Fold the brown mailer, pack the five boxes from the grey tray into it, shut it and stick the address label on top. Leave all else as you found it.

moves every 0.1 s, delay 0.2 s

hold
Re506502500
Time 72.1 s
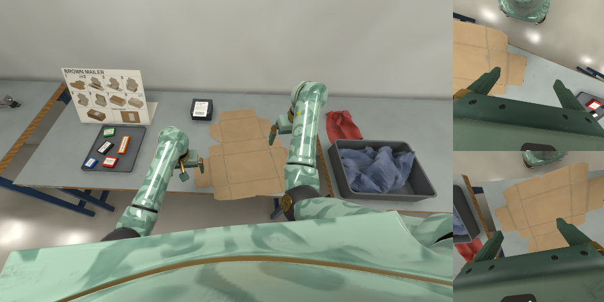C559 R556640345500600500401500489110e544603275 L462663324500600500401500489110e446609253 E494559

R500499500e514504499
Re518504498
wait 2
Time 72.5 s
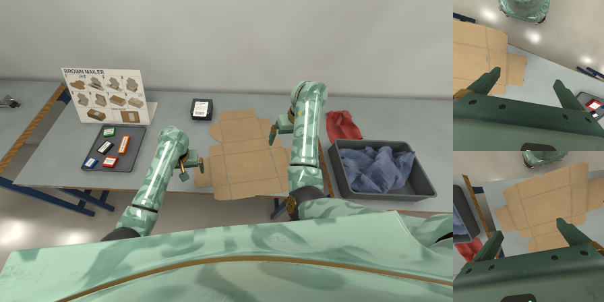C559 R556640345500600500401500489110e549604275 L462663324500600500401500489110e446609253 E494559

hold
B501499499
B504490491
B509475479
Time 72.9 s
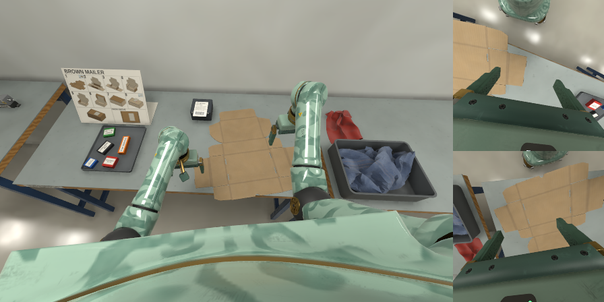C559 R556640345500600500401500489110e550604275 L462663324500600500401500489110e446609253 E494559

B513463469
B514459464
B513462466
B510472476
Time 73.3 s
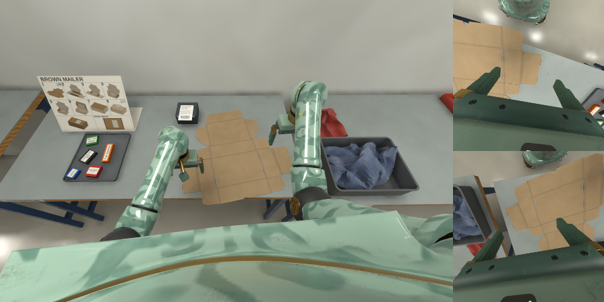C560 R556641344500600500401500489110e549604274 L461663324500600500401500489110e445609252 E494559

B505487489
hold
hold
hold
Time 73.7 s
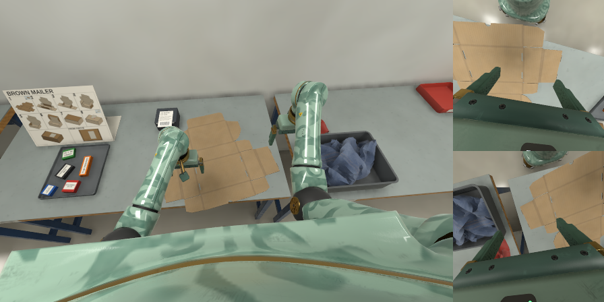C559 R556640345500600500401499489110e550604275 L462663324500600500401500489110e446609253 E494559

hold
L502499500
hold
hold
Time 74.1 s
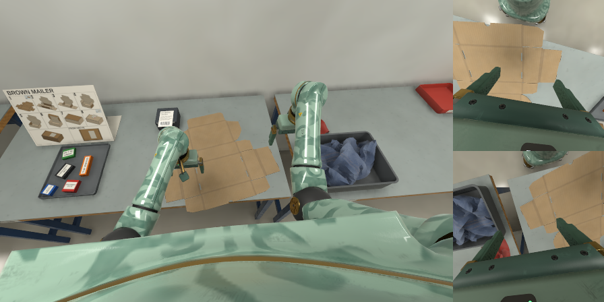C560 R556641345500600500401500489110e549604274 L461663324500600500401500489110e445609252 E494559

hold
hold
E501498
E507484
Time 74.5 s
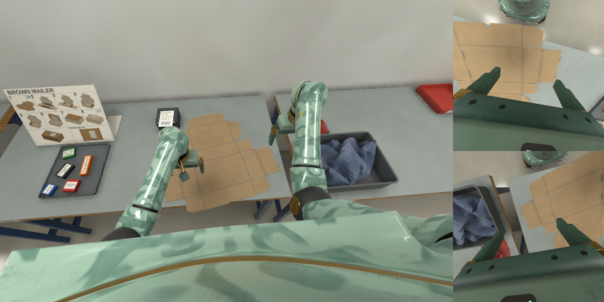C559 R556640345500600500401500489110e550604275 L462663324500600500401500489110e446609253 E494559

E516464
E522450
E520454
hold
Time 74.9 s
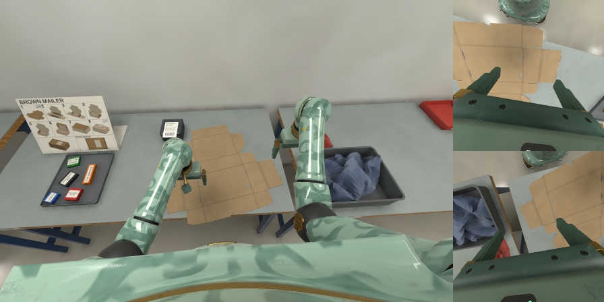C553 R562643340500600500400500494110e552606270 L467665324500600500400500494110e447611254 E497552

hold
hold
hold
hold
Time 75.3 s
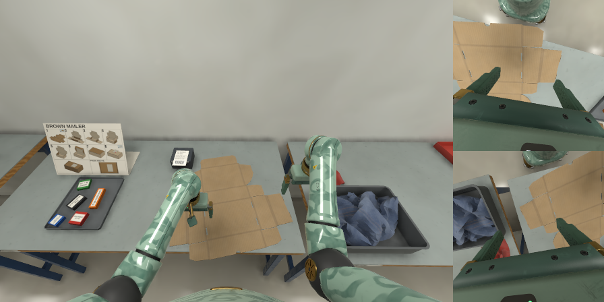C547 R567645336500600500400500499110e554608267 L471668324500600500400500499110e448613255 E500546

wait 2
R500500499
R503501498500500498500
R507504495500499495500
R512507491500498492500
R516508488500498489500e504507485
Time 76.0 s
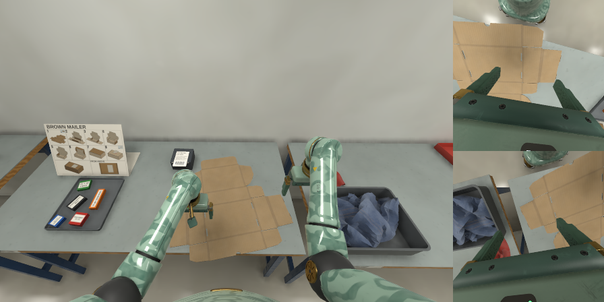C547 R568645335502600500400502499110e554609266 L471668324500600500400500499110e448613255 E500546

R520509486501497486500e506509481
R524509483501496483500e506510476
R526508482502494480500e506511472
R527504484503490477500e508510469
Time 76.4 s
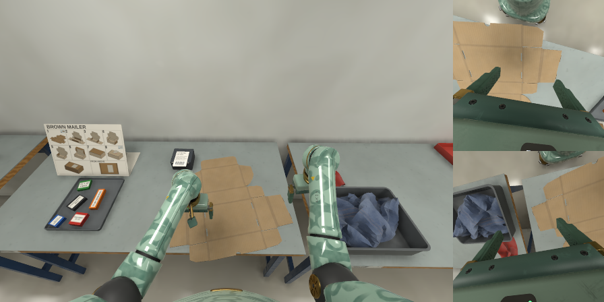C547 R576649330520598501402521494110e556613257 L471668324500600500400500499110e448613255 E500546

R526497491504484475500e512508469
R522488504505477473500e516506473
R516480519505471471500e521504481
R506474532504465470500e527501488
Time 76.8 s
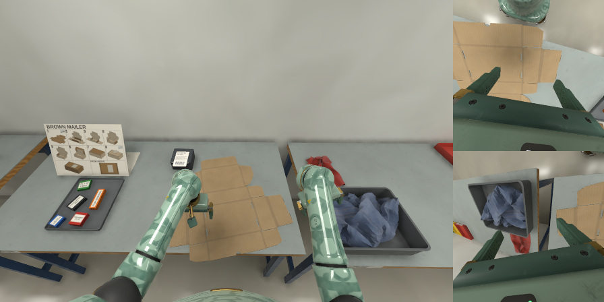C547 R587650325552584514419554479110e561616245 L471668324500600500400500499110e448613255 E500546

R494470541503459468500
R481470544502455466500
R466471542501453464500
R453473540501452462500
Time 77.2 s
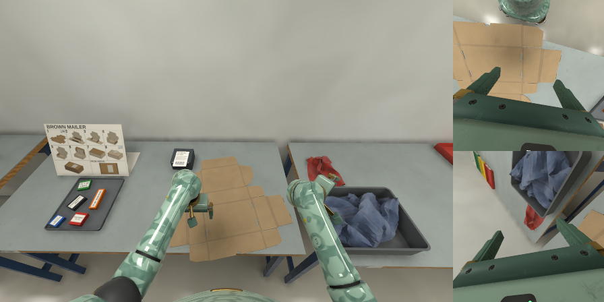C547 R588638340566553554474583451110e574616241 L471668324500600500400500499110e448613255 E500546

R443474537502452460500
R436475532503453458500
R432478525505453455500
R431487514507453453500
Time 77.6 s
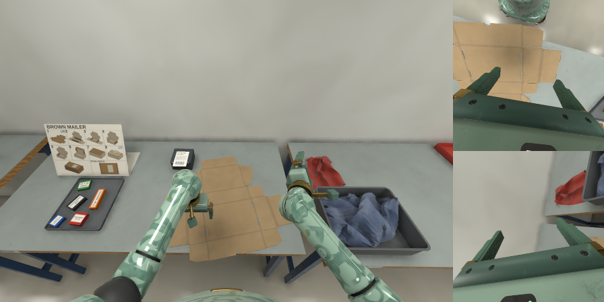C547 R566627357533520592557574464110e588612245 L471668324500600500400500499110e448613255 E500546

R435500500508454452500
R444514487508455451500e528479519
R457528476508456452500e527477517
R470538467508456454500e526475517
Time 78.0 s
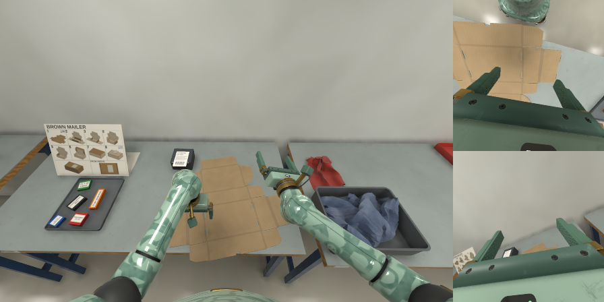C547 R536624360472508596595513527110e600603255 L471668324500600500400500499110e448613255 E500546

R484543462508457456500
R492540459508457459500e518478515
R493533459509457464500e512480518
R493526462510458468500e505484518
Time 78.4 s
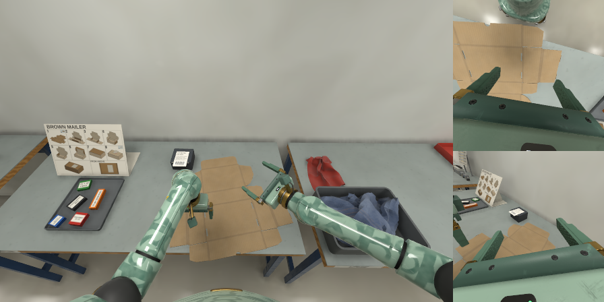C547 R525642344431533564547453575110e609594261 L471668324500600500400500499110e448613255 E500546

R494520467512458471500
R500517473512460473500
R508516479511463474500e495490519
R516515484510465474500e494491517
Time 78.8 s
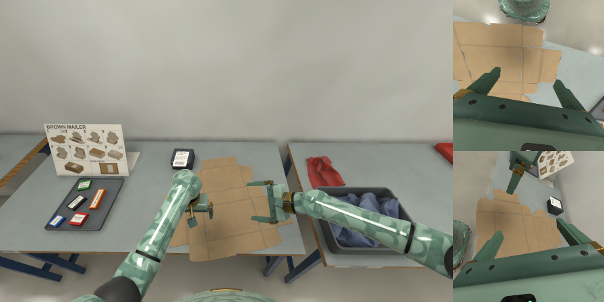C547 R523653328425562524470436570110e610588268 L471668324500600500400500499110e448613255 E500546

R522512490509468475500e494491517
R526509496509471476500e495491516
R528507501508474477500e496491514
R528504504507477479500e495492513
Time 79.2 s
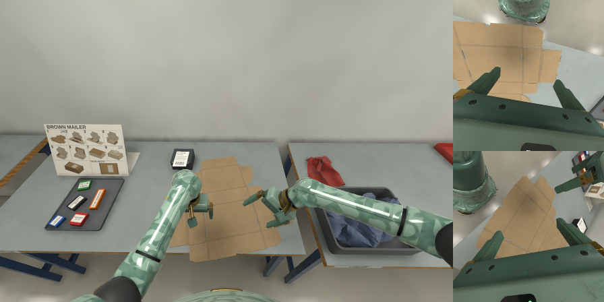C547 R531660321447585501420450532110e608585275 L471668324500600500400500499110e448613255 E500546

R527500507506480481500e496492511
R524498509505483484500e496493510
R521497509504486486500e496494509
R518496508503489488500e497495507
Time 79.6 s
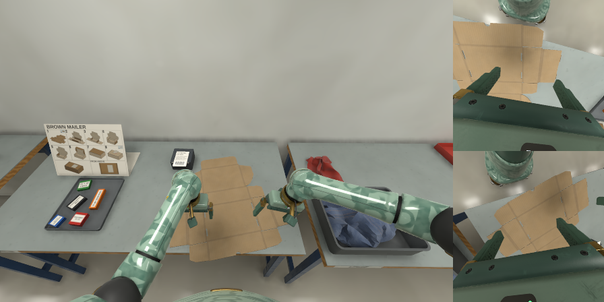C547 R544662322476597497403476498110e607581279 L471668324500600500400500499110e448613255 E500546

R514496507502492491500
R509497505502495494500
R504499502501497497500
hold
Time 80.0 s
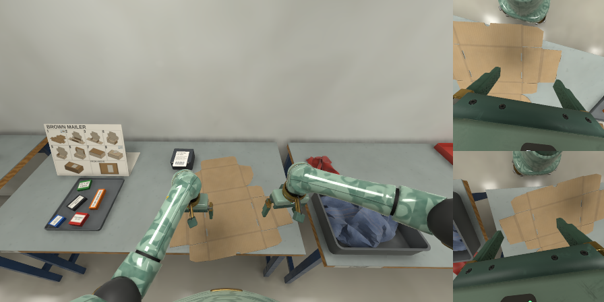C547 R551661325492600498402492482110e606579281 L471668324500600500400500499110e448613255 E500546

R500499500
hold
hold
R499499500500500500493 L499493485500495498493
R499499500500500500485 L498486470500490497485e502509467
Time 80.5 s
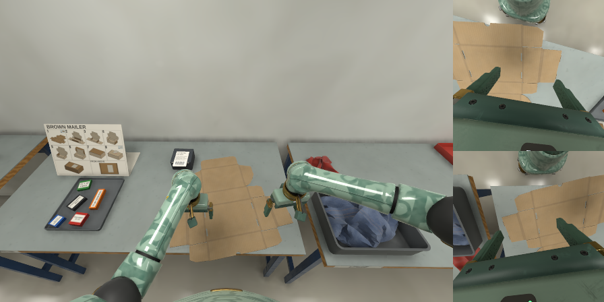C547 R552661325494600499402494480110e606579281 L471668324500600500400500499110e448613255 E500546

L497484464500488496500e499509464
L496485466500488496500e495506468
R500499500501500499500 L497491480e495503481
L499497494499498500500e498501495
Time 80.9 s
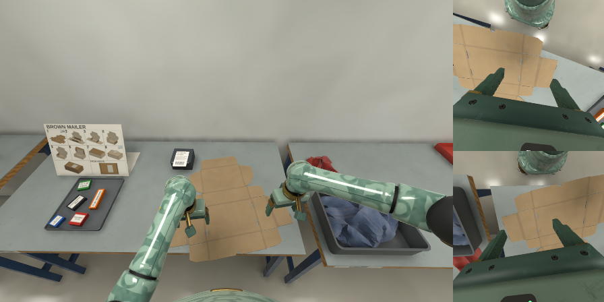C547 R552660325494600499402494480095e606579282 L470662312505600501401505484095e448617240 E500546

hold
hold
L500500499500500500500
hold
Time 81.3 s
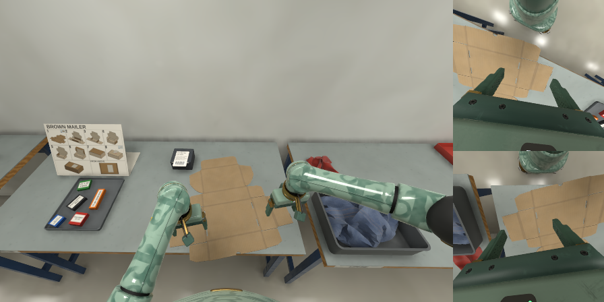C547 R552660325495600499402495480095e606579281 L469660309506600501402506480095e447617239 E500546

hold
R500499499
hold
hold
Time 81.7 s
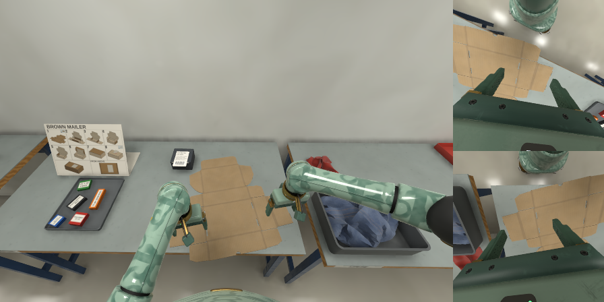C547 R552660325495600499402495480095e606579282 L469660309506600501402506480095e447617239 E500546

hold
L501499500
Re501503500 Le503504500
R500500500 L500500500
hold
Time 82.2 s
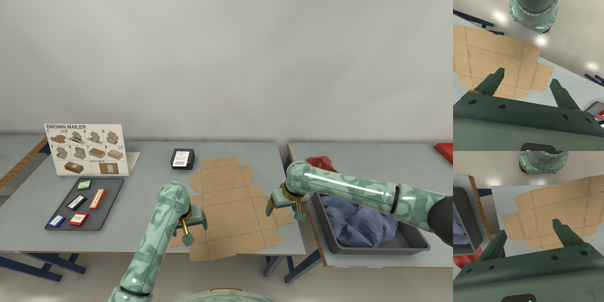C547 R552660325495600499402495480095e606579282 L470660309506600501402506480095e448617239 E500546

hold
hold
hold
Le483502505
Le465501512
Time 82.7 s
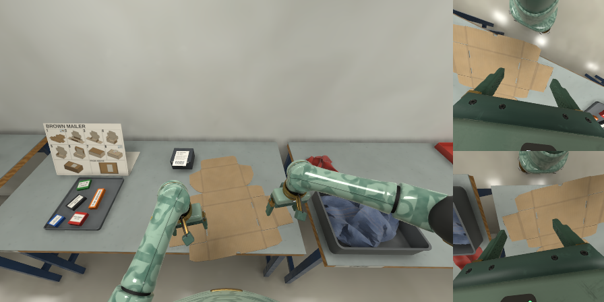C547 R552659325495600499402495480095e607579282 L470659309506600501402506480095e448617239 E500546

Le458498517
L499500499e457493520
Le458490522
Le460486524
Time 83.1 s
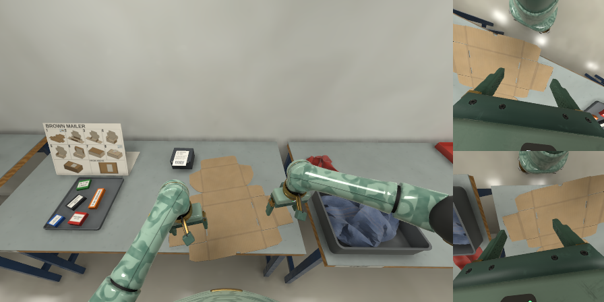C547 R552659325495600499402495480095e607579282 L470659309505600502402505480095e431615246 E500546

Le463483526
L499500499e467480527
Le470478528
L499500499e474476528
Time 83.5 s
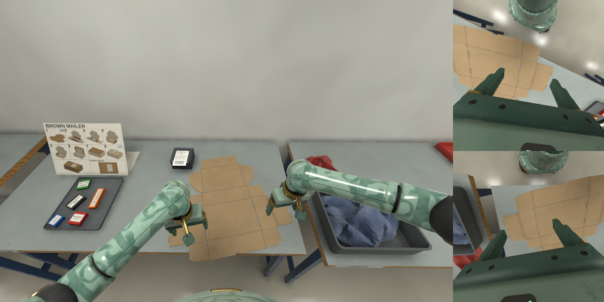C547 R552659325495600499402495480095e607579282 L470659309505600502402505480095e416608257 E500546

R500495500 L499496499e479476526
R500479500 L499479499e484480520
R501464499 L499463500
R500458499499500501500 L499457499e489480518
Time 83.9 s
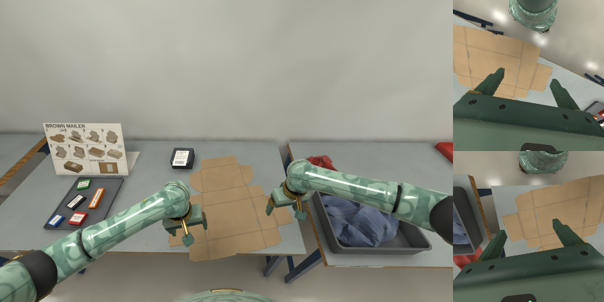C547 R552657325495600499402495480095e608577282 L470657309505600502402506480095e406599267 E500546

R500457499 L499456499e489477520
R500457500 L499456500e492478520
R500461500 L499460500
R501477499 L499476500
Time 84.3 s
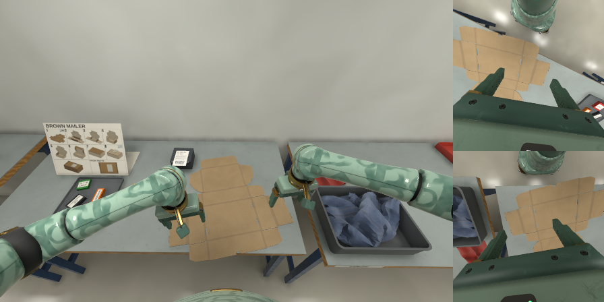C547 R552638325494600499402494480095e613568283 L469638308506600502402506480095e402590275 E500546

R500492499
hold
hold
R500500500
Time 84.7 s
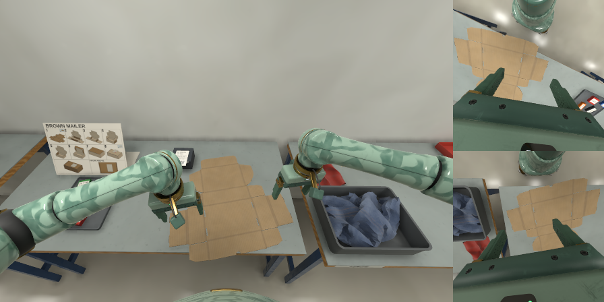C547 R552630325494600499402493480095e614565284 L469630308506600502402506480095e401586278 E500546

hold
R500500500
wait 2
R500500500
R500502500 L500502499
R500506500e500505501 L500506499e497498505
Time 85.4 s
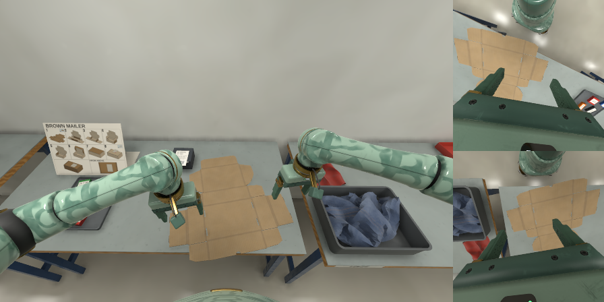C547 R552630325494600498402493480095e613565284 L469630308506600502402506480095e401586278 E500546

R500511499e500510501 L500510500e495499509
R500514500e501515501 L500514500e496505508
R500517500e501518501 L500517500e497510506
R500521500e500520501 L500521500e497513505
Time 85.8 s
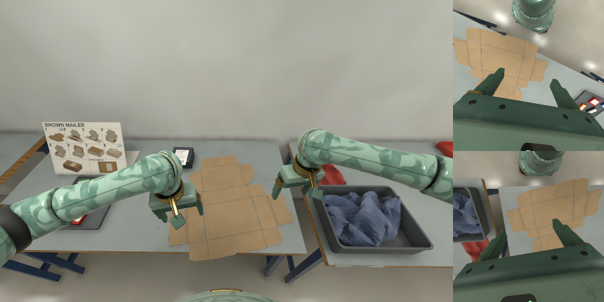C547 R552630325494600498402493480095e613565284 L469630308506600502402506480095e399584280 E500546

R500525499e500522501 L500525500e498515504
R500527499e500524500 L500527500e498517503
R500523500e500522501 L500523500e498516503
R500519500e500520501 L500519499e498516504
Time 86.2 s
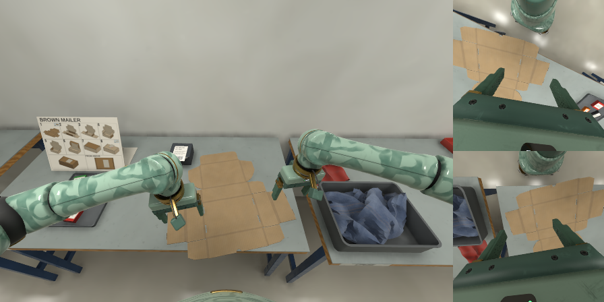C547 R552632324494600498402494480095e614566284 L469631308506600502402506480095e398581281 E500546

R500519500e501520501 L500519499e499516504
R500520500e501520501 L500520499e499517503
R500519500e501519501 L500519500499500500500e499517503
R500520499e501520501 L500520500e499516503
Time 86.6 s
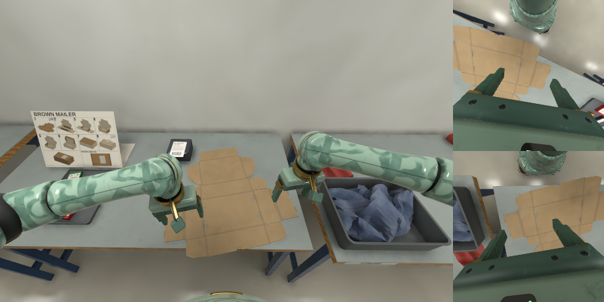C547 R552632324494600498402493480095e614566283 L469632307506600502402506480095e398580282 E500546

R500520499e501520501 L500520500e498516503
R500519500e501519502 L499518500e498516503
R500518500e501519502 L499518499e498517503
R500518499e501519502 L500518499e499517504
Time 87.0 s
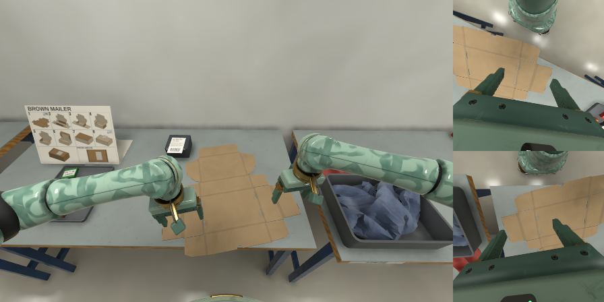C547 R552632322494600499402493480095e614566283 L469632306506600501402506480095e397578282 E500546

R500520499e501520502 L500520500e499518504
R500520500e501520502 L500520500e499518504
R500520500e501521502 L500520500e499518504
R500519500e501520502 L500519500e499518504
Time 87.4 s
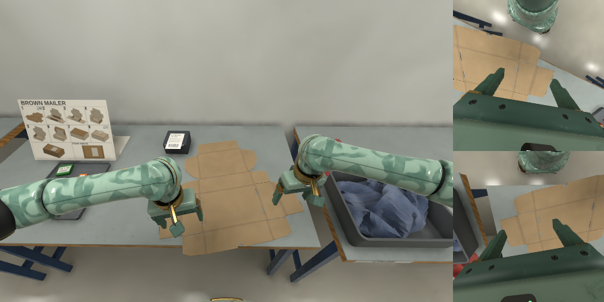C547 R552632321494600498402493480095e615566282 L469632304506600501402506480095e397577282 E500546

R500520500e501520502 L500520499e499518504
R500519500e501520502 L500519499e499517505
R500518499e502520503 L500518500e499517505
R500520499e502520503 L500520500e499518505
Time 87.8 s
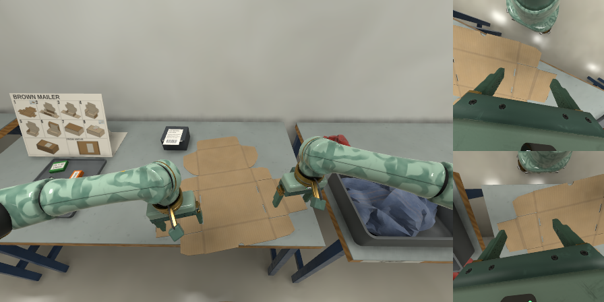C547 R552632319494600498402494480095e615566281 L469632302506600501402506480095e396576282 E500546

R500522499e501521503 L500522499e499519505
R500520500e501521503 L500520500e499519505
R500520500e501521503 L500519500e499518505
R500518500e502520503 L500518499e499517506
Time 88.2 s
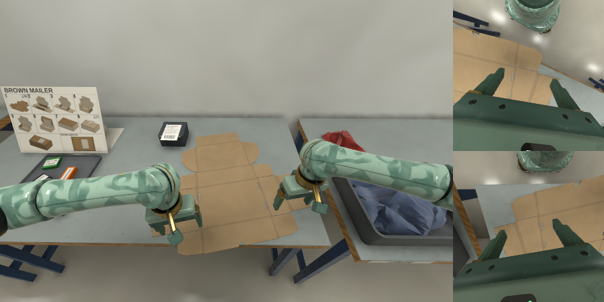C547 R552632316494600498402493480095e616566280 L469632300506600501402506480095e396575282 E500546

R500518500e502520503 L500519499e499517506
R500518500e502519503 L500518500e499516506
R500515499e502517503 L500515500e498514507
R500511499e503515503 L500511500e498511508
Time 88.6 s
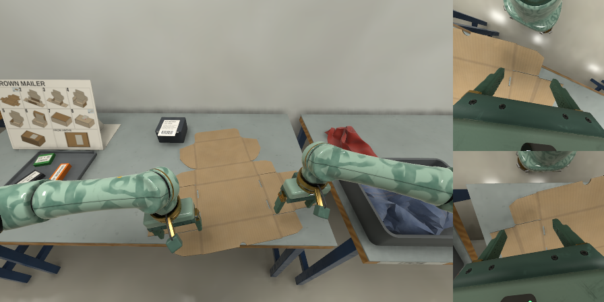C547 R552632314494600498402493480095e617566278 L469631297506600501402506480095e395574282 E500546

R500507500e502509503 L500507499e499506506
R500502500e501503501 Le499500503
hold
hold
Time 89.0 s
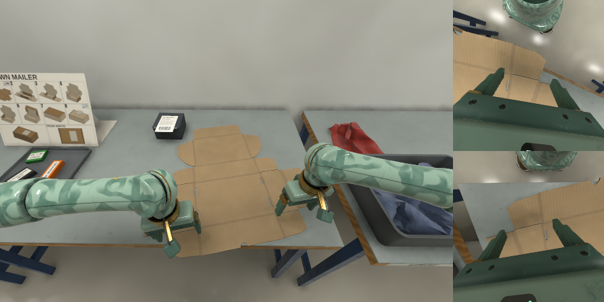C547 R552629311494600499402493480095e618563276 L469629294506600501402506480095e395570282 E500546

hold
hold
R501518498 L503518500501500500500
R502533497 L506534500
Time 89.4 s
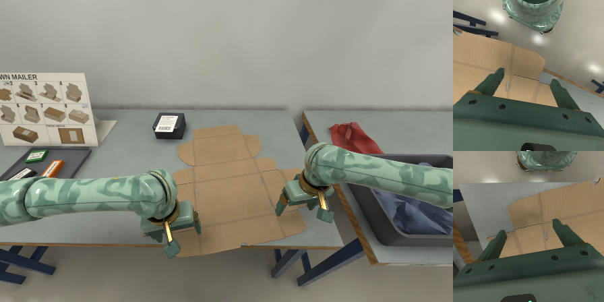C547 R552630311494600498402493480095e618564277 L469629294506600501402506480095e395570282 E500546

R501531498 L505532499
R500521499 L502521499
R500510499 L499510499
R500505499
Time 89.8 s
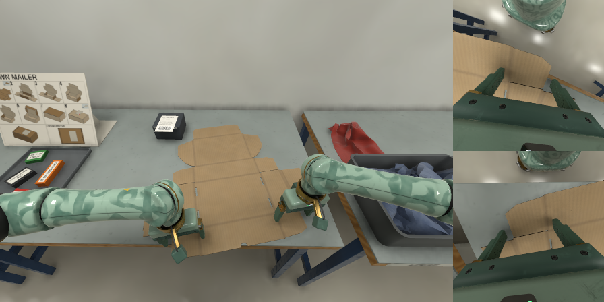C547 R553641311494600498402493480095e616569275 L471641295506600501402506480095e398577280 E500546

R500505499500501500500
hold
hold
R495503498499500502500 L504504500
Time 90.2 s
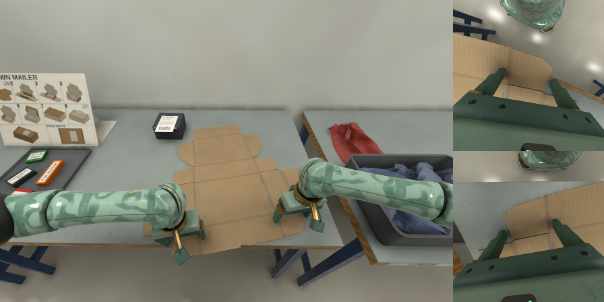C547 R553642311496600500402496480094e616570276 L471641295504600502402504480094e398577281 E500546

R491502497 L509502501
R488501497 L511501502
R489501497 L511501502
hold
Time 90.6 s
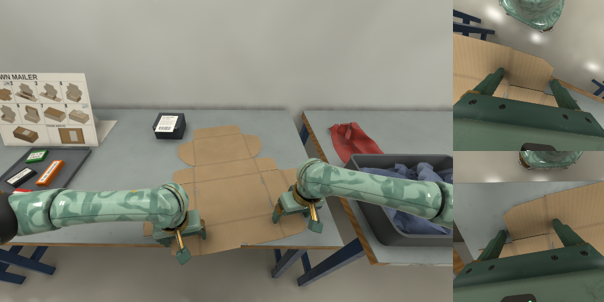C547 R551642311497600499402496480096e614570277 L473641295504600501402504480096e400577282 E500546

R494501498
hold
hold
R487499491499505503500 L494499509501506497500
R480498483499511503500 L483498516501511497500
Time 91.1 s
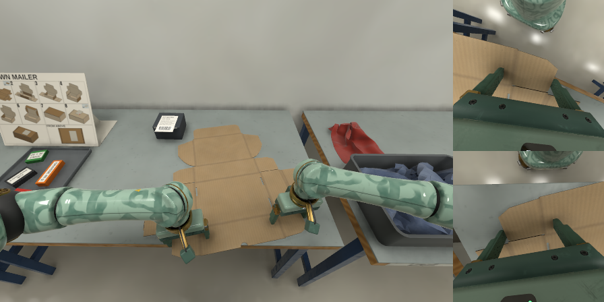C547 R550642311497600500402497481097e614570277 L474641295503600501402503480097e401577283 E500546

R475498480500513503500 L479498518500513497500
R475497481500511503500 L482497515500512497500
R483492488499507504500 L492492509500507496500
R490485495499502506500 L502485503500503495500
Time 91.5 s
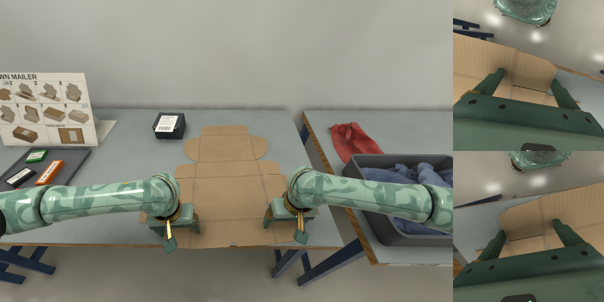C547 R543641304496600501400496498097e612572278 L464640302505600501400505497097e394574279 E500546

R491478498500500509500 L508478500500501492500
R488474499500500512500 L511474499500500488500
R484474498499499514500 L516475499500500486500
R480476498499499514500 L520476499500500486500
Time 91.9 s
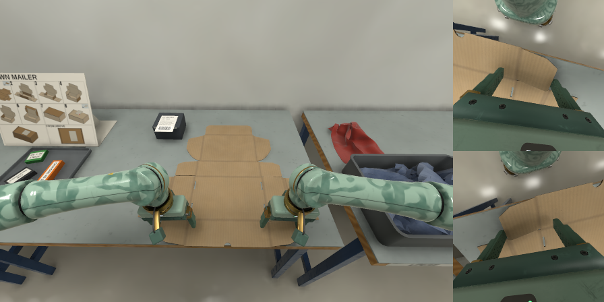C547 R540633303487599501401487501097e615569277 L465632303514599501401514500097e390570278 E500546

R476480498500500513500 L524479499500500487500
R477485498500500513500 L523485499500500487500
R498497498499499511500 L502497499499500489500
R521511498 L479511498499500492500
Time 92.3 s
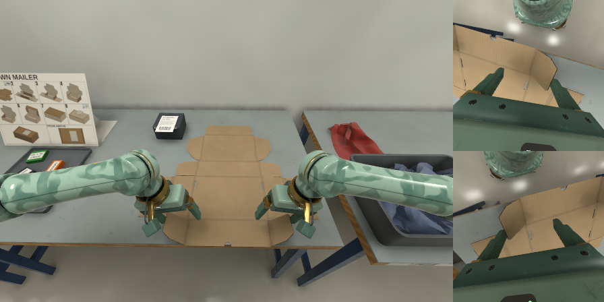C547 R534623303473596501404473500096e616566278 L471622304528596501404528500096e388567278 E500546

R527523495499500505500 L473523495500500495500
R522529491 L478529492
R506526490 L494527490
R490518492 L509518491
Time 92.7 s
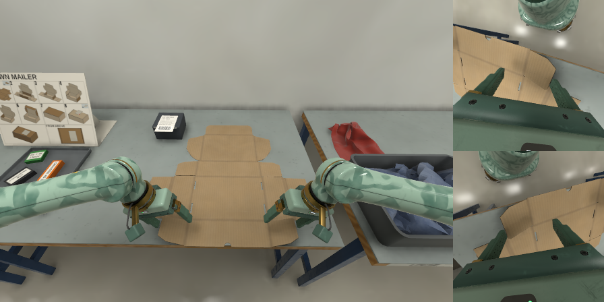C547 R543631301466594500406466500095e624568266 L462630301534594501406534500095e380569267 E500546

R483503495500500501500 L517503495500500499500
R483489498500500502500 L517489498500500498500
R486481499501500504500 L514481499500500496500
R488480499500500506477 L513480500500500494477
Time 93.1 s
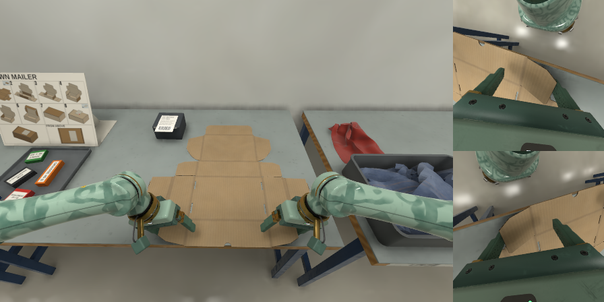C547 R537633298465594500406465500095e621571268 L467633299535594501406535500095e383572268 E500546

R487484500500500505500 L514484500500500494500
R483490500500500504460 L517490500500500496464
R478497500500500502476 L522498500
R474503500500500501489 L526504500500500500494
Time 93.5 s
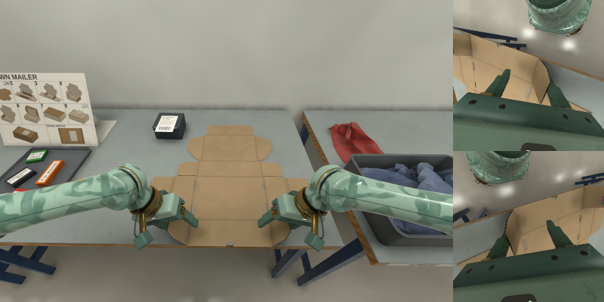C547 R531627298458591500409458500053e620570270 L474626299542591501409542500048e384572270 E500546

R474511500 L526511500500500500500
R476517500 L524516500
R482521500 L518521499
R489522499 L512523498
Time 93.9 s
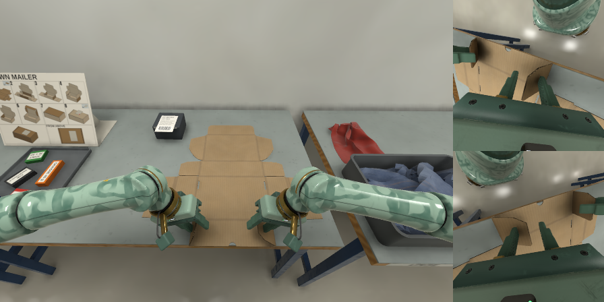C547 R520631298458591500409458500042e612577275 L485630299542591500409542500042e393578276 E500546

R495514499 L505515499
R498505499
L500501500
hold
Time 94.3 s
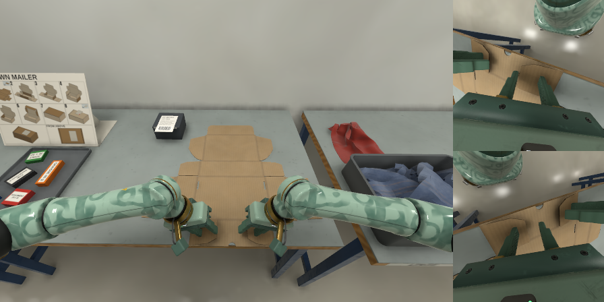C547 R517637299458591500409458500042e608580276 L488637299542591501409542500041e396582276 E500546

R501501499500500500500 L500499500
R511491499501501497500 L500489500502500504500
R523480498503501492500 L498478500504500508500
R529479499505501486500 L488478499505500514500
R530485499505501482496 L476485499505500518496
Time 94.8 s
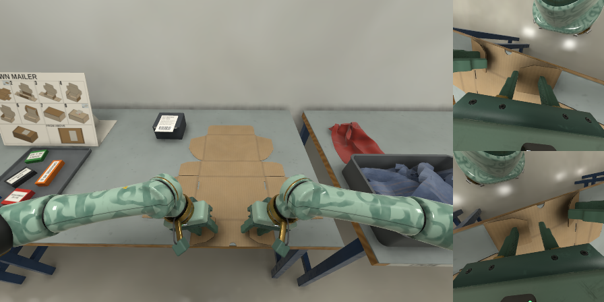C547 R522633298463593503407463499042e611577276 L488632299537593503407537501042e398579279 E500546

R528494500504501480500 L471494501505499520500
R525502500504501480483 L473502501504498520486
R519504500502501484500 L481504500502499516500
R512502499501501490476 L488502499501499510500
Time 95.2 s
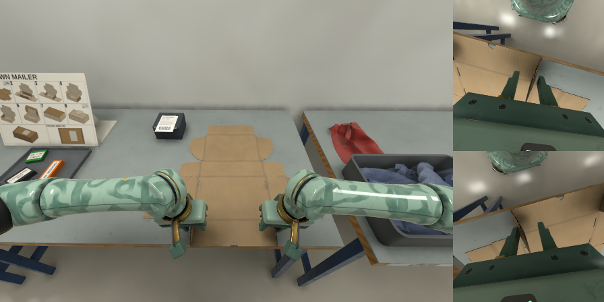C547 R534630298491599510400491499024e610570281 L477629299510599510400510501024e400572285 E500546

R506500499500501495500 L493500499500500505500
R502500499 L497499500500500502500
hold
hold
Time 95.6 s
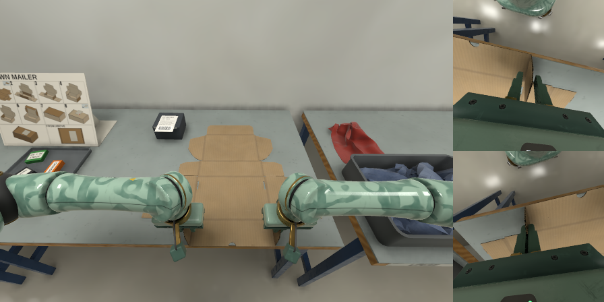C547 R537630298500599511400500501002e609569283 L474629299500599511400500500024e402570287 E500546

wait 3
R500500499
hold
hold
R499498503489500500500 L499497503502500500496
R498495507479500500500 L498494507505500500500
R497494510474500500500 L497493511506500500500
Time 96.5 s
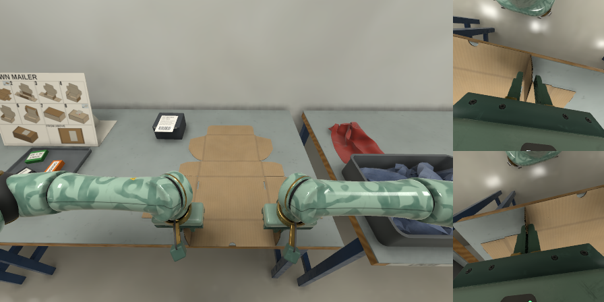C547 R537630298500600504400500501002e608568284 L473629300500599512400500500020e401570288 E500546

R496495512472500500500 L497493513506500500500
R496497513471500500500 L496494513506500500500
R496499514470499500500 L496495514507500500500
R495501515470500501500 L497496515507500500500
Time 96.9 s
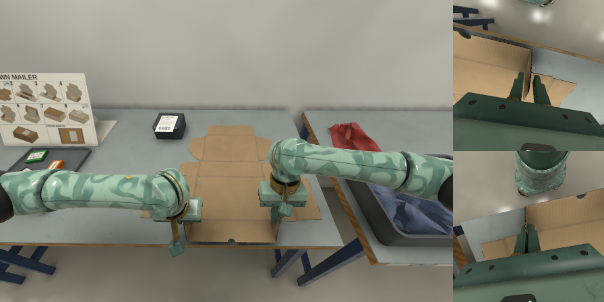C547 R536626303501593464400501501002e600563292 L472626305500598521400500500020e400568287 E500546

R495502514472500502500 L497498514506500500480
R496503508484500502500 L497499509504500500500
R498504502496500501500
hold
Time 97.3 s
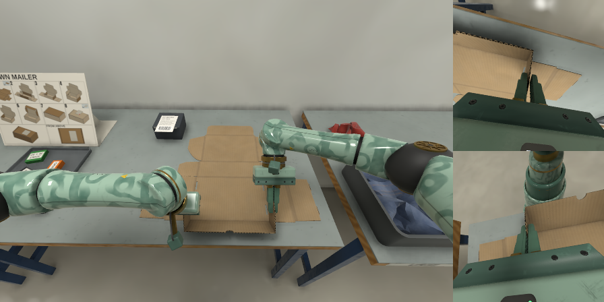C547 R534625309499573432400500501002e584563299 L471625310500596529400500500002e399568286 E500546

hold
hold
R501504498499499500522 L499500500
hold
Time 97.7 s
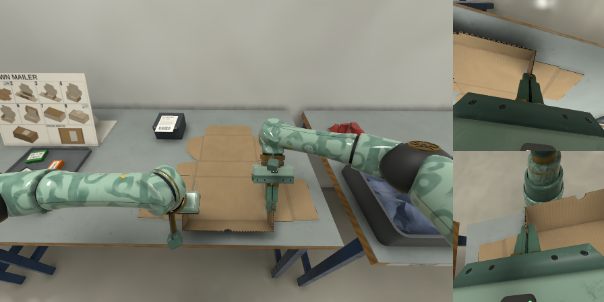C547 R534625309499573432400500501002e584563299 L471625310501596529400501500002e399568286 E500546

hold
hold
R501498503503500500500 L500501502492500501500
R501496509508500500500 L500502508480500501500
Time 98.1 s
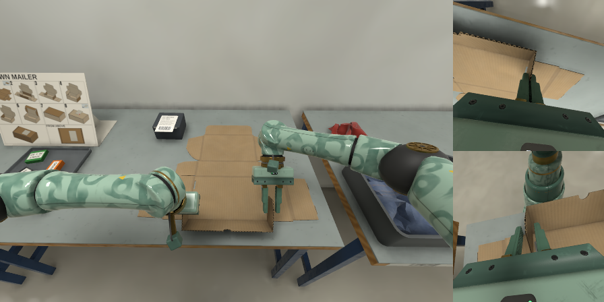C547 R534626309499573431400500501024e584563299 L471625310500595531400500500002e399568286 E500546

R500496514512500500500e508498498 L500504513471499501500
R500497516515500500500 L500505515466499501500
R500498515515500500500 L500507516465499501500e532499518
R500499514515500500500 L501508515466499501500e541503518
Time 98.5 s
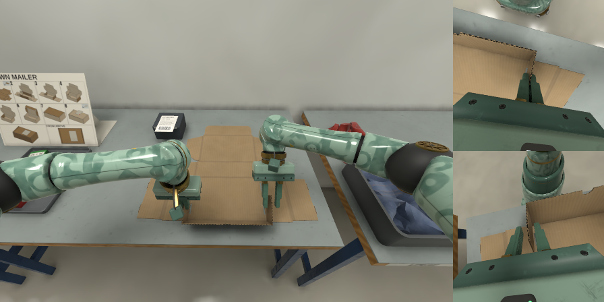C547 R534625314500583444400500500024e587562298 L470626315500600490400500501002e405564292 E500546

R500501512514500500500 L501507512469500500500
R500502509511500500500 L500506509476500500500
R500501505507500500488 L500505506483499501510
R500500502504500500500
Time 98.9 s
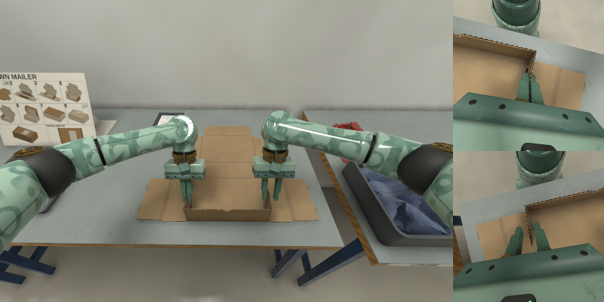C547 R534625319500593462400500500024e591562297 L471629321500585447400501501003e423565298 E500546

L499502501497500500500
L499500500
R500494501502500500514 L500493501505500500514
R500483506507500500500 L501476506518500501500
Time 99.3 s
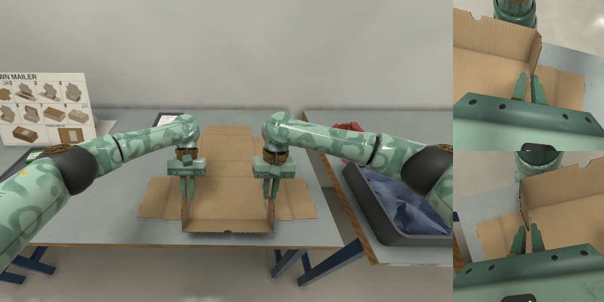C547 R534625320500594465400500500012e592562296 L471630321500580440400500501012e428566299 E500546

R500473510512500500516 L499462510527500500516
R504471511514500500500 L494460510530500499500
R513476511513500500526 L487466511528499498526
R529488511512500502500 L473481512522499498500e459496481
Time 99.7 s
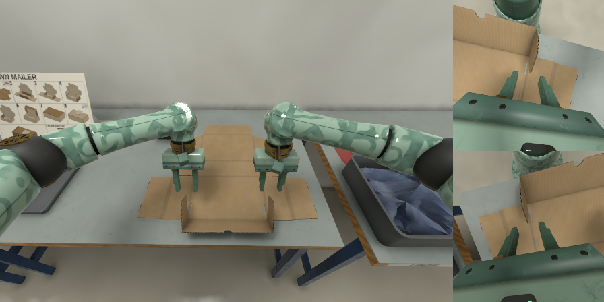C547 R535616324500598481400500500042e596556296 L470617325500596472400500501042e412557298 E500546

R542501511512501503517 L459497511515500498517
R547515508509501502500 L453514508509500497500
R547526506506500502510 L453527506506500497510
R543538505503500502500 L456539505503500498500
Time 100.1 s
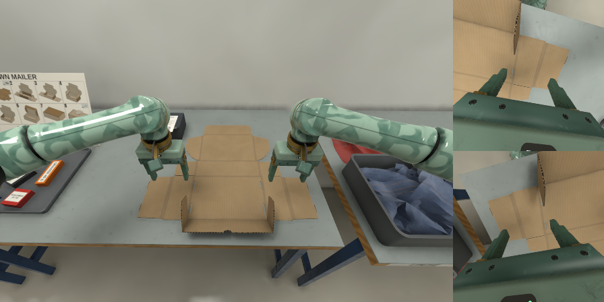C547 R551615329497600497400497501085e610557286 L454614330504600498400504500085e394558287 E500546

R537541503501500502500 L463541503501500499500
R521526501 L479526501
R507508500
hold
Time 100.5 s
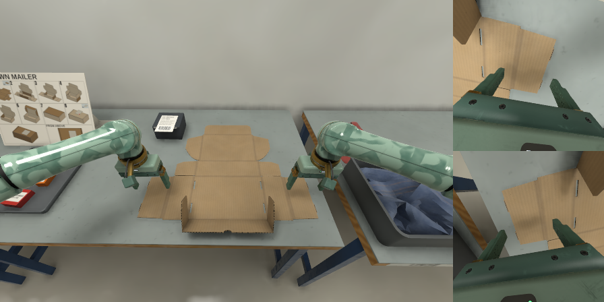C547 R566630330494600500400494500095e618563277 L439629332506600500400506500095e387565278 E500546

L500500500500500500500
L500500500
hold
hold
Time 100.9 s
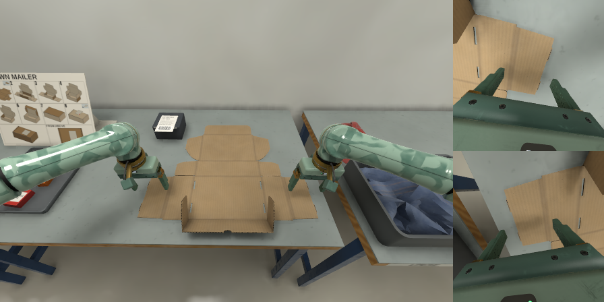C547 R567630330494600500400494500095e618563277 L438629332506600501400506500095e387565278 E500546

hold
R499499500
R499498500
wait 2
R500503500 L501502499
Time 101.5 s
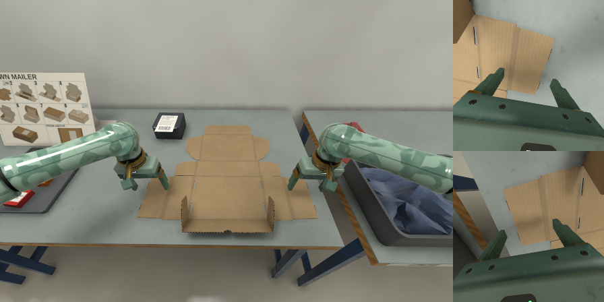C547 R567630330494600500400494500095e618563277 L438629332506600501400506500095e387565278 E500546

R498517502 L501516500
R497530503 L501530501500499500500
R498528502 L500528501
R499518501 L501518500
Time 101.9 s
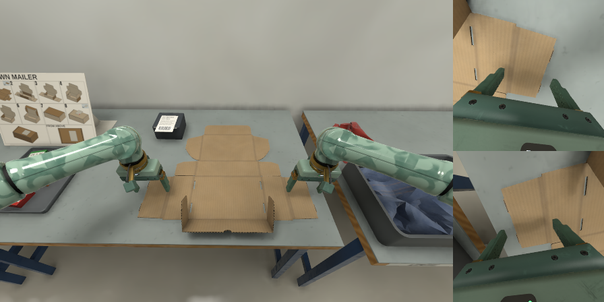C547 R566637331494600500400494500095e615567278 L439636332506600500400506500095e389568278 E500546

R495507499 L505507499
R491502499 L509502499
R489502499 L512502499
R490502499 L511502499
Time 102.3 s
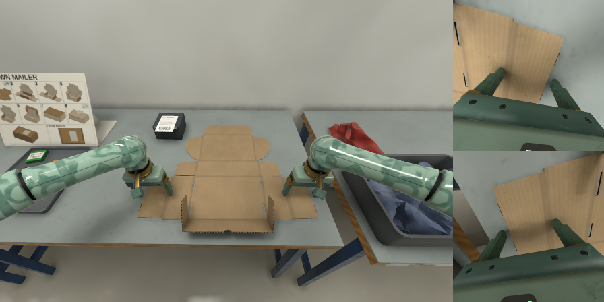C547 R564641332495600500400495500096e613569279 L440641333504600501400504499096e391570279 E500546

R492502499
R495501500500499502500 L505501500
R496501500
hold
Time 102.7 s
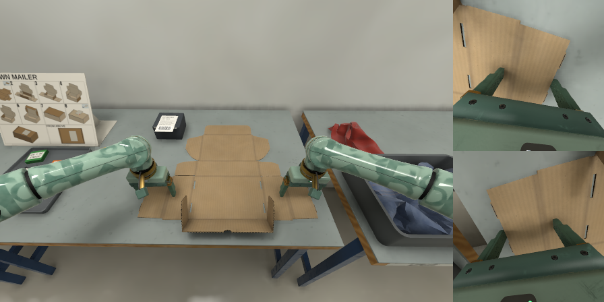C547 R563641332496600500400496500096e612569280 L442641332503600501400503499096e392571280 E500546

R496500500 L505500500500501497500
R495493500500500504500 L505493499500501496500
R494484500500500505500 L506484499500501494500
R491476499500499509500 L508476499500500490500
R488473499500499512500 L512473499500500488500
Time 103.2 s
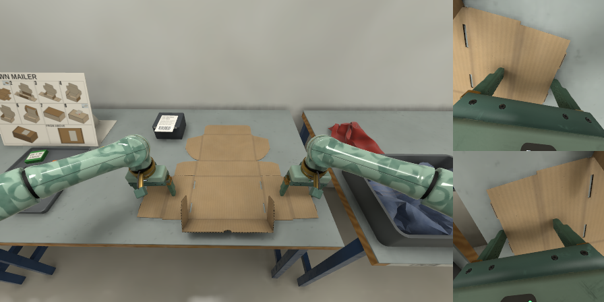C547 R563638332494600500400494500097e613568279 L442638332506600501400506499097e391569279 E500546

R484474499500500513500 L517473499500500487500
R480475499500500514500 L520475500500501486500
R476478499500499514500 L524478500500501485500
R478484499500499515500 L523483499500501485500
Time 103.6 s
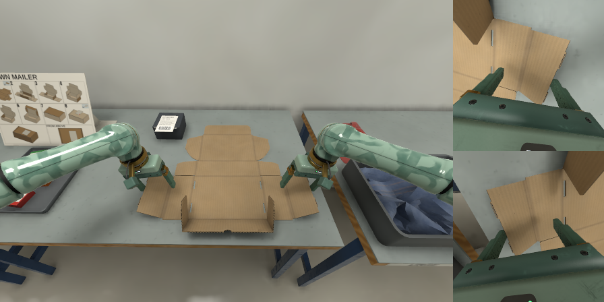C547 R558627332478598500402478500097e617564277 L446626332521598501402521499097e387566277 E500546

R502494499499499518500 L500493499499501482500
R528506499499500521500 L474506500499500479500
R533521499500500523500 L467521500500500477500
R525530498501500522500 L475529499501500477500
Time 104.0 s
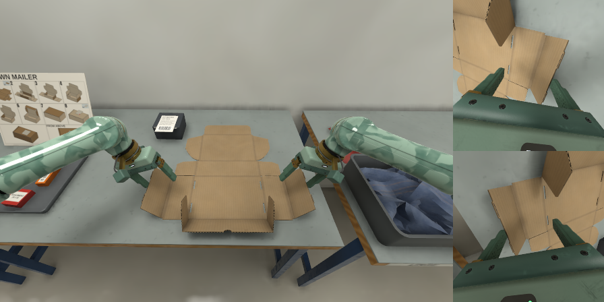C547 R560623331456590499410456500095e622565270 L444623332544590500410544499095e382566270 E500546

R505521499500500517500 L495521499501500482500
R485504501500500511500 L515504500500500489500
R471491500501500506500 L529491500500500495500
R465483499 L535483499
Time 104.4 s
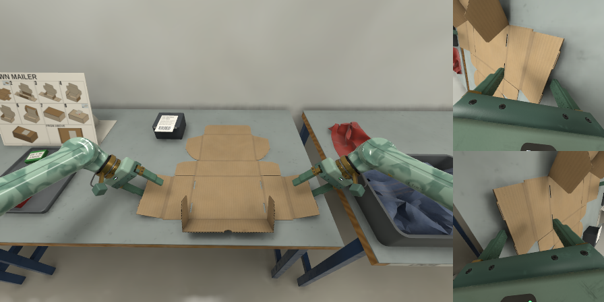C547 R563631332434575500425434500095e622572265 L441631332566575500425566500095e382573265 E500546

R466476499500500500500 L535476499
R469471500500500499500 L531471500
R472471499500500495500 L528472500500500504500
R471475499500500491500 L528475499500500509500
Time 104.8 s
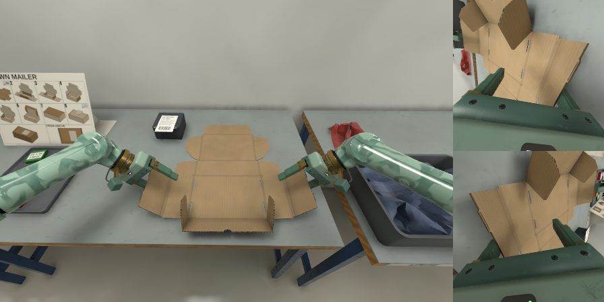C547 R549622332434575500425434500096e621570269 L455621332566575501425566500096e383572269 E500546

R468480499500500489500 L531480499500500512500
R464485500500500488500 L535485500500500513500
R463491500500500487500 L537491500500500513500
R464496500500500488500 L536496499500501512500
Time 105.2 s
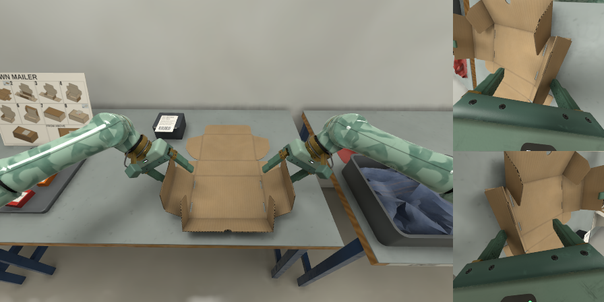C547 R535613332448585500415448500095e615565280 L469612332552585501415552499095e390566280 E500546

R469500499500499489500 L530500499500501511500
R477502499500499491500 L523502500501500509500
R487501500500500495500 L513502500501500505500
hold
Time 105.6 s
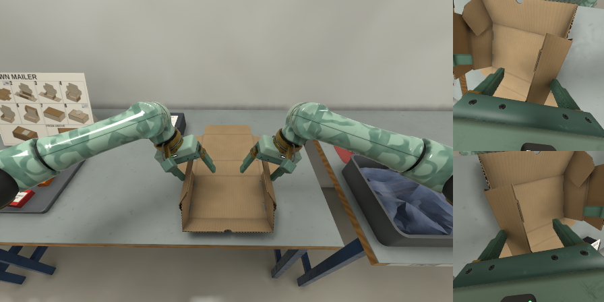C547 R522612331463593500407463500095e602562291 L482611332537593501407537500095e402563291 E500546

hold
hold
hold
R522508501500500502500 L478508501500500498500
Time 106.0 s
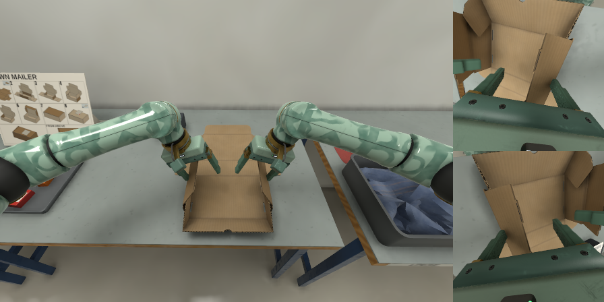C547 R521612332465594500406465500095e601562292 L483611332535594501406535500095e403562292 E500546

R544517502500500504500 L456516503500500496500
R551520503500500504500 L449519504500500495500
R548518508500500503500 L453519508
R535513524500500500500 L465514523500500501500
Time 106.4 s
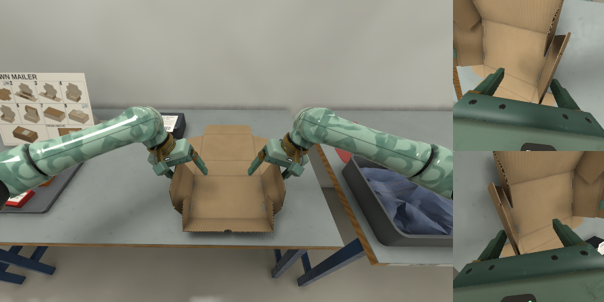C547 R536618333461592500408461500095e611564283 L468617333540592501408540500095e393565283 E500546

R520509538500500495500 L480508539500500504500
R509508548500500491500 L491507548500500508500
R503509550500500488500 L497509550500500513500
R495516543500500480500 L504516544500499520500
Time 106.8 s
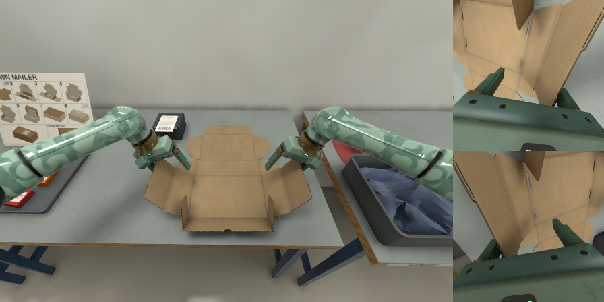C547 R547623347465594499406465500095e606565287 L457622348535594500406535500095e399565287 E500546

R490522533501500475500 L509520534501499525500
R493514519502501482500 L507513519502500518500
hold
R499498500
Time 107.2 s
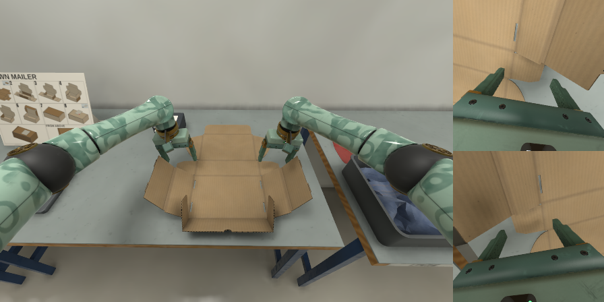C547 R545630362492600499400492500095e583563299 L459629362508600499400508500095e422563298 E500546

hold
hold
hold
R499516501 L502516501
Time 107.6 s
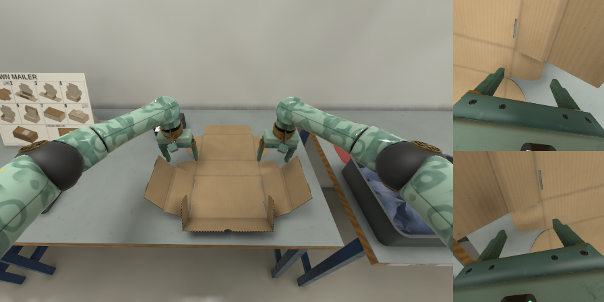C547 R545630362494600500400494500095e582563299 L459629363507600500400507500095e422563299 E500546

R499531503 L503531503
R499530502 L503529503
R499519501 L502518501
R495508499 L505507499
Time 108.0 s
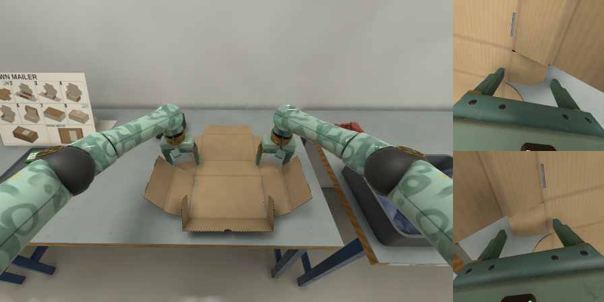C547 R545640363494600500400494500095e577567299 L460639364506600500400506500095e429567299 E500546

R491504499500499500500 L509502499
R488503499 L511502500
R487503499 L511502500
R490503500 L507501500500500499500
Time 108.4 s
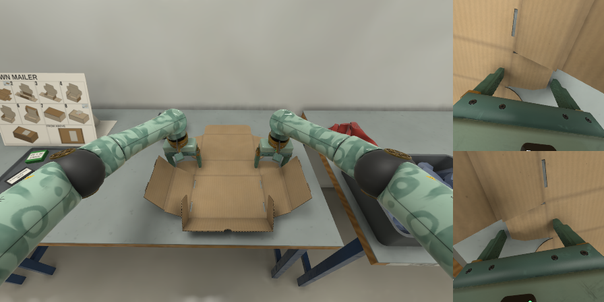C547 R543641364496600500400496500097e573568300 L462640364505600501400505499096e432568300 E500546

R493502500
L504501500
hold
R493501499 L504500500
R494494499500499505500 L505493500500500497500
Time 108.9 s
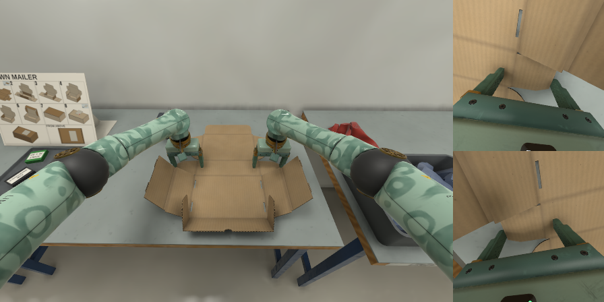C547 R542641364497600500400497500097e572568300 L463640364504600501400504499096e433568300 E500546

R494485500500499507500 L506484500500500495500
R492476500500500509500 L509476499500501491500
R489473499500500512500 L512473498500501488500
R484473499500499514500 L516473499500500487500
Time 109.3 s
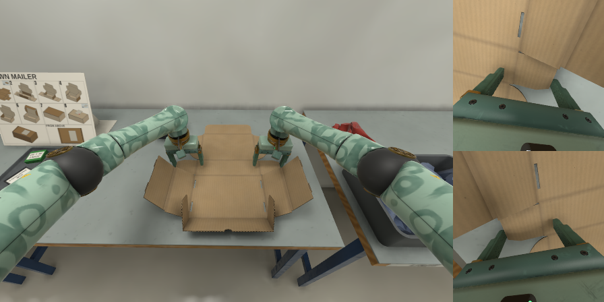C547 R542636364491600500400491500097e577566299 L464635364510600501400510499097e428566299 E500546

R480475499500499514500 L520475499500500486500
R476479499500500513500 L524479499500500486500
R477485499500500512500 L523485499499501488500
R497497498500499510500 L503497499499501491500
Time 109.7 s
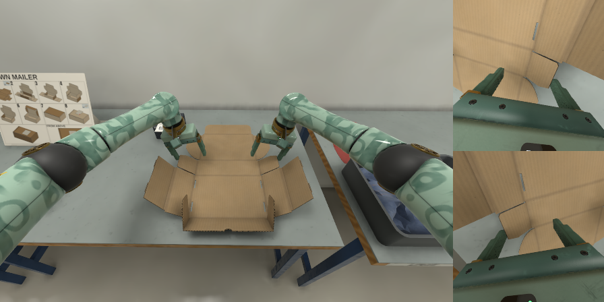C547 R536624364475597500403475500097e582564300 L469623365525597501403525499097e423564300 E500546

R520511498 L480511499500500493500e481506493
R527523499499500504500 L473523499
R521529499 L478528499
R505527499 L495526499
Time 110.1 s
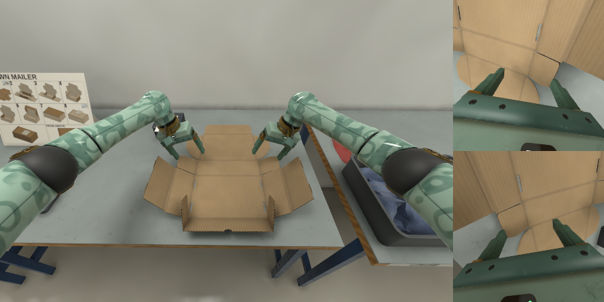C547 R542628363467594500406467500095e586567297 L464627364533594501406533499095e418566297 E500546

R490518500 L510519500
R484503500501500501500 L516503500500500499500
R483488499501500502500 L517488499500500498500
R486480499500500504500 L515480499500500496500
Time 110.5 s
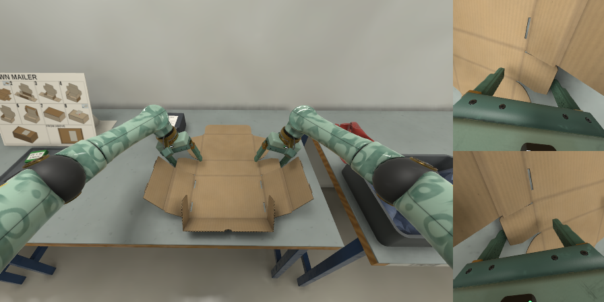C547 R539636363465594500406465500095e583570296 L466634364535594500406535499095e422570296 E500546

R488479499500500506477 L513480499500500494477
R487484500500500505500 L513485500500500495500
R483490500500500503460e496495504 L517490500500500497467
R477498499500500502475 L522497499
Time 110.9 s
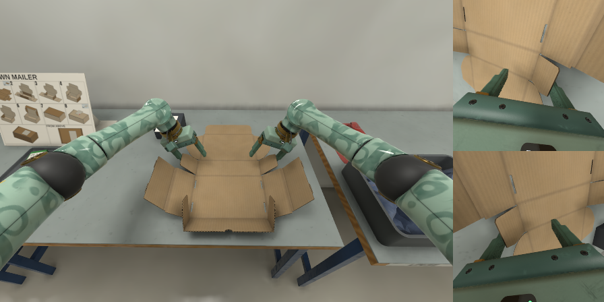C547 R534628363459591500409459500073e584568297 L472627364541591501409541499073e422568297 E500546

R474503499500500501492 L526503499500500499494
R474510499 L526510500
R476517500 L524516500
R482522499 L518521499
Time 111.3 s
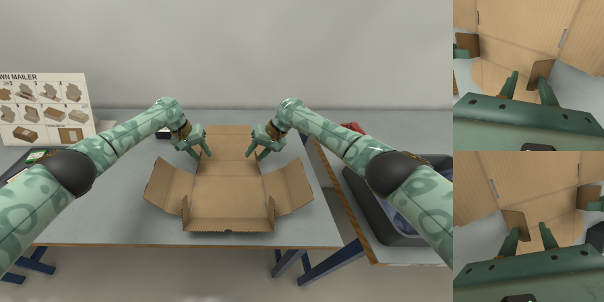C547 R523629363458591500409458500042e577568299 L482628364542591500409542499042e429568299 E500546

R489523499 L512523499
R495515499 L505515499
hold
hold
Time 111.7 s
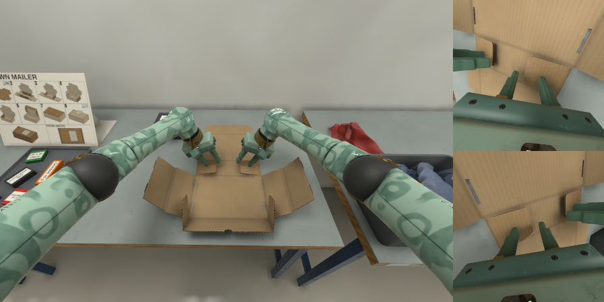C547 R518637364458591500409458500042e569571299 L488636364542591500409542499042e437571299 E500546

R505491500499500496500 L495490500500500504500
R511480500498500492500 L488479500499500509500
R520477500499500487500 L479477500499500514500
R528484499499500482496 L472484499498501518496
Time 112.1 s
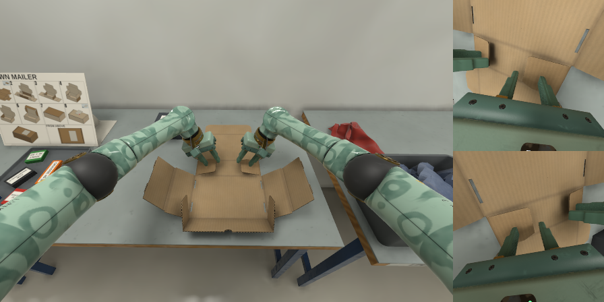C547 R520633363464593499407464500042e571569299 L486632364536593500407536499042e435568299 E500546

R529495499498499480500 L471494500498501520500
R525503500498499479482 L474502500498500521486
R516504500499500479500 L484504500499500521500
R508502500499500480460 L492501500500501520500
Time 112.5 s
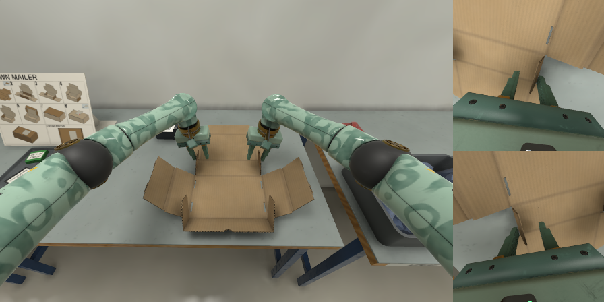C547 R531630363491600497400491500042e569563302 L474629364508600497400508499024e438563301 E500546

R503500500500499487476 L497499500500500513500
L498499500
L499499500
hold
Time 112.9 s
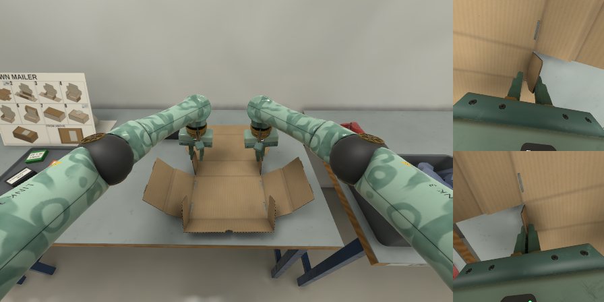C547 R533630364511599496401511499002e561562303 L472629364490599497401490499024e447561302 E500546

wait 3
L500499499
hold
hold
R501496498508500500500 L500497497500500500496
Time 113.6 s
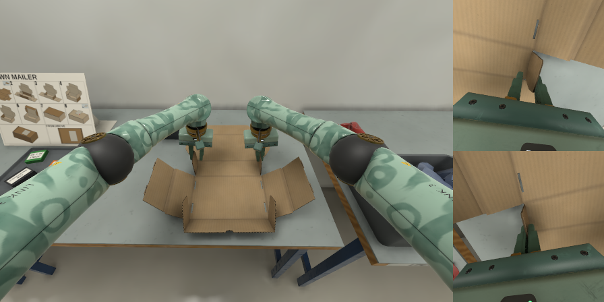C547 R533630364510599496401510499002e561562303 L472629364489599497401489499024e447561302 E500546

R501494495516500500500e549498497 L500495493500499500500
R501493491520500500500 L501493491500498500500e482497501
R500493488523500500500 L500493489500498499500e479496501
R499493487527499500500 L499494488500498499500
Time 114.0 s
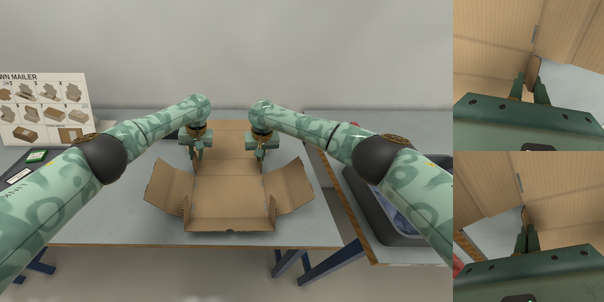C547 R534629362511598516401511502002e576561301 L472627362489599497401489498020e441561302 E500546

R500494486529499500500 L499495486500497499500
R500496485530499501500 L500496484500497498500
R500498485531499500500 L500497484500498498500
R499498487526500500500 L500498487499498499480
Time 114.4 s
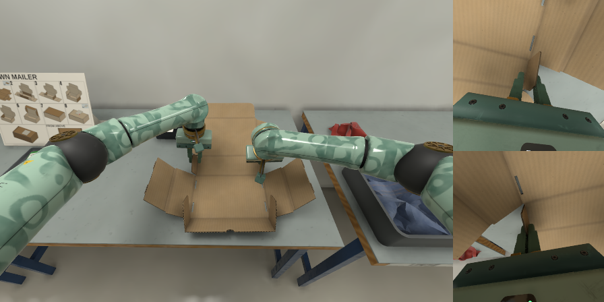C547 R534626356511583555401509506002e591564296 L472625356492600497401491494020e432560302 E500546

R499498493514500500500 L500499493
hold
hold
hold
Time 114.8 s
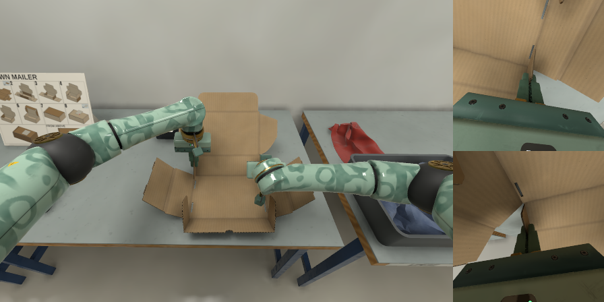C547 R533626352510569572401507507002e594569292 L472625353493600497401493492002e428560301 E500546

hold
R500500501503500500528
hold
hold
R500499499
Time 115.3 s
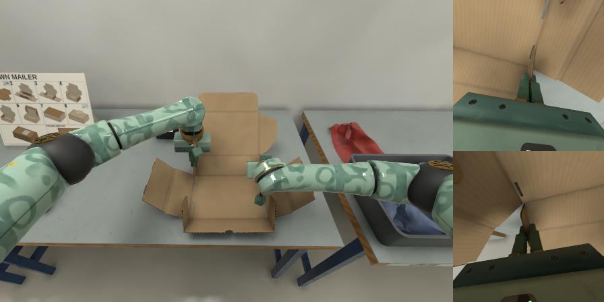C547 R533626352510568573401507507030e594569292 L472625353493600496401493492002e429560301 E500546

R500489492500500500514 L500500499504501500500
R502465474e513489498 L500500497508501500500
R503454464496493500506 L499501493514500501500
R505470469484476502500 L499502490520500501500
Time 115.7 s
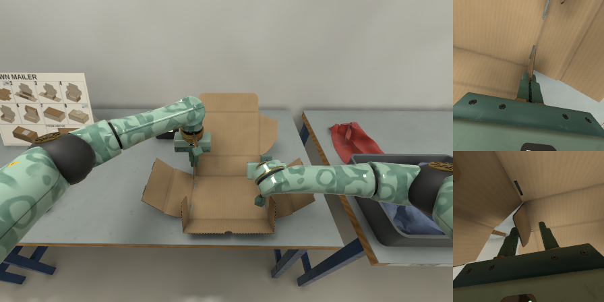C547 R534622349510568573401507507044e597567291 L472625352493600499401493492002e426561300 E500546

R505488476475463502510e545458481 L500503488524501501500
R502495479475457497500e529462487 L500506486528501501500
R497499482477455491510 L499508485530500501500
R495503485479454486500 L499509486529501500500
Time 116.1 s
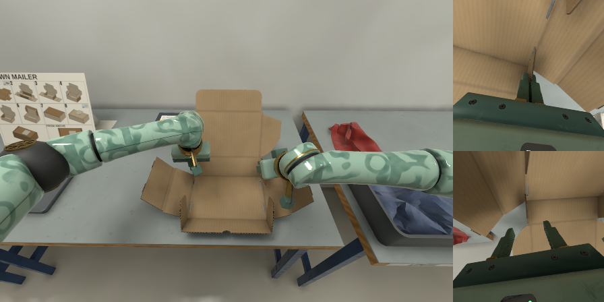C547 R535611337484584552406503467060e613552286 L472626348492595530401495490002e412564296 E500546

R495505488482455483510 L500509489526501501500
R495509493485458481500 L500508492520500501500
R496513498487463482500 L500506495513500501500
R497516501487476488500 L499504497506500501500
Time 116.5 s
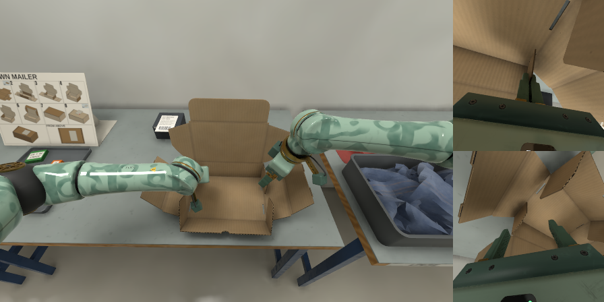C547 R534613331483598512448502414080e604546293 L472629343493574566401500489002e408573290 E500546

R497519503487489494500
R498518502492496498500 L500504498501500501500
R499514500
hold
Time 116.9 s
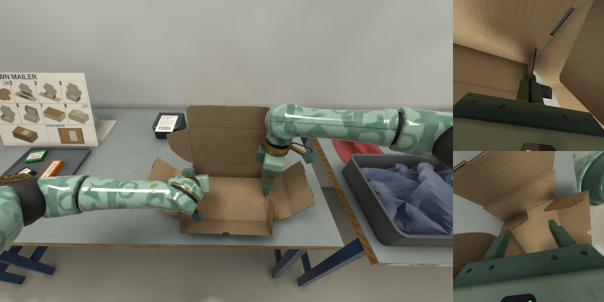C547 R532621331497599490477489403080e592549299 L472629342492568572401501489002e408574289 E500546

R500505499
R500505499 L500505500
hold
L499505500500501501526
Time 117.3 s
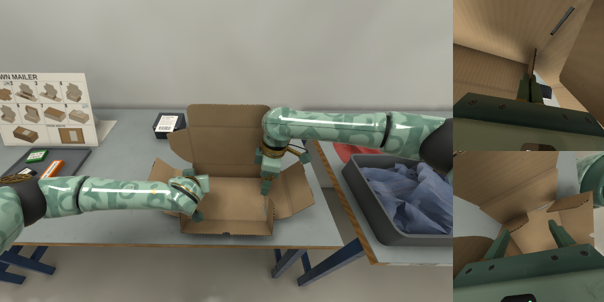C547 R532622332498600491477490403080e592549299 L472629342492568573401501488002e408574289 E500546

hold
hold
hold
L500495497498501500505
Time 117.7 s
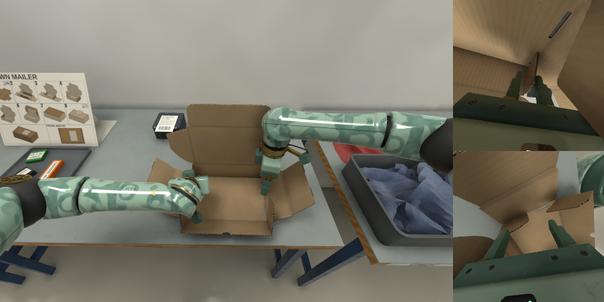C547 R532622332498600491477491403080e593549299 L472630342492568573401500489028e408575289 E500546

L497478484492505500500
L494463471487510500506e475470499
L493462461485509500500e475468499
L494470455485506500497e482476498
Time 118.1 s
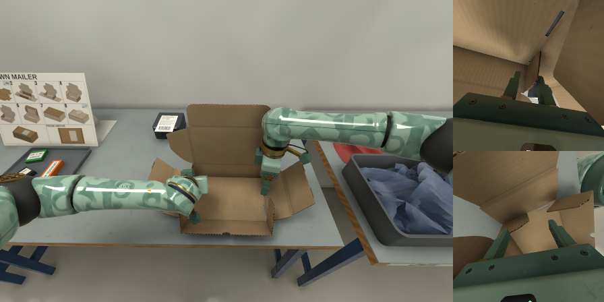C547 R532622332498600491477491403080e592549299 L471623337496574567400500495039e401568288 E500546

L495489452487503501500e489489497
L497507455490501501488
L499524466494500501500
L500532479496500501490
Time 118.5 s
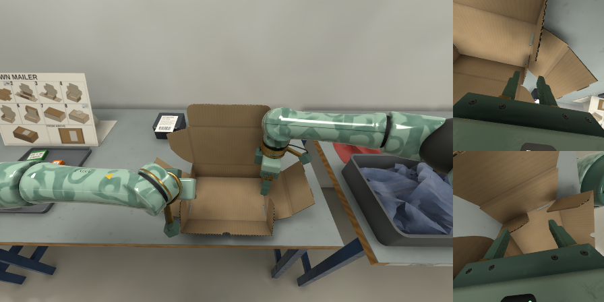C547 R532623332498600491477491403080e592549299 L469615317502585552400500503025e396563287 E500546

L501521491498500500500
L501507497499500500486
L500501500500500500500
hold
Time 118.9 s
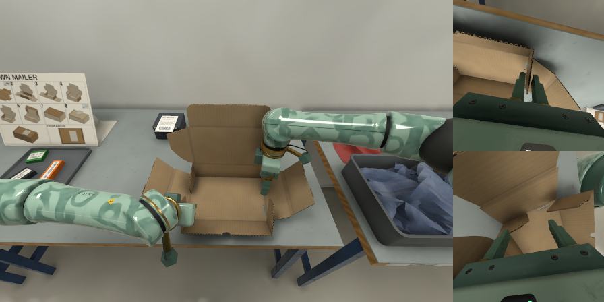C547 R532622332498600491477491403080e592549299 L469624309502588548400500503003e397569285 E500546

L500500500
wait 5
L500500501
hold
hold
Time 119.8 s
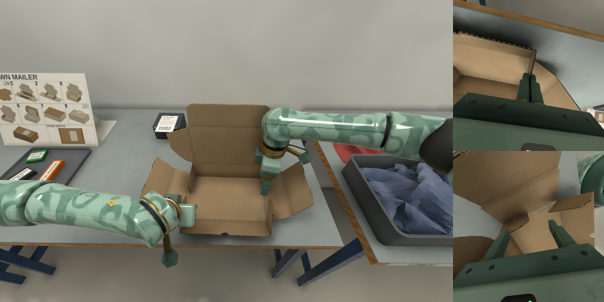C547 R532622332498600491478491403080e592549299 L469624309502587548400500503002e397569285 E500546

L499501506491500501500
L498501512481500501500
L498503516474500502500
L499505518471500502500
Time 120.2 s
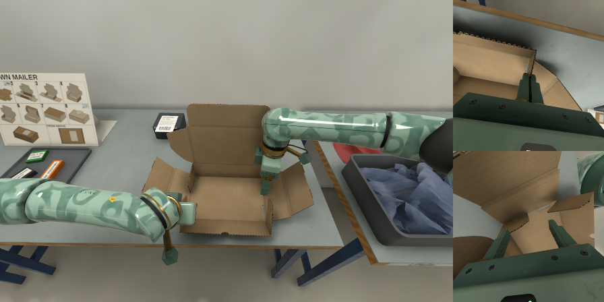C547 R532622332498600491478491403080e592549299 L469624311501592539400500504002e397565287 E500546

L499507519470500502500
L500509519471500502500
L500509516475500502500
R502506499498499500500 L501509512481499501500
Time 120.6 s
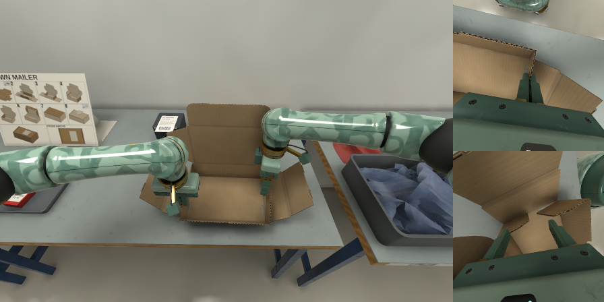C547 R532622332498600491478491403080e592549299 L469626318500600493400500504002e406560294 E500546

R505506498498491500500 L500506507490499501500
R507506498499484500500
R505508498504488499500 L500502502
R502510498508496499496 L500502502501500500518
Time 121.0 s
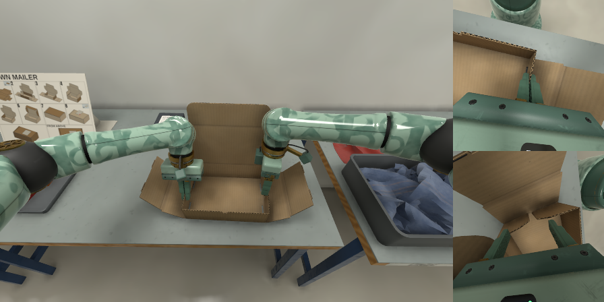C547 R533622332499600492487492401080e593550299 L469628322499595467400500504002e414561297 E500546

R500508499505501500500
R500507500501503500500 L500498503503500500527
L499476509508500500500
L496456515512500499500
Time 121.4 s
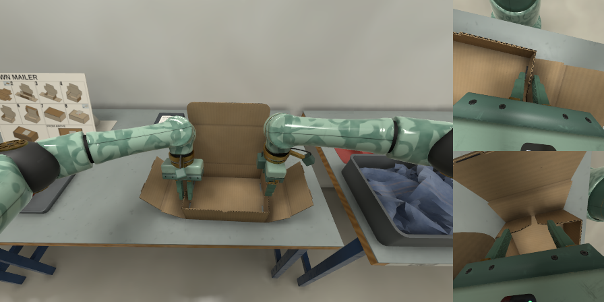C547 R534623332500600501493501400075e595550298 L469628322499595468400500504029e413561297 E500546

L485454515513500497500
L472462513513499495500
L458477510510499490500
L449490508508499485500
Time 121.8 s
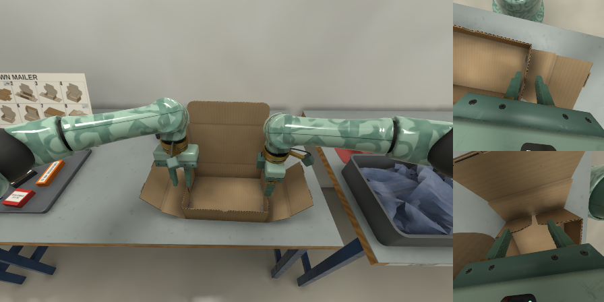C547 R534623332500600501492501400075e595550298 L465611328502599485400503504029e401550294 E500546

L446501507506499482500
L448511506504499481495
L454524505502499477500
L461532505501499476500
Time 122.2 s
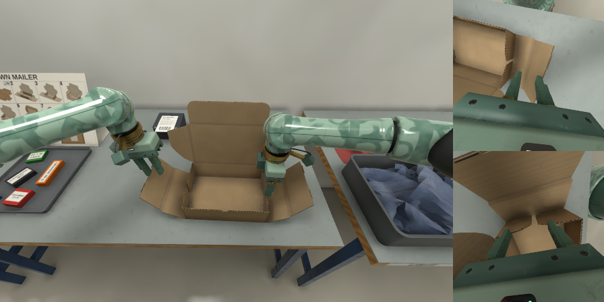C547 R534623332500600501492501400075e595550298 L443608331525597497403525504029e381554275 E500546

L476522503501500485500
R500507498499501500500 L493508501
L501501501500500500500
L501500500
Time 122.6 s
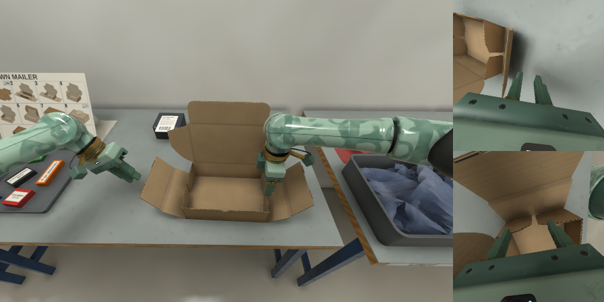C547 R534623332500600501492501400075e596550298 L429618333550586499414550504024e377560266 E500546

L500500500
hold
hold
hold
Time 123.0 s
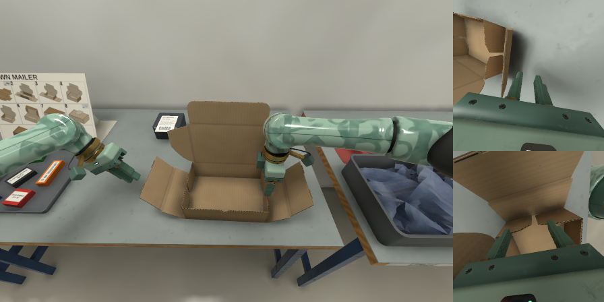C547 R534623332500600501491501400075e595550298 L429618333550587499413550504024e376560266 E500546

L510510500499500496500
L519519500499500492500
L522522501500501491500
L522519501500501492516
L523503500500500493500
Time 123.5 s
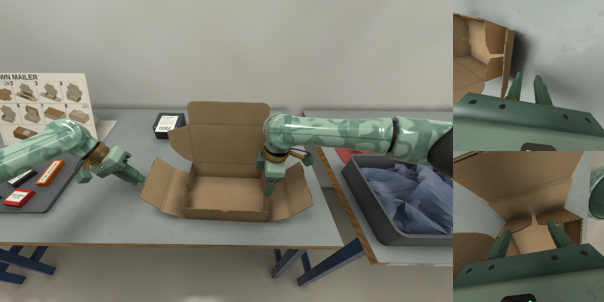C547 R534623332500600501491501400075e595550298 L434623333557582498418557504024e379565268 E500546

L523486499500500494516
L525482499500500495500
L529486499499500496506
L534492498
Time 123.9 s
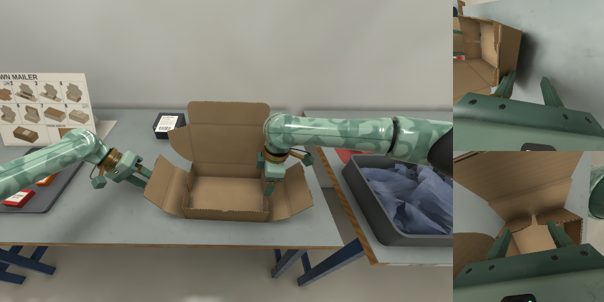C547 R534623332500600501491501400075e595550298 L444623333565576497424565505054e381567269 E500546

L537497498500500500494
L536502498501500503500
L534505498501500505487
L530505498500500506500
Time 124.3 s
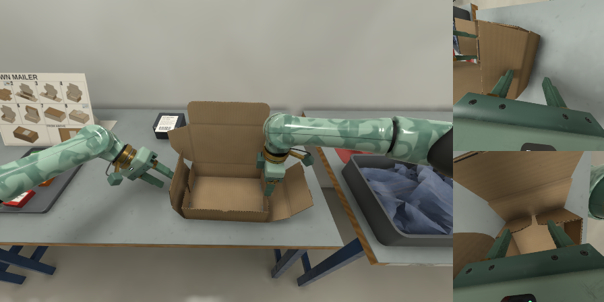C547 R534623332500600501491501400075e595550298 L459620332566575497425566504054e385569274 E500546

L525505499500500508503
L520507499501501519500
L513510499501501531497
L506511500502500534500
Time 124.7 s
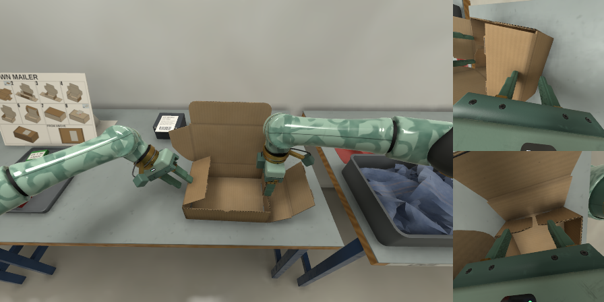C547 R534623332500600501491501400076e596550298 L471622331556583498417556504046e393567282 E500546

L500513501504499532497
L497517502513498525500
L497520504523498518497
L497521506530499509500
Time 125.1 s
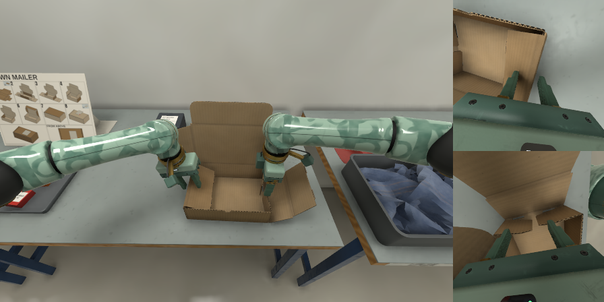C547 R534623332500600501491501400075e595550298 L473627331513599504401513505040e405561293 E500546

L498519507531500502500
L498512505521500499500
L498505503511500499496
L495502502
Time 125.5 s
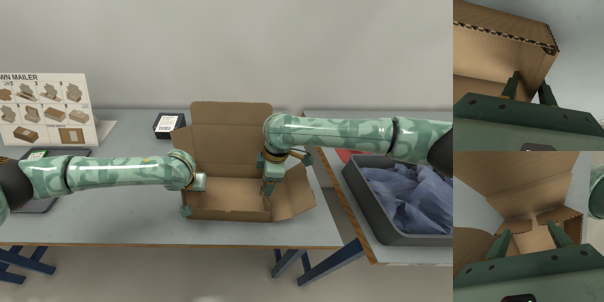C547 R534623332500600501491501400075e595550298 L473634333502590544400500505037e404569290 E500546

R501507499 L491501502501500501488
L489500502
L490500501499500502490
L492500501499499502490
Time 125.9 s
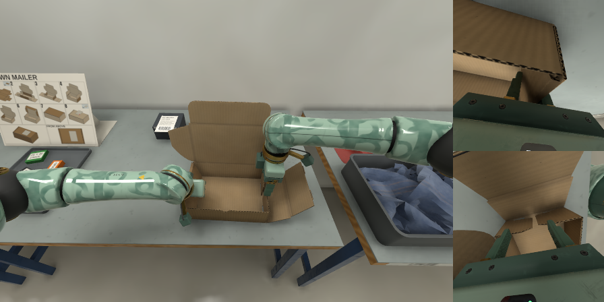C547 R533623332499600501491501400075e595550298 L472635334504587549400501505025e401569288 E500546

L494500501500499502490
L496500501500500502490
L497501501500500502492
L498501501500500503493
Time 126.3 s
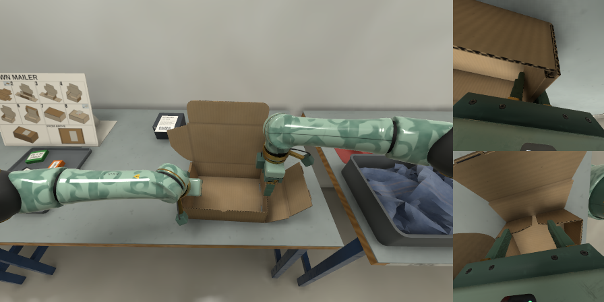C547 R534623332500600501491501400075e595550298 L470634334504587549400502505015e400569288 E500546

L498501501500500502494
L500501501500500501495
L500501500500500501495
hold
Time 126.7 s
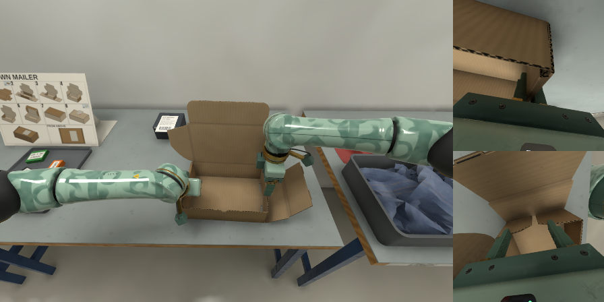C547 R534623332500600501491501400075e595550298 L469634334503587549400501505009e401569288 E500546

L500501501500500500509
L500500501
hold
hold
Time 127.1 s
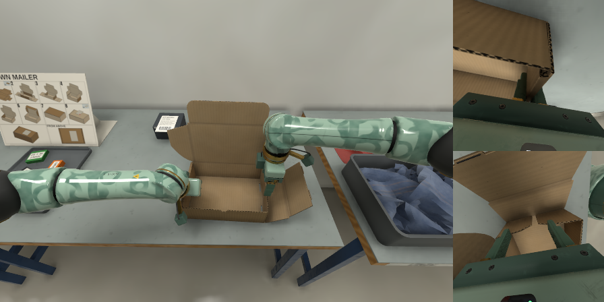C547 R534623332500600501491501400075e595550298 L469634334503587549400500505009e401569288 E500546

hold
L500502500
L500504500
L500506500
L501507500
L500506500499500501500
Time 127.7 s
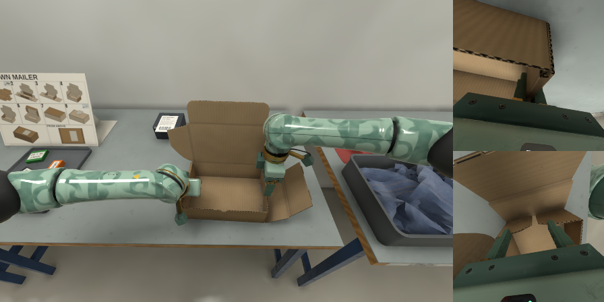C547 R534623332500600501491501400075e595550298 L469634334503587550400500505009e401569287 E500546

hold
hold
L500506501
L500508501
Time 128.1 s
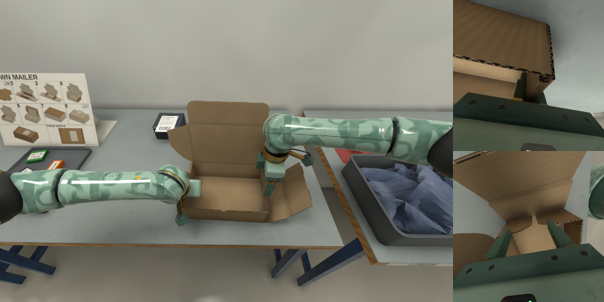C547 R534623332500600501491501400075e595550298 L469635334502587549400500505010e401569288 E500546

L500509500
L500509500
L500509500
L500510500
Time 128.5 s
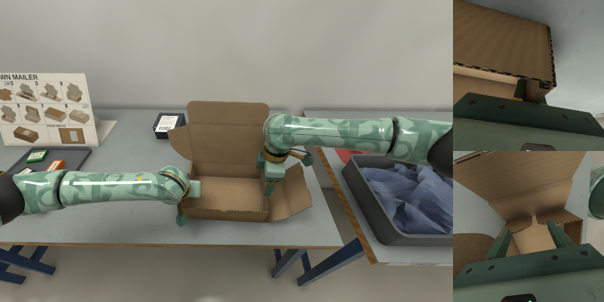C547 R534623332500600501491501400075e595550298 L469637334502587549400500505010e401570288 E500546

L500510500
hold
hold
R509486493499515500476 L500505501501500500490
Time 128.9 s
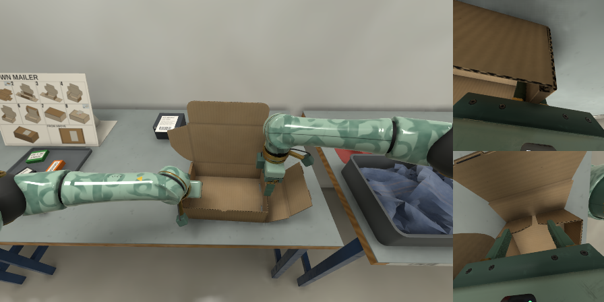C547 R534623333500600501491501400075e595550298 L469637334502588548400500505010e402570288 E500546

R519467487499530500468 L500502501
R527465489500538500500 L500501501
R533477492499542500493 L499500501
R537486495499545500500
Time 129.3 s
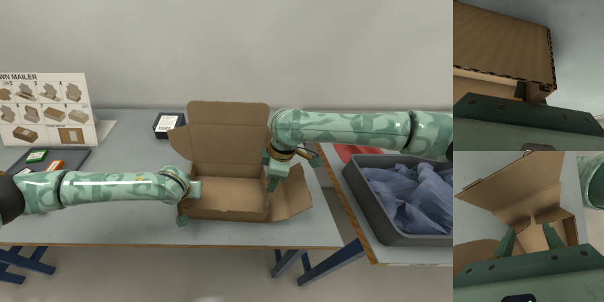C547 R539614329500600501463501407043e603542294 L469637334502588548400500505009e401570287 E500546

R540492497499546501493
R539498497497543505500 L500500500
R536504496496538511497
R533513495495531520500
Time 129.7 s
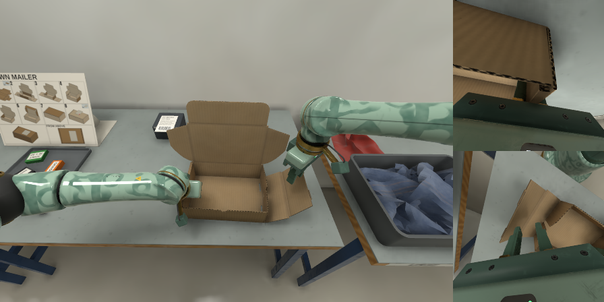C547 R556609327498600500413498451029e616537284 L469637334503588548400500505009e401570287 E500546

R528521495495525527500
R520526496496520529500
R508528497498515528500
R489530500500509523500
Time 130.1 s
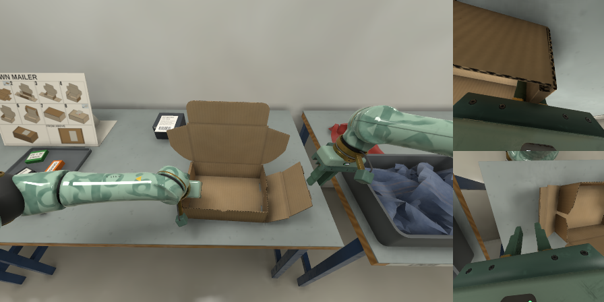C547 R569616325466594499406466495026e629546267 L469637334502588548400500505009e401570287 E500546

R473528502501503516514
R469508502501501510500
R472488501501500507526e497499506
R473482500501499505500
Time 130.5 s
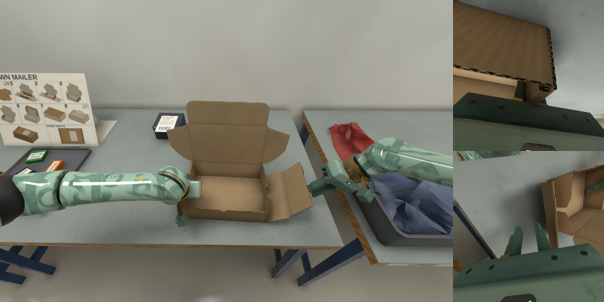C547 R563628325439579503421439506040e629554266 L469637334502588548400500505009e401570287 E500546

R470485501501499504506
R465491502501500503500
R462496502500500501494
R463501502500500497500
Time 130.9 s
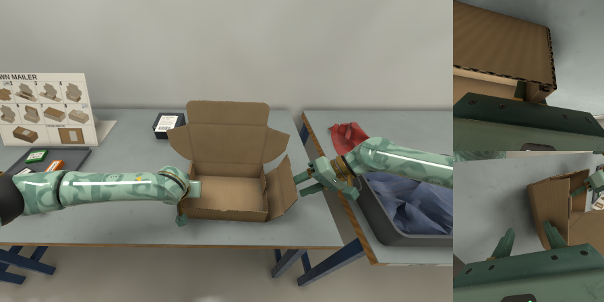C547 R550621326434575505425434505060e626553270 L469637334502588548400500505009e401570287 E500546

R466504502500500495485
R469505501500500495500e480495524
R474506500499500492503
R480506499498499481500
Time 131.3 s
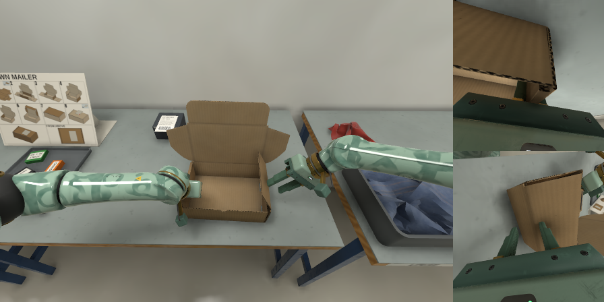C547 R535622327437578504423437505042e618552280 L469637334502588548400500505009e401570287 E500546

R488509499498499469500
R496511500498500466497
R501513501500501468494
R502517502510502473500
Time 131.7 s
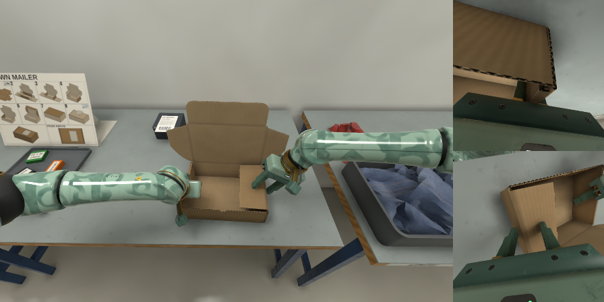C547 R528625327466594502406466506045e601542295 L469637334502588548400500505009e401570287 E500546

R502521503521502480496
R503521505529501488496e482511507
R502519506531501495500e495529501
R501512505522500499500e502528498
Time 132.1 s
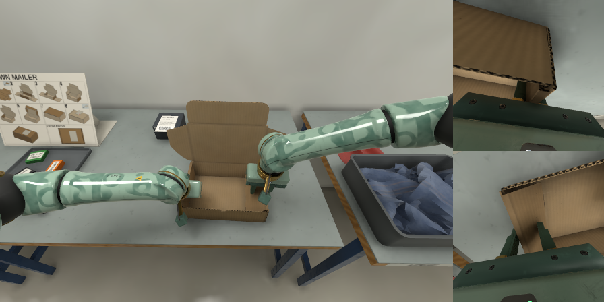C547 R529632328501597523400500506037e587540302 L469637334502588548400500505009e401570287 E500546

R501504502511500500496e505517497
R503502501
R505501500501500501490
R507499500501500500490
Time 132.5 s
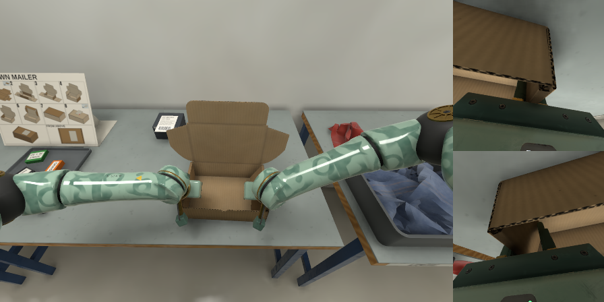C547 R529636330504588548400500507034e588547301 L469637334502588548400500505009e401570287 E500546

R507498500500500500490
R505499500500500499490
R504500500500500498490
R503500500500500498490
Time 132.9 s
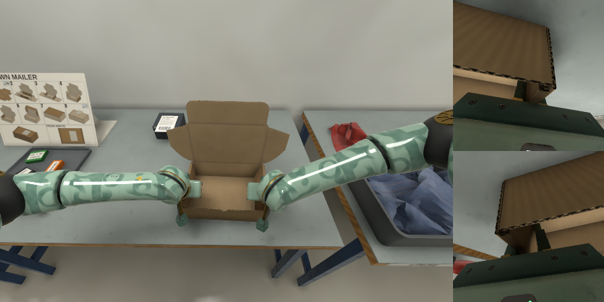C547 R531635330501587549400498506024e590547300 L469637334503588548400501505009e401570287 E500546

R502500500500501498490
R502500500499501498490
R501501500499500498491
R501500500500500498492
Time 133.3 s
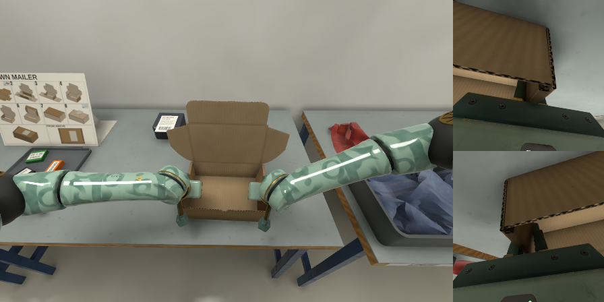C547 R532635330501587549400498507017e591547300 L469637334502588548400500505009e401570287 E500546

R501501500500500498492
R500501500500500498493
R499501500500500499510
hold
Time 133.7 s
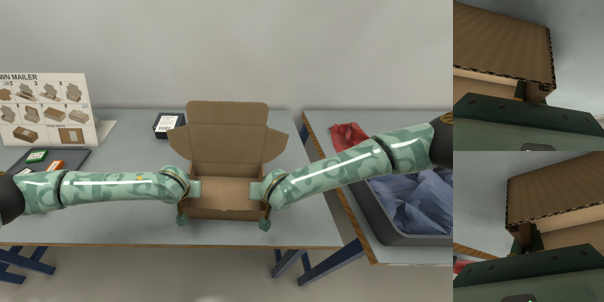C547 R532635330503587549400500506009e591547300 L469637334502588547400500505009e401570287 E500546

hold
hold
R500499500500500500481
hold
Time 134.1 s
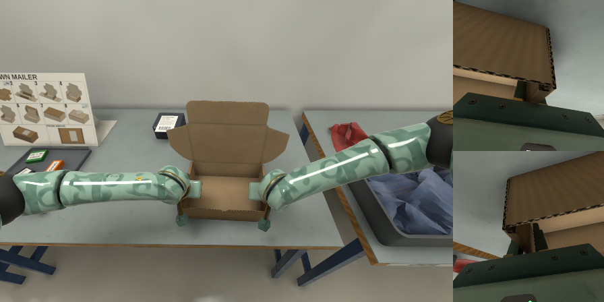C547 R532635330503587549400500506019e590547300 L469637334502588548400500505009e401570287 E500546

hold
hold
hold
hold
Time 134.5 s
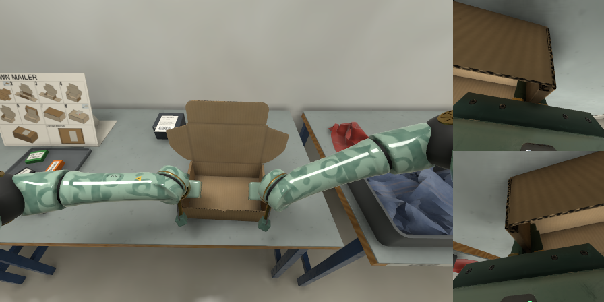C547 R532635330503587548400500506009e590547300 L469637334502588548400500505009e401570287 E500546

R499500499500501500509
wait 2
R499501500
R499503500
R499504500
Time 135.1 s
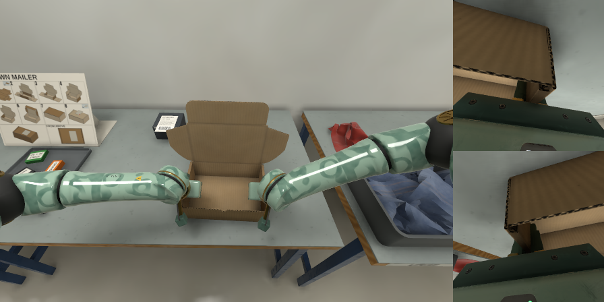C547 R532635330504587548400501507009e590547300 L469637334502588548400500505009e401570287 E500546

R499506499500500501500
R499507499
R499506499500500501509
hold
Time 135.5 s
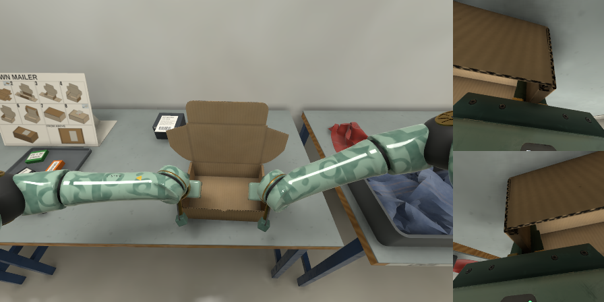C547 R532636330503587549400500506010e590548300 L469637334502588547400500505009e401570287 E500546

hold
hold
hold
hold
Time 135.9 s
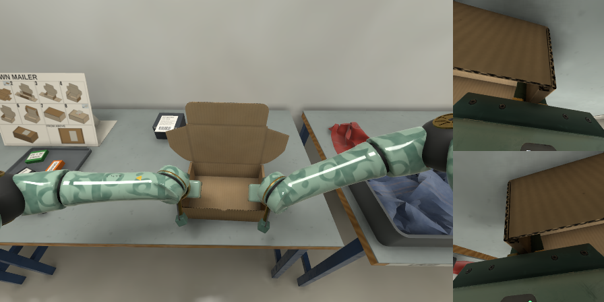C547 R532637330503587549400500506010e590549300 L469637334502588547400500505009e401570287 E500546

R499503500
R499505500
R499507500
R499508500
R499510500500500500500
R499511500
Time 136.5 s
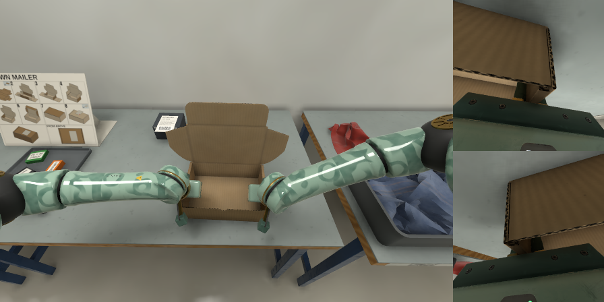C547 R532638330503588548400500506010e590549300 L469637334502588547400500504009e401570287 E500546

hold
hold
R500510501
R500506503502499500490 L501498500502500500500
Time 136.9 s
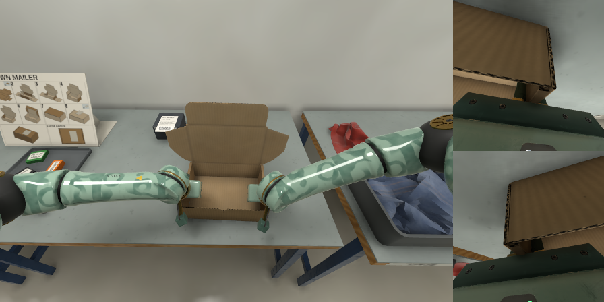C547 R532639330503588547400500506010e590549300 L469637334502588547400500504009e401570287 E500546

R499496507502497500500 L500493499502497500500e499496502
R499489509503495500500 L499489499502496499500
R499490505 L500492498501497499500
L500497498
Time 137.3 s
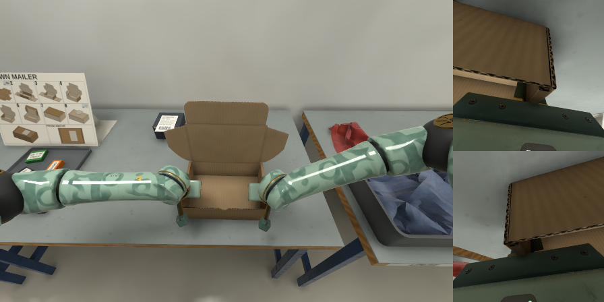C547 R532636331501588548400500502009e591548299 L468635333500587549400500500009e401569287 E500546

hold
hold
hold
R500499500
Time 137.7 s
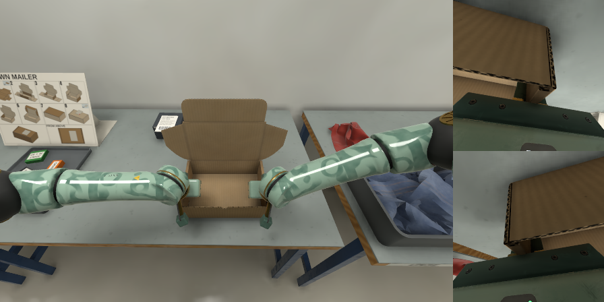C547 R532636332501588548400501501009e591547300 L468634333500587549400500500009e401569287 E500546

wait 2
B500501500
B500505499
B499511498
B498518498
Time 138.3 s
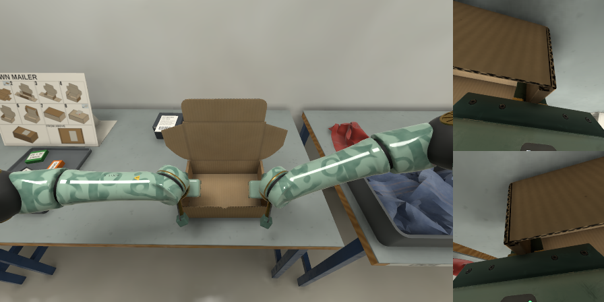C547 R532636332501588548400500501009e591547300 L468634333500587549400500499009e400569287 E500546

B498525497
B498531496
B498536495
B497541494
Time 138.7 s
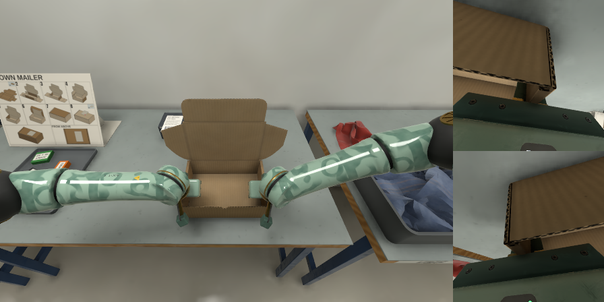C547 R532636332501588548400500501009e591547300 L468634333500587549400500499009e401569287 E500546

B497546494
B497550493
B496552493
B496555493
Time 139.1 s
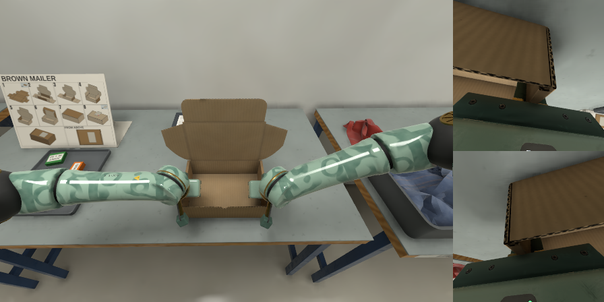C547 R532635332501588548400500501009e591547300 L468634333500587549400500499009e401569287 E500546

B497557492
B496558492
B496557492
B496556492
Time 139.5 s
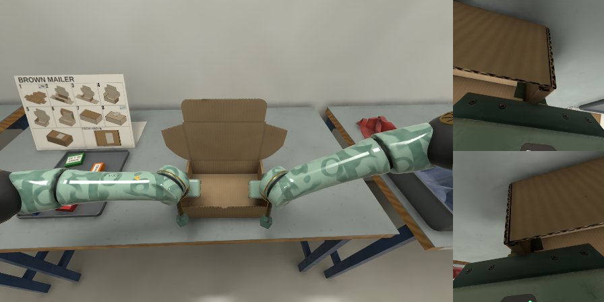C547 R532636332501588548400500501009e591547300 L468634333500587549400500499009e401569287 E500546

B496555493
B497553493
B497549493
B497544494
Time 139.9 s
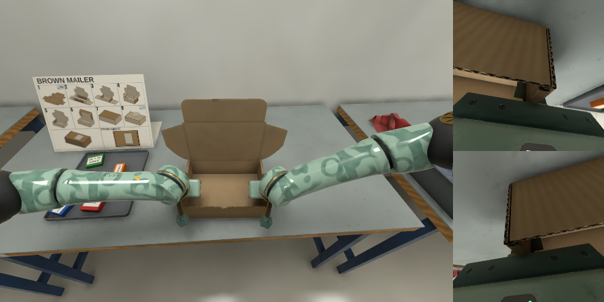C547 R532635332501587548400501501009e591547300 L468634333500587549400500499009e401569287 E500546

B497540495
B497535495
B498529496
B499523497
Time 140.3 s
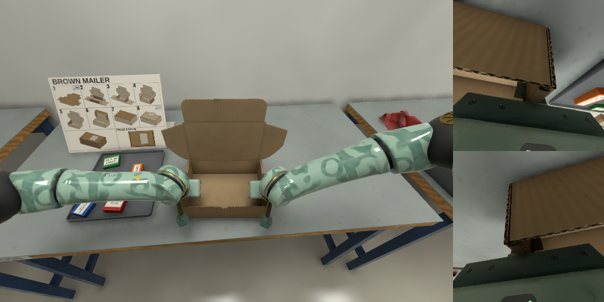C547 R532635332501588548400501501009e592547300 L468634333500587549400500499009e401569287 E500546

B499516498
B499509499
hold
hold
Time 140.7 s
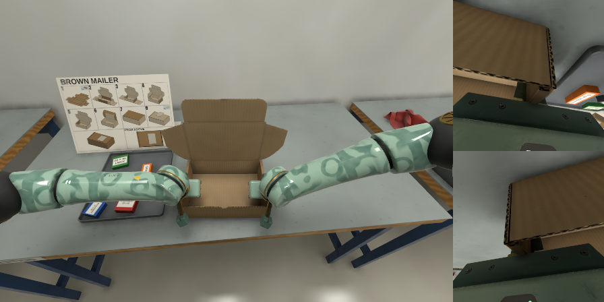C547 R532635332501588548400501501009e592547300 L469634333500587549400501499009e401569287 E500546

hold
hold
R500502500500500500500 L500503499
R500505500 L501506498499500500500
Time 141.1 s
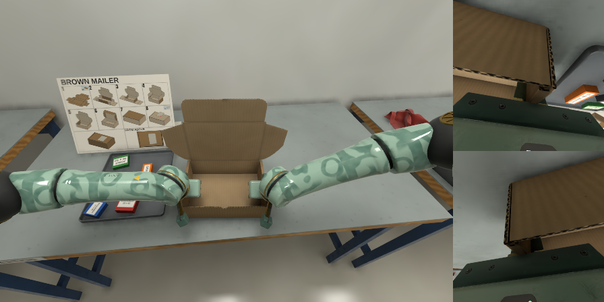C547 R532636332501588548400500501009e591547300 L468634333500587549400500499009e401569287 E500546

R500505500 L501505498
R500503500 L501503499
L501502499
R499500500501501501527 L501500499499501500527
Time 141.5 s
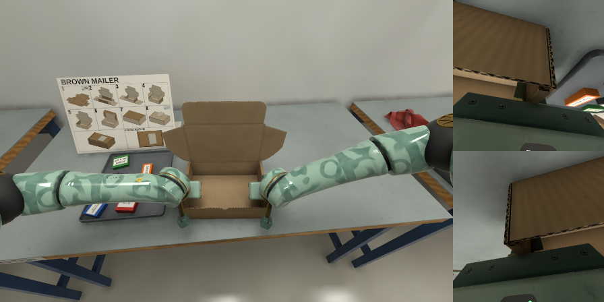C547 R532638332501588548400501500009e591549300 L469637333500587549400500499009e401570287 E500546

R499499500
R501495499499500500509 L500495499498501500527
R502475494490500499500 L498475495490500500500
R502453488481499499500 L497453491481500501506
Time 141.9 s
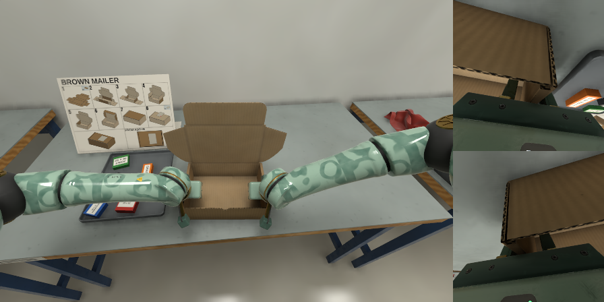C547 R532637332500588547400500501039e591548299 L469636333500588547400500500038e401569287 E500546

R507446486480492499500 L492447492479501501500
R516450487484484500506 L484450498481501500514
R529457491491472500500 L473457506487500500500
R539464493498462500503 L464463512493500500513
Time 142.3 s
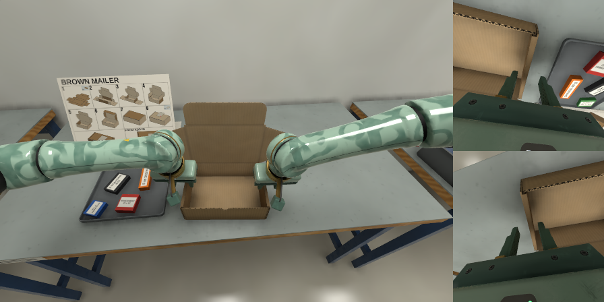C547 R536616327497597523401500489045e599530296 L465615330500598521400500501058e398554291 E500546

R542468493502459500500 L458467516496500500500
R541470494503460501500 L454470519497500501509
R535475495502466501500 L453475521497500501500
R529481496501473500500 L453480523497500500500
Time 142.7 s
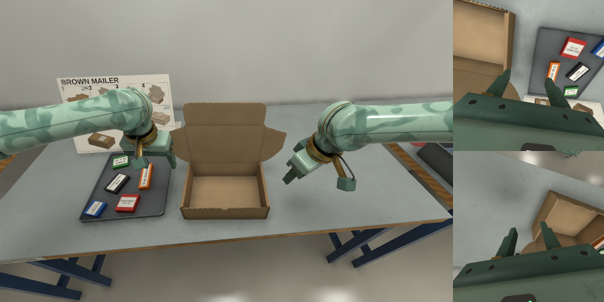C547 R553601324484597518424499435048e621528278 L447601337500599514400500501080e389545285 E500546

R520487498501480500500 L452486525497500500500
R512491498501487500503 L450492526
R507495499500494499500 L449496528498499501500
L452498527497499501500
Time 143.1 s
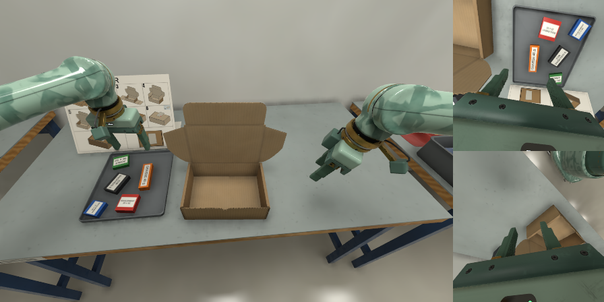C547 R562595323478596514448500415050e628530268 L426594347501600509400501502080e385543282 E500546

L472500517
R500500499500500500500 L491500505
hold
hold
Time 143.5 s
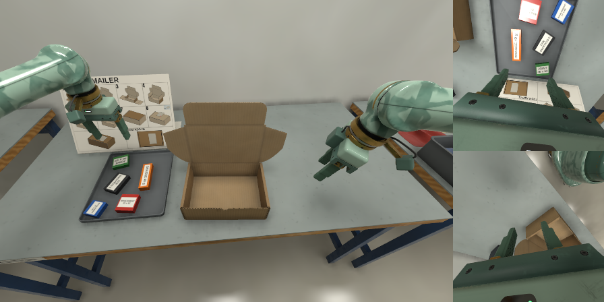C547 R563595323478597513449500414051e628529268 L412594355501600506400501501080e387543283 E500546

L500500500
hold
hold
hold
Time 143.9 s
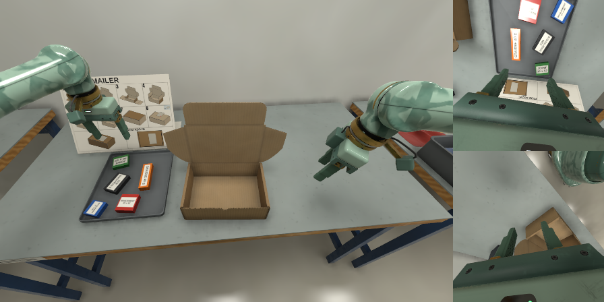C547 R563595323478597513449500414051e628529268 L412594355500600507400500501080e387543283 E500546

hold
L493520492503506499497
L487539484505511499495
L483546481506512499500
R500499500 L484546481506512499497
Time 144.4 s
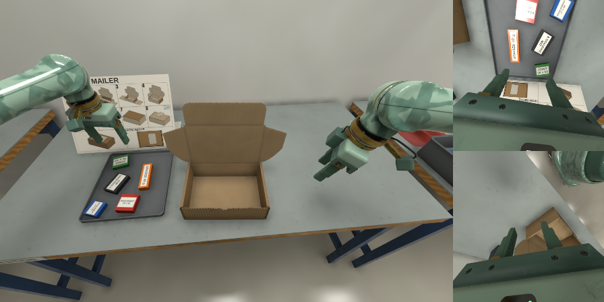C547 R563595323478597513449500414051e628529268 L410603352501599510400500509075e382547278 E500546

L485545481506512498500
L486541482506511498500
L491525488504507499500
L497508496
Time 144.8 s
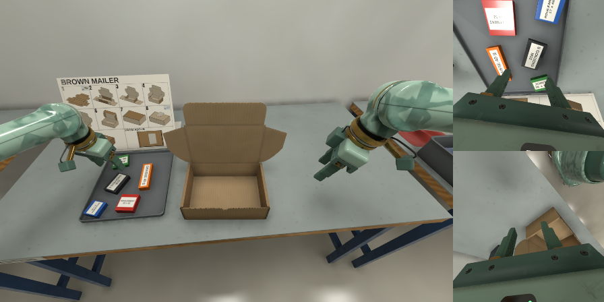C547 R563595323478597513449500414051e628529268 L403623344506598519404500527072e375556266 E500546

hold
hold
L500518500
L499535501500501500500
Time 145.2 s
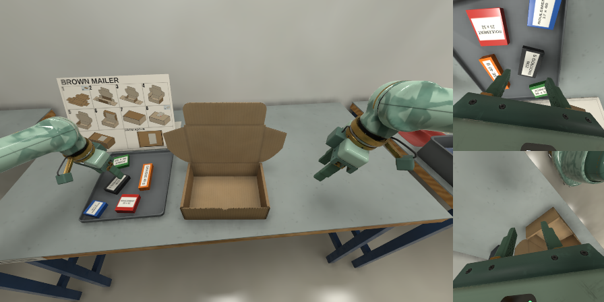C547 R563595323478597513449500414051e628529268 L402625343506598520404500529072e375556265 E500546

L499534500e506511505
L500524500
L500513500
L500506499
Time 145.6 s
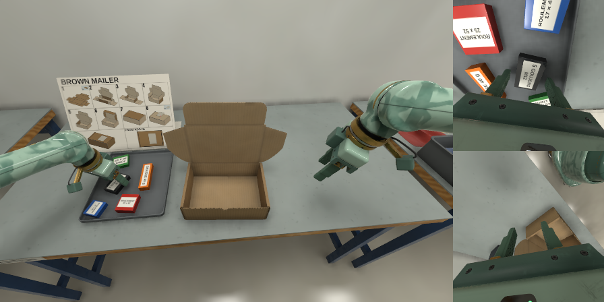C547 R563594323478597513449500414051e628529268 L402638343506598520405500530072e377561267 E500546

hold
hold
L500500499500500500463
hold
hold
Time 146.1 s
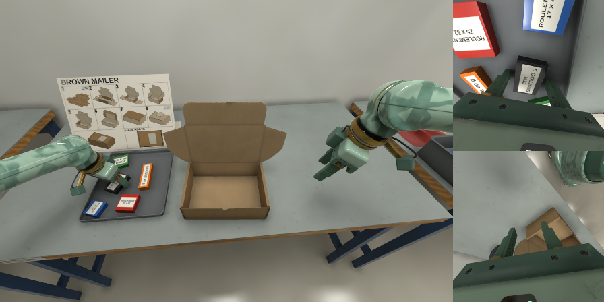C547 R563594323478597513449500414051e628529268 L402639343506598520405500530072e378562267 E500546

hold
L500499500500500500490
L500494500500500500490
L500485500500500500490
L500472500
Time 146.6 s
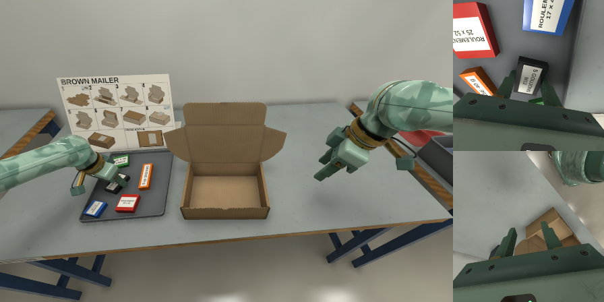C547 R563594323478597513449500414051e628529268 L402639343506598520405500530049e378561267 E500546

L501465500
L500475499
hold
hold
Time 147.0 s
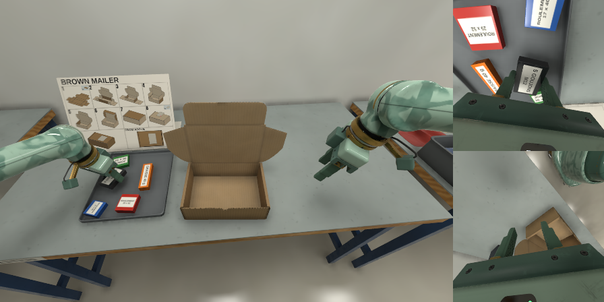C547 R563594323478597513449500414051e628529268 L402628343506598520405500530049e375557266 E500546

hold
L515488498500498500500
L532478497500497500500
L545475494500496500500
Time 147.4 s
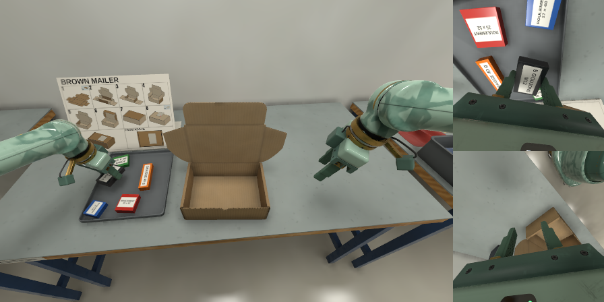C547 R563594323478597513449500414051e628529268 L403627343506598519404500529049e375556266 E500546

L553476493500494500500
L556478493500493500500
L558480493500494500500
L559484494500494500500
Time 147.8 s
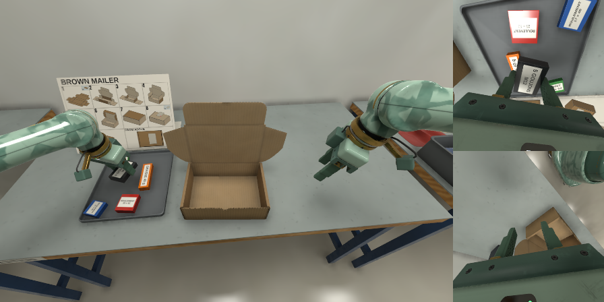C547 R563594323478597513449500414051e628529268 L423616341505598520402500522049e379554273 E500546

L559488496500493500500e529494532
L560492497500493500500
L560495498500493500500
L560497498500493500500
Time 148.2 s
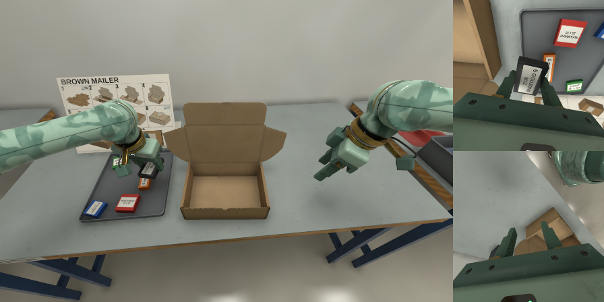C547 R563594323478597513449500414051e628529268 L449610339502598521401500511049e392552286 E500546

L559500498500494499500
L548510499500496499500
L534522500501497500500
L518535502
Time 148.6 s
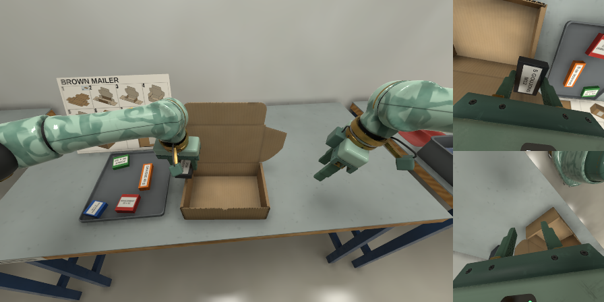C547 R563594323478597513449500414051e628529268 L475611338500598520400500502049e411553298 E500546

L506544505
L499546506500500499500
L498543505
L499530502
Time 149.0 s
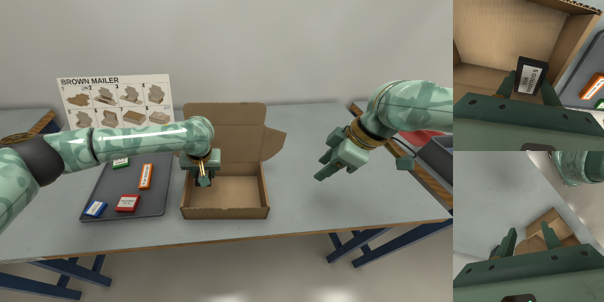C547 R563594323478597513449500414051e628529268 L483627340499598520400499499049e419563298 E500546

L498518500501500500510
L498508500
hold
hold
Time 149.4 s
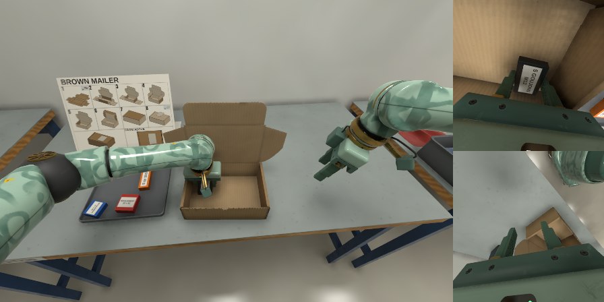C547 R563594323478597513449500414051e628529268 L482639341499598521400500499059e420569296 E500546

hold
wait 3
L499500499
hold
hold
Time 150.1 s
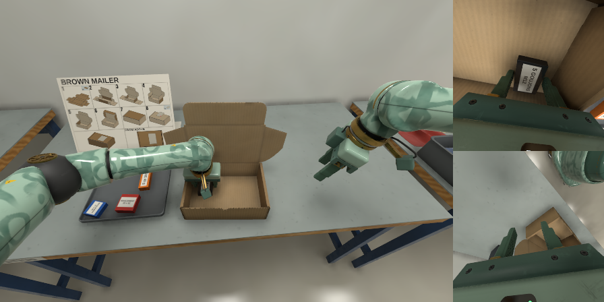C547 R563594323478597513449500414051e628529268 L482639341500598521400500499059e420569296 E500546

hold
L500472497
L499446494
L496439493
L491445493
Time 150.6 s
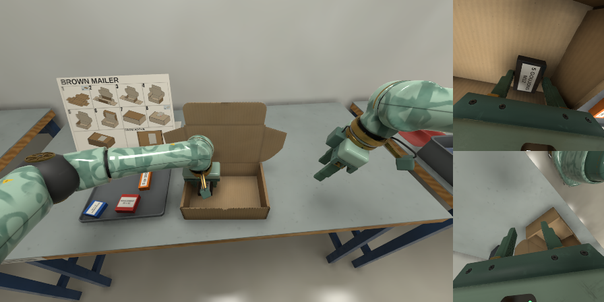C547 R563594323478597513449500414051e628529268 L482631340500598521400500499059e417563297 E500546

L474463493499498500500
L455482492499497500500
L442494492499496500500
L438498493499496500497
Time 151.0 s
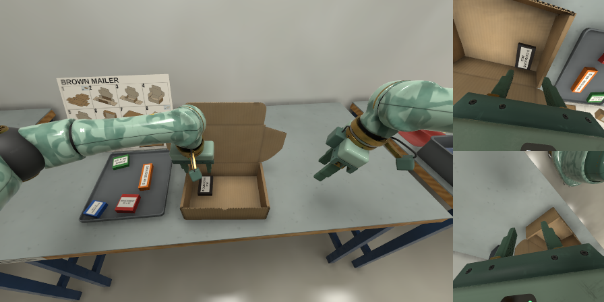C547 R563595323478597513449500414051e628530268 L473612337500598521400500497059e405553295 E500546

L441503497499496500500
L445507503500495501500
L449514512500496501500
L455519522500496500500
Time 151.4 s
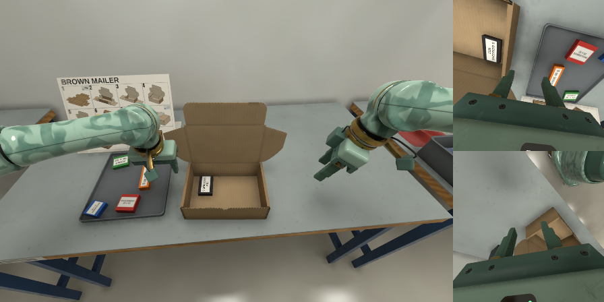C547 R563594323478597513449500414051e628530268 L448612336499598521400501491056e387552282 E500546

L462525531500496500500
L468527535500497501500
L482517523
L494505508
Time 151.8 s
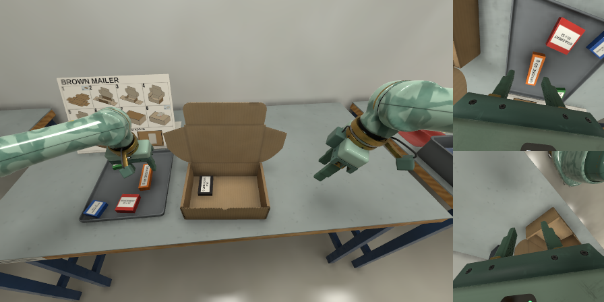C547 R563594323478597513449500414051e628529268 L429622346497598520401500485056e386557280 E500546

hold
hold
hold
hold
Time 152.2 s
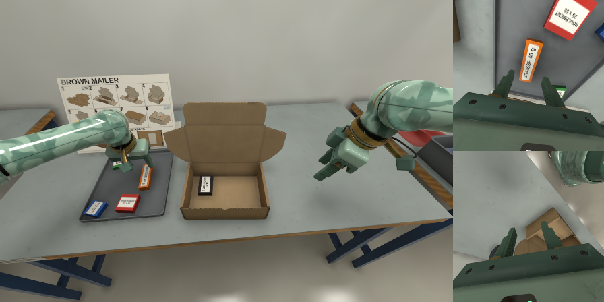C547 R563594323478597513449500414051e628529268 L426624351497598520401500485056e387558281 E500546

L501500499
hold
L501500500
hold
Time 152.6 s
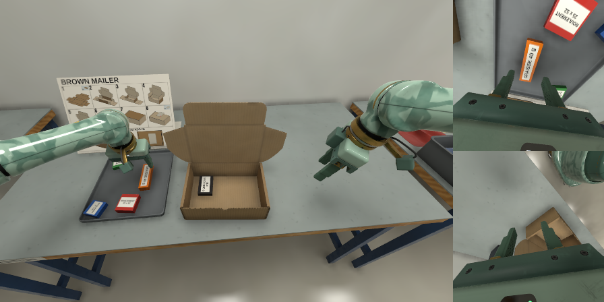C547 R563594323478597513449500414051e628529268 L426625350497598520401500485056e387558281 E500546

hold
hold
L500517500
L500534501
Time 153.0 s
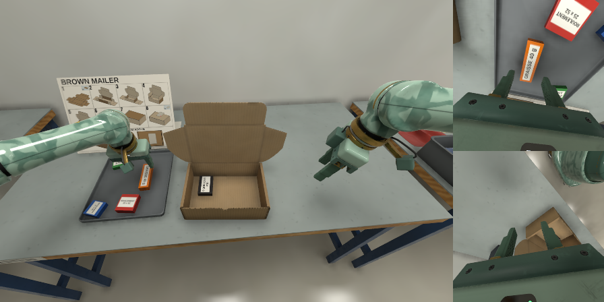C547 R563594323478597513449500414051e628529268 L426625351497598520401500485056e387558281 E500546

L499533501
L500524500
L500513499
L500506499
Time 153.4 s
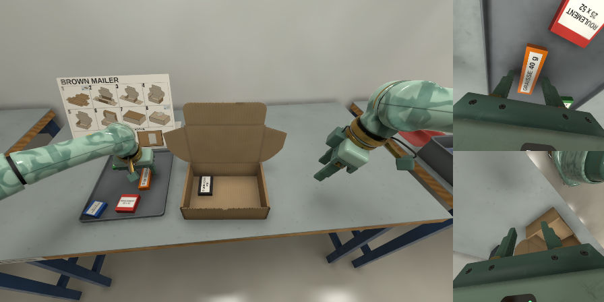C547 R563594323478597513449500414051e628529268 L426638351497598520401500485056e390564281 E500546

hold
hold
L500500500500500500464
hold
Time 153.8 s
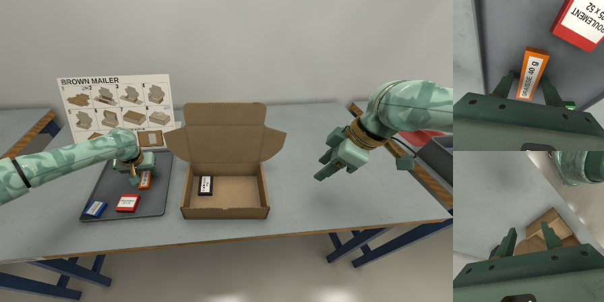C547 R563594323478597513449500414051e628529268 L426639351497598520401500485056e391565281 E500546

hold
hold
L500499499500500500490
L500493499500500500490
L500485500
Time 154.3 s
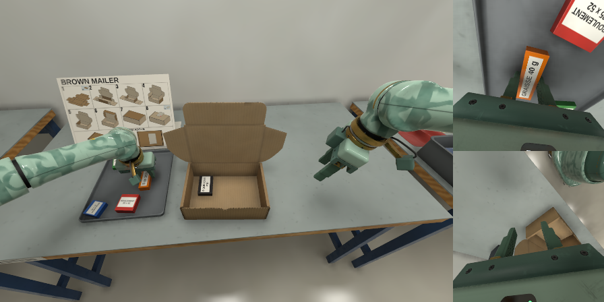C547 R563594323478597513449500414051e628529268 L426639351497598520401500485033e390565281 E500546

L500473500
L500466500
L500476500
hold
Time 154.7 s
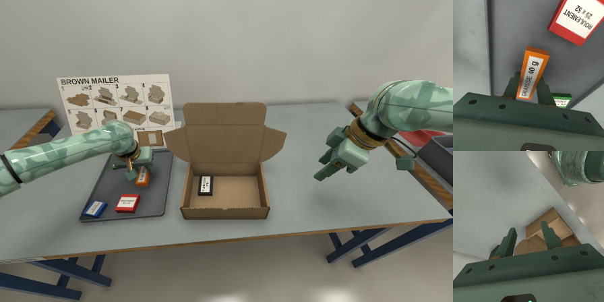C547 R563594323478597513449500414051e628529268 L426629351497598521401500485033e388560281 E500546

hold
hold
L509486490
L519473480500501500500e493485498
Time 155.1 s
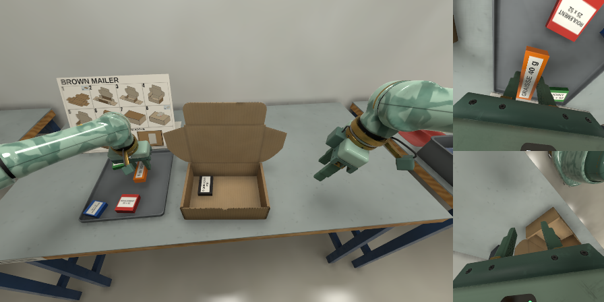C547 R563594323478597513449500414051e628529268 L426627351497598520401500485033e388559281 E500546

L525467470500503500500e492482497
L530469464499503500500e494484498
L537475469499503500500
L545483479499503500500
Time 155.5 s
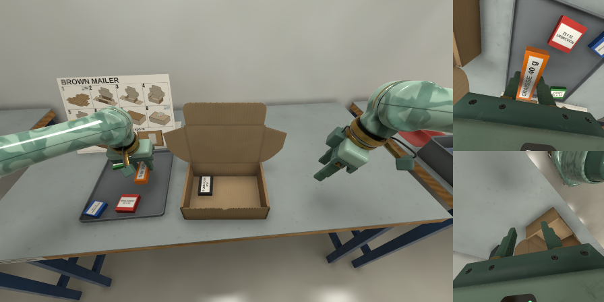C547 R563595323478597513449500414051e628530268 L437615339498598521401500488033e385553279 E500546

L554491489499503500500
L560496496500504500500
L562498500500504500500
L562498500500503500500
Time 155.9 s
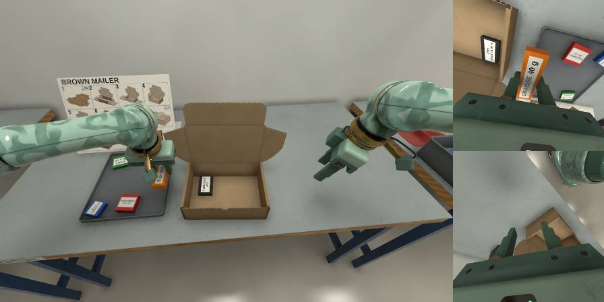C547 R563595323478597513449500414051e628529268 L459610334498598520400500493033e396551290 E500546

L563499500501503500500
L561501500501504499500
L551510500
L538521500501502499500
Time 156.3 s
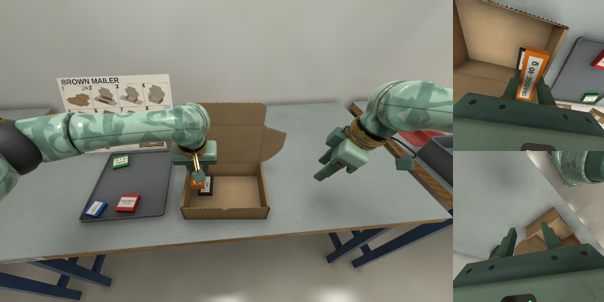C547 R563595323478597513449500414051e628529268 L487610334499598520400499498033e419551301 E500546

L521534502
L506544505
L500547506
L499544505
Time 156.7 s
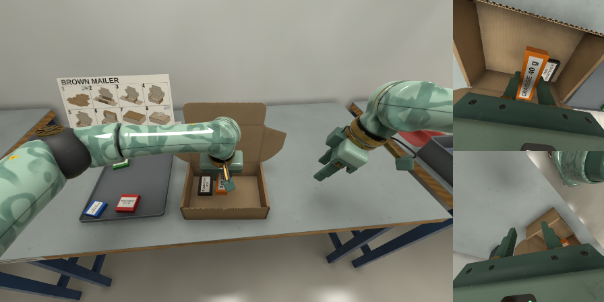C547 R563595323478597513449500414051e628530268 L498624335499598521400500499033e430561302 E500546

L499532503
L498519501500500500510
L498509499
hold
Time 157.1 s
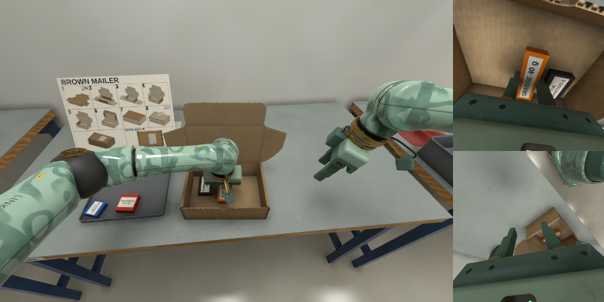C547 R563595323478597513449500414051e628529268 L498639337499598520400500499033e433569299 E500546

hold
L500499500
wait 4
L499499500
hold
hold
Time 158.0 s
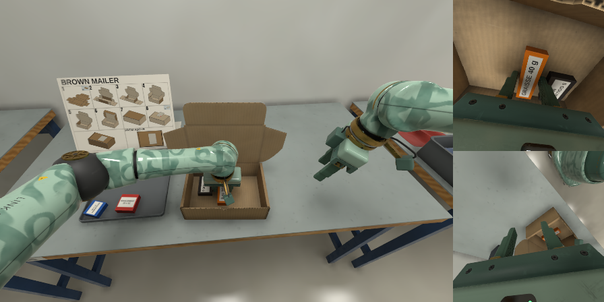C547 R563595323478597513449500414051e628530268 L497639337500598521400500499043e433569299 E500546

hold
L500472497
L499445494
L495438493
L489446493500499500507
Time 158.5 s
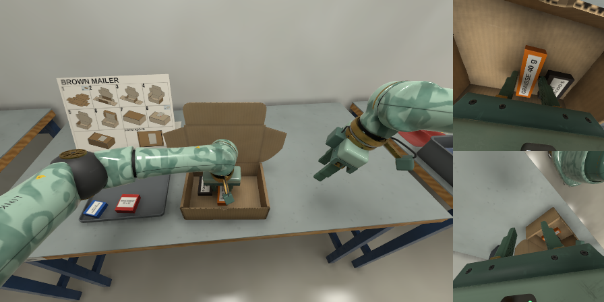C547 R563595323478597513449500414051e628529268 L498631336500598521400500499043e430563301 E500546

L470465496500497500500
L451484498499495500508
L439494498499493500500
L435498498499493500507
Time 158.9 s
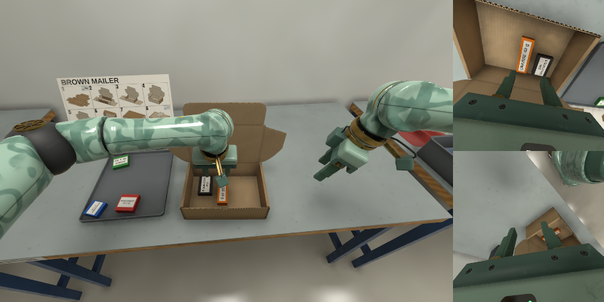C547 R563595323478597513449500414051e628530268 L488612334500598522400500497057e416553300 E500546

L435500499499493501500
L436502502499493501507
L438504506500494500500
L439506511500494500500
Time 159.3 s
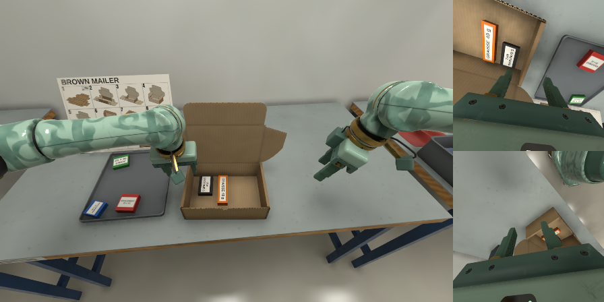C547 R563595323478597513449500414051e628530268 L460611334498598521401500486071e395551289 E500546

L441507517500494501500
L444509521500494501500
L447511526500494500500
L448512531500495500500
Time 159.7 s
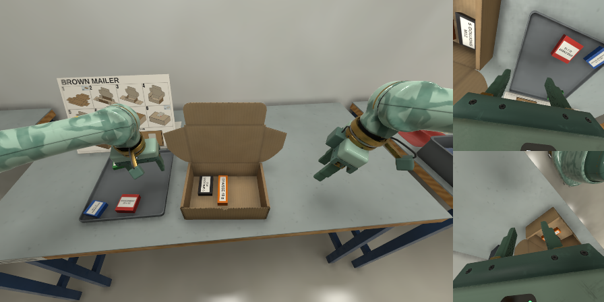C547 R563595323478597513449500414051e628530268 L434614340496598520403500478071e383552278 E500546

L449513535500495501500
L450515538500495501500
L451515539501495500500
L455513536502495500500
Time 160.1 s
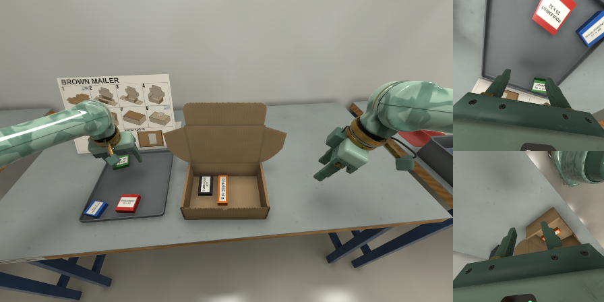C547 R563595323478597513449500414051e628530268 L411620354494598519405500470071e385555280 E500546

L472508522501497501500
L492502508
hold
hold
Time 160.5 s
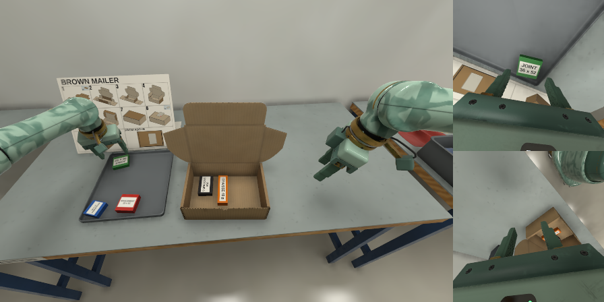C547 R563595323478597513449500414051e628529268 L395625366493598518406500465071e392558285 E500546

hold
hold
L499518500
L499534501
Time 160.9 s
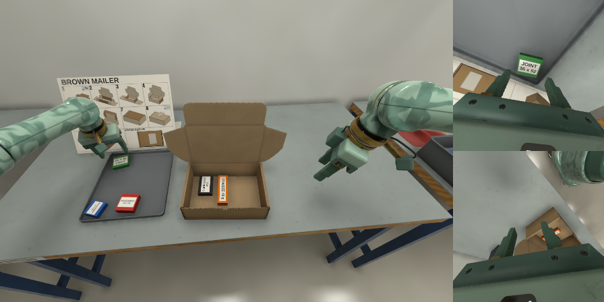C547 R563595323478597513449500414051e628530268 L395625366493598519406500465071e392558285 E500546

L500534500
L500524500
L500513499
L501506499
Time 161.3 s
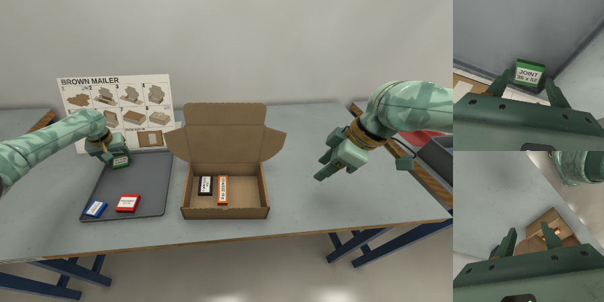C547 R563595323478597513449500414051e628529268 L395637366493598519406500465071e397564286 E500546

hold
hold
L500500500500500500474
hold
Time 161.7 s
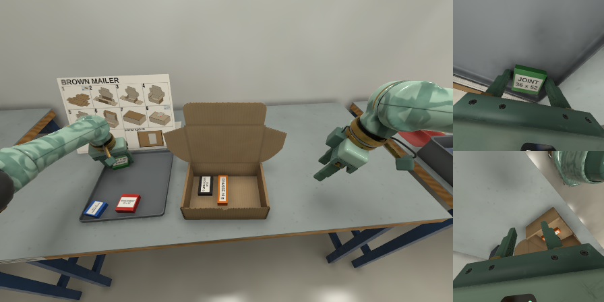C547 R563595323478597513449500414051e628530268 L395640367493598519406500465071e397565287 E500546

hold
hold
L499499499501500500490
L499493499500500500490
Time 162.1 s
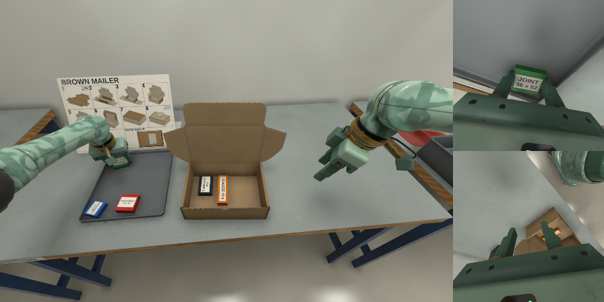C547 R563595323478597513449500414051e628530268 L395640367493598519406500465056e397565287 E500546

L500485500
L501473500500500500500
L500466499
L499476499
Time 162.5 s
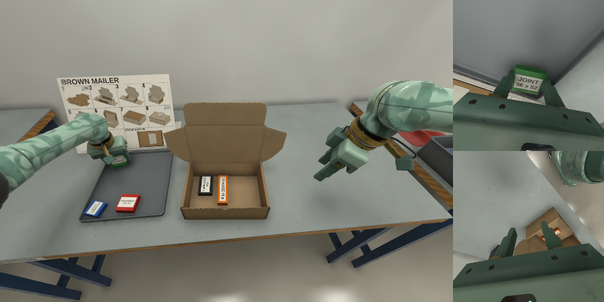C547 R563595323478597513449500414051e628530268 L395635367493598519406500465056e394562286 E500546

hold
hold
hold
hold
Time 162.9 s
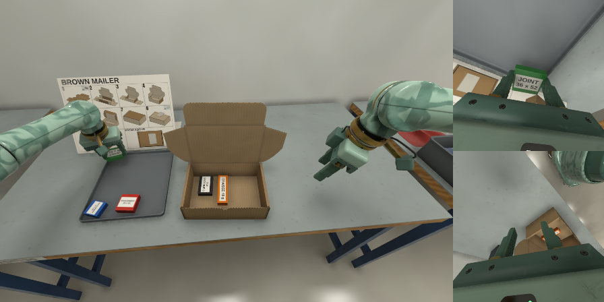C547 R563595323478597513449500414051e628530268 L395627366493598519406500465056e393559285 E500546

hold
L514485494500502500500e491490496
L528470488500504500500
L537465479500506500500
L542466472499507500500
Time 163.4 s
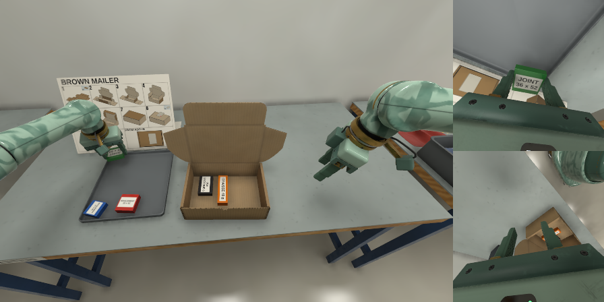C547 R563594323478597513449500414051e628529268 L399623365493598520406500467056e389555283 E500546

L545476465499505500500
L547486461499503500500
L548494459499503500500
L550498460
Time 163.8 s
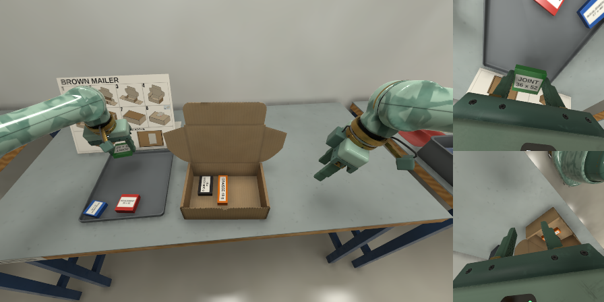C547 R563594323478597513449500414051e628529268 L418610352494598521403500474056e383551279 E500546

L553500467499502499500
L557500476499503499500
L560500486499505500500
L562499495499505500500
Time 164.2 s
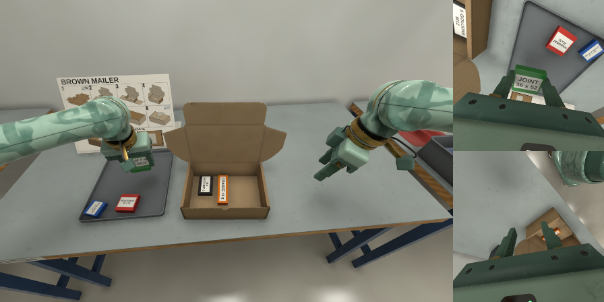C547 R563594323478597513449500414051e628529268 L441609337495598521402500478056e388551283 E500546

L564500500500505500500
L565500501500506499500
L566499502500506499500
L566499503501506500500
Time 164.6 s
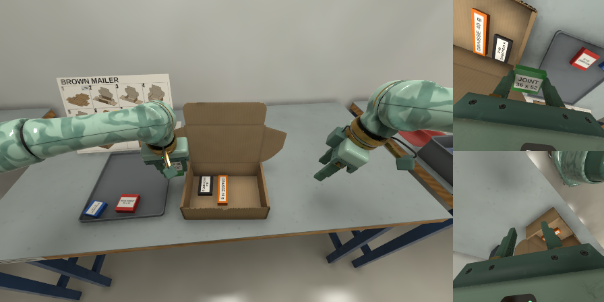C547 R563594323478597513449500414051e628529268 L469610335496598520401499486056e407551296 E500546

L565499503501506500500
L564500503501506499500
L557506502501505499500
L547516502501504499500
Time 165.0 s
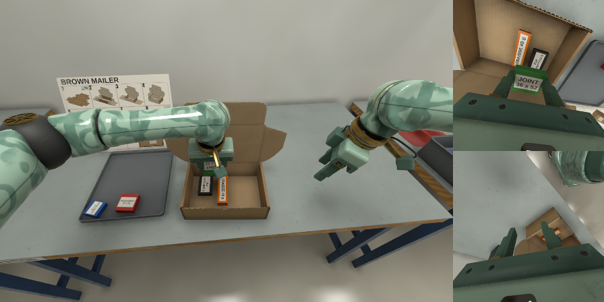C547 R563594323478597513449500414051e628529268 L497610337498598520400499494056e433551304 E500546

L527531504
L510545506
L501550507
L499547506
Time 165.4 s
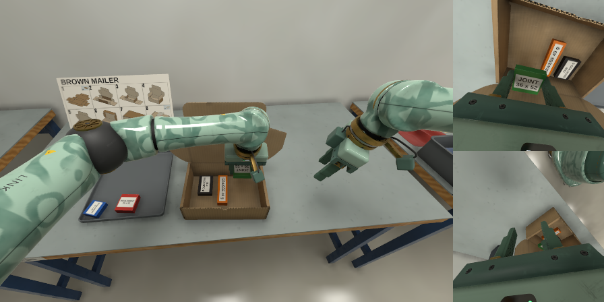C547 R563594323478597513449500414051e628529268 L514620338499598520400499499056e448560302 E500546

L498535504
L498521502501501499510
L498509501
L499503500500500500500
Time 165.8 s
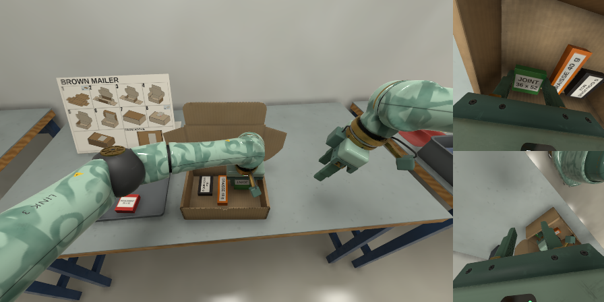C547 R563594323478597513449500414051e628529268 L515638341499598521400500499058e451569299 E500546

L499500500
hold
hold
hold
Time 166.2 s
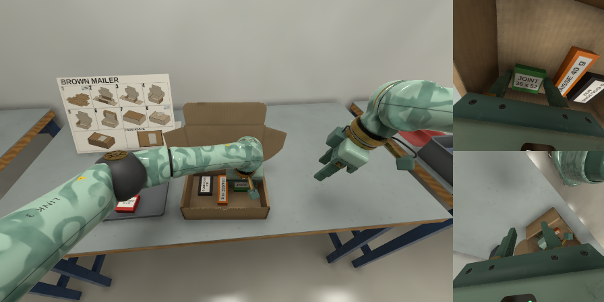C547 R563594323478597513449500414051e628529268 L514639341500598521400500499066e451569299 E500546

L500472497
L499445494
L496438492
L490445491499500500503
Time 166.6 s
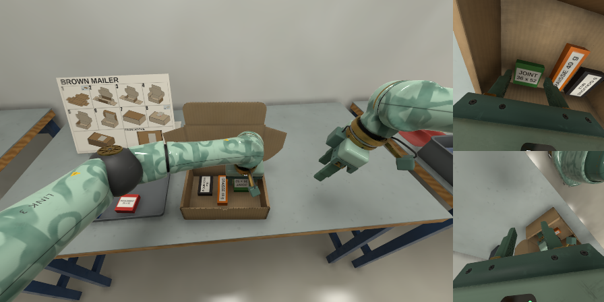C547 R563594323478597513449500414051e628529268 L514627340500598521400500499066e448563301 E500546

L471465491
L452484491499500501503
L440494490
L436498489499500500503
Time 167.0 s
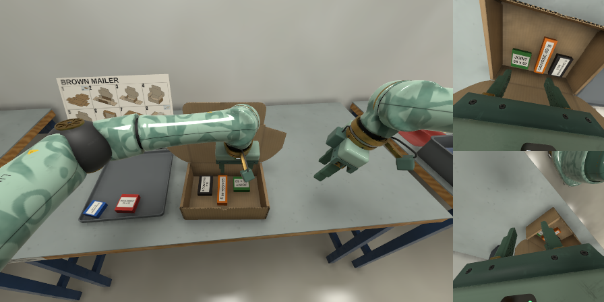C547 R563594323478597513449500414051e628529268 L502611336500598521400500500072e433554303 E500546

L435500489
L435501489499500501503
L436501489
L436501489499501500503
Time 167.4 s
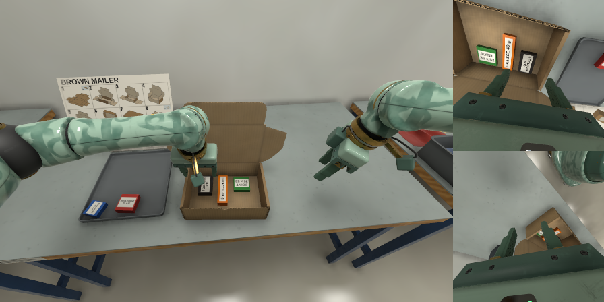C547 R563594323478597513449500414051e628529268 L474611331500598521400500500078e406553295 E500546

L437504489
L438508489
L440514490
L442519490
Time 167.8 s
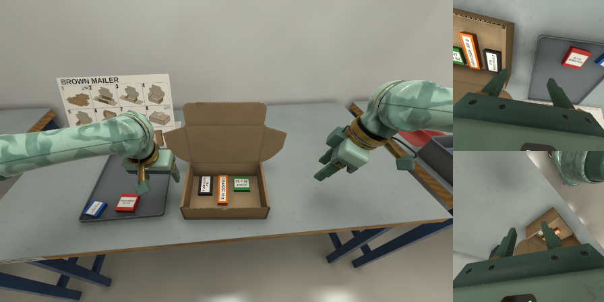C547 R563594323478597513449500414051e628529268 L447613327501598521400501501081e384553279 E500546

L443524490
L449526491500501501500
L469517494
L490505498
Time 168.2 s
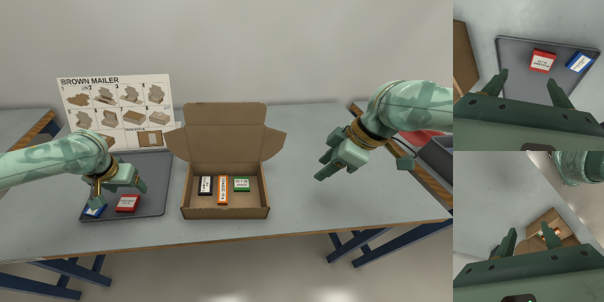C547 R563594323478597513449500414051e628529268 L422623323501598521400500502081e372554261 E500546

hold
L501499500
L500503500
L498518501
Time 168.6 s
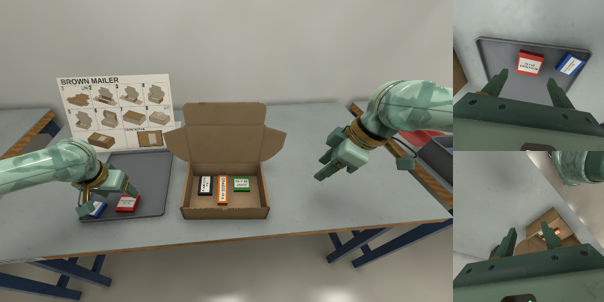C547 R563594323478597513449500414051e628529268 L419624322500598521400500502081e371554259 E500546

L497533503
L497532502
L499524500
L500514499
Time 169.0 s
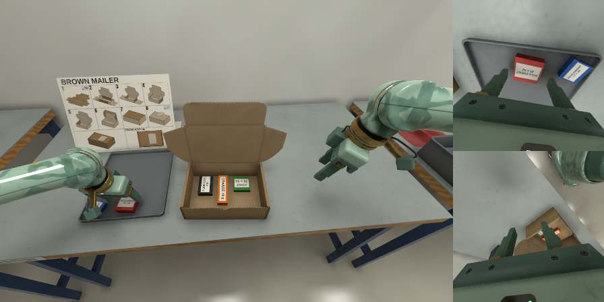C547 R563594323478597513449500414051e628529268 L418635323500598520400500502081e373558261 E500546

L501506499
L500501500
hold
L500499500500500500464
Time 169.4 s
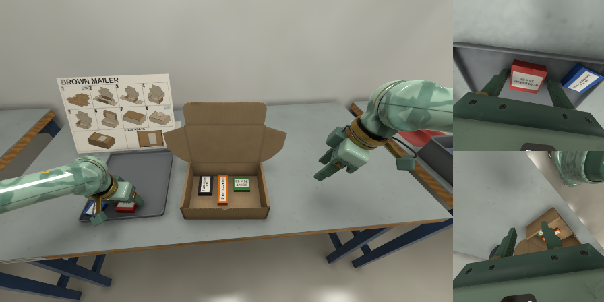C547 R563594323478597513449500414051e628529268 L418639323500598521400500502081e374560261 E500546

hold
hold
hold
L500498500500500500490
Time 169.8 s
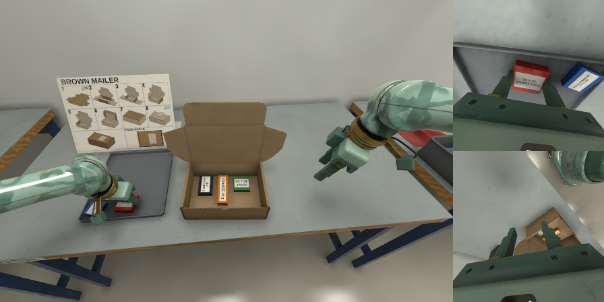C547 R563594323478597513449500414051e628529268 L418639323500598520400500502057e374560261 E500546

L500493500500500500490
L500485500
L500473499
L500466499
L500476500
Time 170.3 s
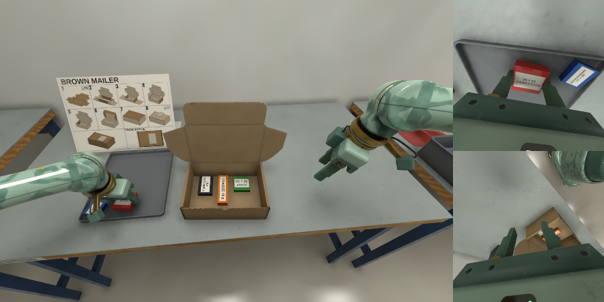C547 R563594323478597513449500414051e628529268 L418633323500598521400500502057e372557260 E500546

L500492500
hold
hold
L514485500e503494508
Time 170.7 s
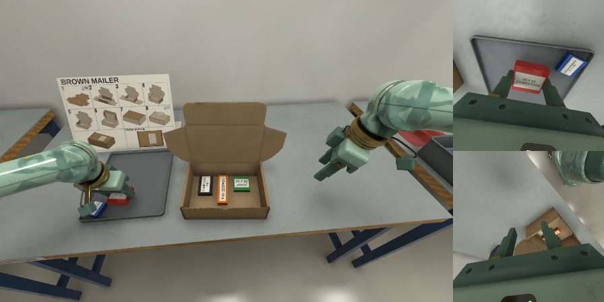C547 R563594323478597513449500414051e628529268 L418627323500598520400500502057e372555260 E500546

L530471500
L542466501
L549468502
L554474502500499500500
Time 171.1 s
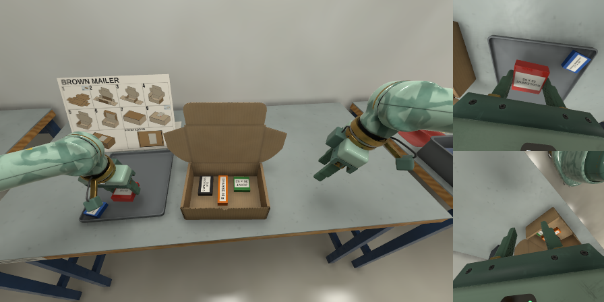C547 R563595323478597513449500414051e628530268 L430618324500598521400500502057e375553266 E500546

L558483501
L561492501
L562497502
L562499502
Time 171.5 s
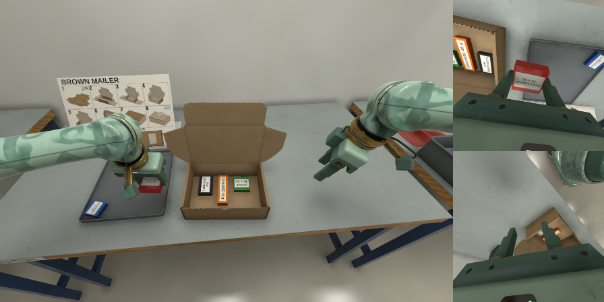C547 R563595323478597513449500414051e628529268 L455610325500598520400500501057e389552284 E500546

L562499501501499499500
L563498501
L563499501
L563499502
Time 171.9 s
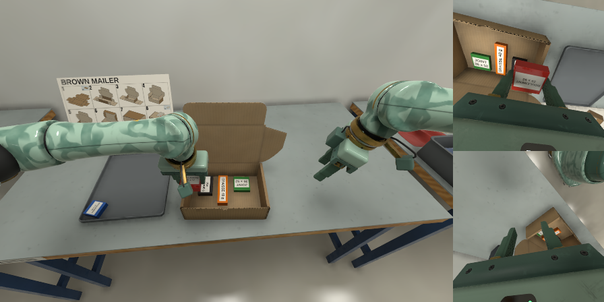C547 R563595323478597513449500414051e628529268 L483610326500598520400500500057e412552299 E500546

L560500502
L552508501
L540519500501499499500
L523533500
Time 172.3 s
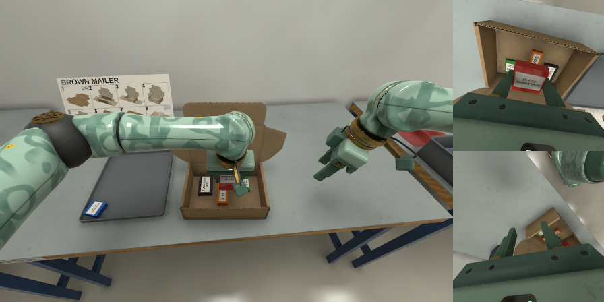C547 R563595323478597513449500414051e628529268 L509612326499598520400499500057e437553304 E500546

L507545500
L500548500
L499545499
L499532499
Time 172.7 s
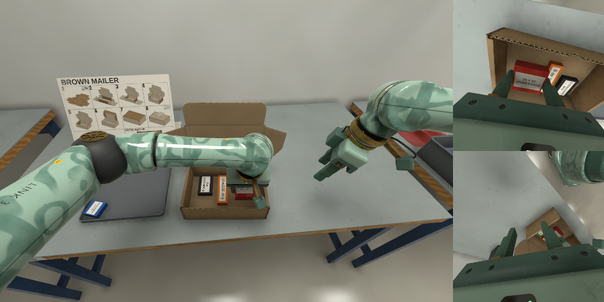C547 R563595323478597513449500414051e628529268 L515629327500598521400500498057e445564301 E500546

L498519500500501500510
L498509500
hold
hold
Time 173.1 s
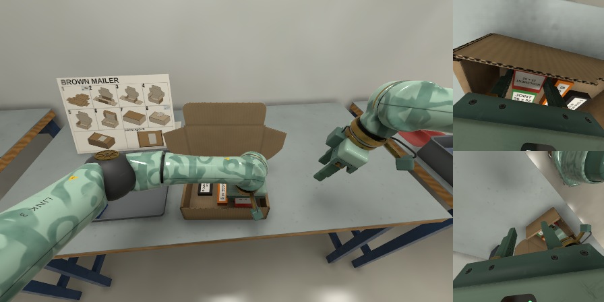C547 R563595323478597513449500414051e628529268 L515639326500598521400500499067e446570299 E500546

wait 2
L499472500
L499445500
L496438500
L489446499
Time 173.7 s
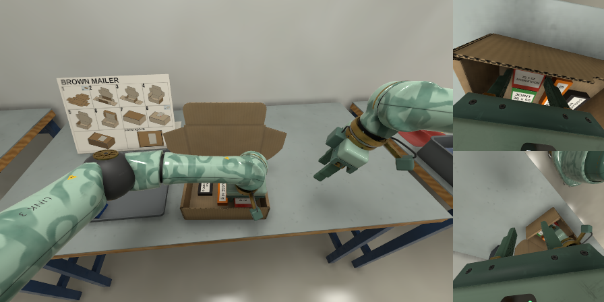C547 R563595323478597513449500414051e628529268 L515631327500598521400500499067e444563301 E500546

L470464499500501500500
L450483499499502500500
L439494498499503500500
L435499497499503501500e438502485
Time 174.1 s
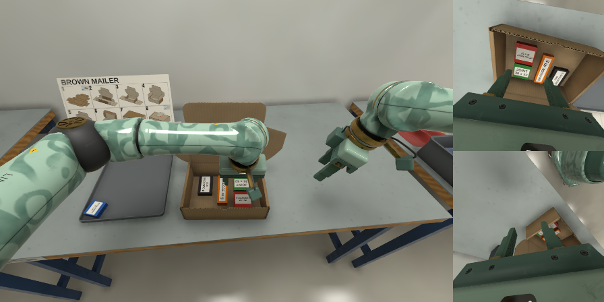C547 R563595323478597513449500414051e628530268 L505612326501598521400501501067e430553303 E500546

L435500497499503501500e439504478
L435500498500503501503
L434501498500503501500
L434503497499503500500
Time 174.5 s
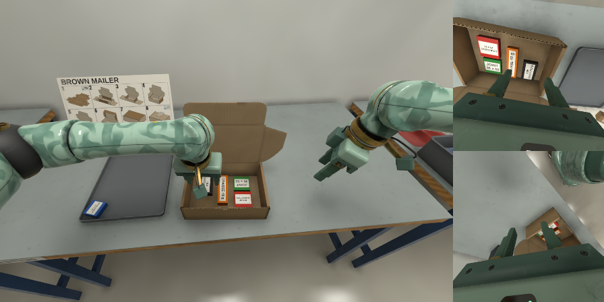C547 R563595323478597513449500414051e628530268 L477611325502598521400501505067e403554294 E500546

L435504497499503500500
L436506497500503501500
L437508497500503501500
L437509497499503500500
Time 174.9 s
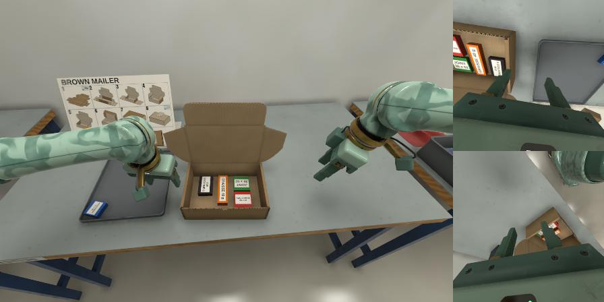C547 R563595323478597513449500414051e628530268 L449613324503598521401501510070e382553276 E500546

L436510498500503500500
L437512498500503500500
L438513498500503500500
L438515498500503501500
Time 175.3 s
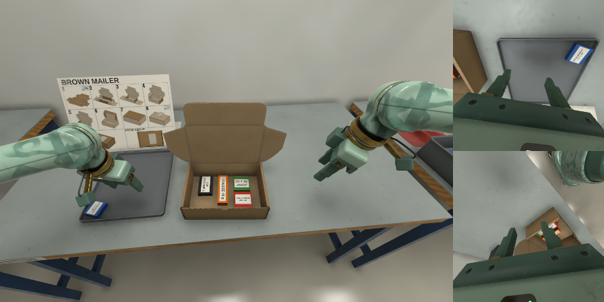C547 R563595323478597513449500414051e628530268 L420617323504598520401501515070e370551257 E500546

L438516497500503501500
L442515497500503500500
L464508498
L488502499
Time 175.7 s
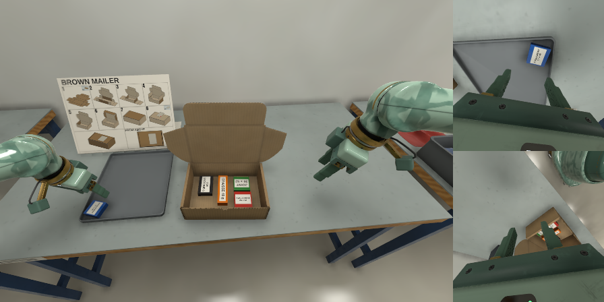C547 R563595323478597513449500414051e628530268 L393624322504598520402501520070e366549246 E500546

L500499500501500501500
hold
hold
L500517502
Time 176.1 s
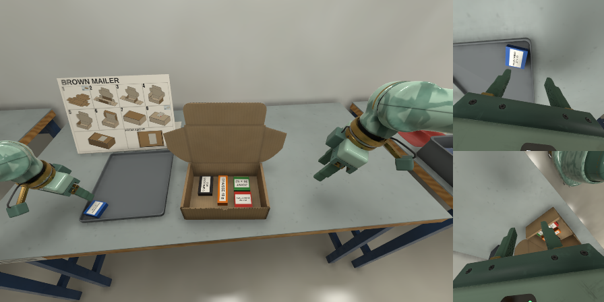C547 R563595323478597513449500414051e628530268 L387625322504598520402500521070e365548245 E500546

L501531505
L502527503
L501515501
L500506499
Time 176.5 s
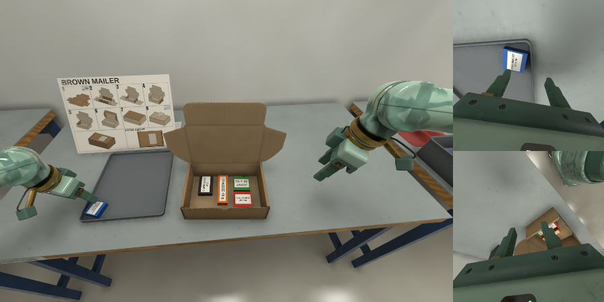C547 R563595323478597513449500414051e628530268 L387634323504598520402500521070e367552248 E500546

hold
hold
L504502501
L508501503
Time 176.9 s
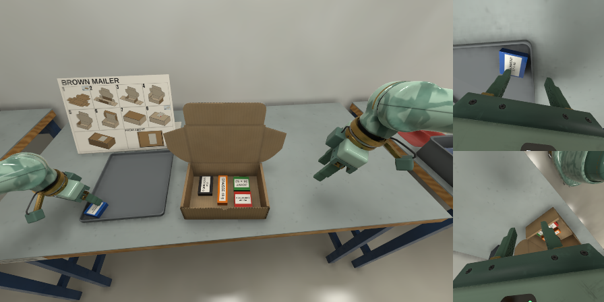C547 R563595323478597513449500414051e628530268 L387636324505598521402500521070e367553249 E500546

L513501505
L514501505
L511501504
L508500502
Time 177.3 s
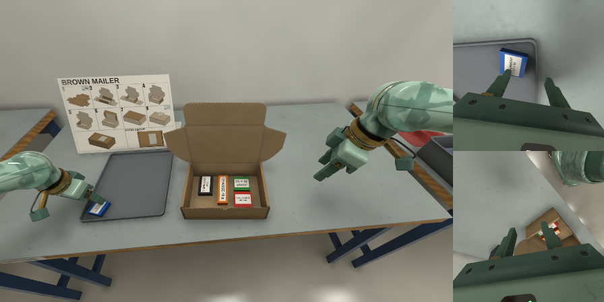C547 R563595323478597513449500414051e628530268 L391636325505598520402500521070e368554251 E500546

L505494501
L505486499
L514482491
L524484484
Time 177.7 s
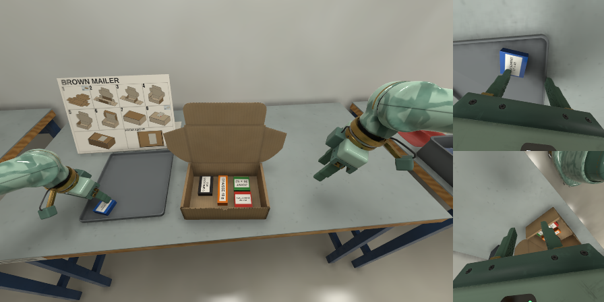C547 R563595323478597513449500414051e628530268 L394634326504598520402500520070e368553251 E500546

L518490488
hold
hold
hold
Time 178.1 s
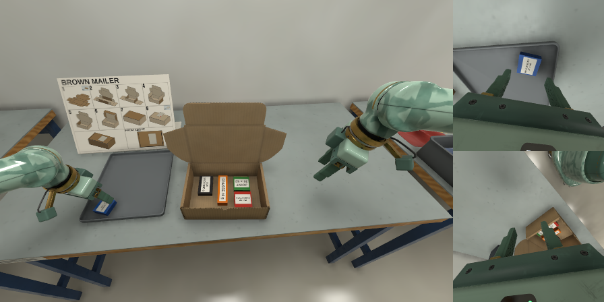C547 R563595323478597513449500414051e628530268 L401628321504598521402500520070e367552249 E500546

L501510498
L501521498
L501524498e503506507
L500521499
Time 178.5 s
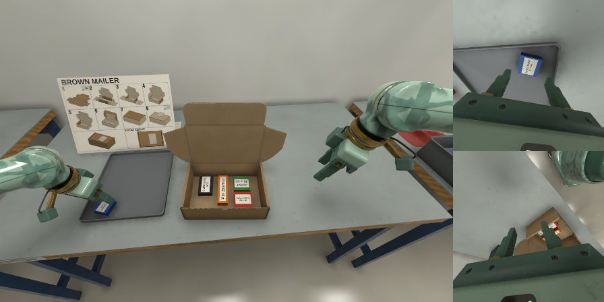C547 R563595323478597513449500414051e628530268 L401632321504598521402500521070e367553250 E500546

L500512500
L500505499
hold
hold
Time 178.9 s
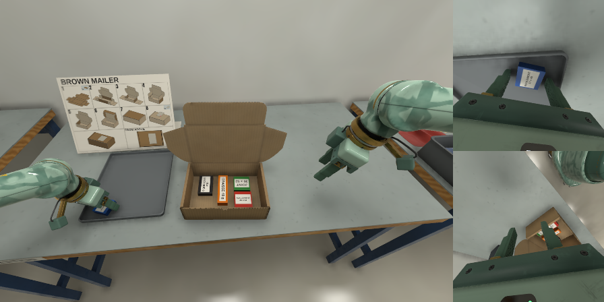C547 R563594323478597513449500414051e628529268 L401639321504598520402500521070e368554252 E500546

L500500500500500500463
hold
hold
hold
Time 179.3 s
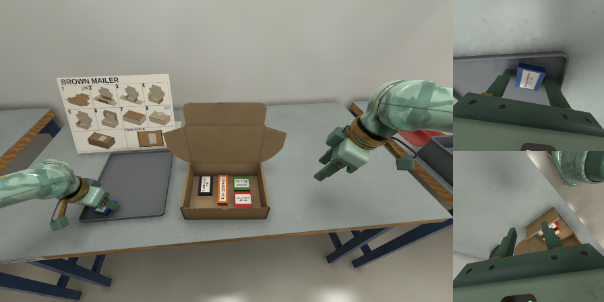C547 R563594323478597513449500414051e628529268 L401639321504598520402500521050e368555252 E500546

L500498499500500500490
L500493499500500500490
L500485500500500500490
L500473500
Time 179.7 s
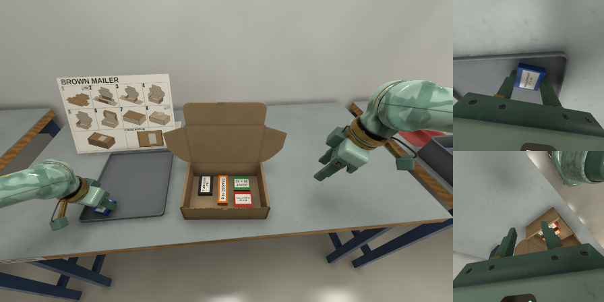C547 R563594323478597513449500414051e628529268 L401638321504598520402500521047e368554251 E500546

L500466500
L500477500
hold
L500499500
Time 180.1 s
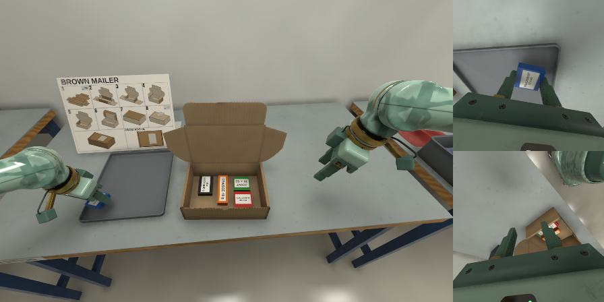C547 R563594323478597513449500414051e628529268 L401627321504598520402500521047e367550249 E500546

hold
L502497499
L515489500500499500500
L531480501500498500500
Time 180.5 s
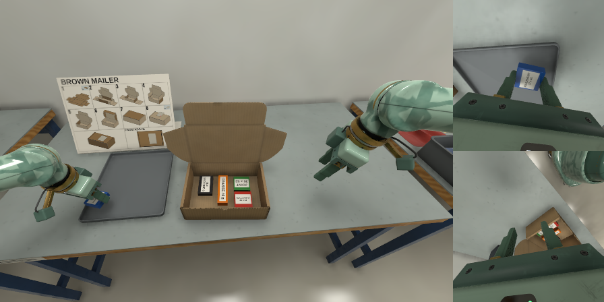C547 R563594323478597513449500414051e628529268 L402627321504598520402500521047e367550249 E500546

L544476501500497500500
L553477501500496500500
L557479501500495500500
L558481501500495500500e522502541
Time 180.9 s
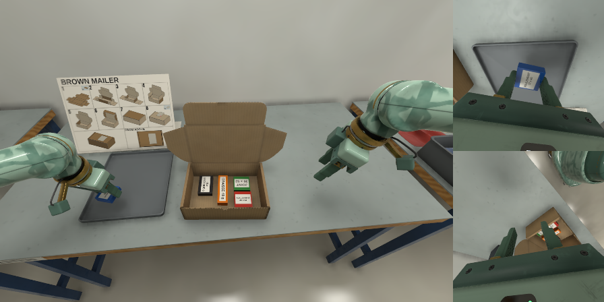C547 R563594323478597513449500414051e628529268 L420617321503598521401500516047e370551257 E500546

L558485501500496500500e528501544
L558489501500496500500e532501544
L559492501500495500500
L560496501500495500500
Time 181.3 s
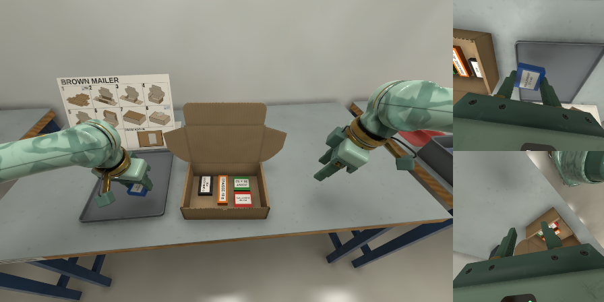C547 R563594323478597513449500414051e628529268 L446611322502598521400500509047e381552276 E500546

L561498501500495499500
L559500500500496499500
L548510500500497500500
L535522500500498499500
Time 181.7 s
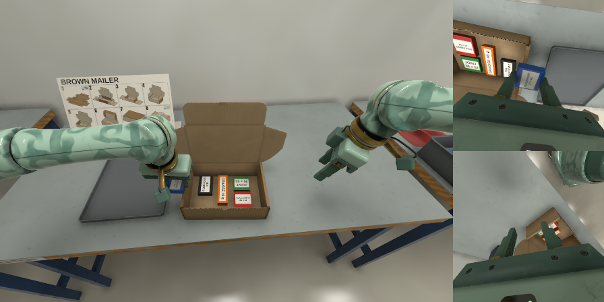C547 R563594323478597513449500414051e628529268 L472610322500598520400500501047e402552294 E500546

L519536500
L506545499
L500547499
L498543499
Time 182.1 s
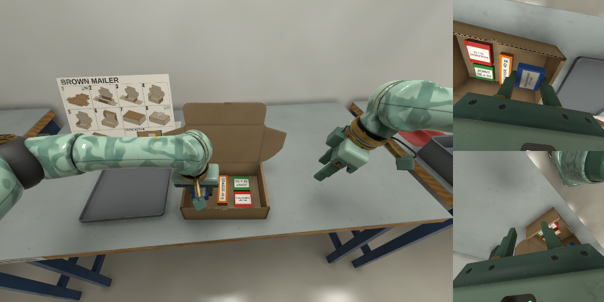C547 R563594323478597513449500414051e628529268 L483624323500598520400500499047e413562296 E500546

L498531499
L498518499501499500510
L498508499
hold
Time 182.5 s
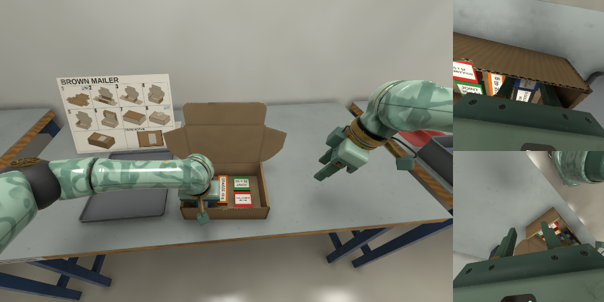C547 R563594323478597513449500414051e628529268 L482638323500598521400500499055e414570294 E500546

hold
hold
hold
L500474500
L499448500500501500500
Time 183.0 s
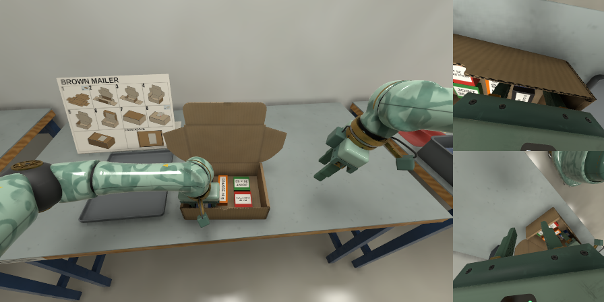C547 R563594323478597513449500414051e628529268 L482639323500598521400500499057e414570293 E500546

L497440501500505500500
L493444502500511500497
L485453503501523500500
L477461505501536499497
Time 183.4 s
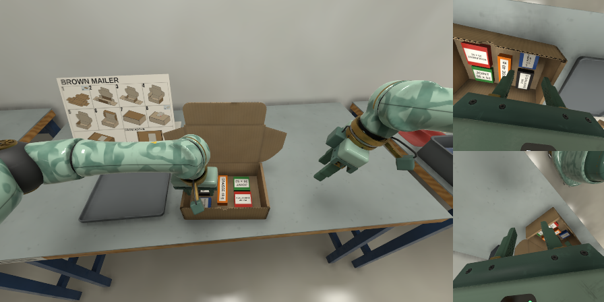C547 R563594323478597513449500414051e628529268 L481616323502598521400500507054e409557296 E500546

L472465507501543498500
L470467510502546498500
L469466515502545499500e474495481
L468464521501542499500
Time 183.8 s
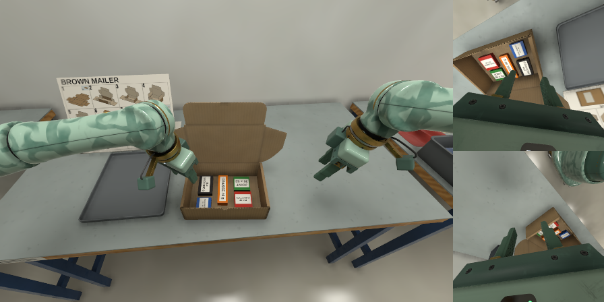C547 R563594323478597513449500414051e628529268 L469599326517597519423501564051e394551288 E500546

R498499502500499500500 L469464526500539500500
R495497507500496500500 L473466529500536500500
R487492518500490500500 L484476528500527500500
R479487530500484500500 L495487525501518500500
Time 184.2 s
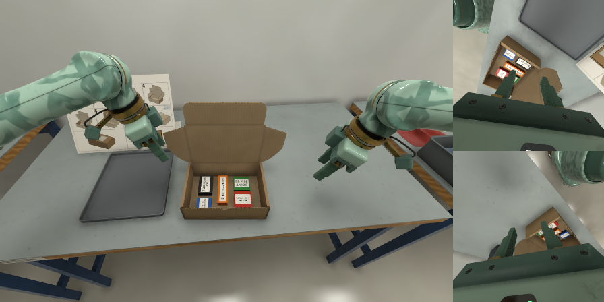C547 R562594324477597513451500413051e627529270 L456584337525597506473501596051e390547286 E500546

R472482540500480500500e466488538 L503495523501511500500
R468480545500477500500e458491541 L507499522501507501500
R466479547500475500500 L509501521501506501500
R468482543501477500500 L510501519501506500500
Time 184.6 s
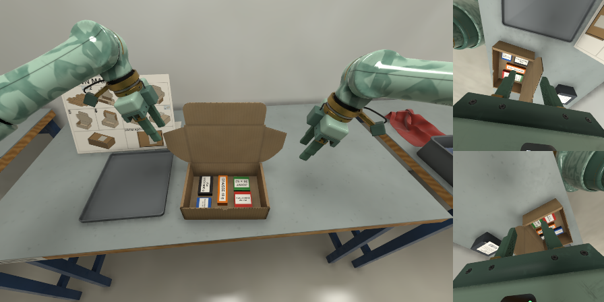C547 R550587341475597505479500402051e613526285 L456581347526597501494501600051e398546292 E500546

R480489526501486500500 L507501512
R494496508
hold
hold
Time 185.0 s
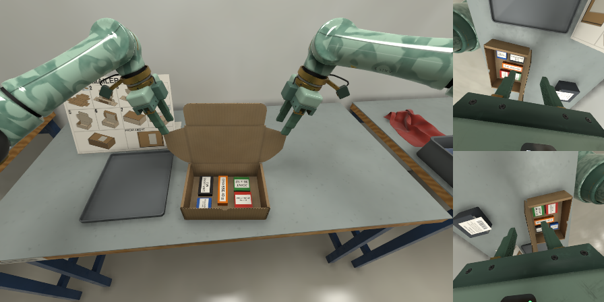C547 R541582353475597499502499400051e599526295 L459582353526596500499500600051e404546295 E500546

hold
hold
L500500500
R501499500 L500499500
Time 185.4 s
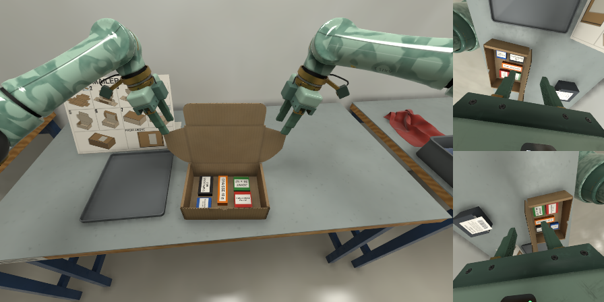C547 R541582353474597500501500400051e599526295 L459582353526597500499500600051e404546295 E500546

hold
hold
hold
hold
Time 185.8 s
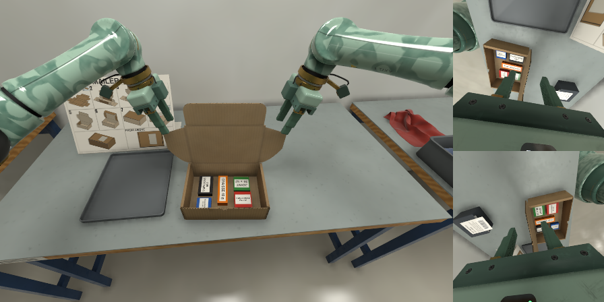C547 R541582353474597500501500400051e599526295 L459582353526597500499500600051e404546295 E500546

R499515499500500500493 L500515499500500500493
R499530500500500500473 L499530499500500500473
R499531500 L499531499
R500522500 L500523499
R501512498 L500512498
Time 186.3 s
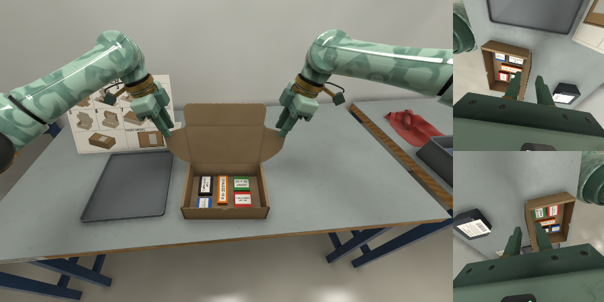C547 R541591353475597499501500400024e599532296 L458590353526597500499500600024e403552294 E500546

hold
hold
R499499500500500500476 L500499500500500500476
hold
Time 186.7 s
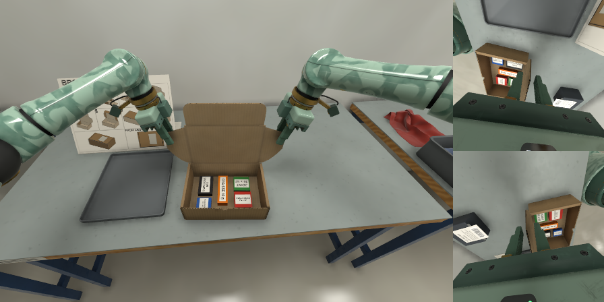C547 R541595353475597500501500400024e599534296 L458595353526597500499500600024e403554294 E500546

hold
hold
hold
hold
hold
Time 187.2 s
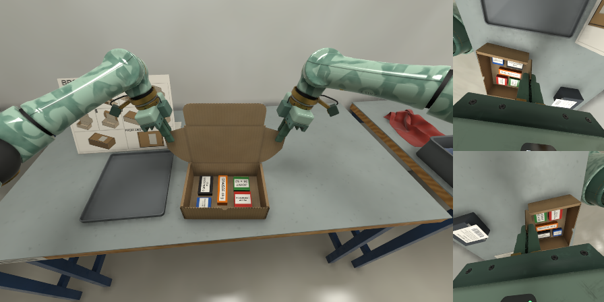C547 R541595353475597499501500400002e599534296 L458595353526597500499500600002e403554294 E500546

hold
R500499499
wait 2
R499498494501513501500e509493495 L501500494500486500500
R498498488501528500500e514486491 L502500488500471501500
R495498484500538500500e512482490 L504500484500462501500
R492498483500544501500e506478492 L507499483499455501500
R488498483500548501500e496472497 L511499483499451501500
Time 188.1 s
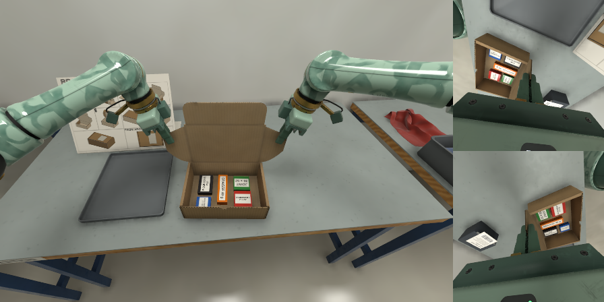C547 R541595349476597510465501406002e603528293 L459594349524596511463499593002e397553290 E500546

R485499484499549500500e484471501 L514500485499451501500
R483499487499549500500e474474507 L517500488499451501500
R482499491499549500500e464472509 L518500492499451501500
R481499495499548500500 L519499496499452500500
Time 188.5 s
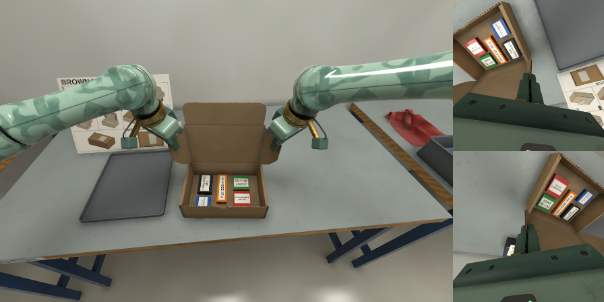C547 R535595343488596524410500456002e598516293 L465594343511596524409500542002e398547292 E500546

R481499498499545500500e456485511 L518500498500454500500
R485500500500536500500e468494508 L514500500501463501500
R491500501500524500530e479498505 L509499502501476501530
R498498500500507500500e496500501 L502498501500494500500
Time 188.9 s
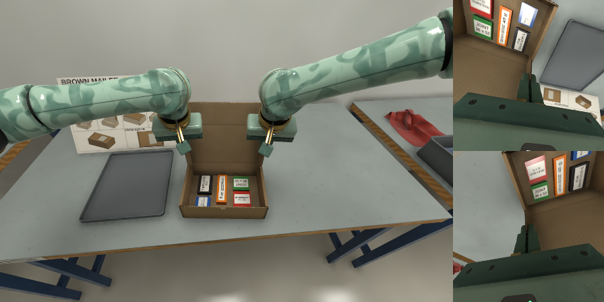C547 R527595342506596526402500521002e581508297 L473594342494597525403500476002e410539299 E500546

R503493499500490501533 L497493498500510500527
R509472498500474501500 L491472497501525500500
R514454498500466500500 L487454498500534500500
R510466498500477499500 L491466498500524500500
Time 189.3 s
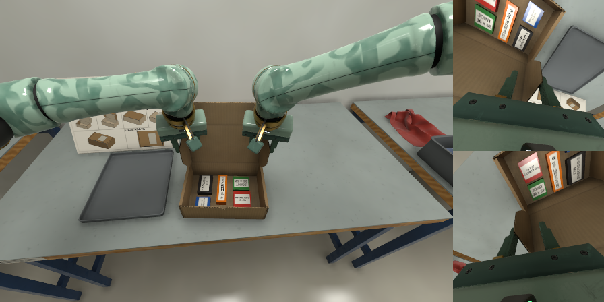C547 R528589341502597526401500510044e586508295 L471589341496597526401500486044e408537297 E500546

R503488499500492500500 L497488499
R500499501500498500500
hold
hold
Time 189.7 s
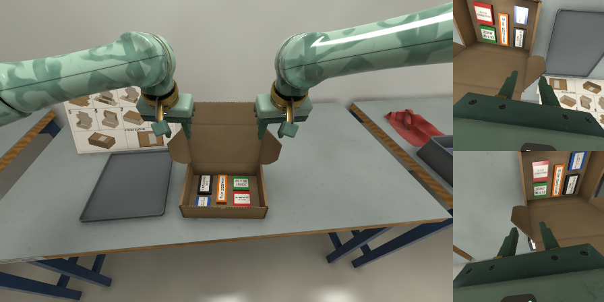C547 R531581341497597526401500489044e592507292 L469580341502597526400500507044e404535295 E500546

hold
L500499499
L500499498
R500499499
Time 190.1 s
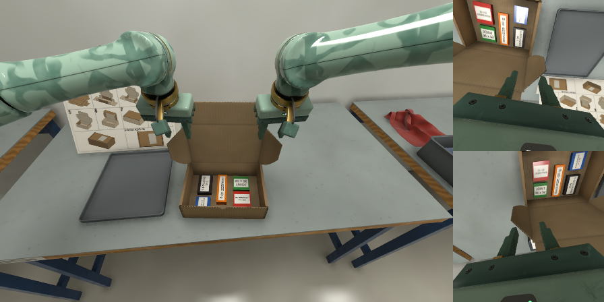C547 R531581341497597526401500489044e592507292 L469580341502597526400500507044e404535296 E500546

hold
hold
hold
R500502490500487500500 L499499504498517502500e501510501
R499505480500473500500 L497498508495535504503
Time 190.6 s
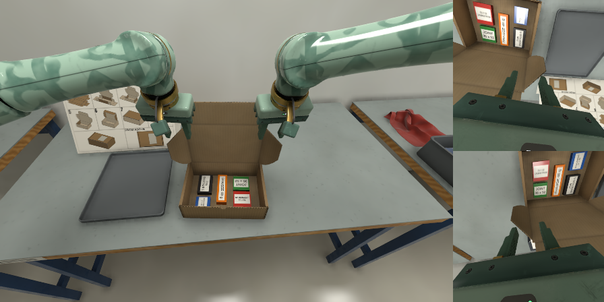C547 R531581341497597526401500489044e592506292 L469580341502597526400500507044e403534295 E500546

R499506478500468500500 L496499510494540505500
R499506478500467500497 L496499510495541506500
R499506477500467500500 L496498510495541506500
R499506477500468500500 L496498510495540505500
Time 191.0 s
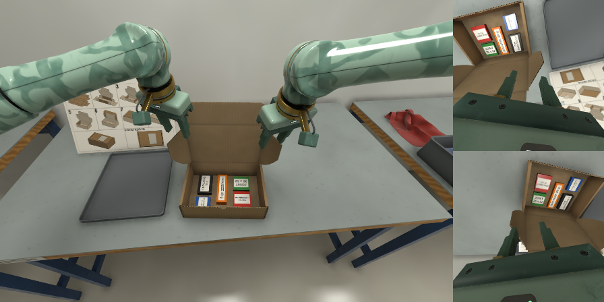C547 R531583333488597523412500452044e601513290 L467579345506598517416496554047e405540297 E500546

R500506478500468500500 L496498510495540505500
R499507478500468500500 L496498510496540506503
R497510478499470500500 L501498509496537505500
R495515479500472500497 L507499508496531504494e524504508
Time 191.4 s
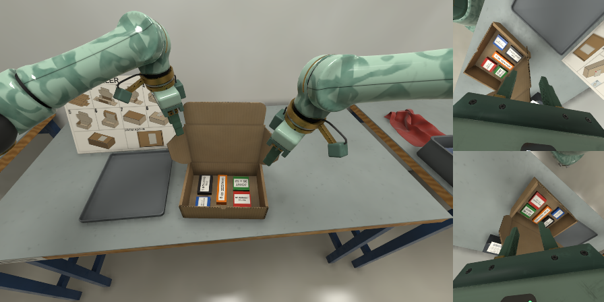C547 R530586324478596515446501416041e608520288 L466579349505600505464497593047e412541300 E500546

R489528481500477500500 L522501506498518503500e530504509
R484541484500482500500 L538503503500506502493
R481547485500484500500 L544503502501501501500
R482547486500486500496e483527514 L542503502503500500480
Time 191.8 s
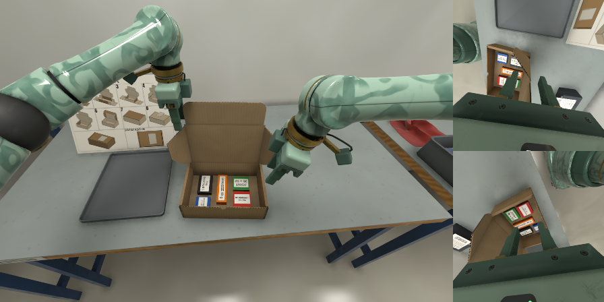C547 R527596315475597505482500402038e607529291 L472579353500600499501501600036e425542304 E500546

R488546491500492500500 L526504501514500500500
R495545496500498500496 L508505501527500499496
R499539499 L499503501534500498500
R500531500501500501492 L499500501535500499500
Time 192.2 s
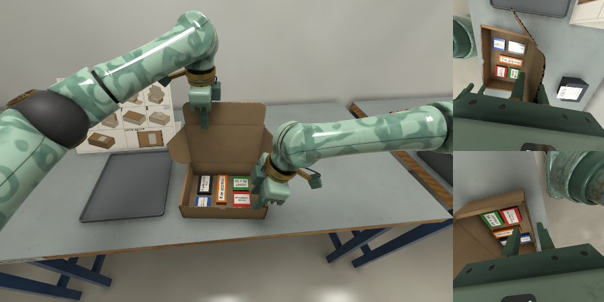C547 R520617310475597500500500400030e600542295 L486581354499599514501486599012e428546304 E500546

R500518500 L500500502533500499500e479525491
R501507500500501500478 L500499503526500499540
L499496507501499500540
L499494512477499501540
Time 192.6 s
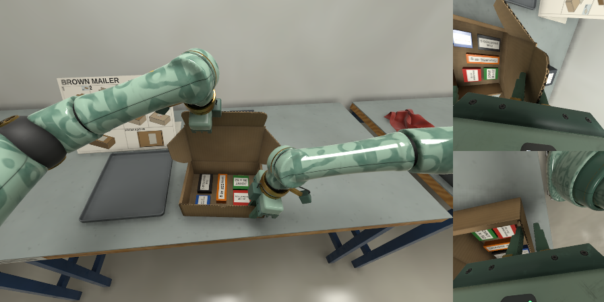C547 R520628310474596501500501400008e600548295 L487581354501581559501441581015e419555300 E500546

L501493516470500500540
L501496518472500500540
L500500515477500500540
L501506506487500500540
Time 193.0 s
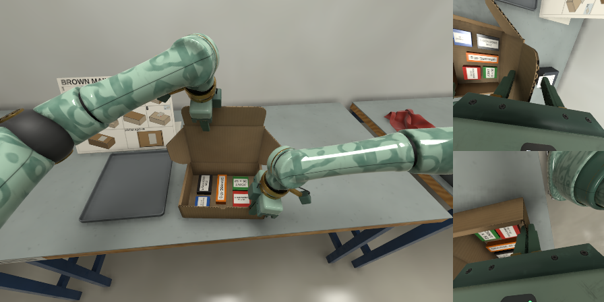C547 R520628310474597501498500400003e600548295 L486579360500595532501468595054e431546304 E500546

R500501499 L500511497497500500529
L499511488504500500500
L498510482507500500500
L498516481508500500500
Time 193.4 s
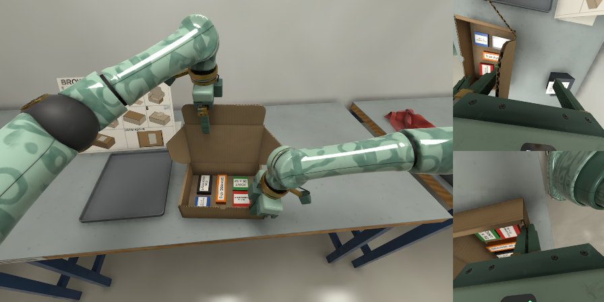C547 R520628310474597501498500400003e600548295 L487582362500599517501483599110e434546305 E500546

L499523484509500500500
L498529490509500500500
L499530495509500500500
L499529499508500500500
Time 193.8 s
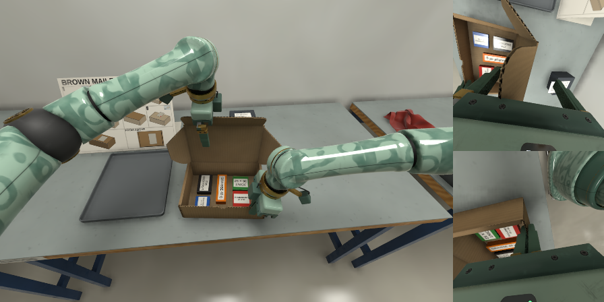C547 R520628311474597501498501400003e600548296 L487588354501596529501471596110e425553303 E500546

L499524501505500500500
L499513501
hold
hold
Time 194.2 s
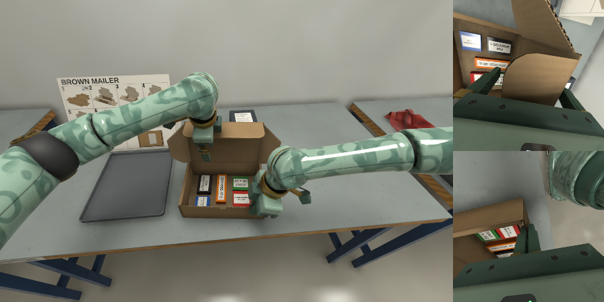C547 R520628310474597501498500400003e600548295 L487599353501593537501463593110e423560300 E500546

R500500499500499500527 L497484497493500501490
R501496499500499500537 L493466493485500501480
R504478499 L484455491482500500500
R510459501500499499506 L474456491482501499491
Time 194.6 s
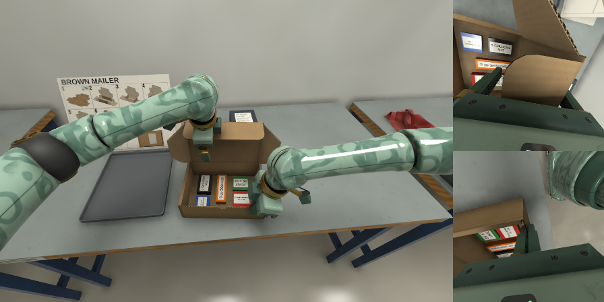C547 R520628310474597501499501400026e600548295 L486594352500596529501471596090e424553302 E500546

R525460510500496499500 L467474495490508493500e475492494
R539469519500493500506 L462494500498516487492e461522485
R545474523499492500500 L460504503502518484500
R545475524500492500505 L461506504504518483492
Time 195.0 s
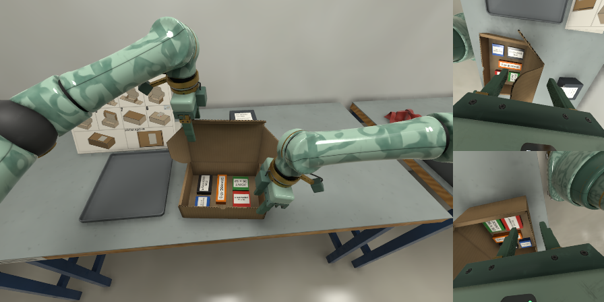C547 R529614313474597500503501400051e610538290 L474581350509599511509489599073e413550300 E500546

R540476527501492500500 L465507502504517485500
R531477531503491501500 L471510501503514488500
R513481539507490504500 L484515502502509492500
R496485547510489506504 L496520502501504496495
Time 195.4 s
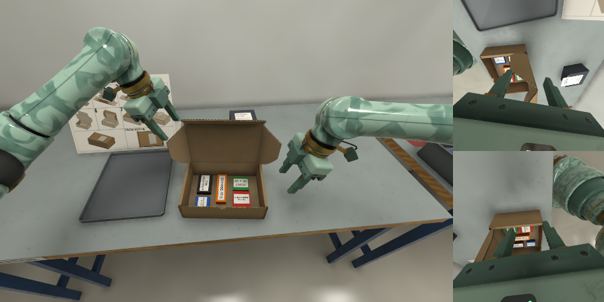C547 R546603325473596498515502401056e618535283 L458583351534593510531479593065e400561290 E500546

R487487551512489507500e483505516 L503523501
R484488549513490508500e482506516 L505522501
R489492530509494505500 L503513500
R496497510504498502500
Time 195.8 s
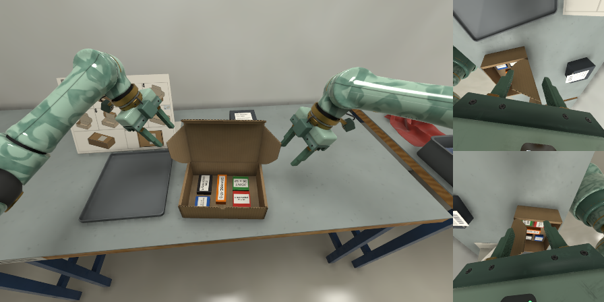C547 R545596345464593506531519407060e611538288 L456592352540591509535476590060e400568287 E500546

hold
hold
hold
hold
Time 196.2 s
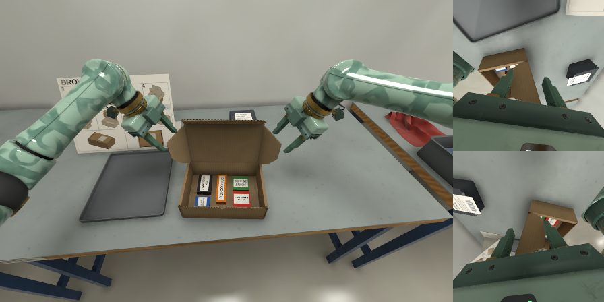C547 R543595350460591510534525409060e610538289 L456594352540591509535476590060e400568287 E500546

R500500500
L500500500
R500500500
hold
hold
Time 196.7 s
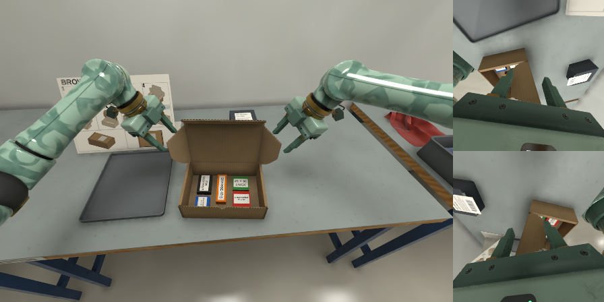C547 R543595350460591510534525409060e610538289 L456595352540591509535476590060e400568287 E500546

R487499501 L511499500
R475498502500500500503 L521498501500500500503
R477498500 L521498500
R483498497 L516498497
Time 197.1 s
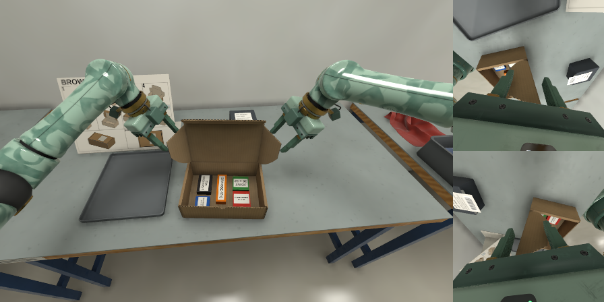C547 R537595351460591510534525409063e607538292 L461594352540591509535476590060e403568289 E500546

R486497495 L514497495
R487497496500500500497 L513497496
R488497498 L512497498
R489497499500500500497 L511497499500500500494
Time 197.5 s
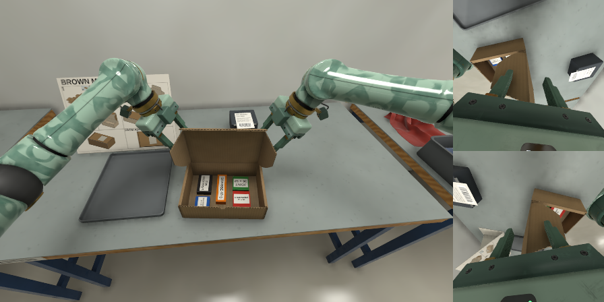C547 R531594350461591510534524409060e604537294 L467594351540591509535476590063e406568291 E500546

R491496500 L509496499
R492496500500500501500 L508496499
hold
R497498499 L503498499
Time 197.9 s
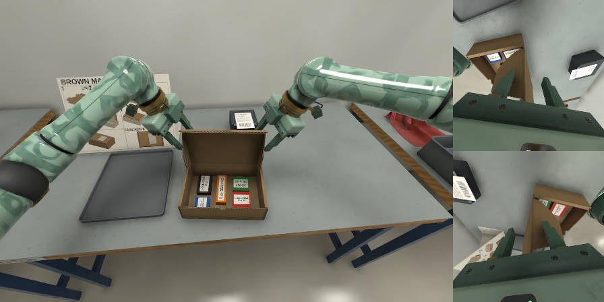C547 R527593350461592510534524409057e601537295 L471593351539592509535476590057e408567292 E500546

hold
hold
R499502485502500501492 L501503485502500499492
R500507471504500501491e519498488 L500507471504499499491
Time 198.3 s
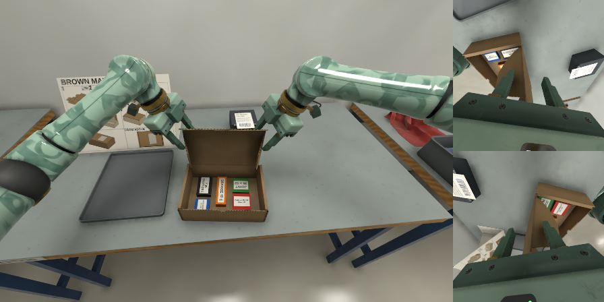C547 R527593350461592510534524409057e601537295 L471592351539592509535476590057e408567292 E500546

R500513467507501500500 L500513466506499499500
R499519469509501500500 L500519469508500499500e483525474
R499525472509500501500 L500525472509500499500
R499528474510500501500 L500528474510500500500
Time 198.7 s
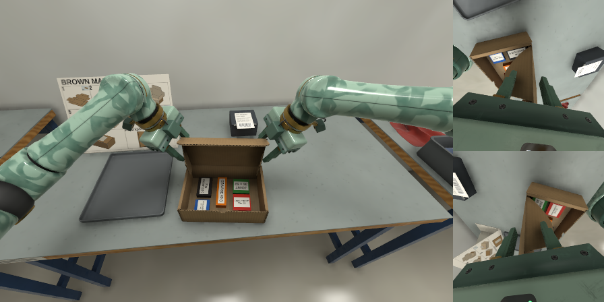C547 R527599338461590519534533412048e609537290 L471598339540590518535467588048e400575283 E500546

R500525478511500500500 L500526477511500500500
R500520481511500500500 L500522480511500500500
R500519484510500500500 L500521483510500500500
R499517486508500500500 L500519486508501500500
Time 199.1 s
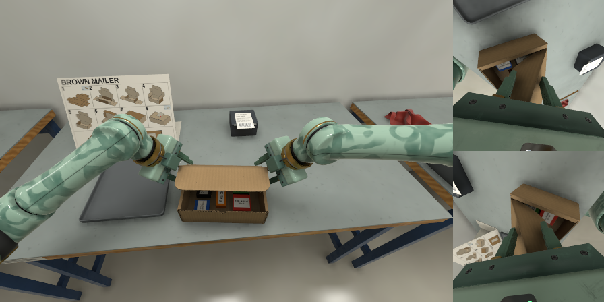C547 R527610328461586534534547419049e614545285 L471608329540586533534453581049e394585270 E500546

R499510492505500500500 L500512491504501500500
R500503497 L500505496501500500500
hold
hold
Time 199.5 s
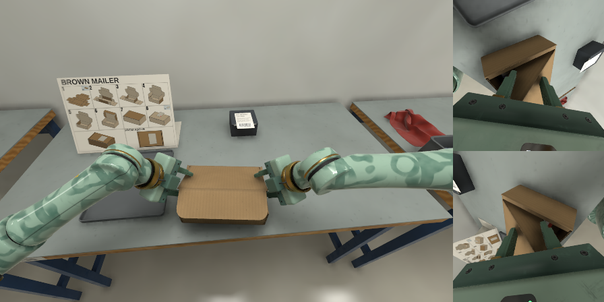C547 R527615324461583541534554423049e616550284 L471613325540582541534445576049e393589263 E500546

R512491501 L488493501
R522482503498501501482 L476484499497497500510
R519479510488507502500 L474482482488483502500
R510480516478513504467 L479484463478468503511
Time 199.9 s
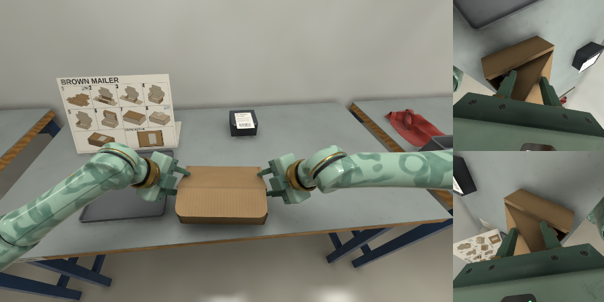C547 R532611325461583540533553422047e619547280 L466610325539583540533447578059e389586262 E500546

R504479520473515506500 L480485455474461503500
R503479520472515506486 L481485454473460503512
R500480517475514505500 L487487457473460504500
R494484514479512504500 L497489461475459505508
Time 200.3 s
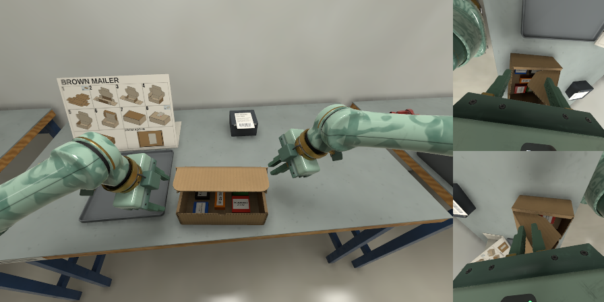C547 R535602333460590516511522403000e616538284 L458603307520595523485479597082e383573268 E500546

R484492508486508503500 L518494470479457507500
R474498503494503502500 L539498478481456509509
R469503501498501502500 L550501483483456510500e558480553
R467504500 L554502485484455511509e562483544
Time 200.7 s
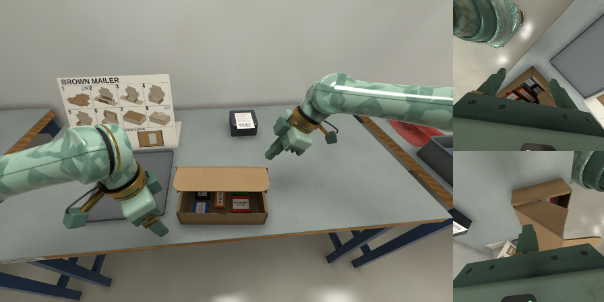C547 R528598337457590501498500400000e607536291 L466601293505600499429504570099e393560285 E500546

R465504498 L556502485484455510500e560485534
R468504498 L553501487486459509500e552490523
R480503499501500501500 L533500492491474505500
L512500497
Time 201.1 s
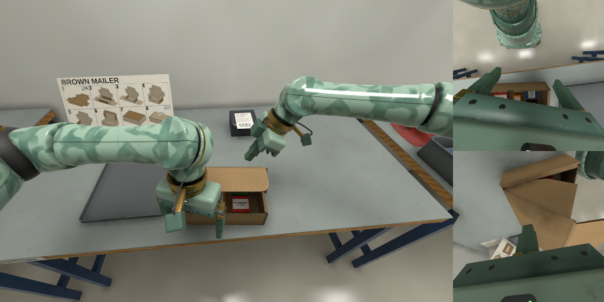C547 R513600337456590501498500400000e597537297 L489602287498597475401500510108e418553300 E500546

hold
hold
L500499500
hold
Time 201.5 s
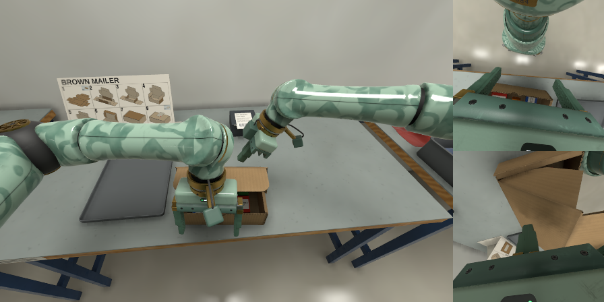C547 R512600337455589501498500400000e596537298 L492603287499596473400500502108e420554301 E500546

hold
R501499499
hold
R500499500
hold
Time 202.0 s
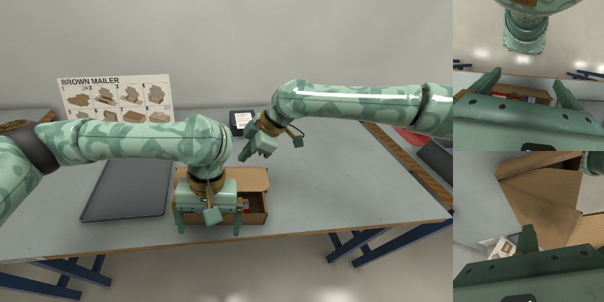C547 R512600337455589501498500400000e596537298 L492602287499596473400500503108e420553301 E500546

hold
R498509492500499506500 L500500504494499500500
R497517486500498513500 L501500509489498500500
R498518487500499514500e518524489 L501502512489498500500
R500514490500500511500 L500505513493499500500
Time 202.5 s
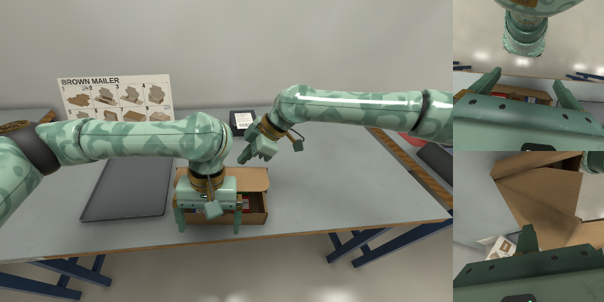C547 R511604334447585501499500400000e600543296 L492602289500593464400500501108e420554301 E500546

R500508494 L499513513499500500500
R500503497 L500520512505500500500
R500502498500499500500 L500522514511500500500
L500520516515500500500
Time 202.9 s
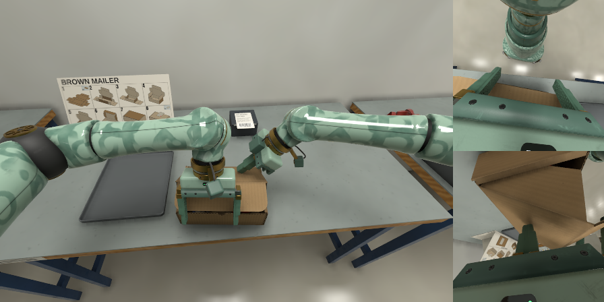C547 R511607332439579501499501400000e604547293 L492608294500592461400500500108e421558300 E500546

L500517518517500500500e499513496
L501514519516500500500
L501511520514500500500
R500503498 L500508518512500500500
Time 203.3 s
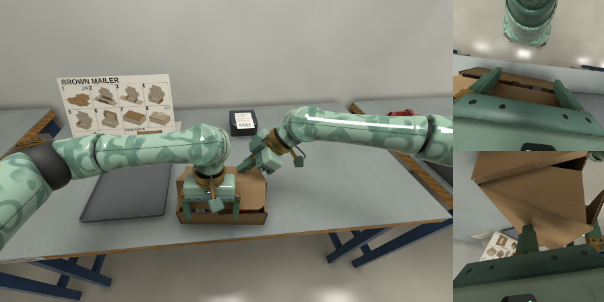C547 R511607332438579501500501400000e604548293 L492616302500599483400500500108e421563299 E500546

R500507494 L500505511507500500500
R500511491
R500515489 L500499501
R500518490 L500497498
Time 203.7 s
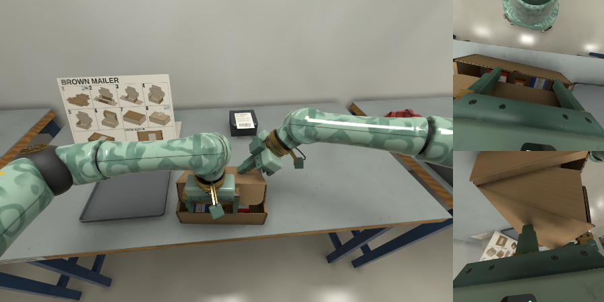C547 R511609331438579501500501400000e605548293 L492619307500600494400500501108e421565298 E500546

R500517492499500500500 L500495488
R500516494 L498490479
R500514496 L487481479
R500513497 L478475485
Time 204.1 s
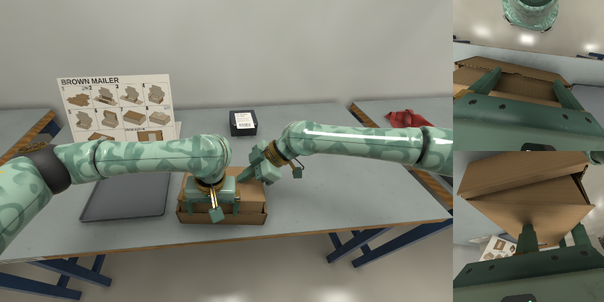C547 R511615328438578501500500400000e605552292 L492616302500600495400500501108e419563298 E500546

R500514498 L484483492
R500514499 L494494497
R500509499
hold
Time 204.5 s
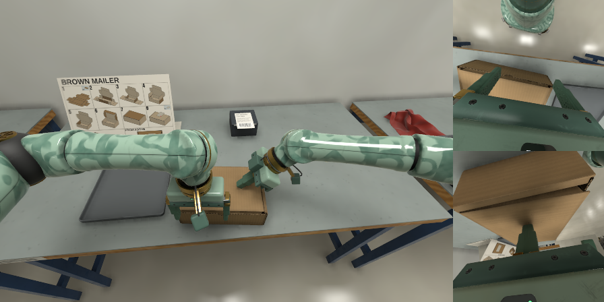C547 R511621327438579500500500400000e604555292 L486610298501600495400501500108e413557298 E500546

hold
R502484509504501497510 L497494503501501500481
R504469521510503495535 L493489507502503500460e493496498
R505472536518505492500 L486489513504506499460
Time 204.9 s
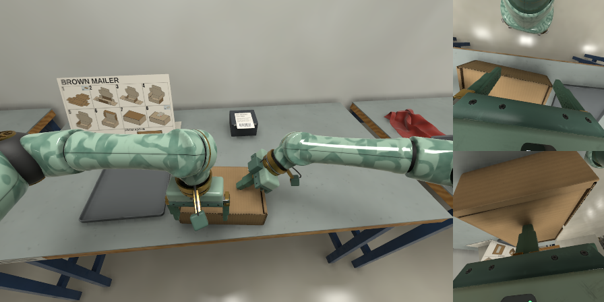C547 R511619328439579503499503400006e604553292 L485609299500600495400500501096e413556298 E500546

R507485549525507489500 L481492517506507499462
R508491556528508488500e486488510 L479494520506508499500
R510492559529508488500 L479494521506509499500
R510493559530509488500 L480493521506509499500
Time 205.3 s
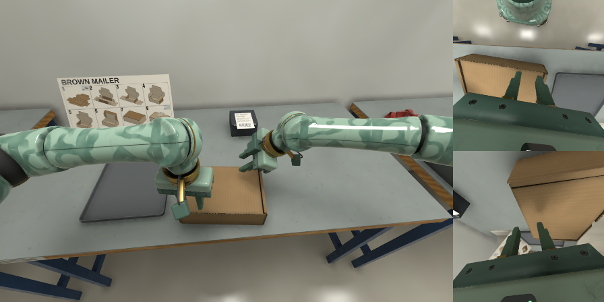C547 R515610348453581535493536407035e601545295 L478605306502600503401501511030e405556295 E500546

R510495558530509487500 L479493521506508499500
R510496559531509487500 L478493521507508499500
R510498559532509487500 L479493521507509499500
R511500558532510487500e466532505 L479493521506509499500
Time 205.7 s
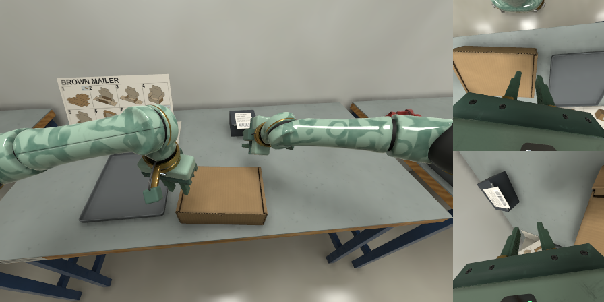C547 R519608375474564573494574433035e592552299 L468602315504599512403501525030e397556289 E500546

R511501553529509488500 L480494520506508499500
R506501531518505493500 L487496512504505499500
R502501509507502497500
hold
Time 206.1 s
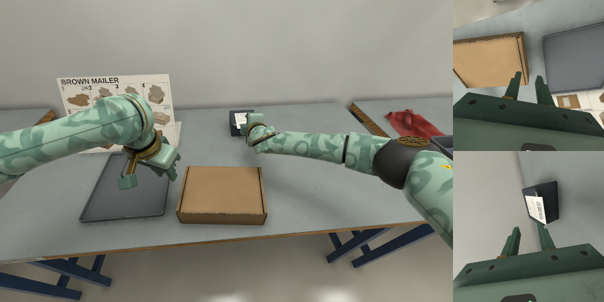C547 R523608396491534593503594466035e579563300 L460599323508598519407501536030e391557284 E500546

hold
hold
L500500500
hold
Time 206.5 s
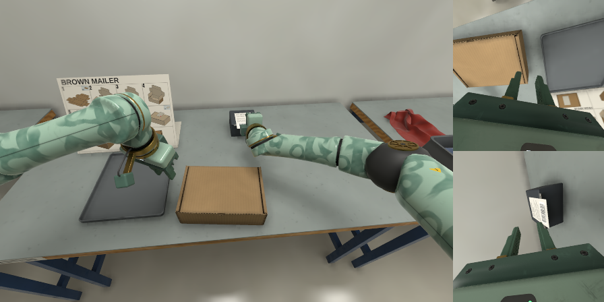C547 R523608396492533594503594467035e578564300 L460599323508598519407500536030e391557284 E500546

R500500499
hold
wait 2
R500519505
R500536512500501500500
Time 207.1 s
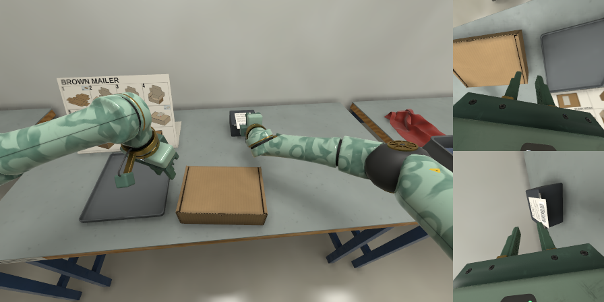C547 R523609396492533594503594467035e578564300 L460599323508598519407500536030e391557284 E500546

R500533515
R499521515500501500495
R499511515
R499505515
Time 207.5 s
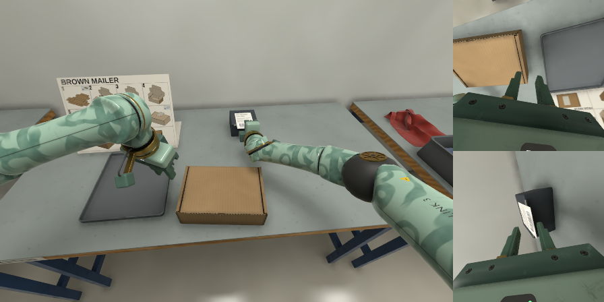C547 R523621402493533594503595467030e566571299 L460599323508598519407500536030e391557284 E500546

R499502509
hold
hold
R501498500500500500470
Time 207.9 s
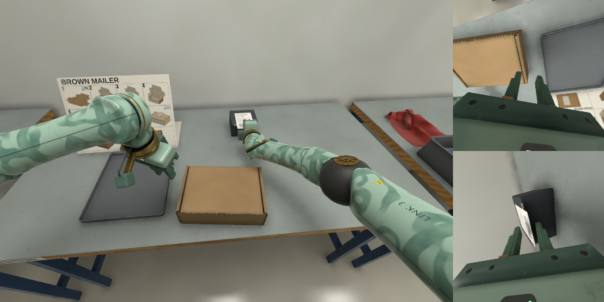C547 R522623406493533594503595467030e558572298 L460599323508598519407500536030e391557284 E500546

hold
hold
hold
hold
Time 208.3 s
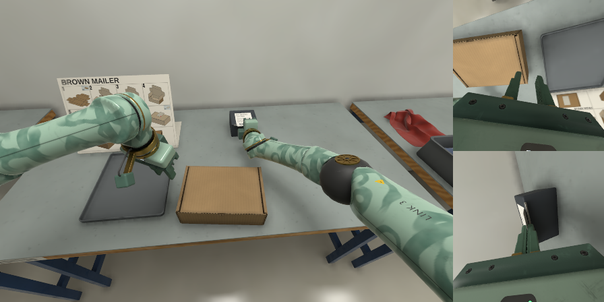C547 R522621407493532595503595468000e558572299 L460599324508598519407500536030e391558284 E500546

hold
R500489494
R501473489e536481508
R502457482e543473507
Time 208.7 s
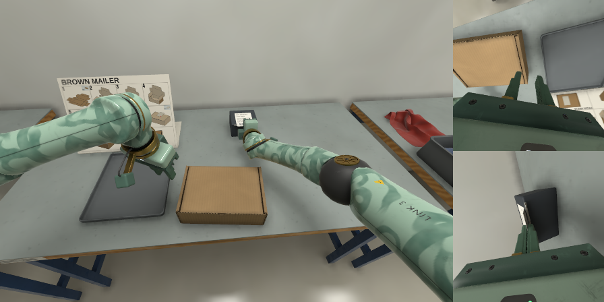C547 R522620406493532594503595468000e562571299 L460599323508598519407500536030e391557284 E500546

R502454478500500500500e540474503
R501469485
R500489495
hold
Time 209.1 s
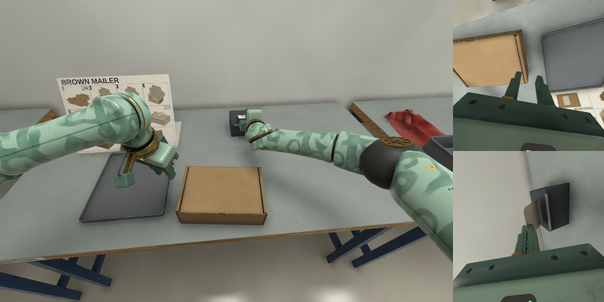C547 R523604399493533594503595468000e577561301 L460599324508598519407500536030e391558284 E500546

hold
hold
hold
R500499500
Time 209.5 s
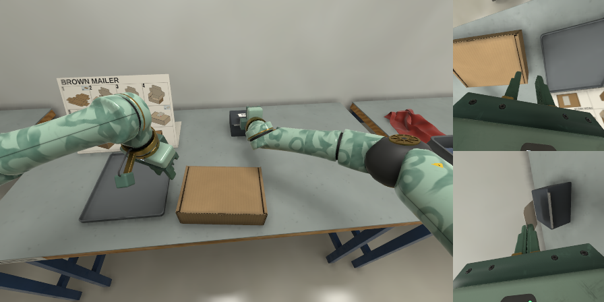C547 R523604399493533594503595468000e577561301 L460599323508598519407500536030e391557284 E500546

hold
hold
hold
B496500500
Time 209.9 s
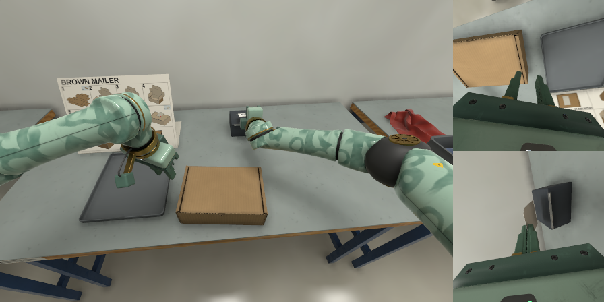C547 R523604399493533594503595468000e577561301 L460599323508598519407500536030e391557284 E500546

B485500500
B475500500
B475500500
B484500500
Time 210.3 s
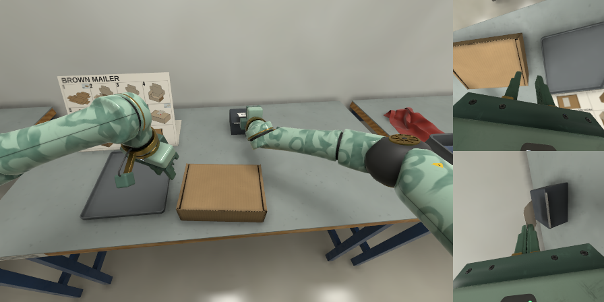C547 R523604398493533594503594467000e577561301 L460599323508598519407500536030e391557284 E500546

hold
hold
hold
hold
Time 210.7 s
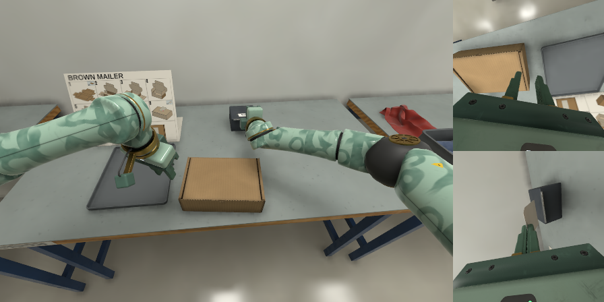C547 R523604398493533594503594467000e577561300 L460600323508598519407500536030e391557283 E500546

hold
hold
R494497478501501500500 L507502508498497500500
R488492455502502500500 L514504515496493501500
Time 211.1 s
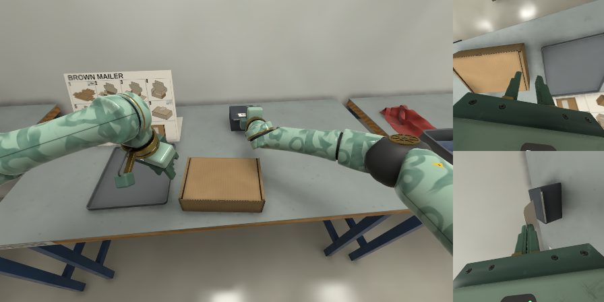C547 R523604399493533594503595468000e577561301 L460599323508598519407500536030e391557284 E500546

R487492448503502500500e516511492 L517504517496492502500
R486494449503502500500e510514492 L516504518496492501500
R485497448503502501500e505519491 L515505518496492501500
R485498448503502501500e500522490 L515504518497492501500
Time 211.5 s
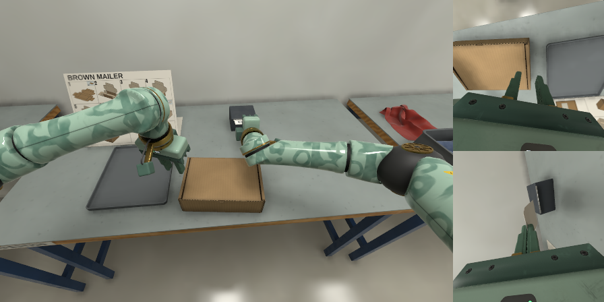C547 R517601378496530595502595470000e584566298 L467602331504599513403501525030e400557291 E500546

R486500448503502500500e496526489 L516504517497493501500
R486502448504502500500e492529488 L516504517496493501500
R485504448504502500500e488532485 L516504518496492501500
R485506448503502500500e485534482 L516504518497492500500
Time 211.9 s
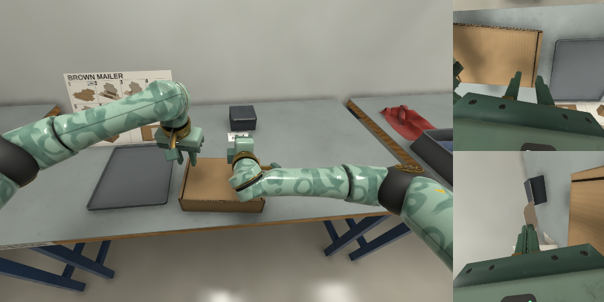C547 R511601355498525597501597475000e583577293 L474604339502600506401501514030e412556298 E500546

R486508448503503500500e482535479 L516504517497492500500
R486508452503503501500 L515504516497493501500
R491504470 L509502511498496501500
hold
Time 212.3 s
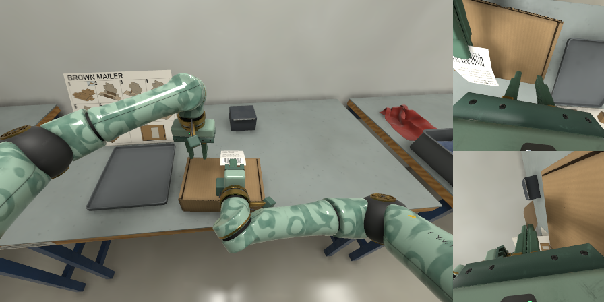C547 R504605333500522598500598478000e576591284 L481606347500600500400500502030e424556302 E500546

R499500498
L500500499
hold
hold
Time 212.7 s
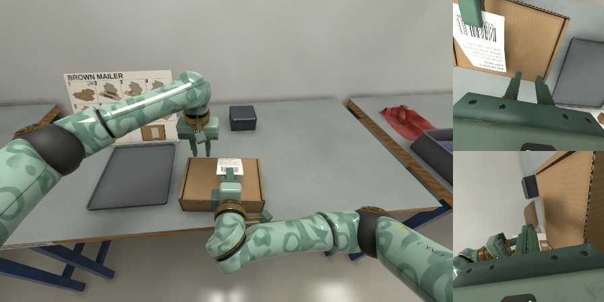C547 R504605330501521598500598479000e575593283 L481606348500600500400500501030e426556302 E500546

R500500500
R500501500 L500499499
hold
hold
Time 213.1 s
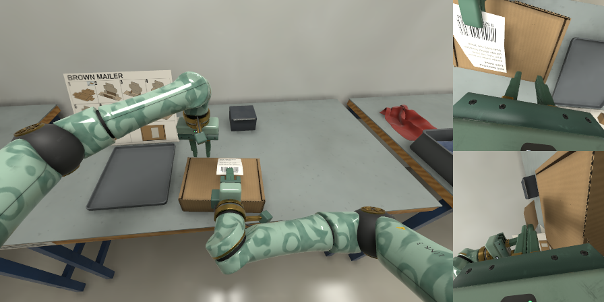C547 R504605330501521598500598479000e575593283 L481606348500600500400500501030e426556302 E500546

hold
R500509499 L512503501
R499519498500501500500 L524507502500501500500
R499522497 L532511501
R499521496 L535514500
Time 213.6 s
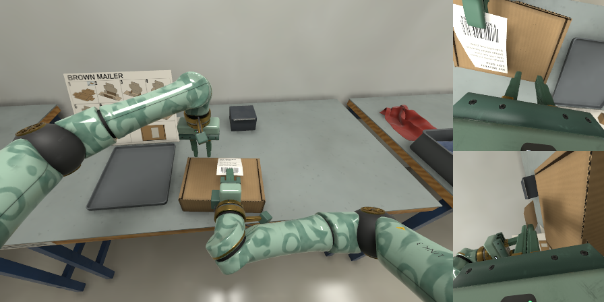C547 R504608330501521598500598479000e575595282 L485607348500600500400500501030e431556303 E500546

R499518495e498502498 L534518500
R500516495 L530521500
R500509496 L518521499
R500503498 L506518499
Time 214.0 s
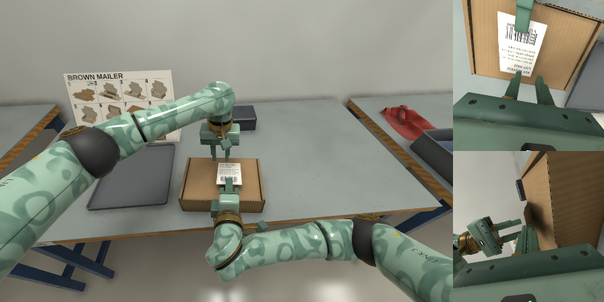C547 R503617328502521598499598479000e573596280 L499615349500600499400500502030e446560302 E500546

L500513500
R500499500500500500512 L500510500
R500497500
R500495498 L500505499
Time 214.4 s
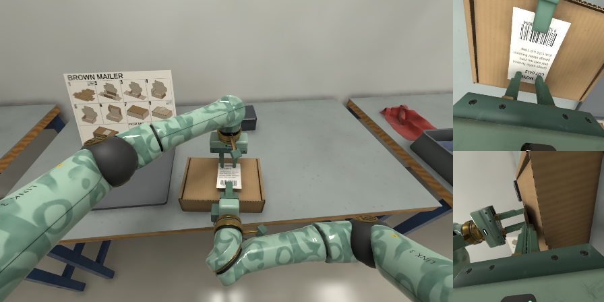C547 R503619328502521598499598479003e574597280 L503621349500600500400500502030e448562302 E500546

R500495487
R504495476500500500508 L500504498
R522490479 L500499491
R542484488500500500510e541493495 L500494482
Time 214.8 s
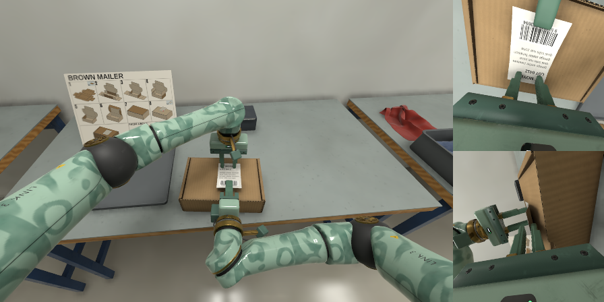C547 R503617324502521598499598479020e575599277 L503621349500600500400500502029e448563302 E500546

R554483495e553482498 L499495479
R559484499501500499510e557473496 L499500480
R559485503e557466493 L499506486
R559486506501501500510e555461490 L500509494
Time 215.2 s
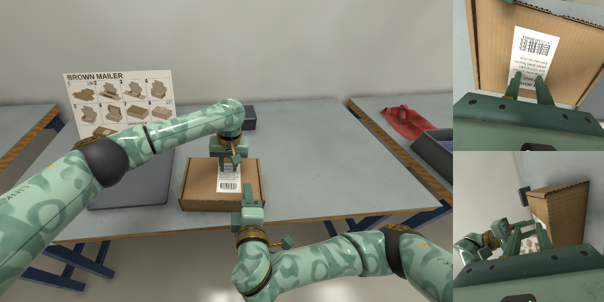C547 R522611319501522598500598478040e596592274 L502620341500600500400500502030e441563301 E500546

R556488511e551457488 L500506498
R551489516500500500510e543456486 L500504498
R541491518e532463487 L500500497
R531493516e522473488 L500495492
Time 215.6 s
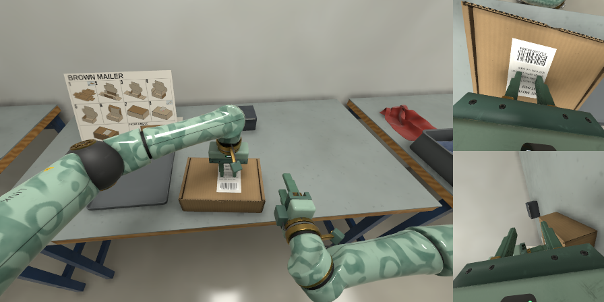C547 R547606322501521598500598479060e619574270 L502622340500600501400500502030e441564301 E500546

R517496509e510485494 L499494480
L498497470
L498505477
L499510490
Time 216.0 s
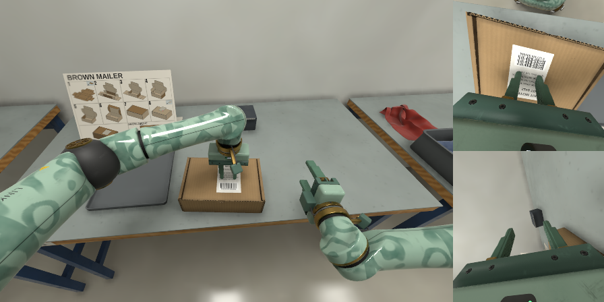C547 R558603328501521598499598479060e624565266 L502620333500600500400500502030e436564301 E500546

L501508497
hold
hold
hold
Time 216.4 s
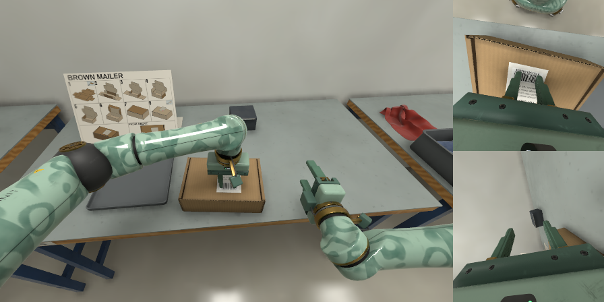C547 R558603328501521598499598479060e625566267 L502622329500600501400500502030e436565301 E500546

hold
L493483500499500500503
L483463501499500500515
L466460503
L451470503500500500513e458483496
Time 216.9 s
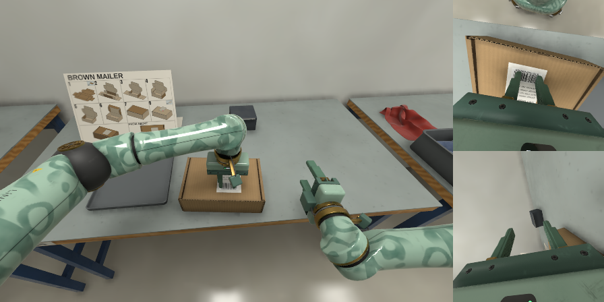C547 R558603328501521598499598479060e624566266 L500616329500600500400500502043e431560302 E500546

L443475505e452487490
L440478505499500501512e452487486
L439478505e454486483
L444479504e459487482
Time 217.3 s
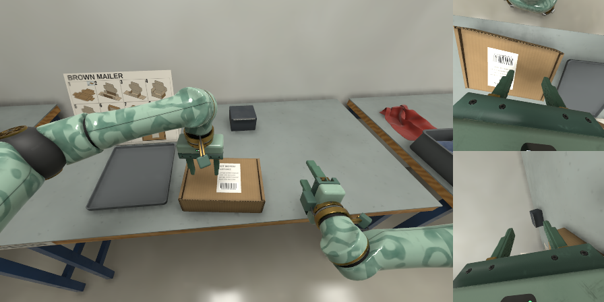C547 R558603328501521598500598479060e625566266 L479604331501600501400501502069e411554298 E500546

L465487502499500500500
hold
hold
L500499500
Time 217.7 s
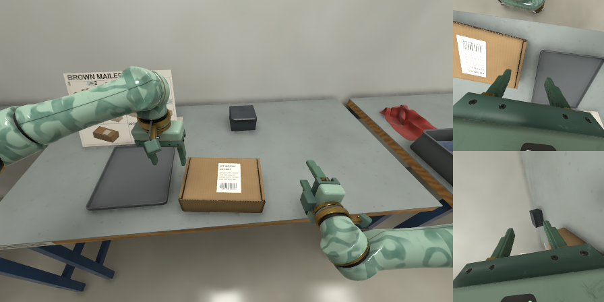C547 R558603328501521598500598479060e625566267 L460597332501600500400501502070e400550293 E500546

hold
hold
L499500500
hold
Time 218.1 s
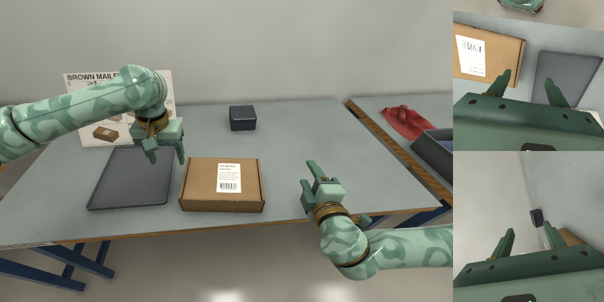C547 R558603328501521598500598479060e625566266 L460597332500600500400500502070e400550293 E500546

hold
hold
hold
hold
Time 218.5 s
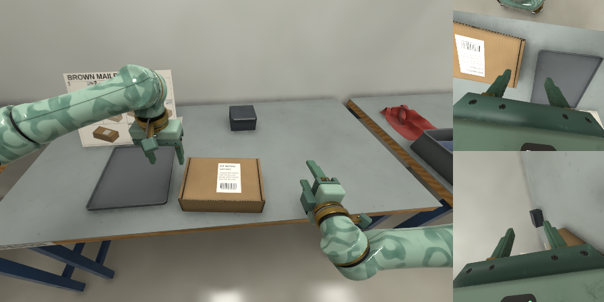C547 R558603328501521598499598479060e625566266 L460597332500600500400500502070e400550292 E500546

hold
hold
hold
hold
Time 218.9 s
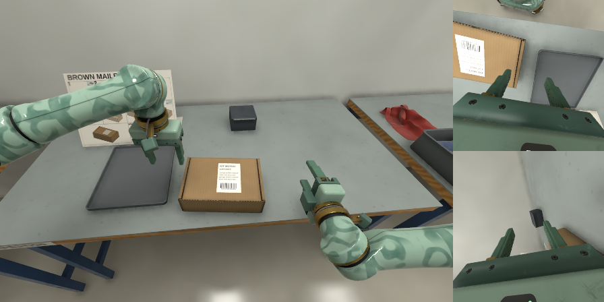C547 R558603328501521598499598479060e625566266 L460597332500600500400500502070e400550292 E500546

done
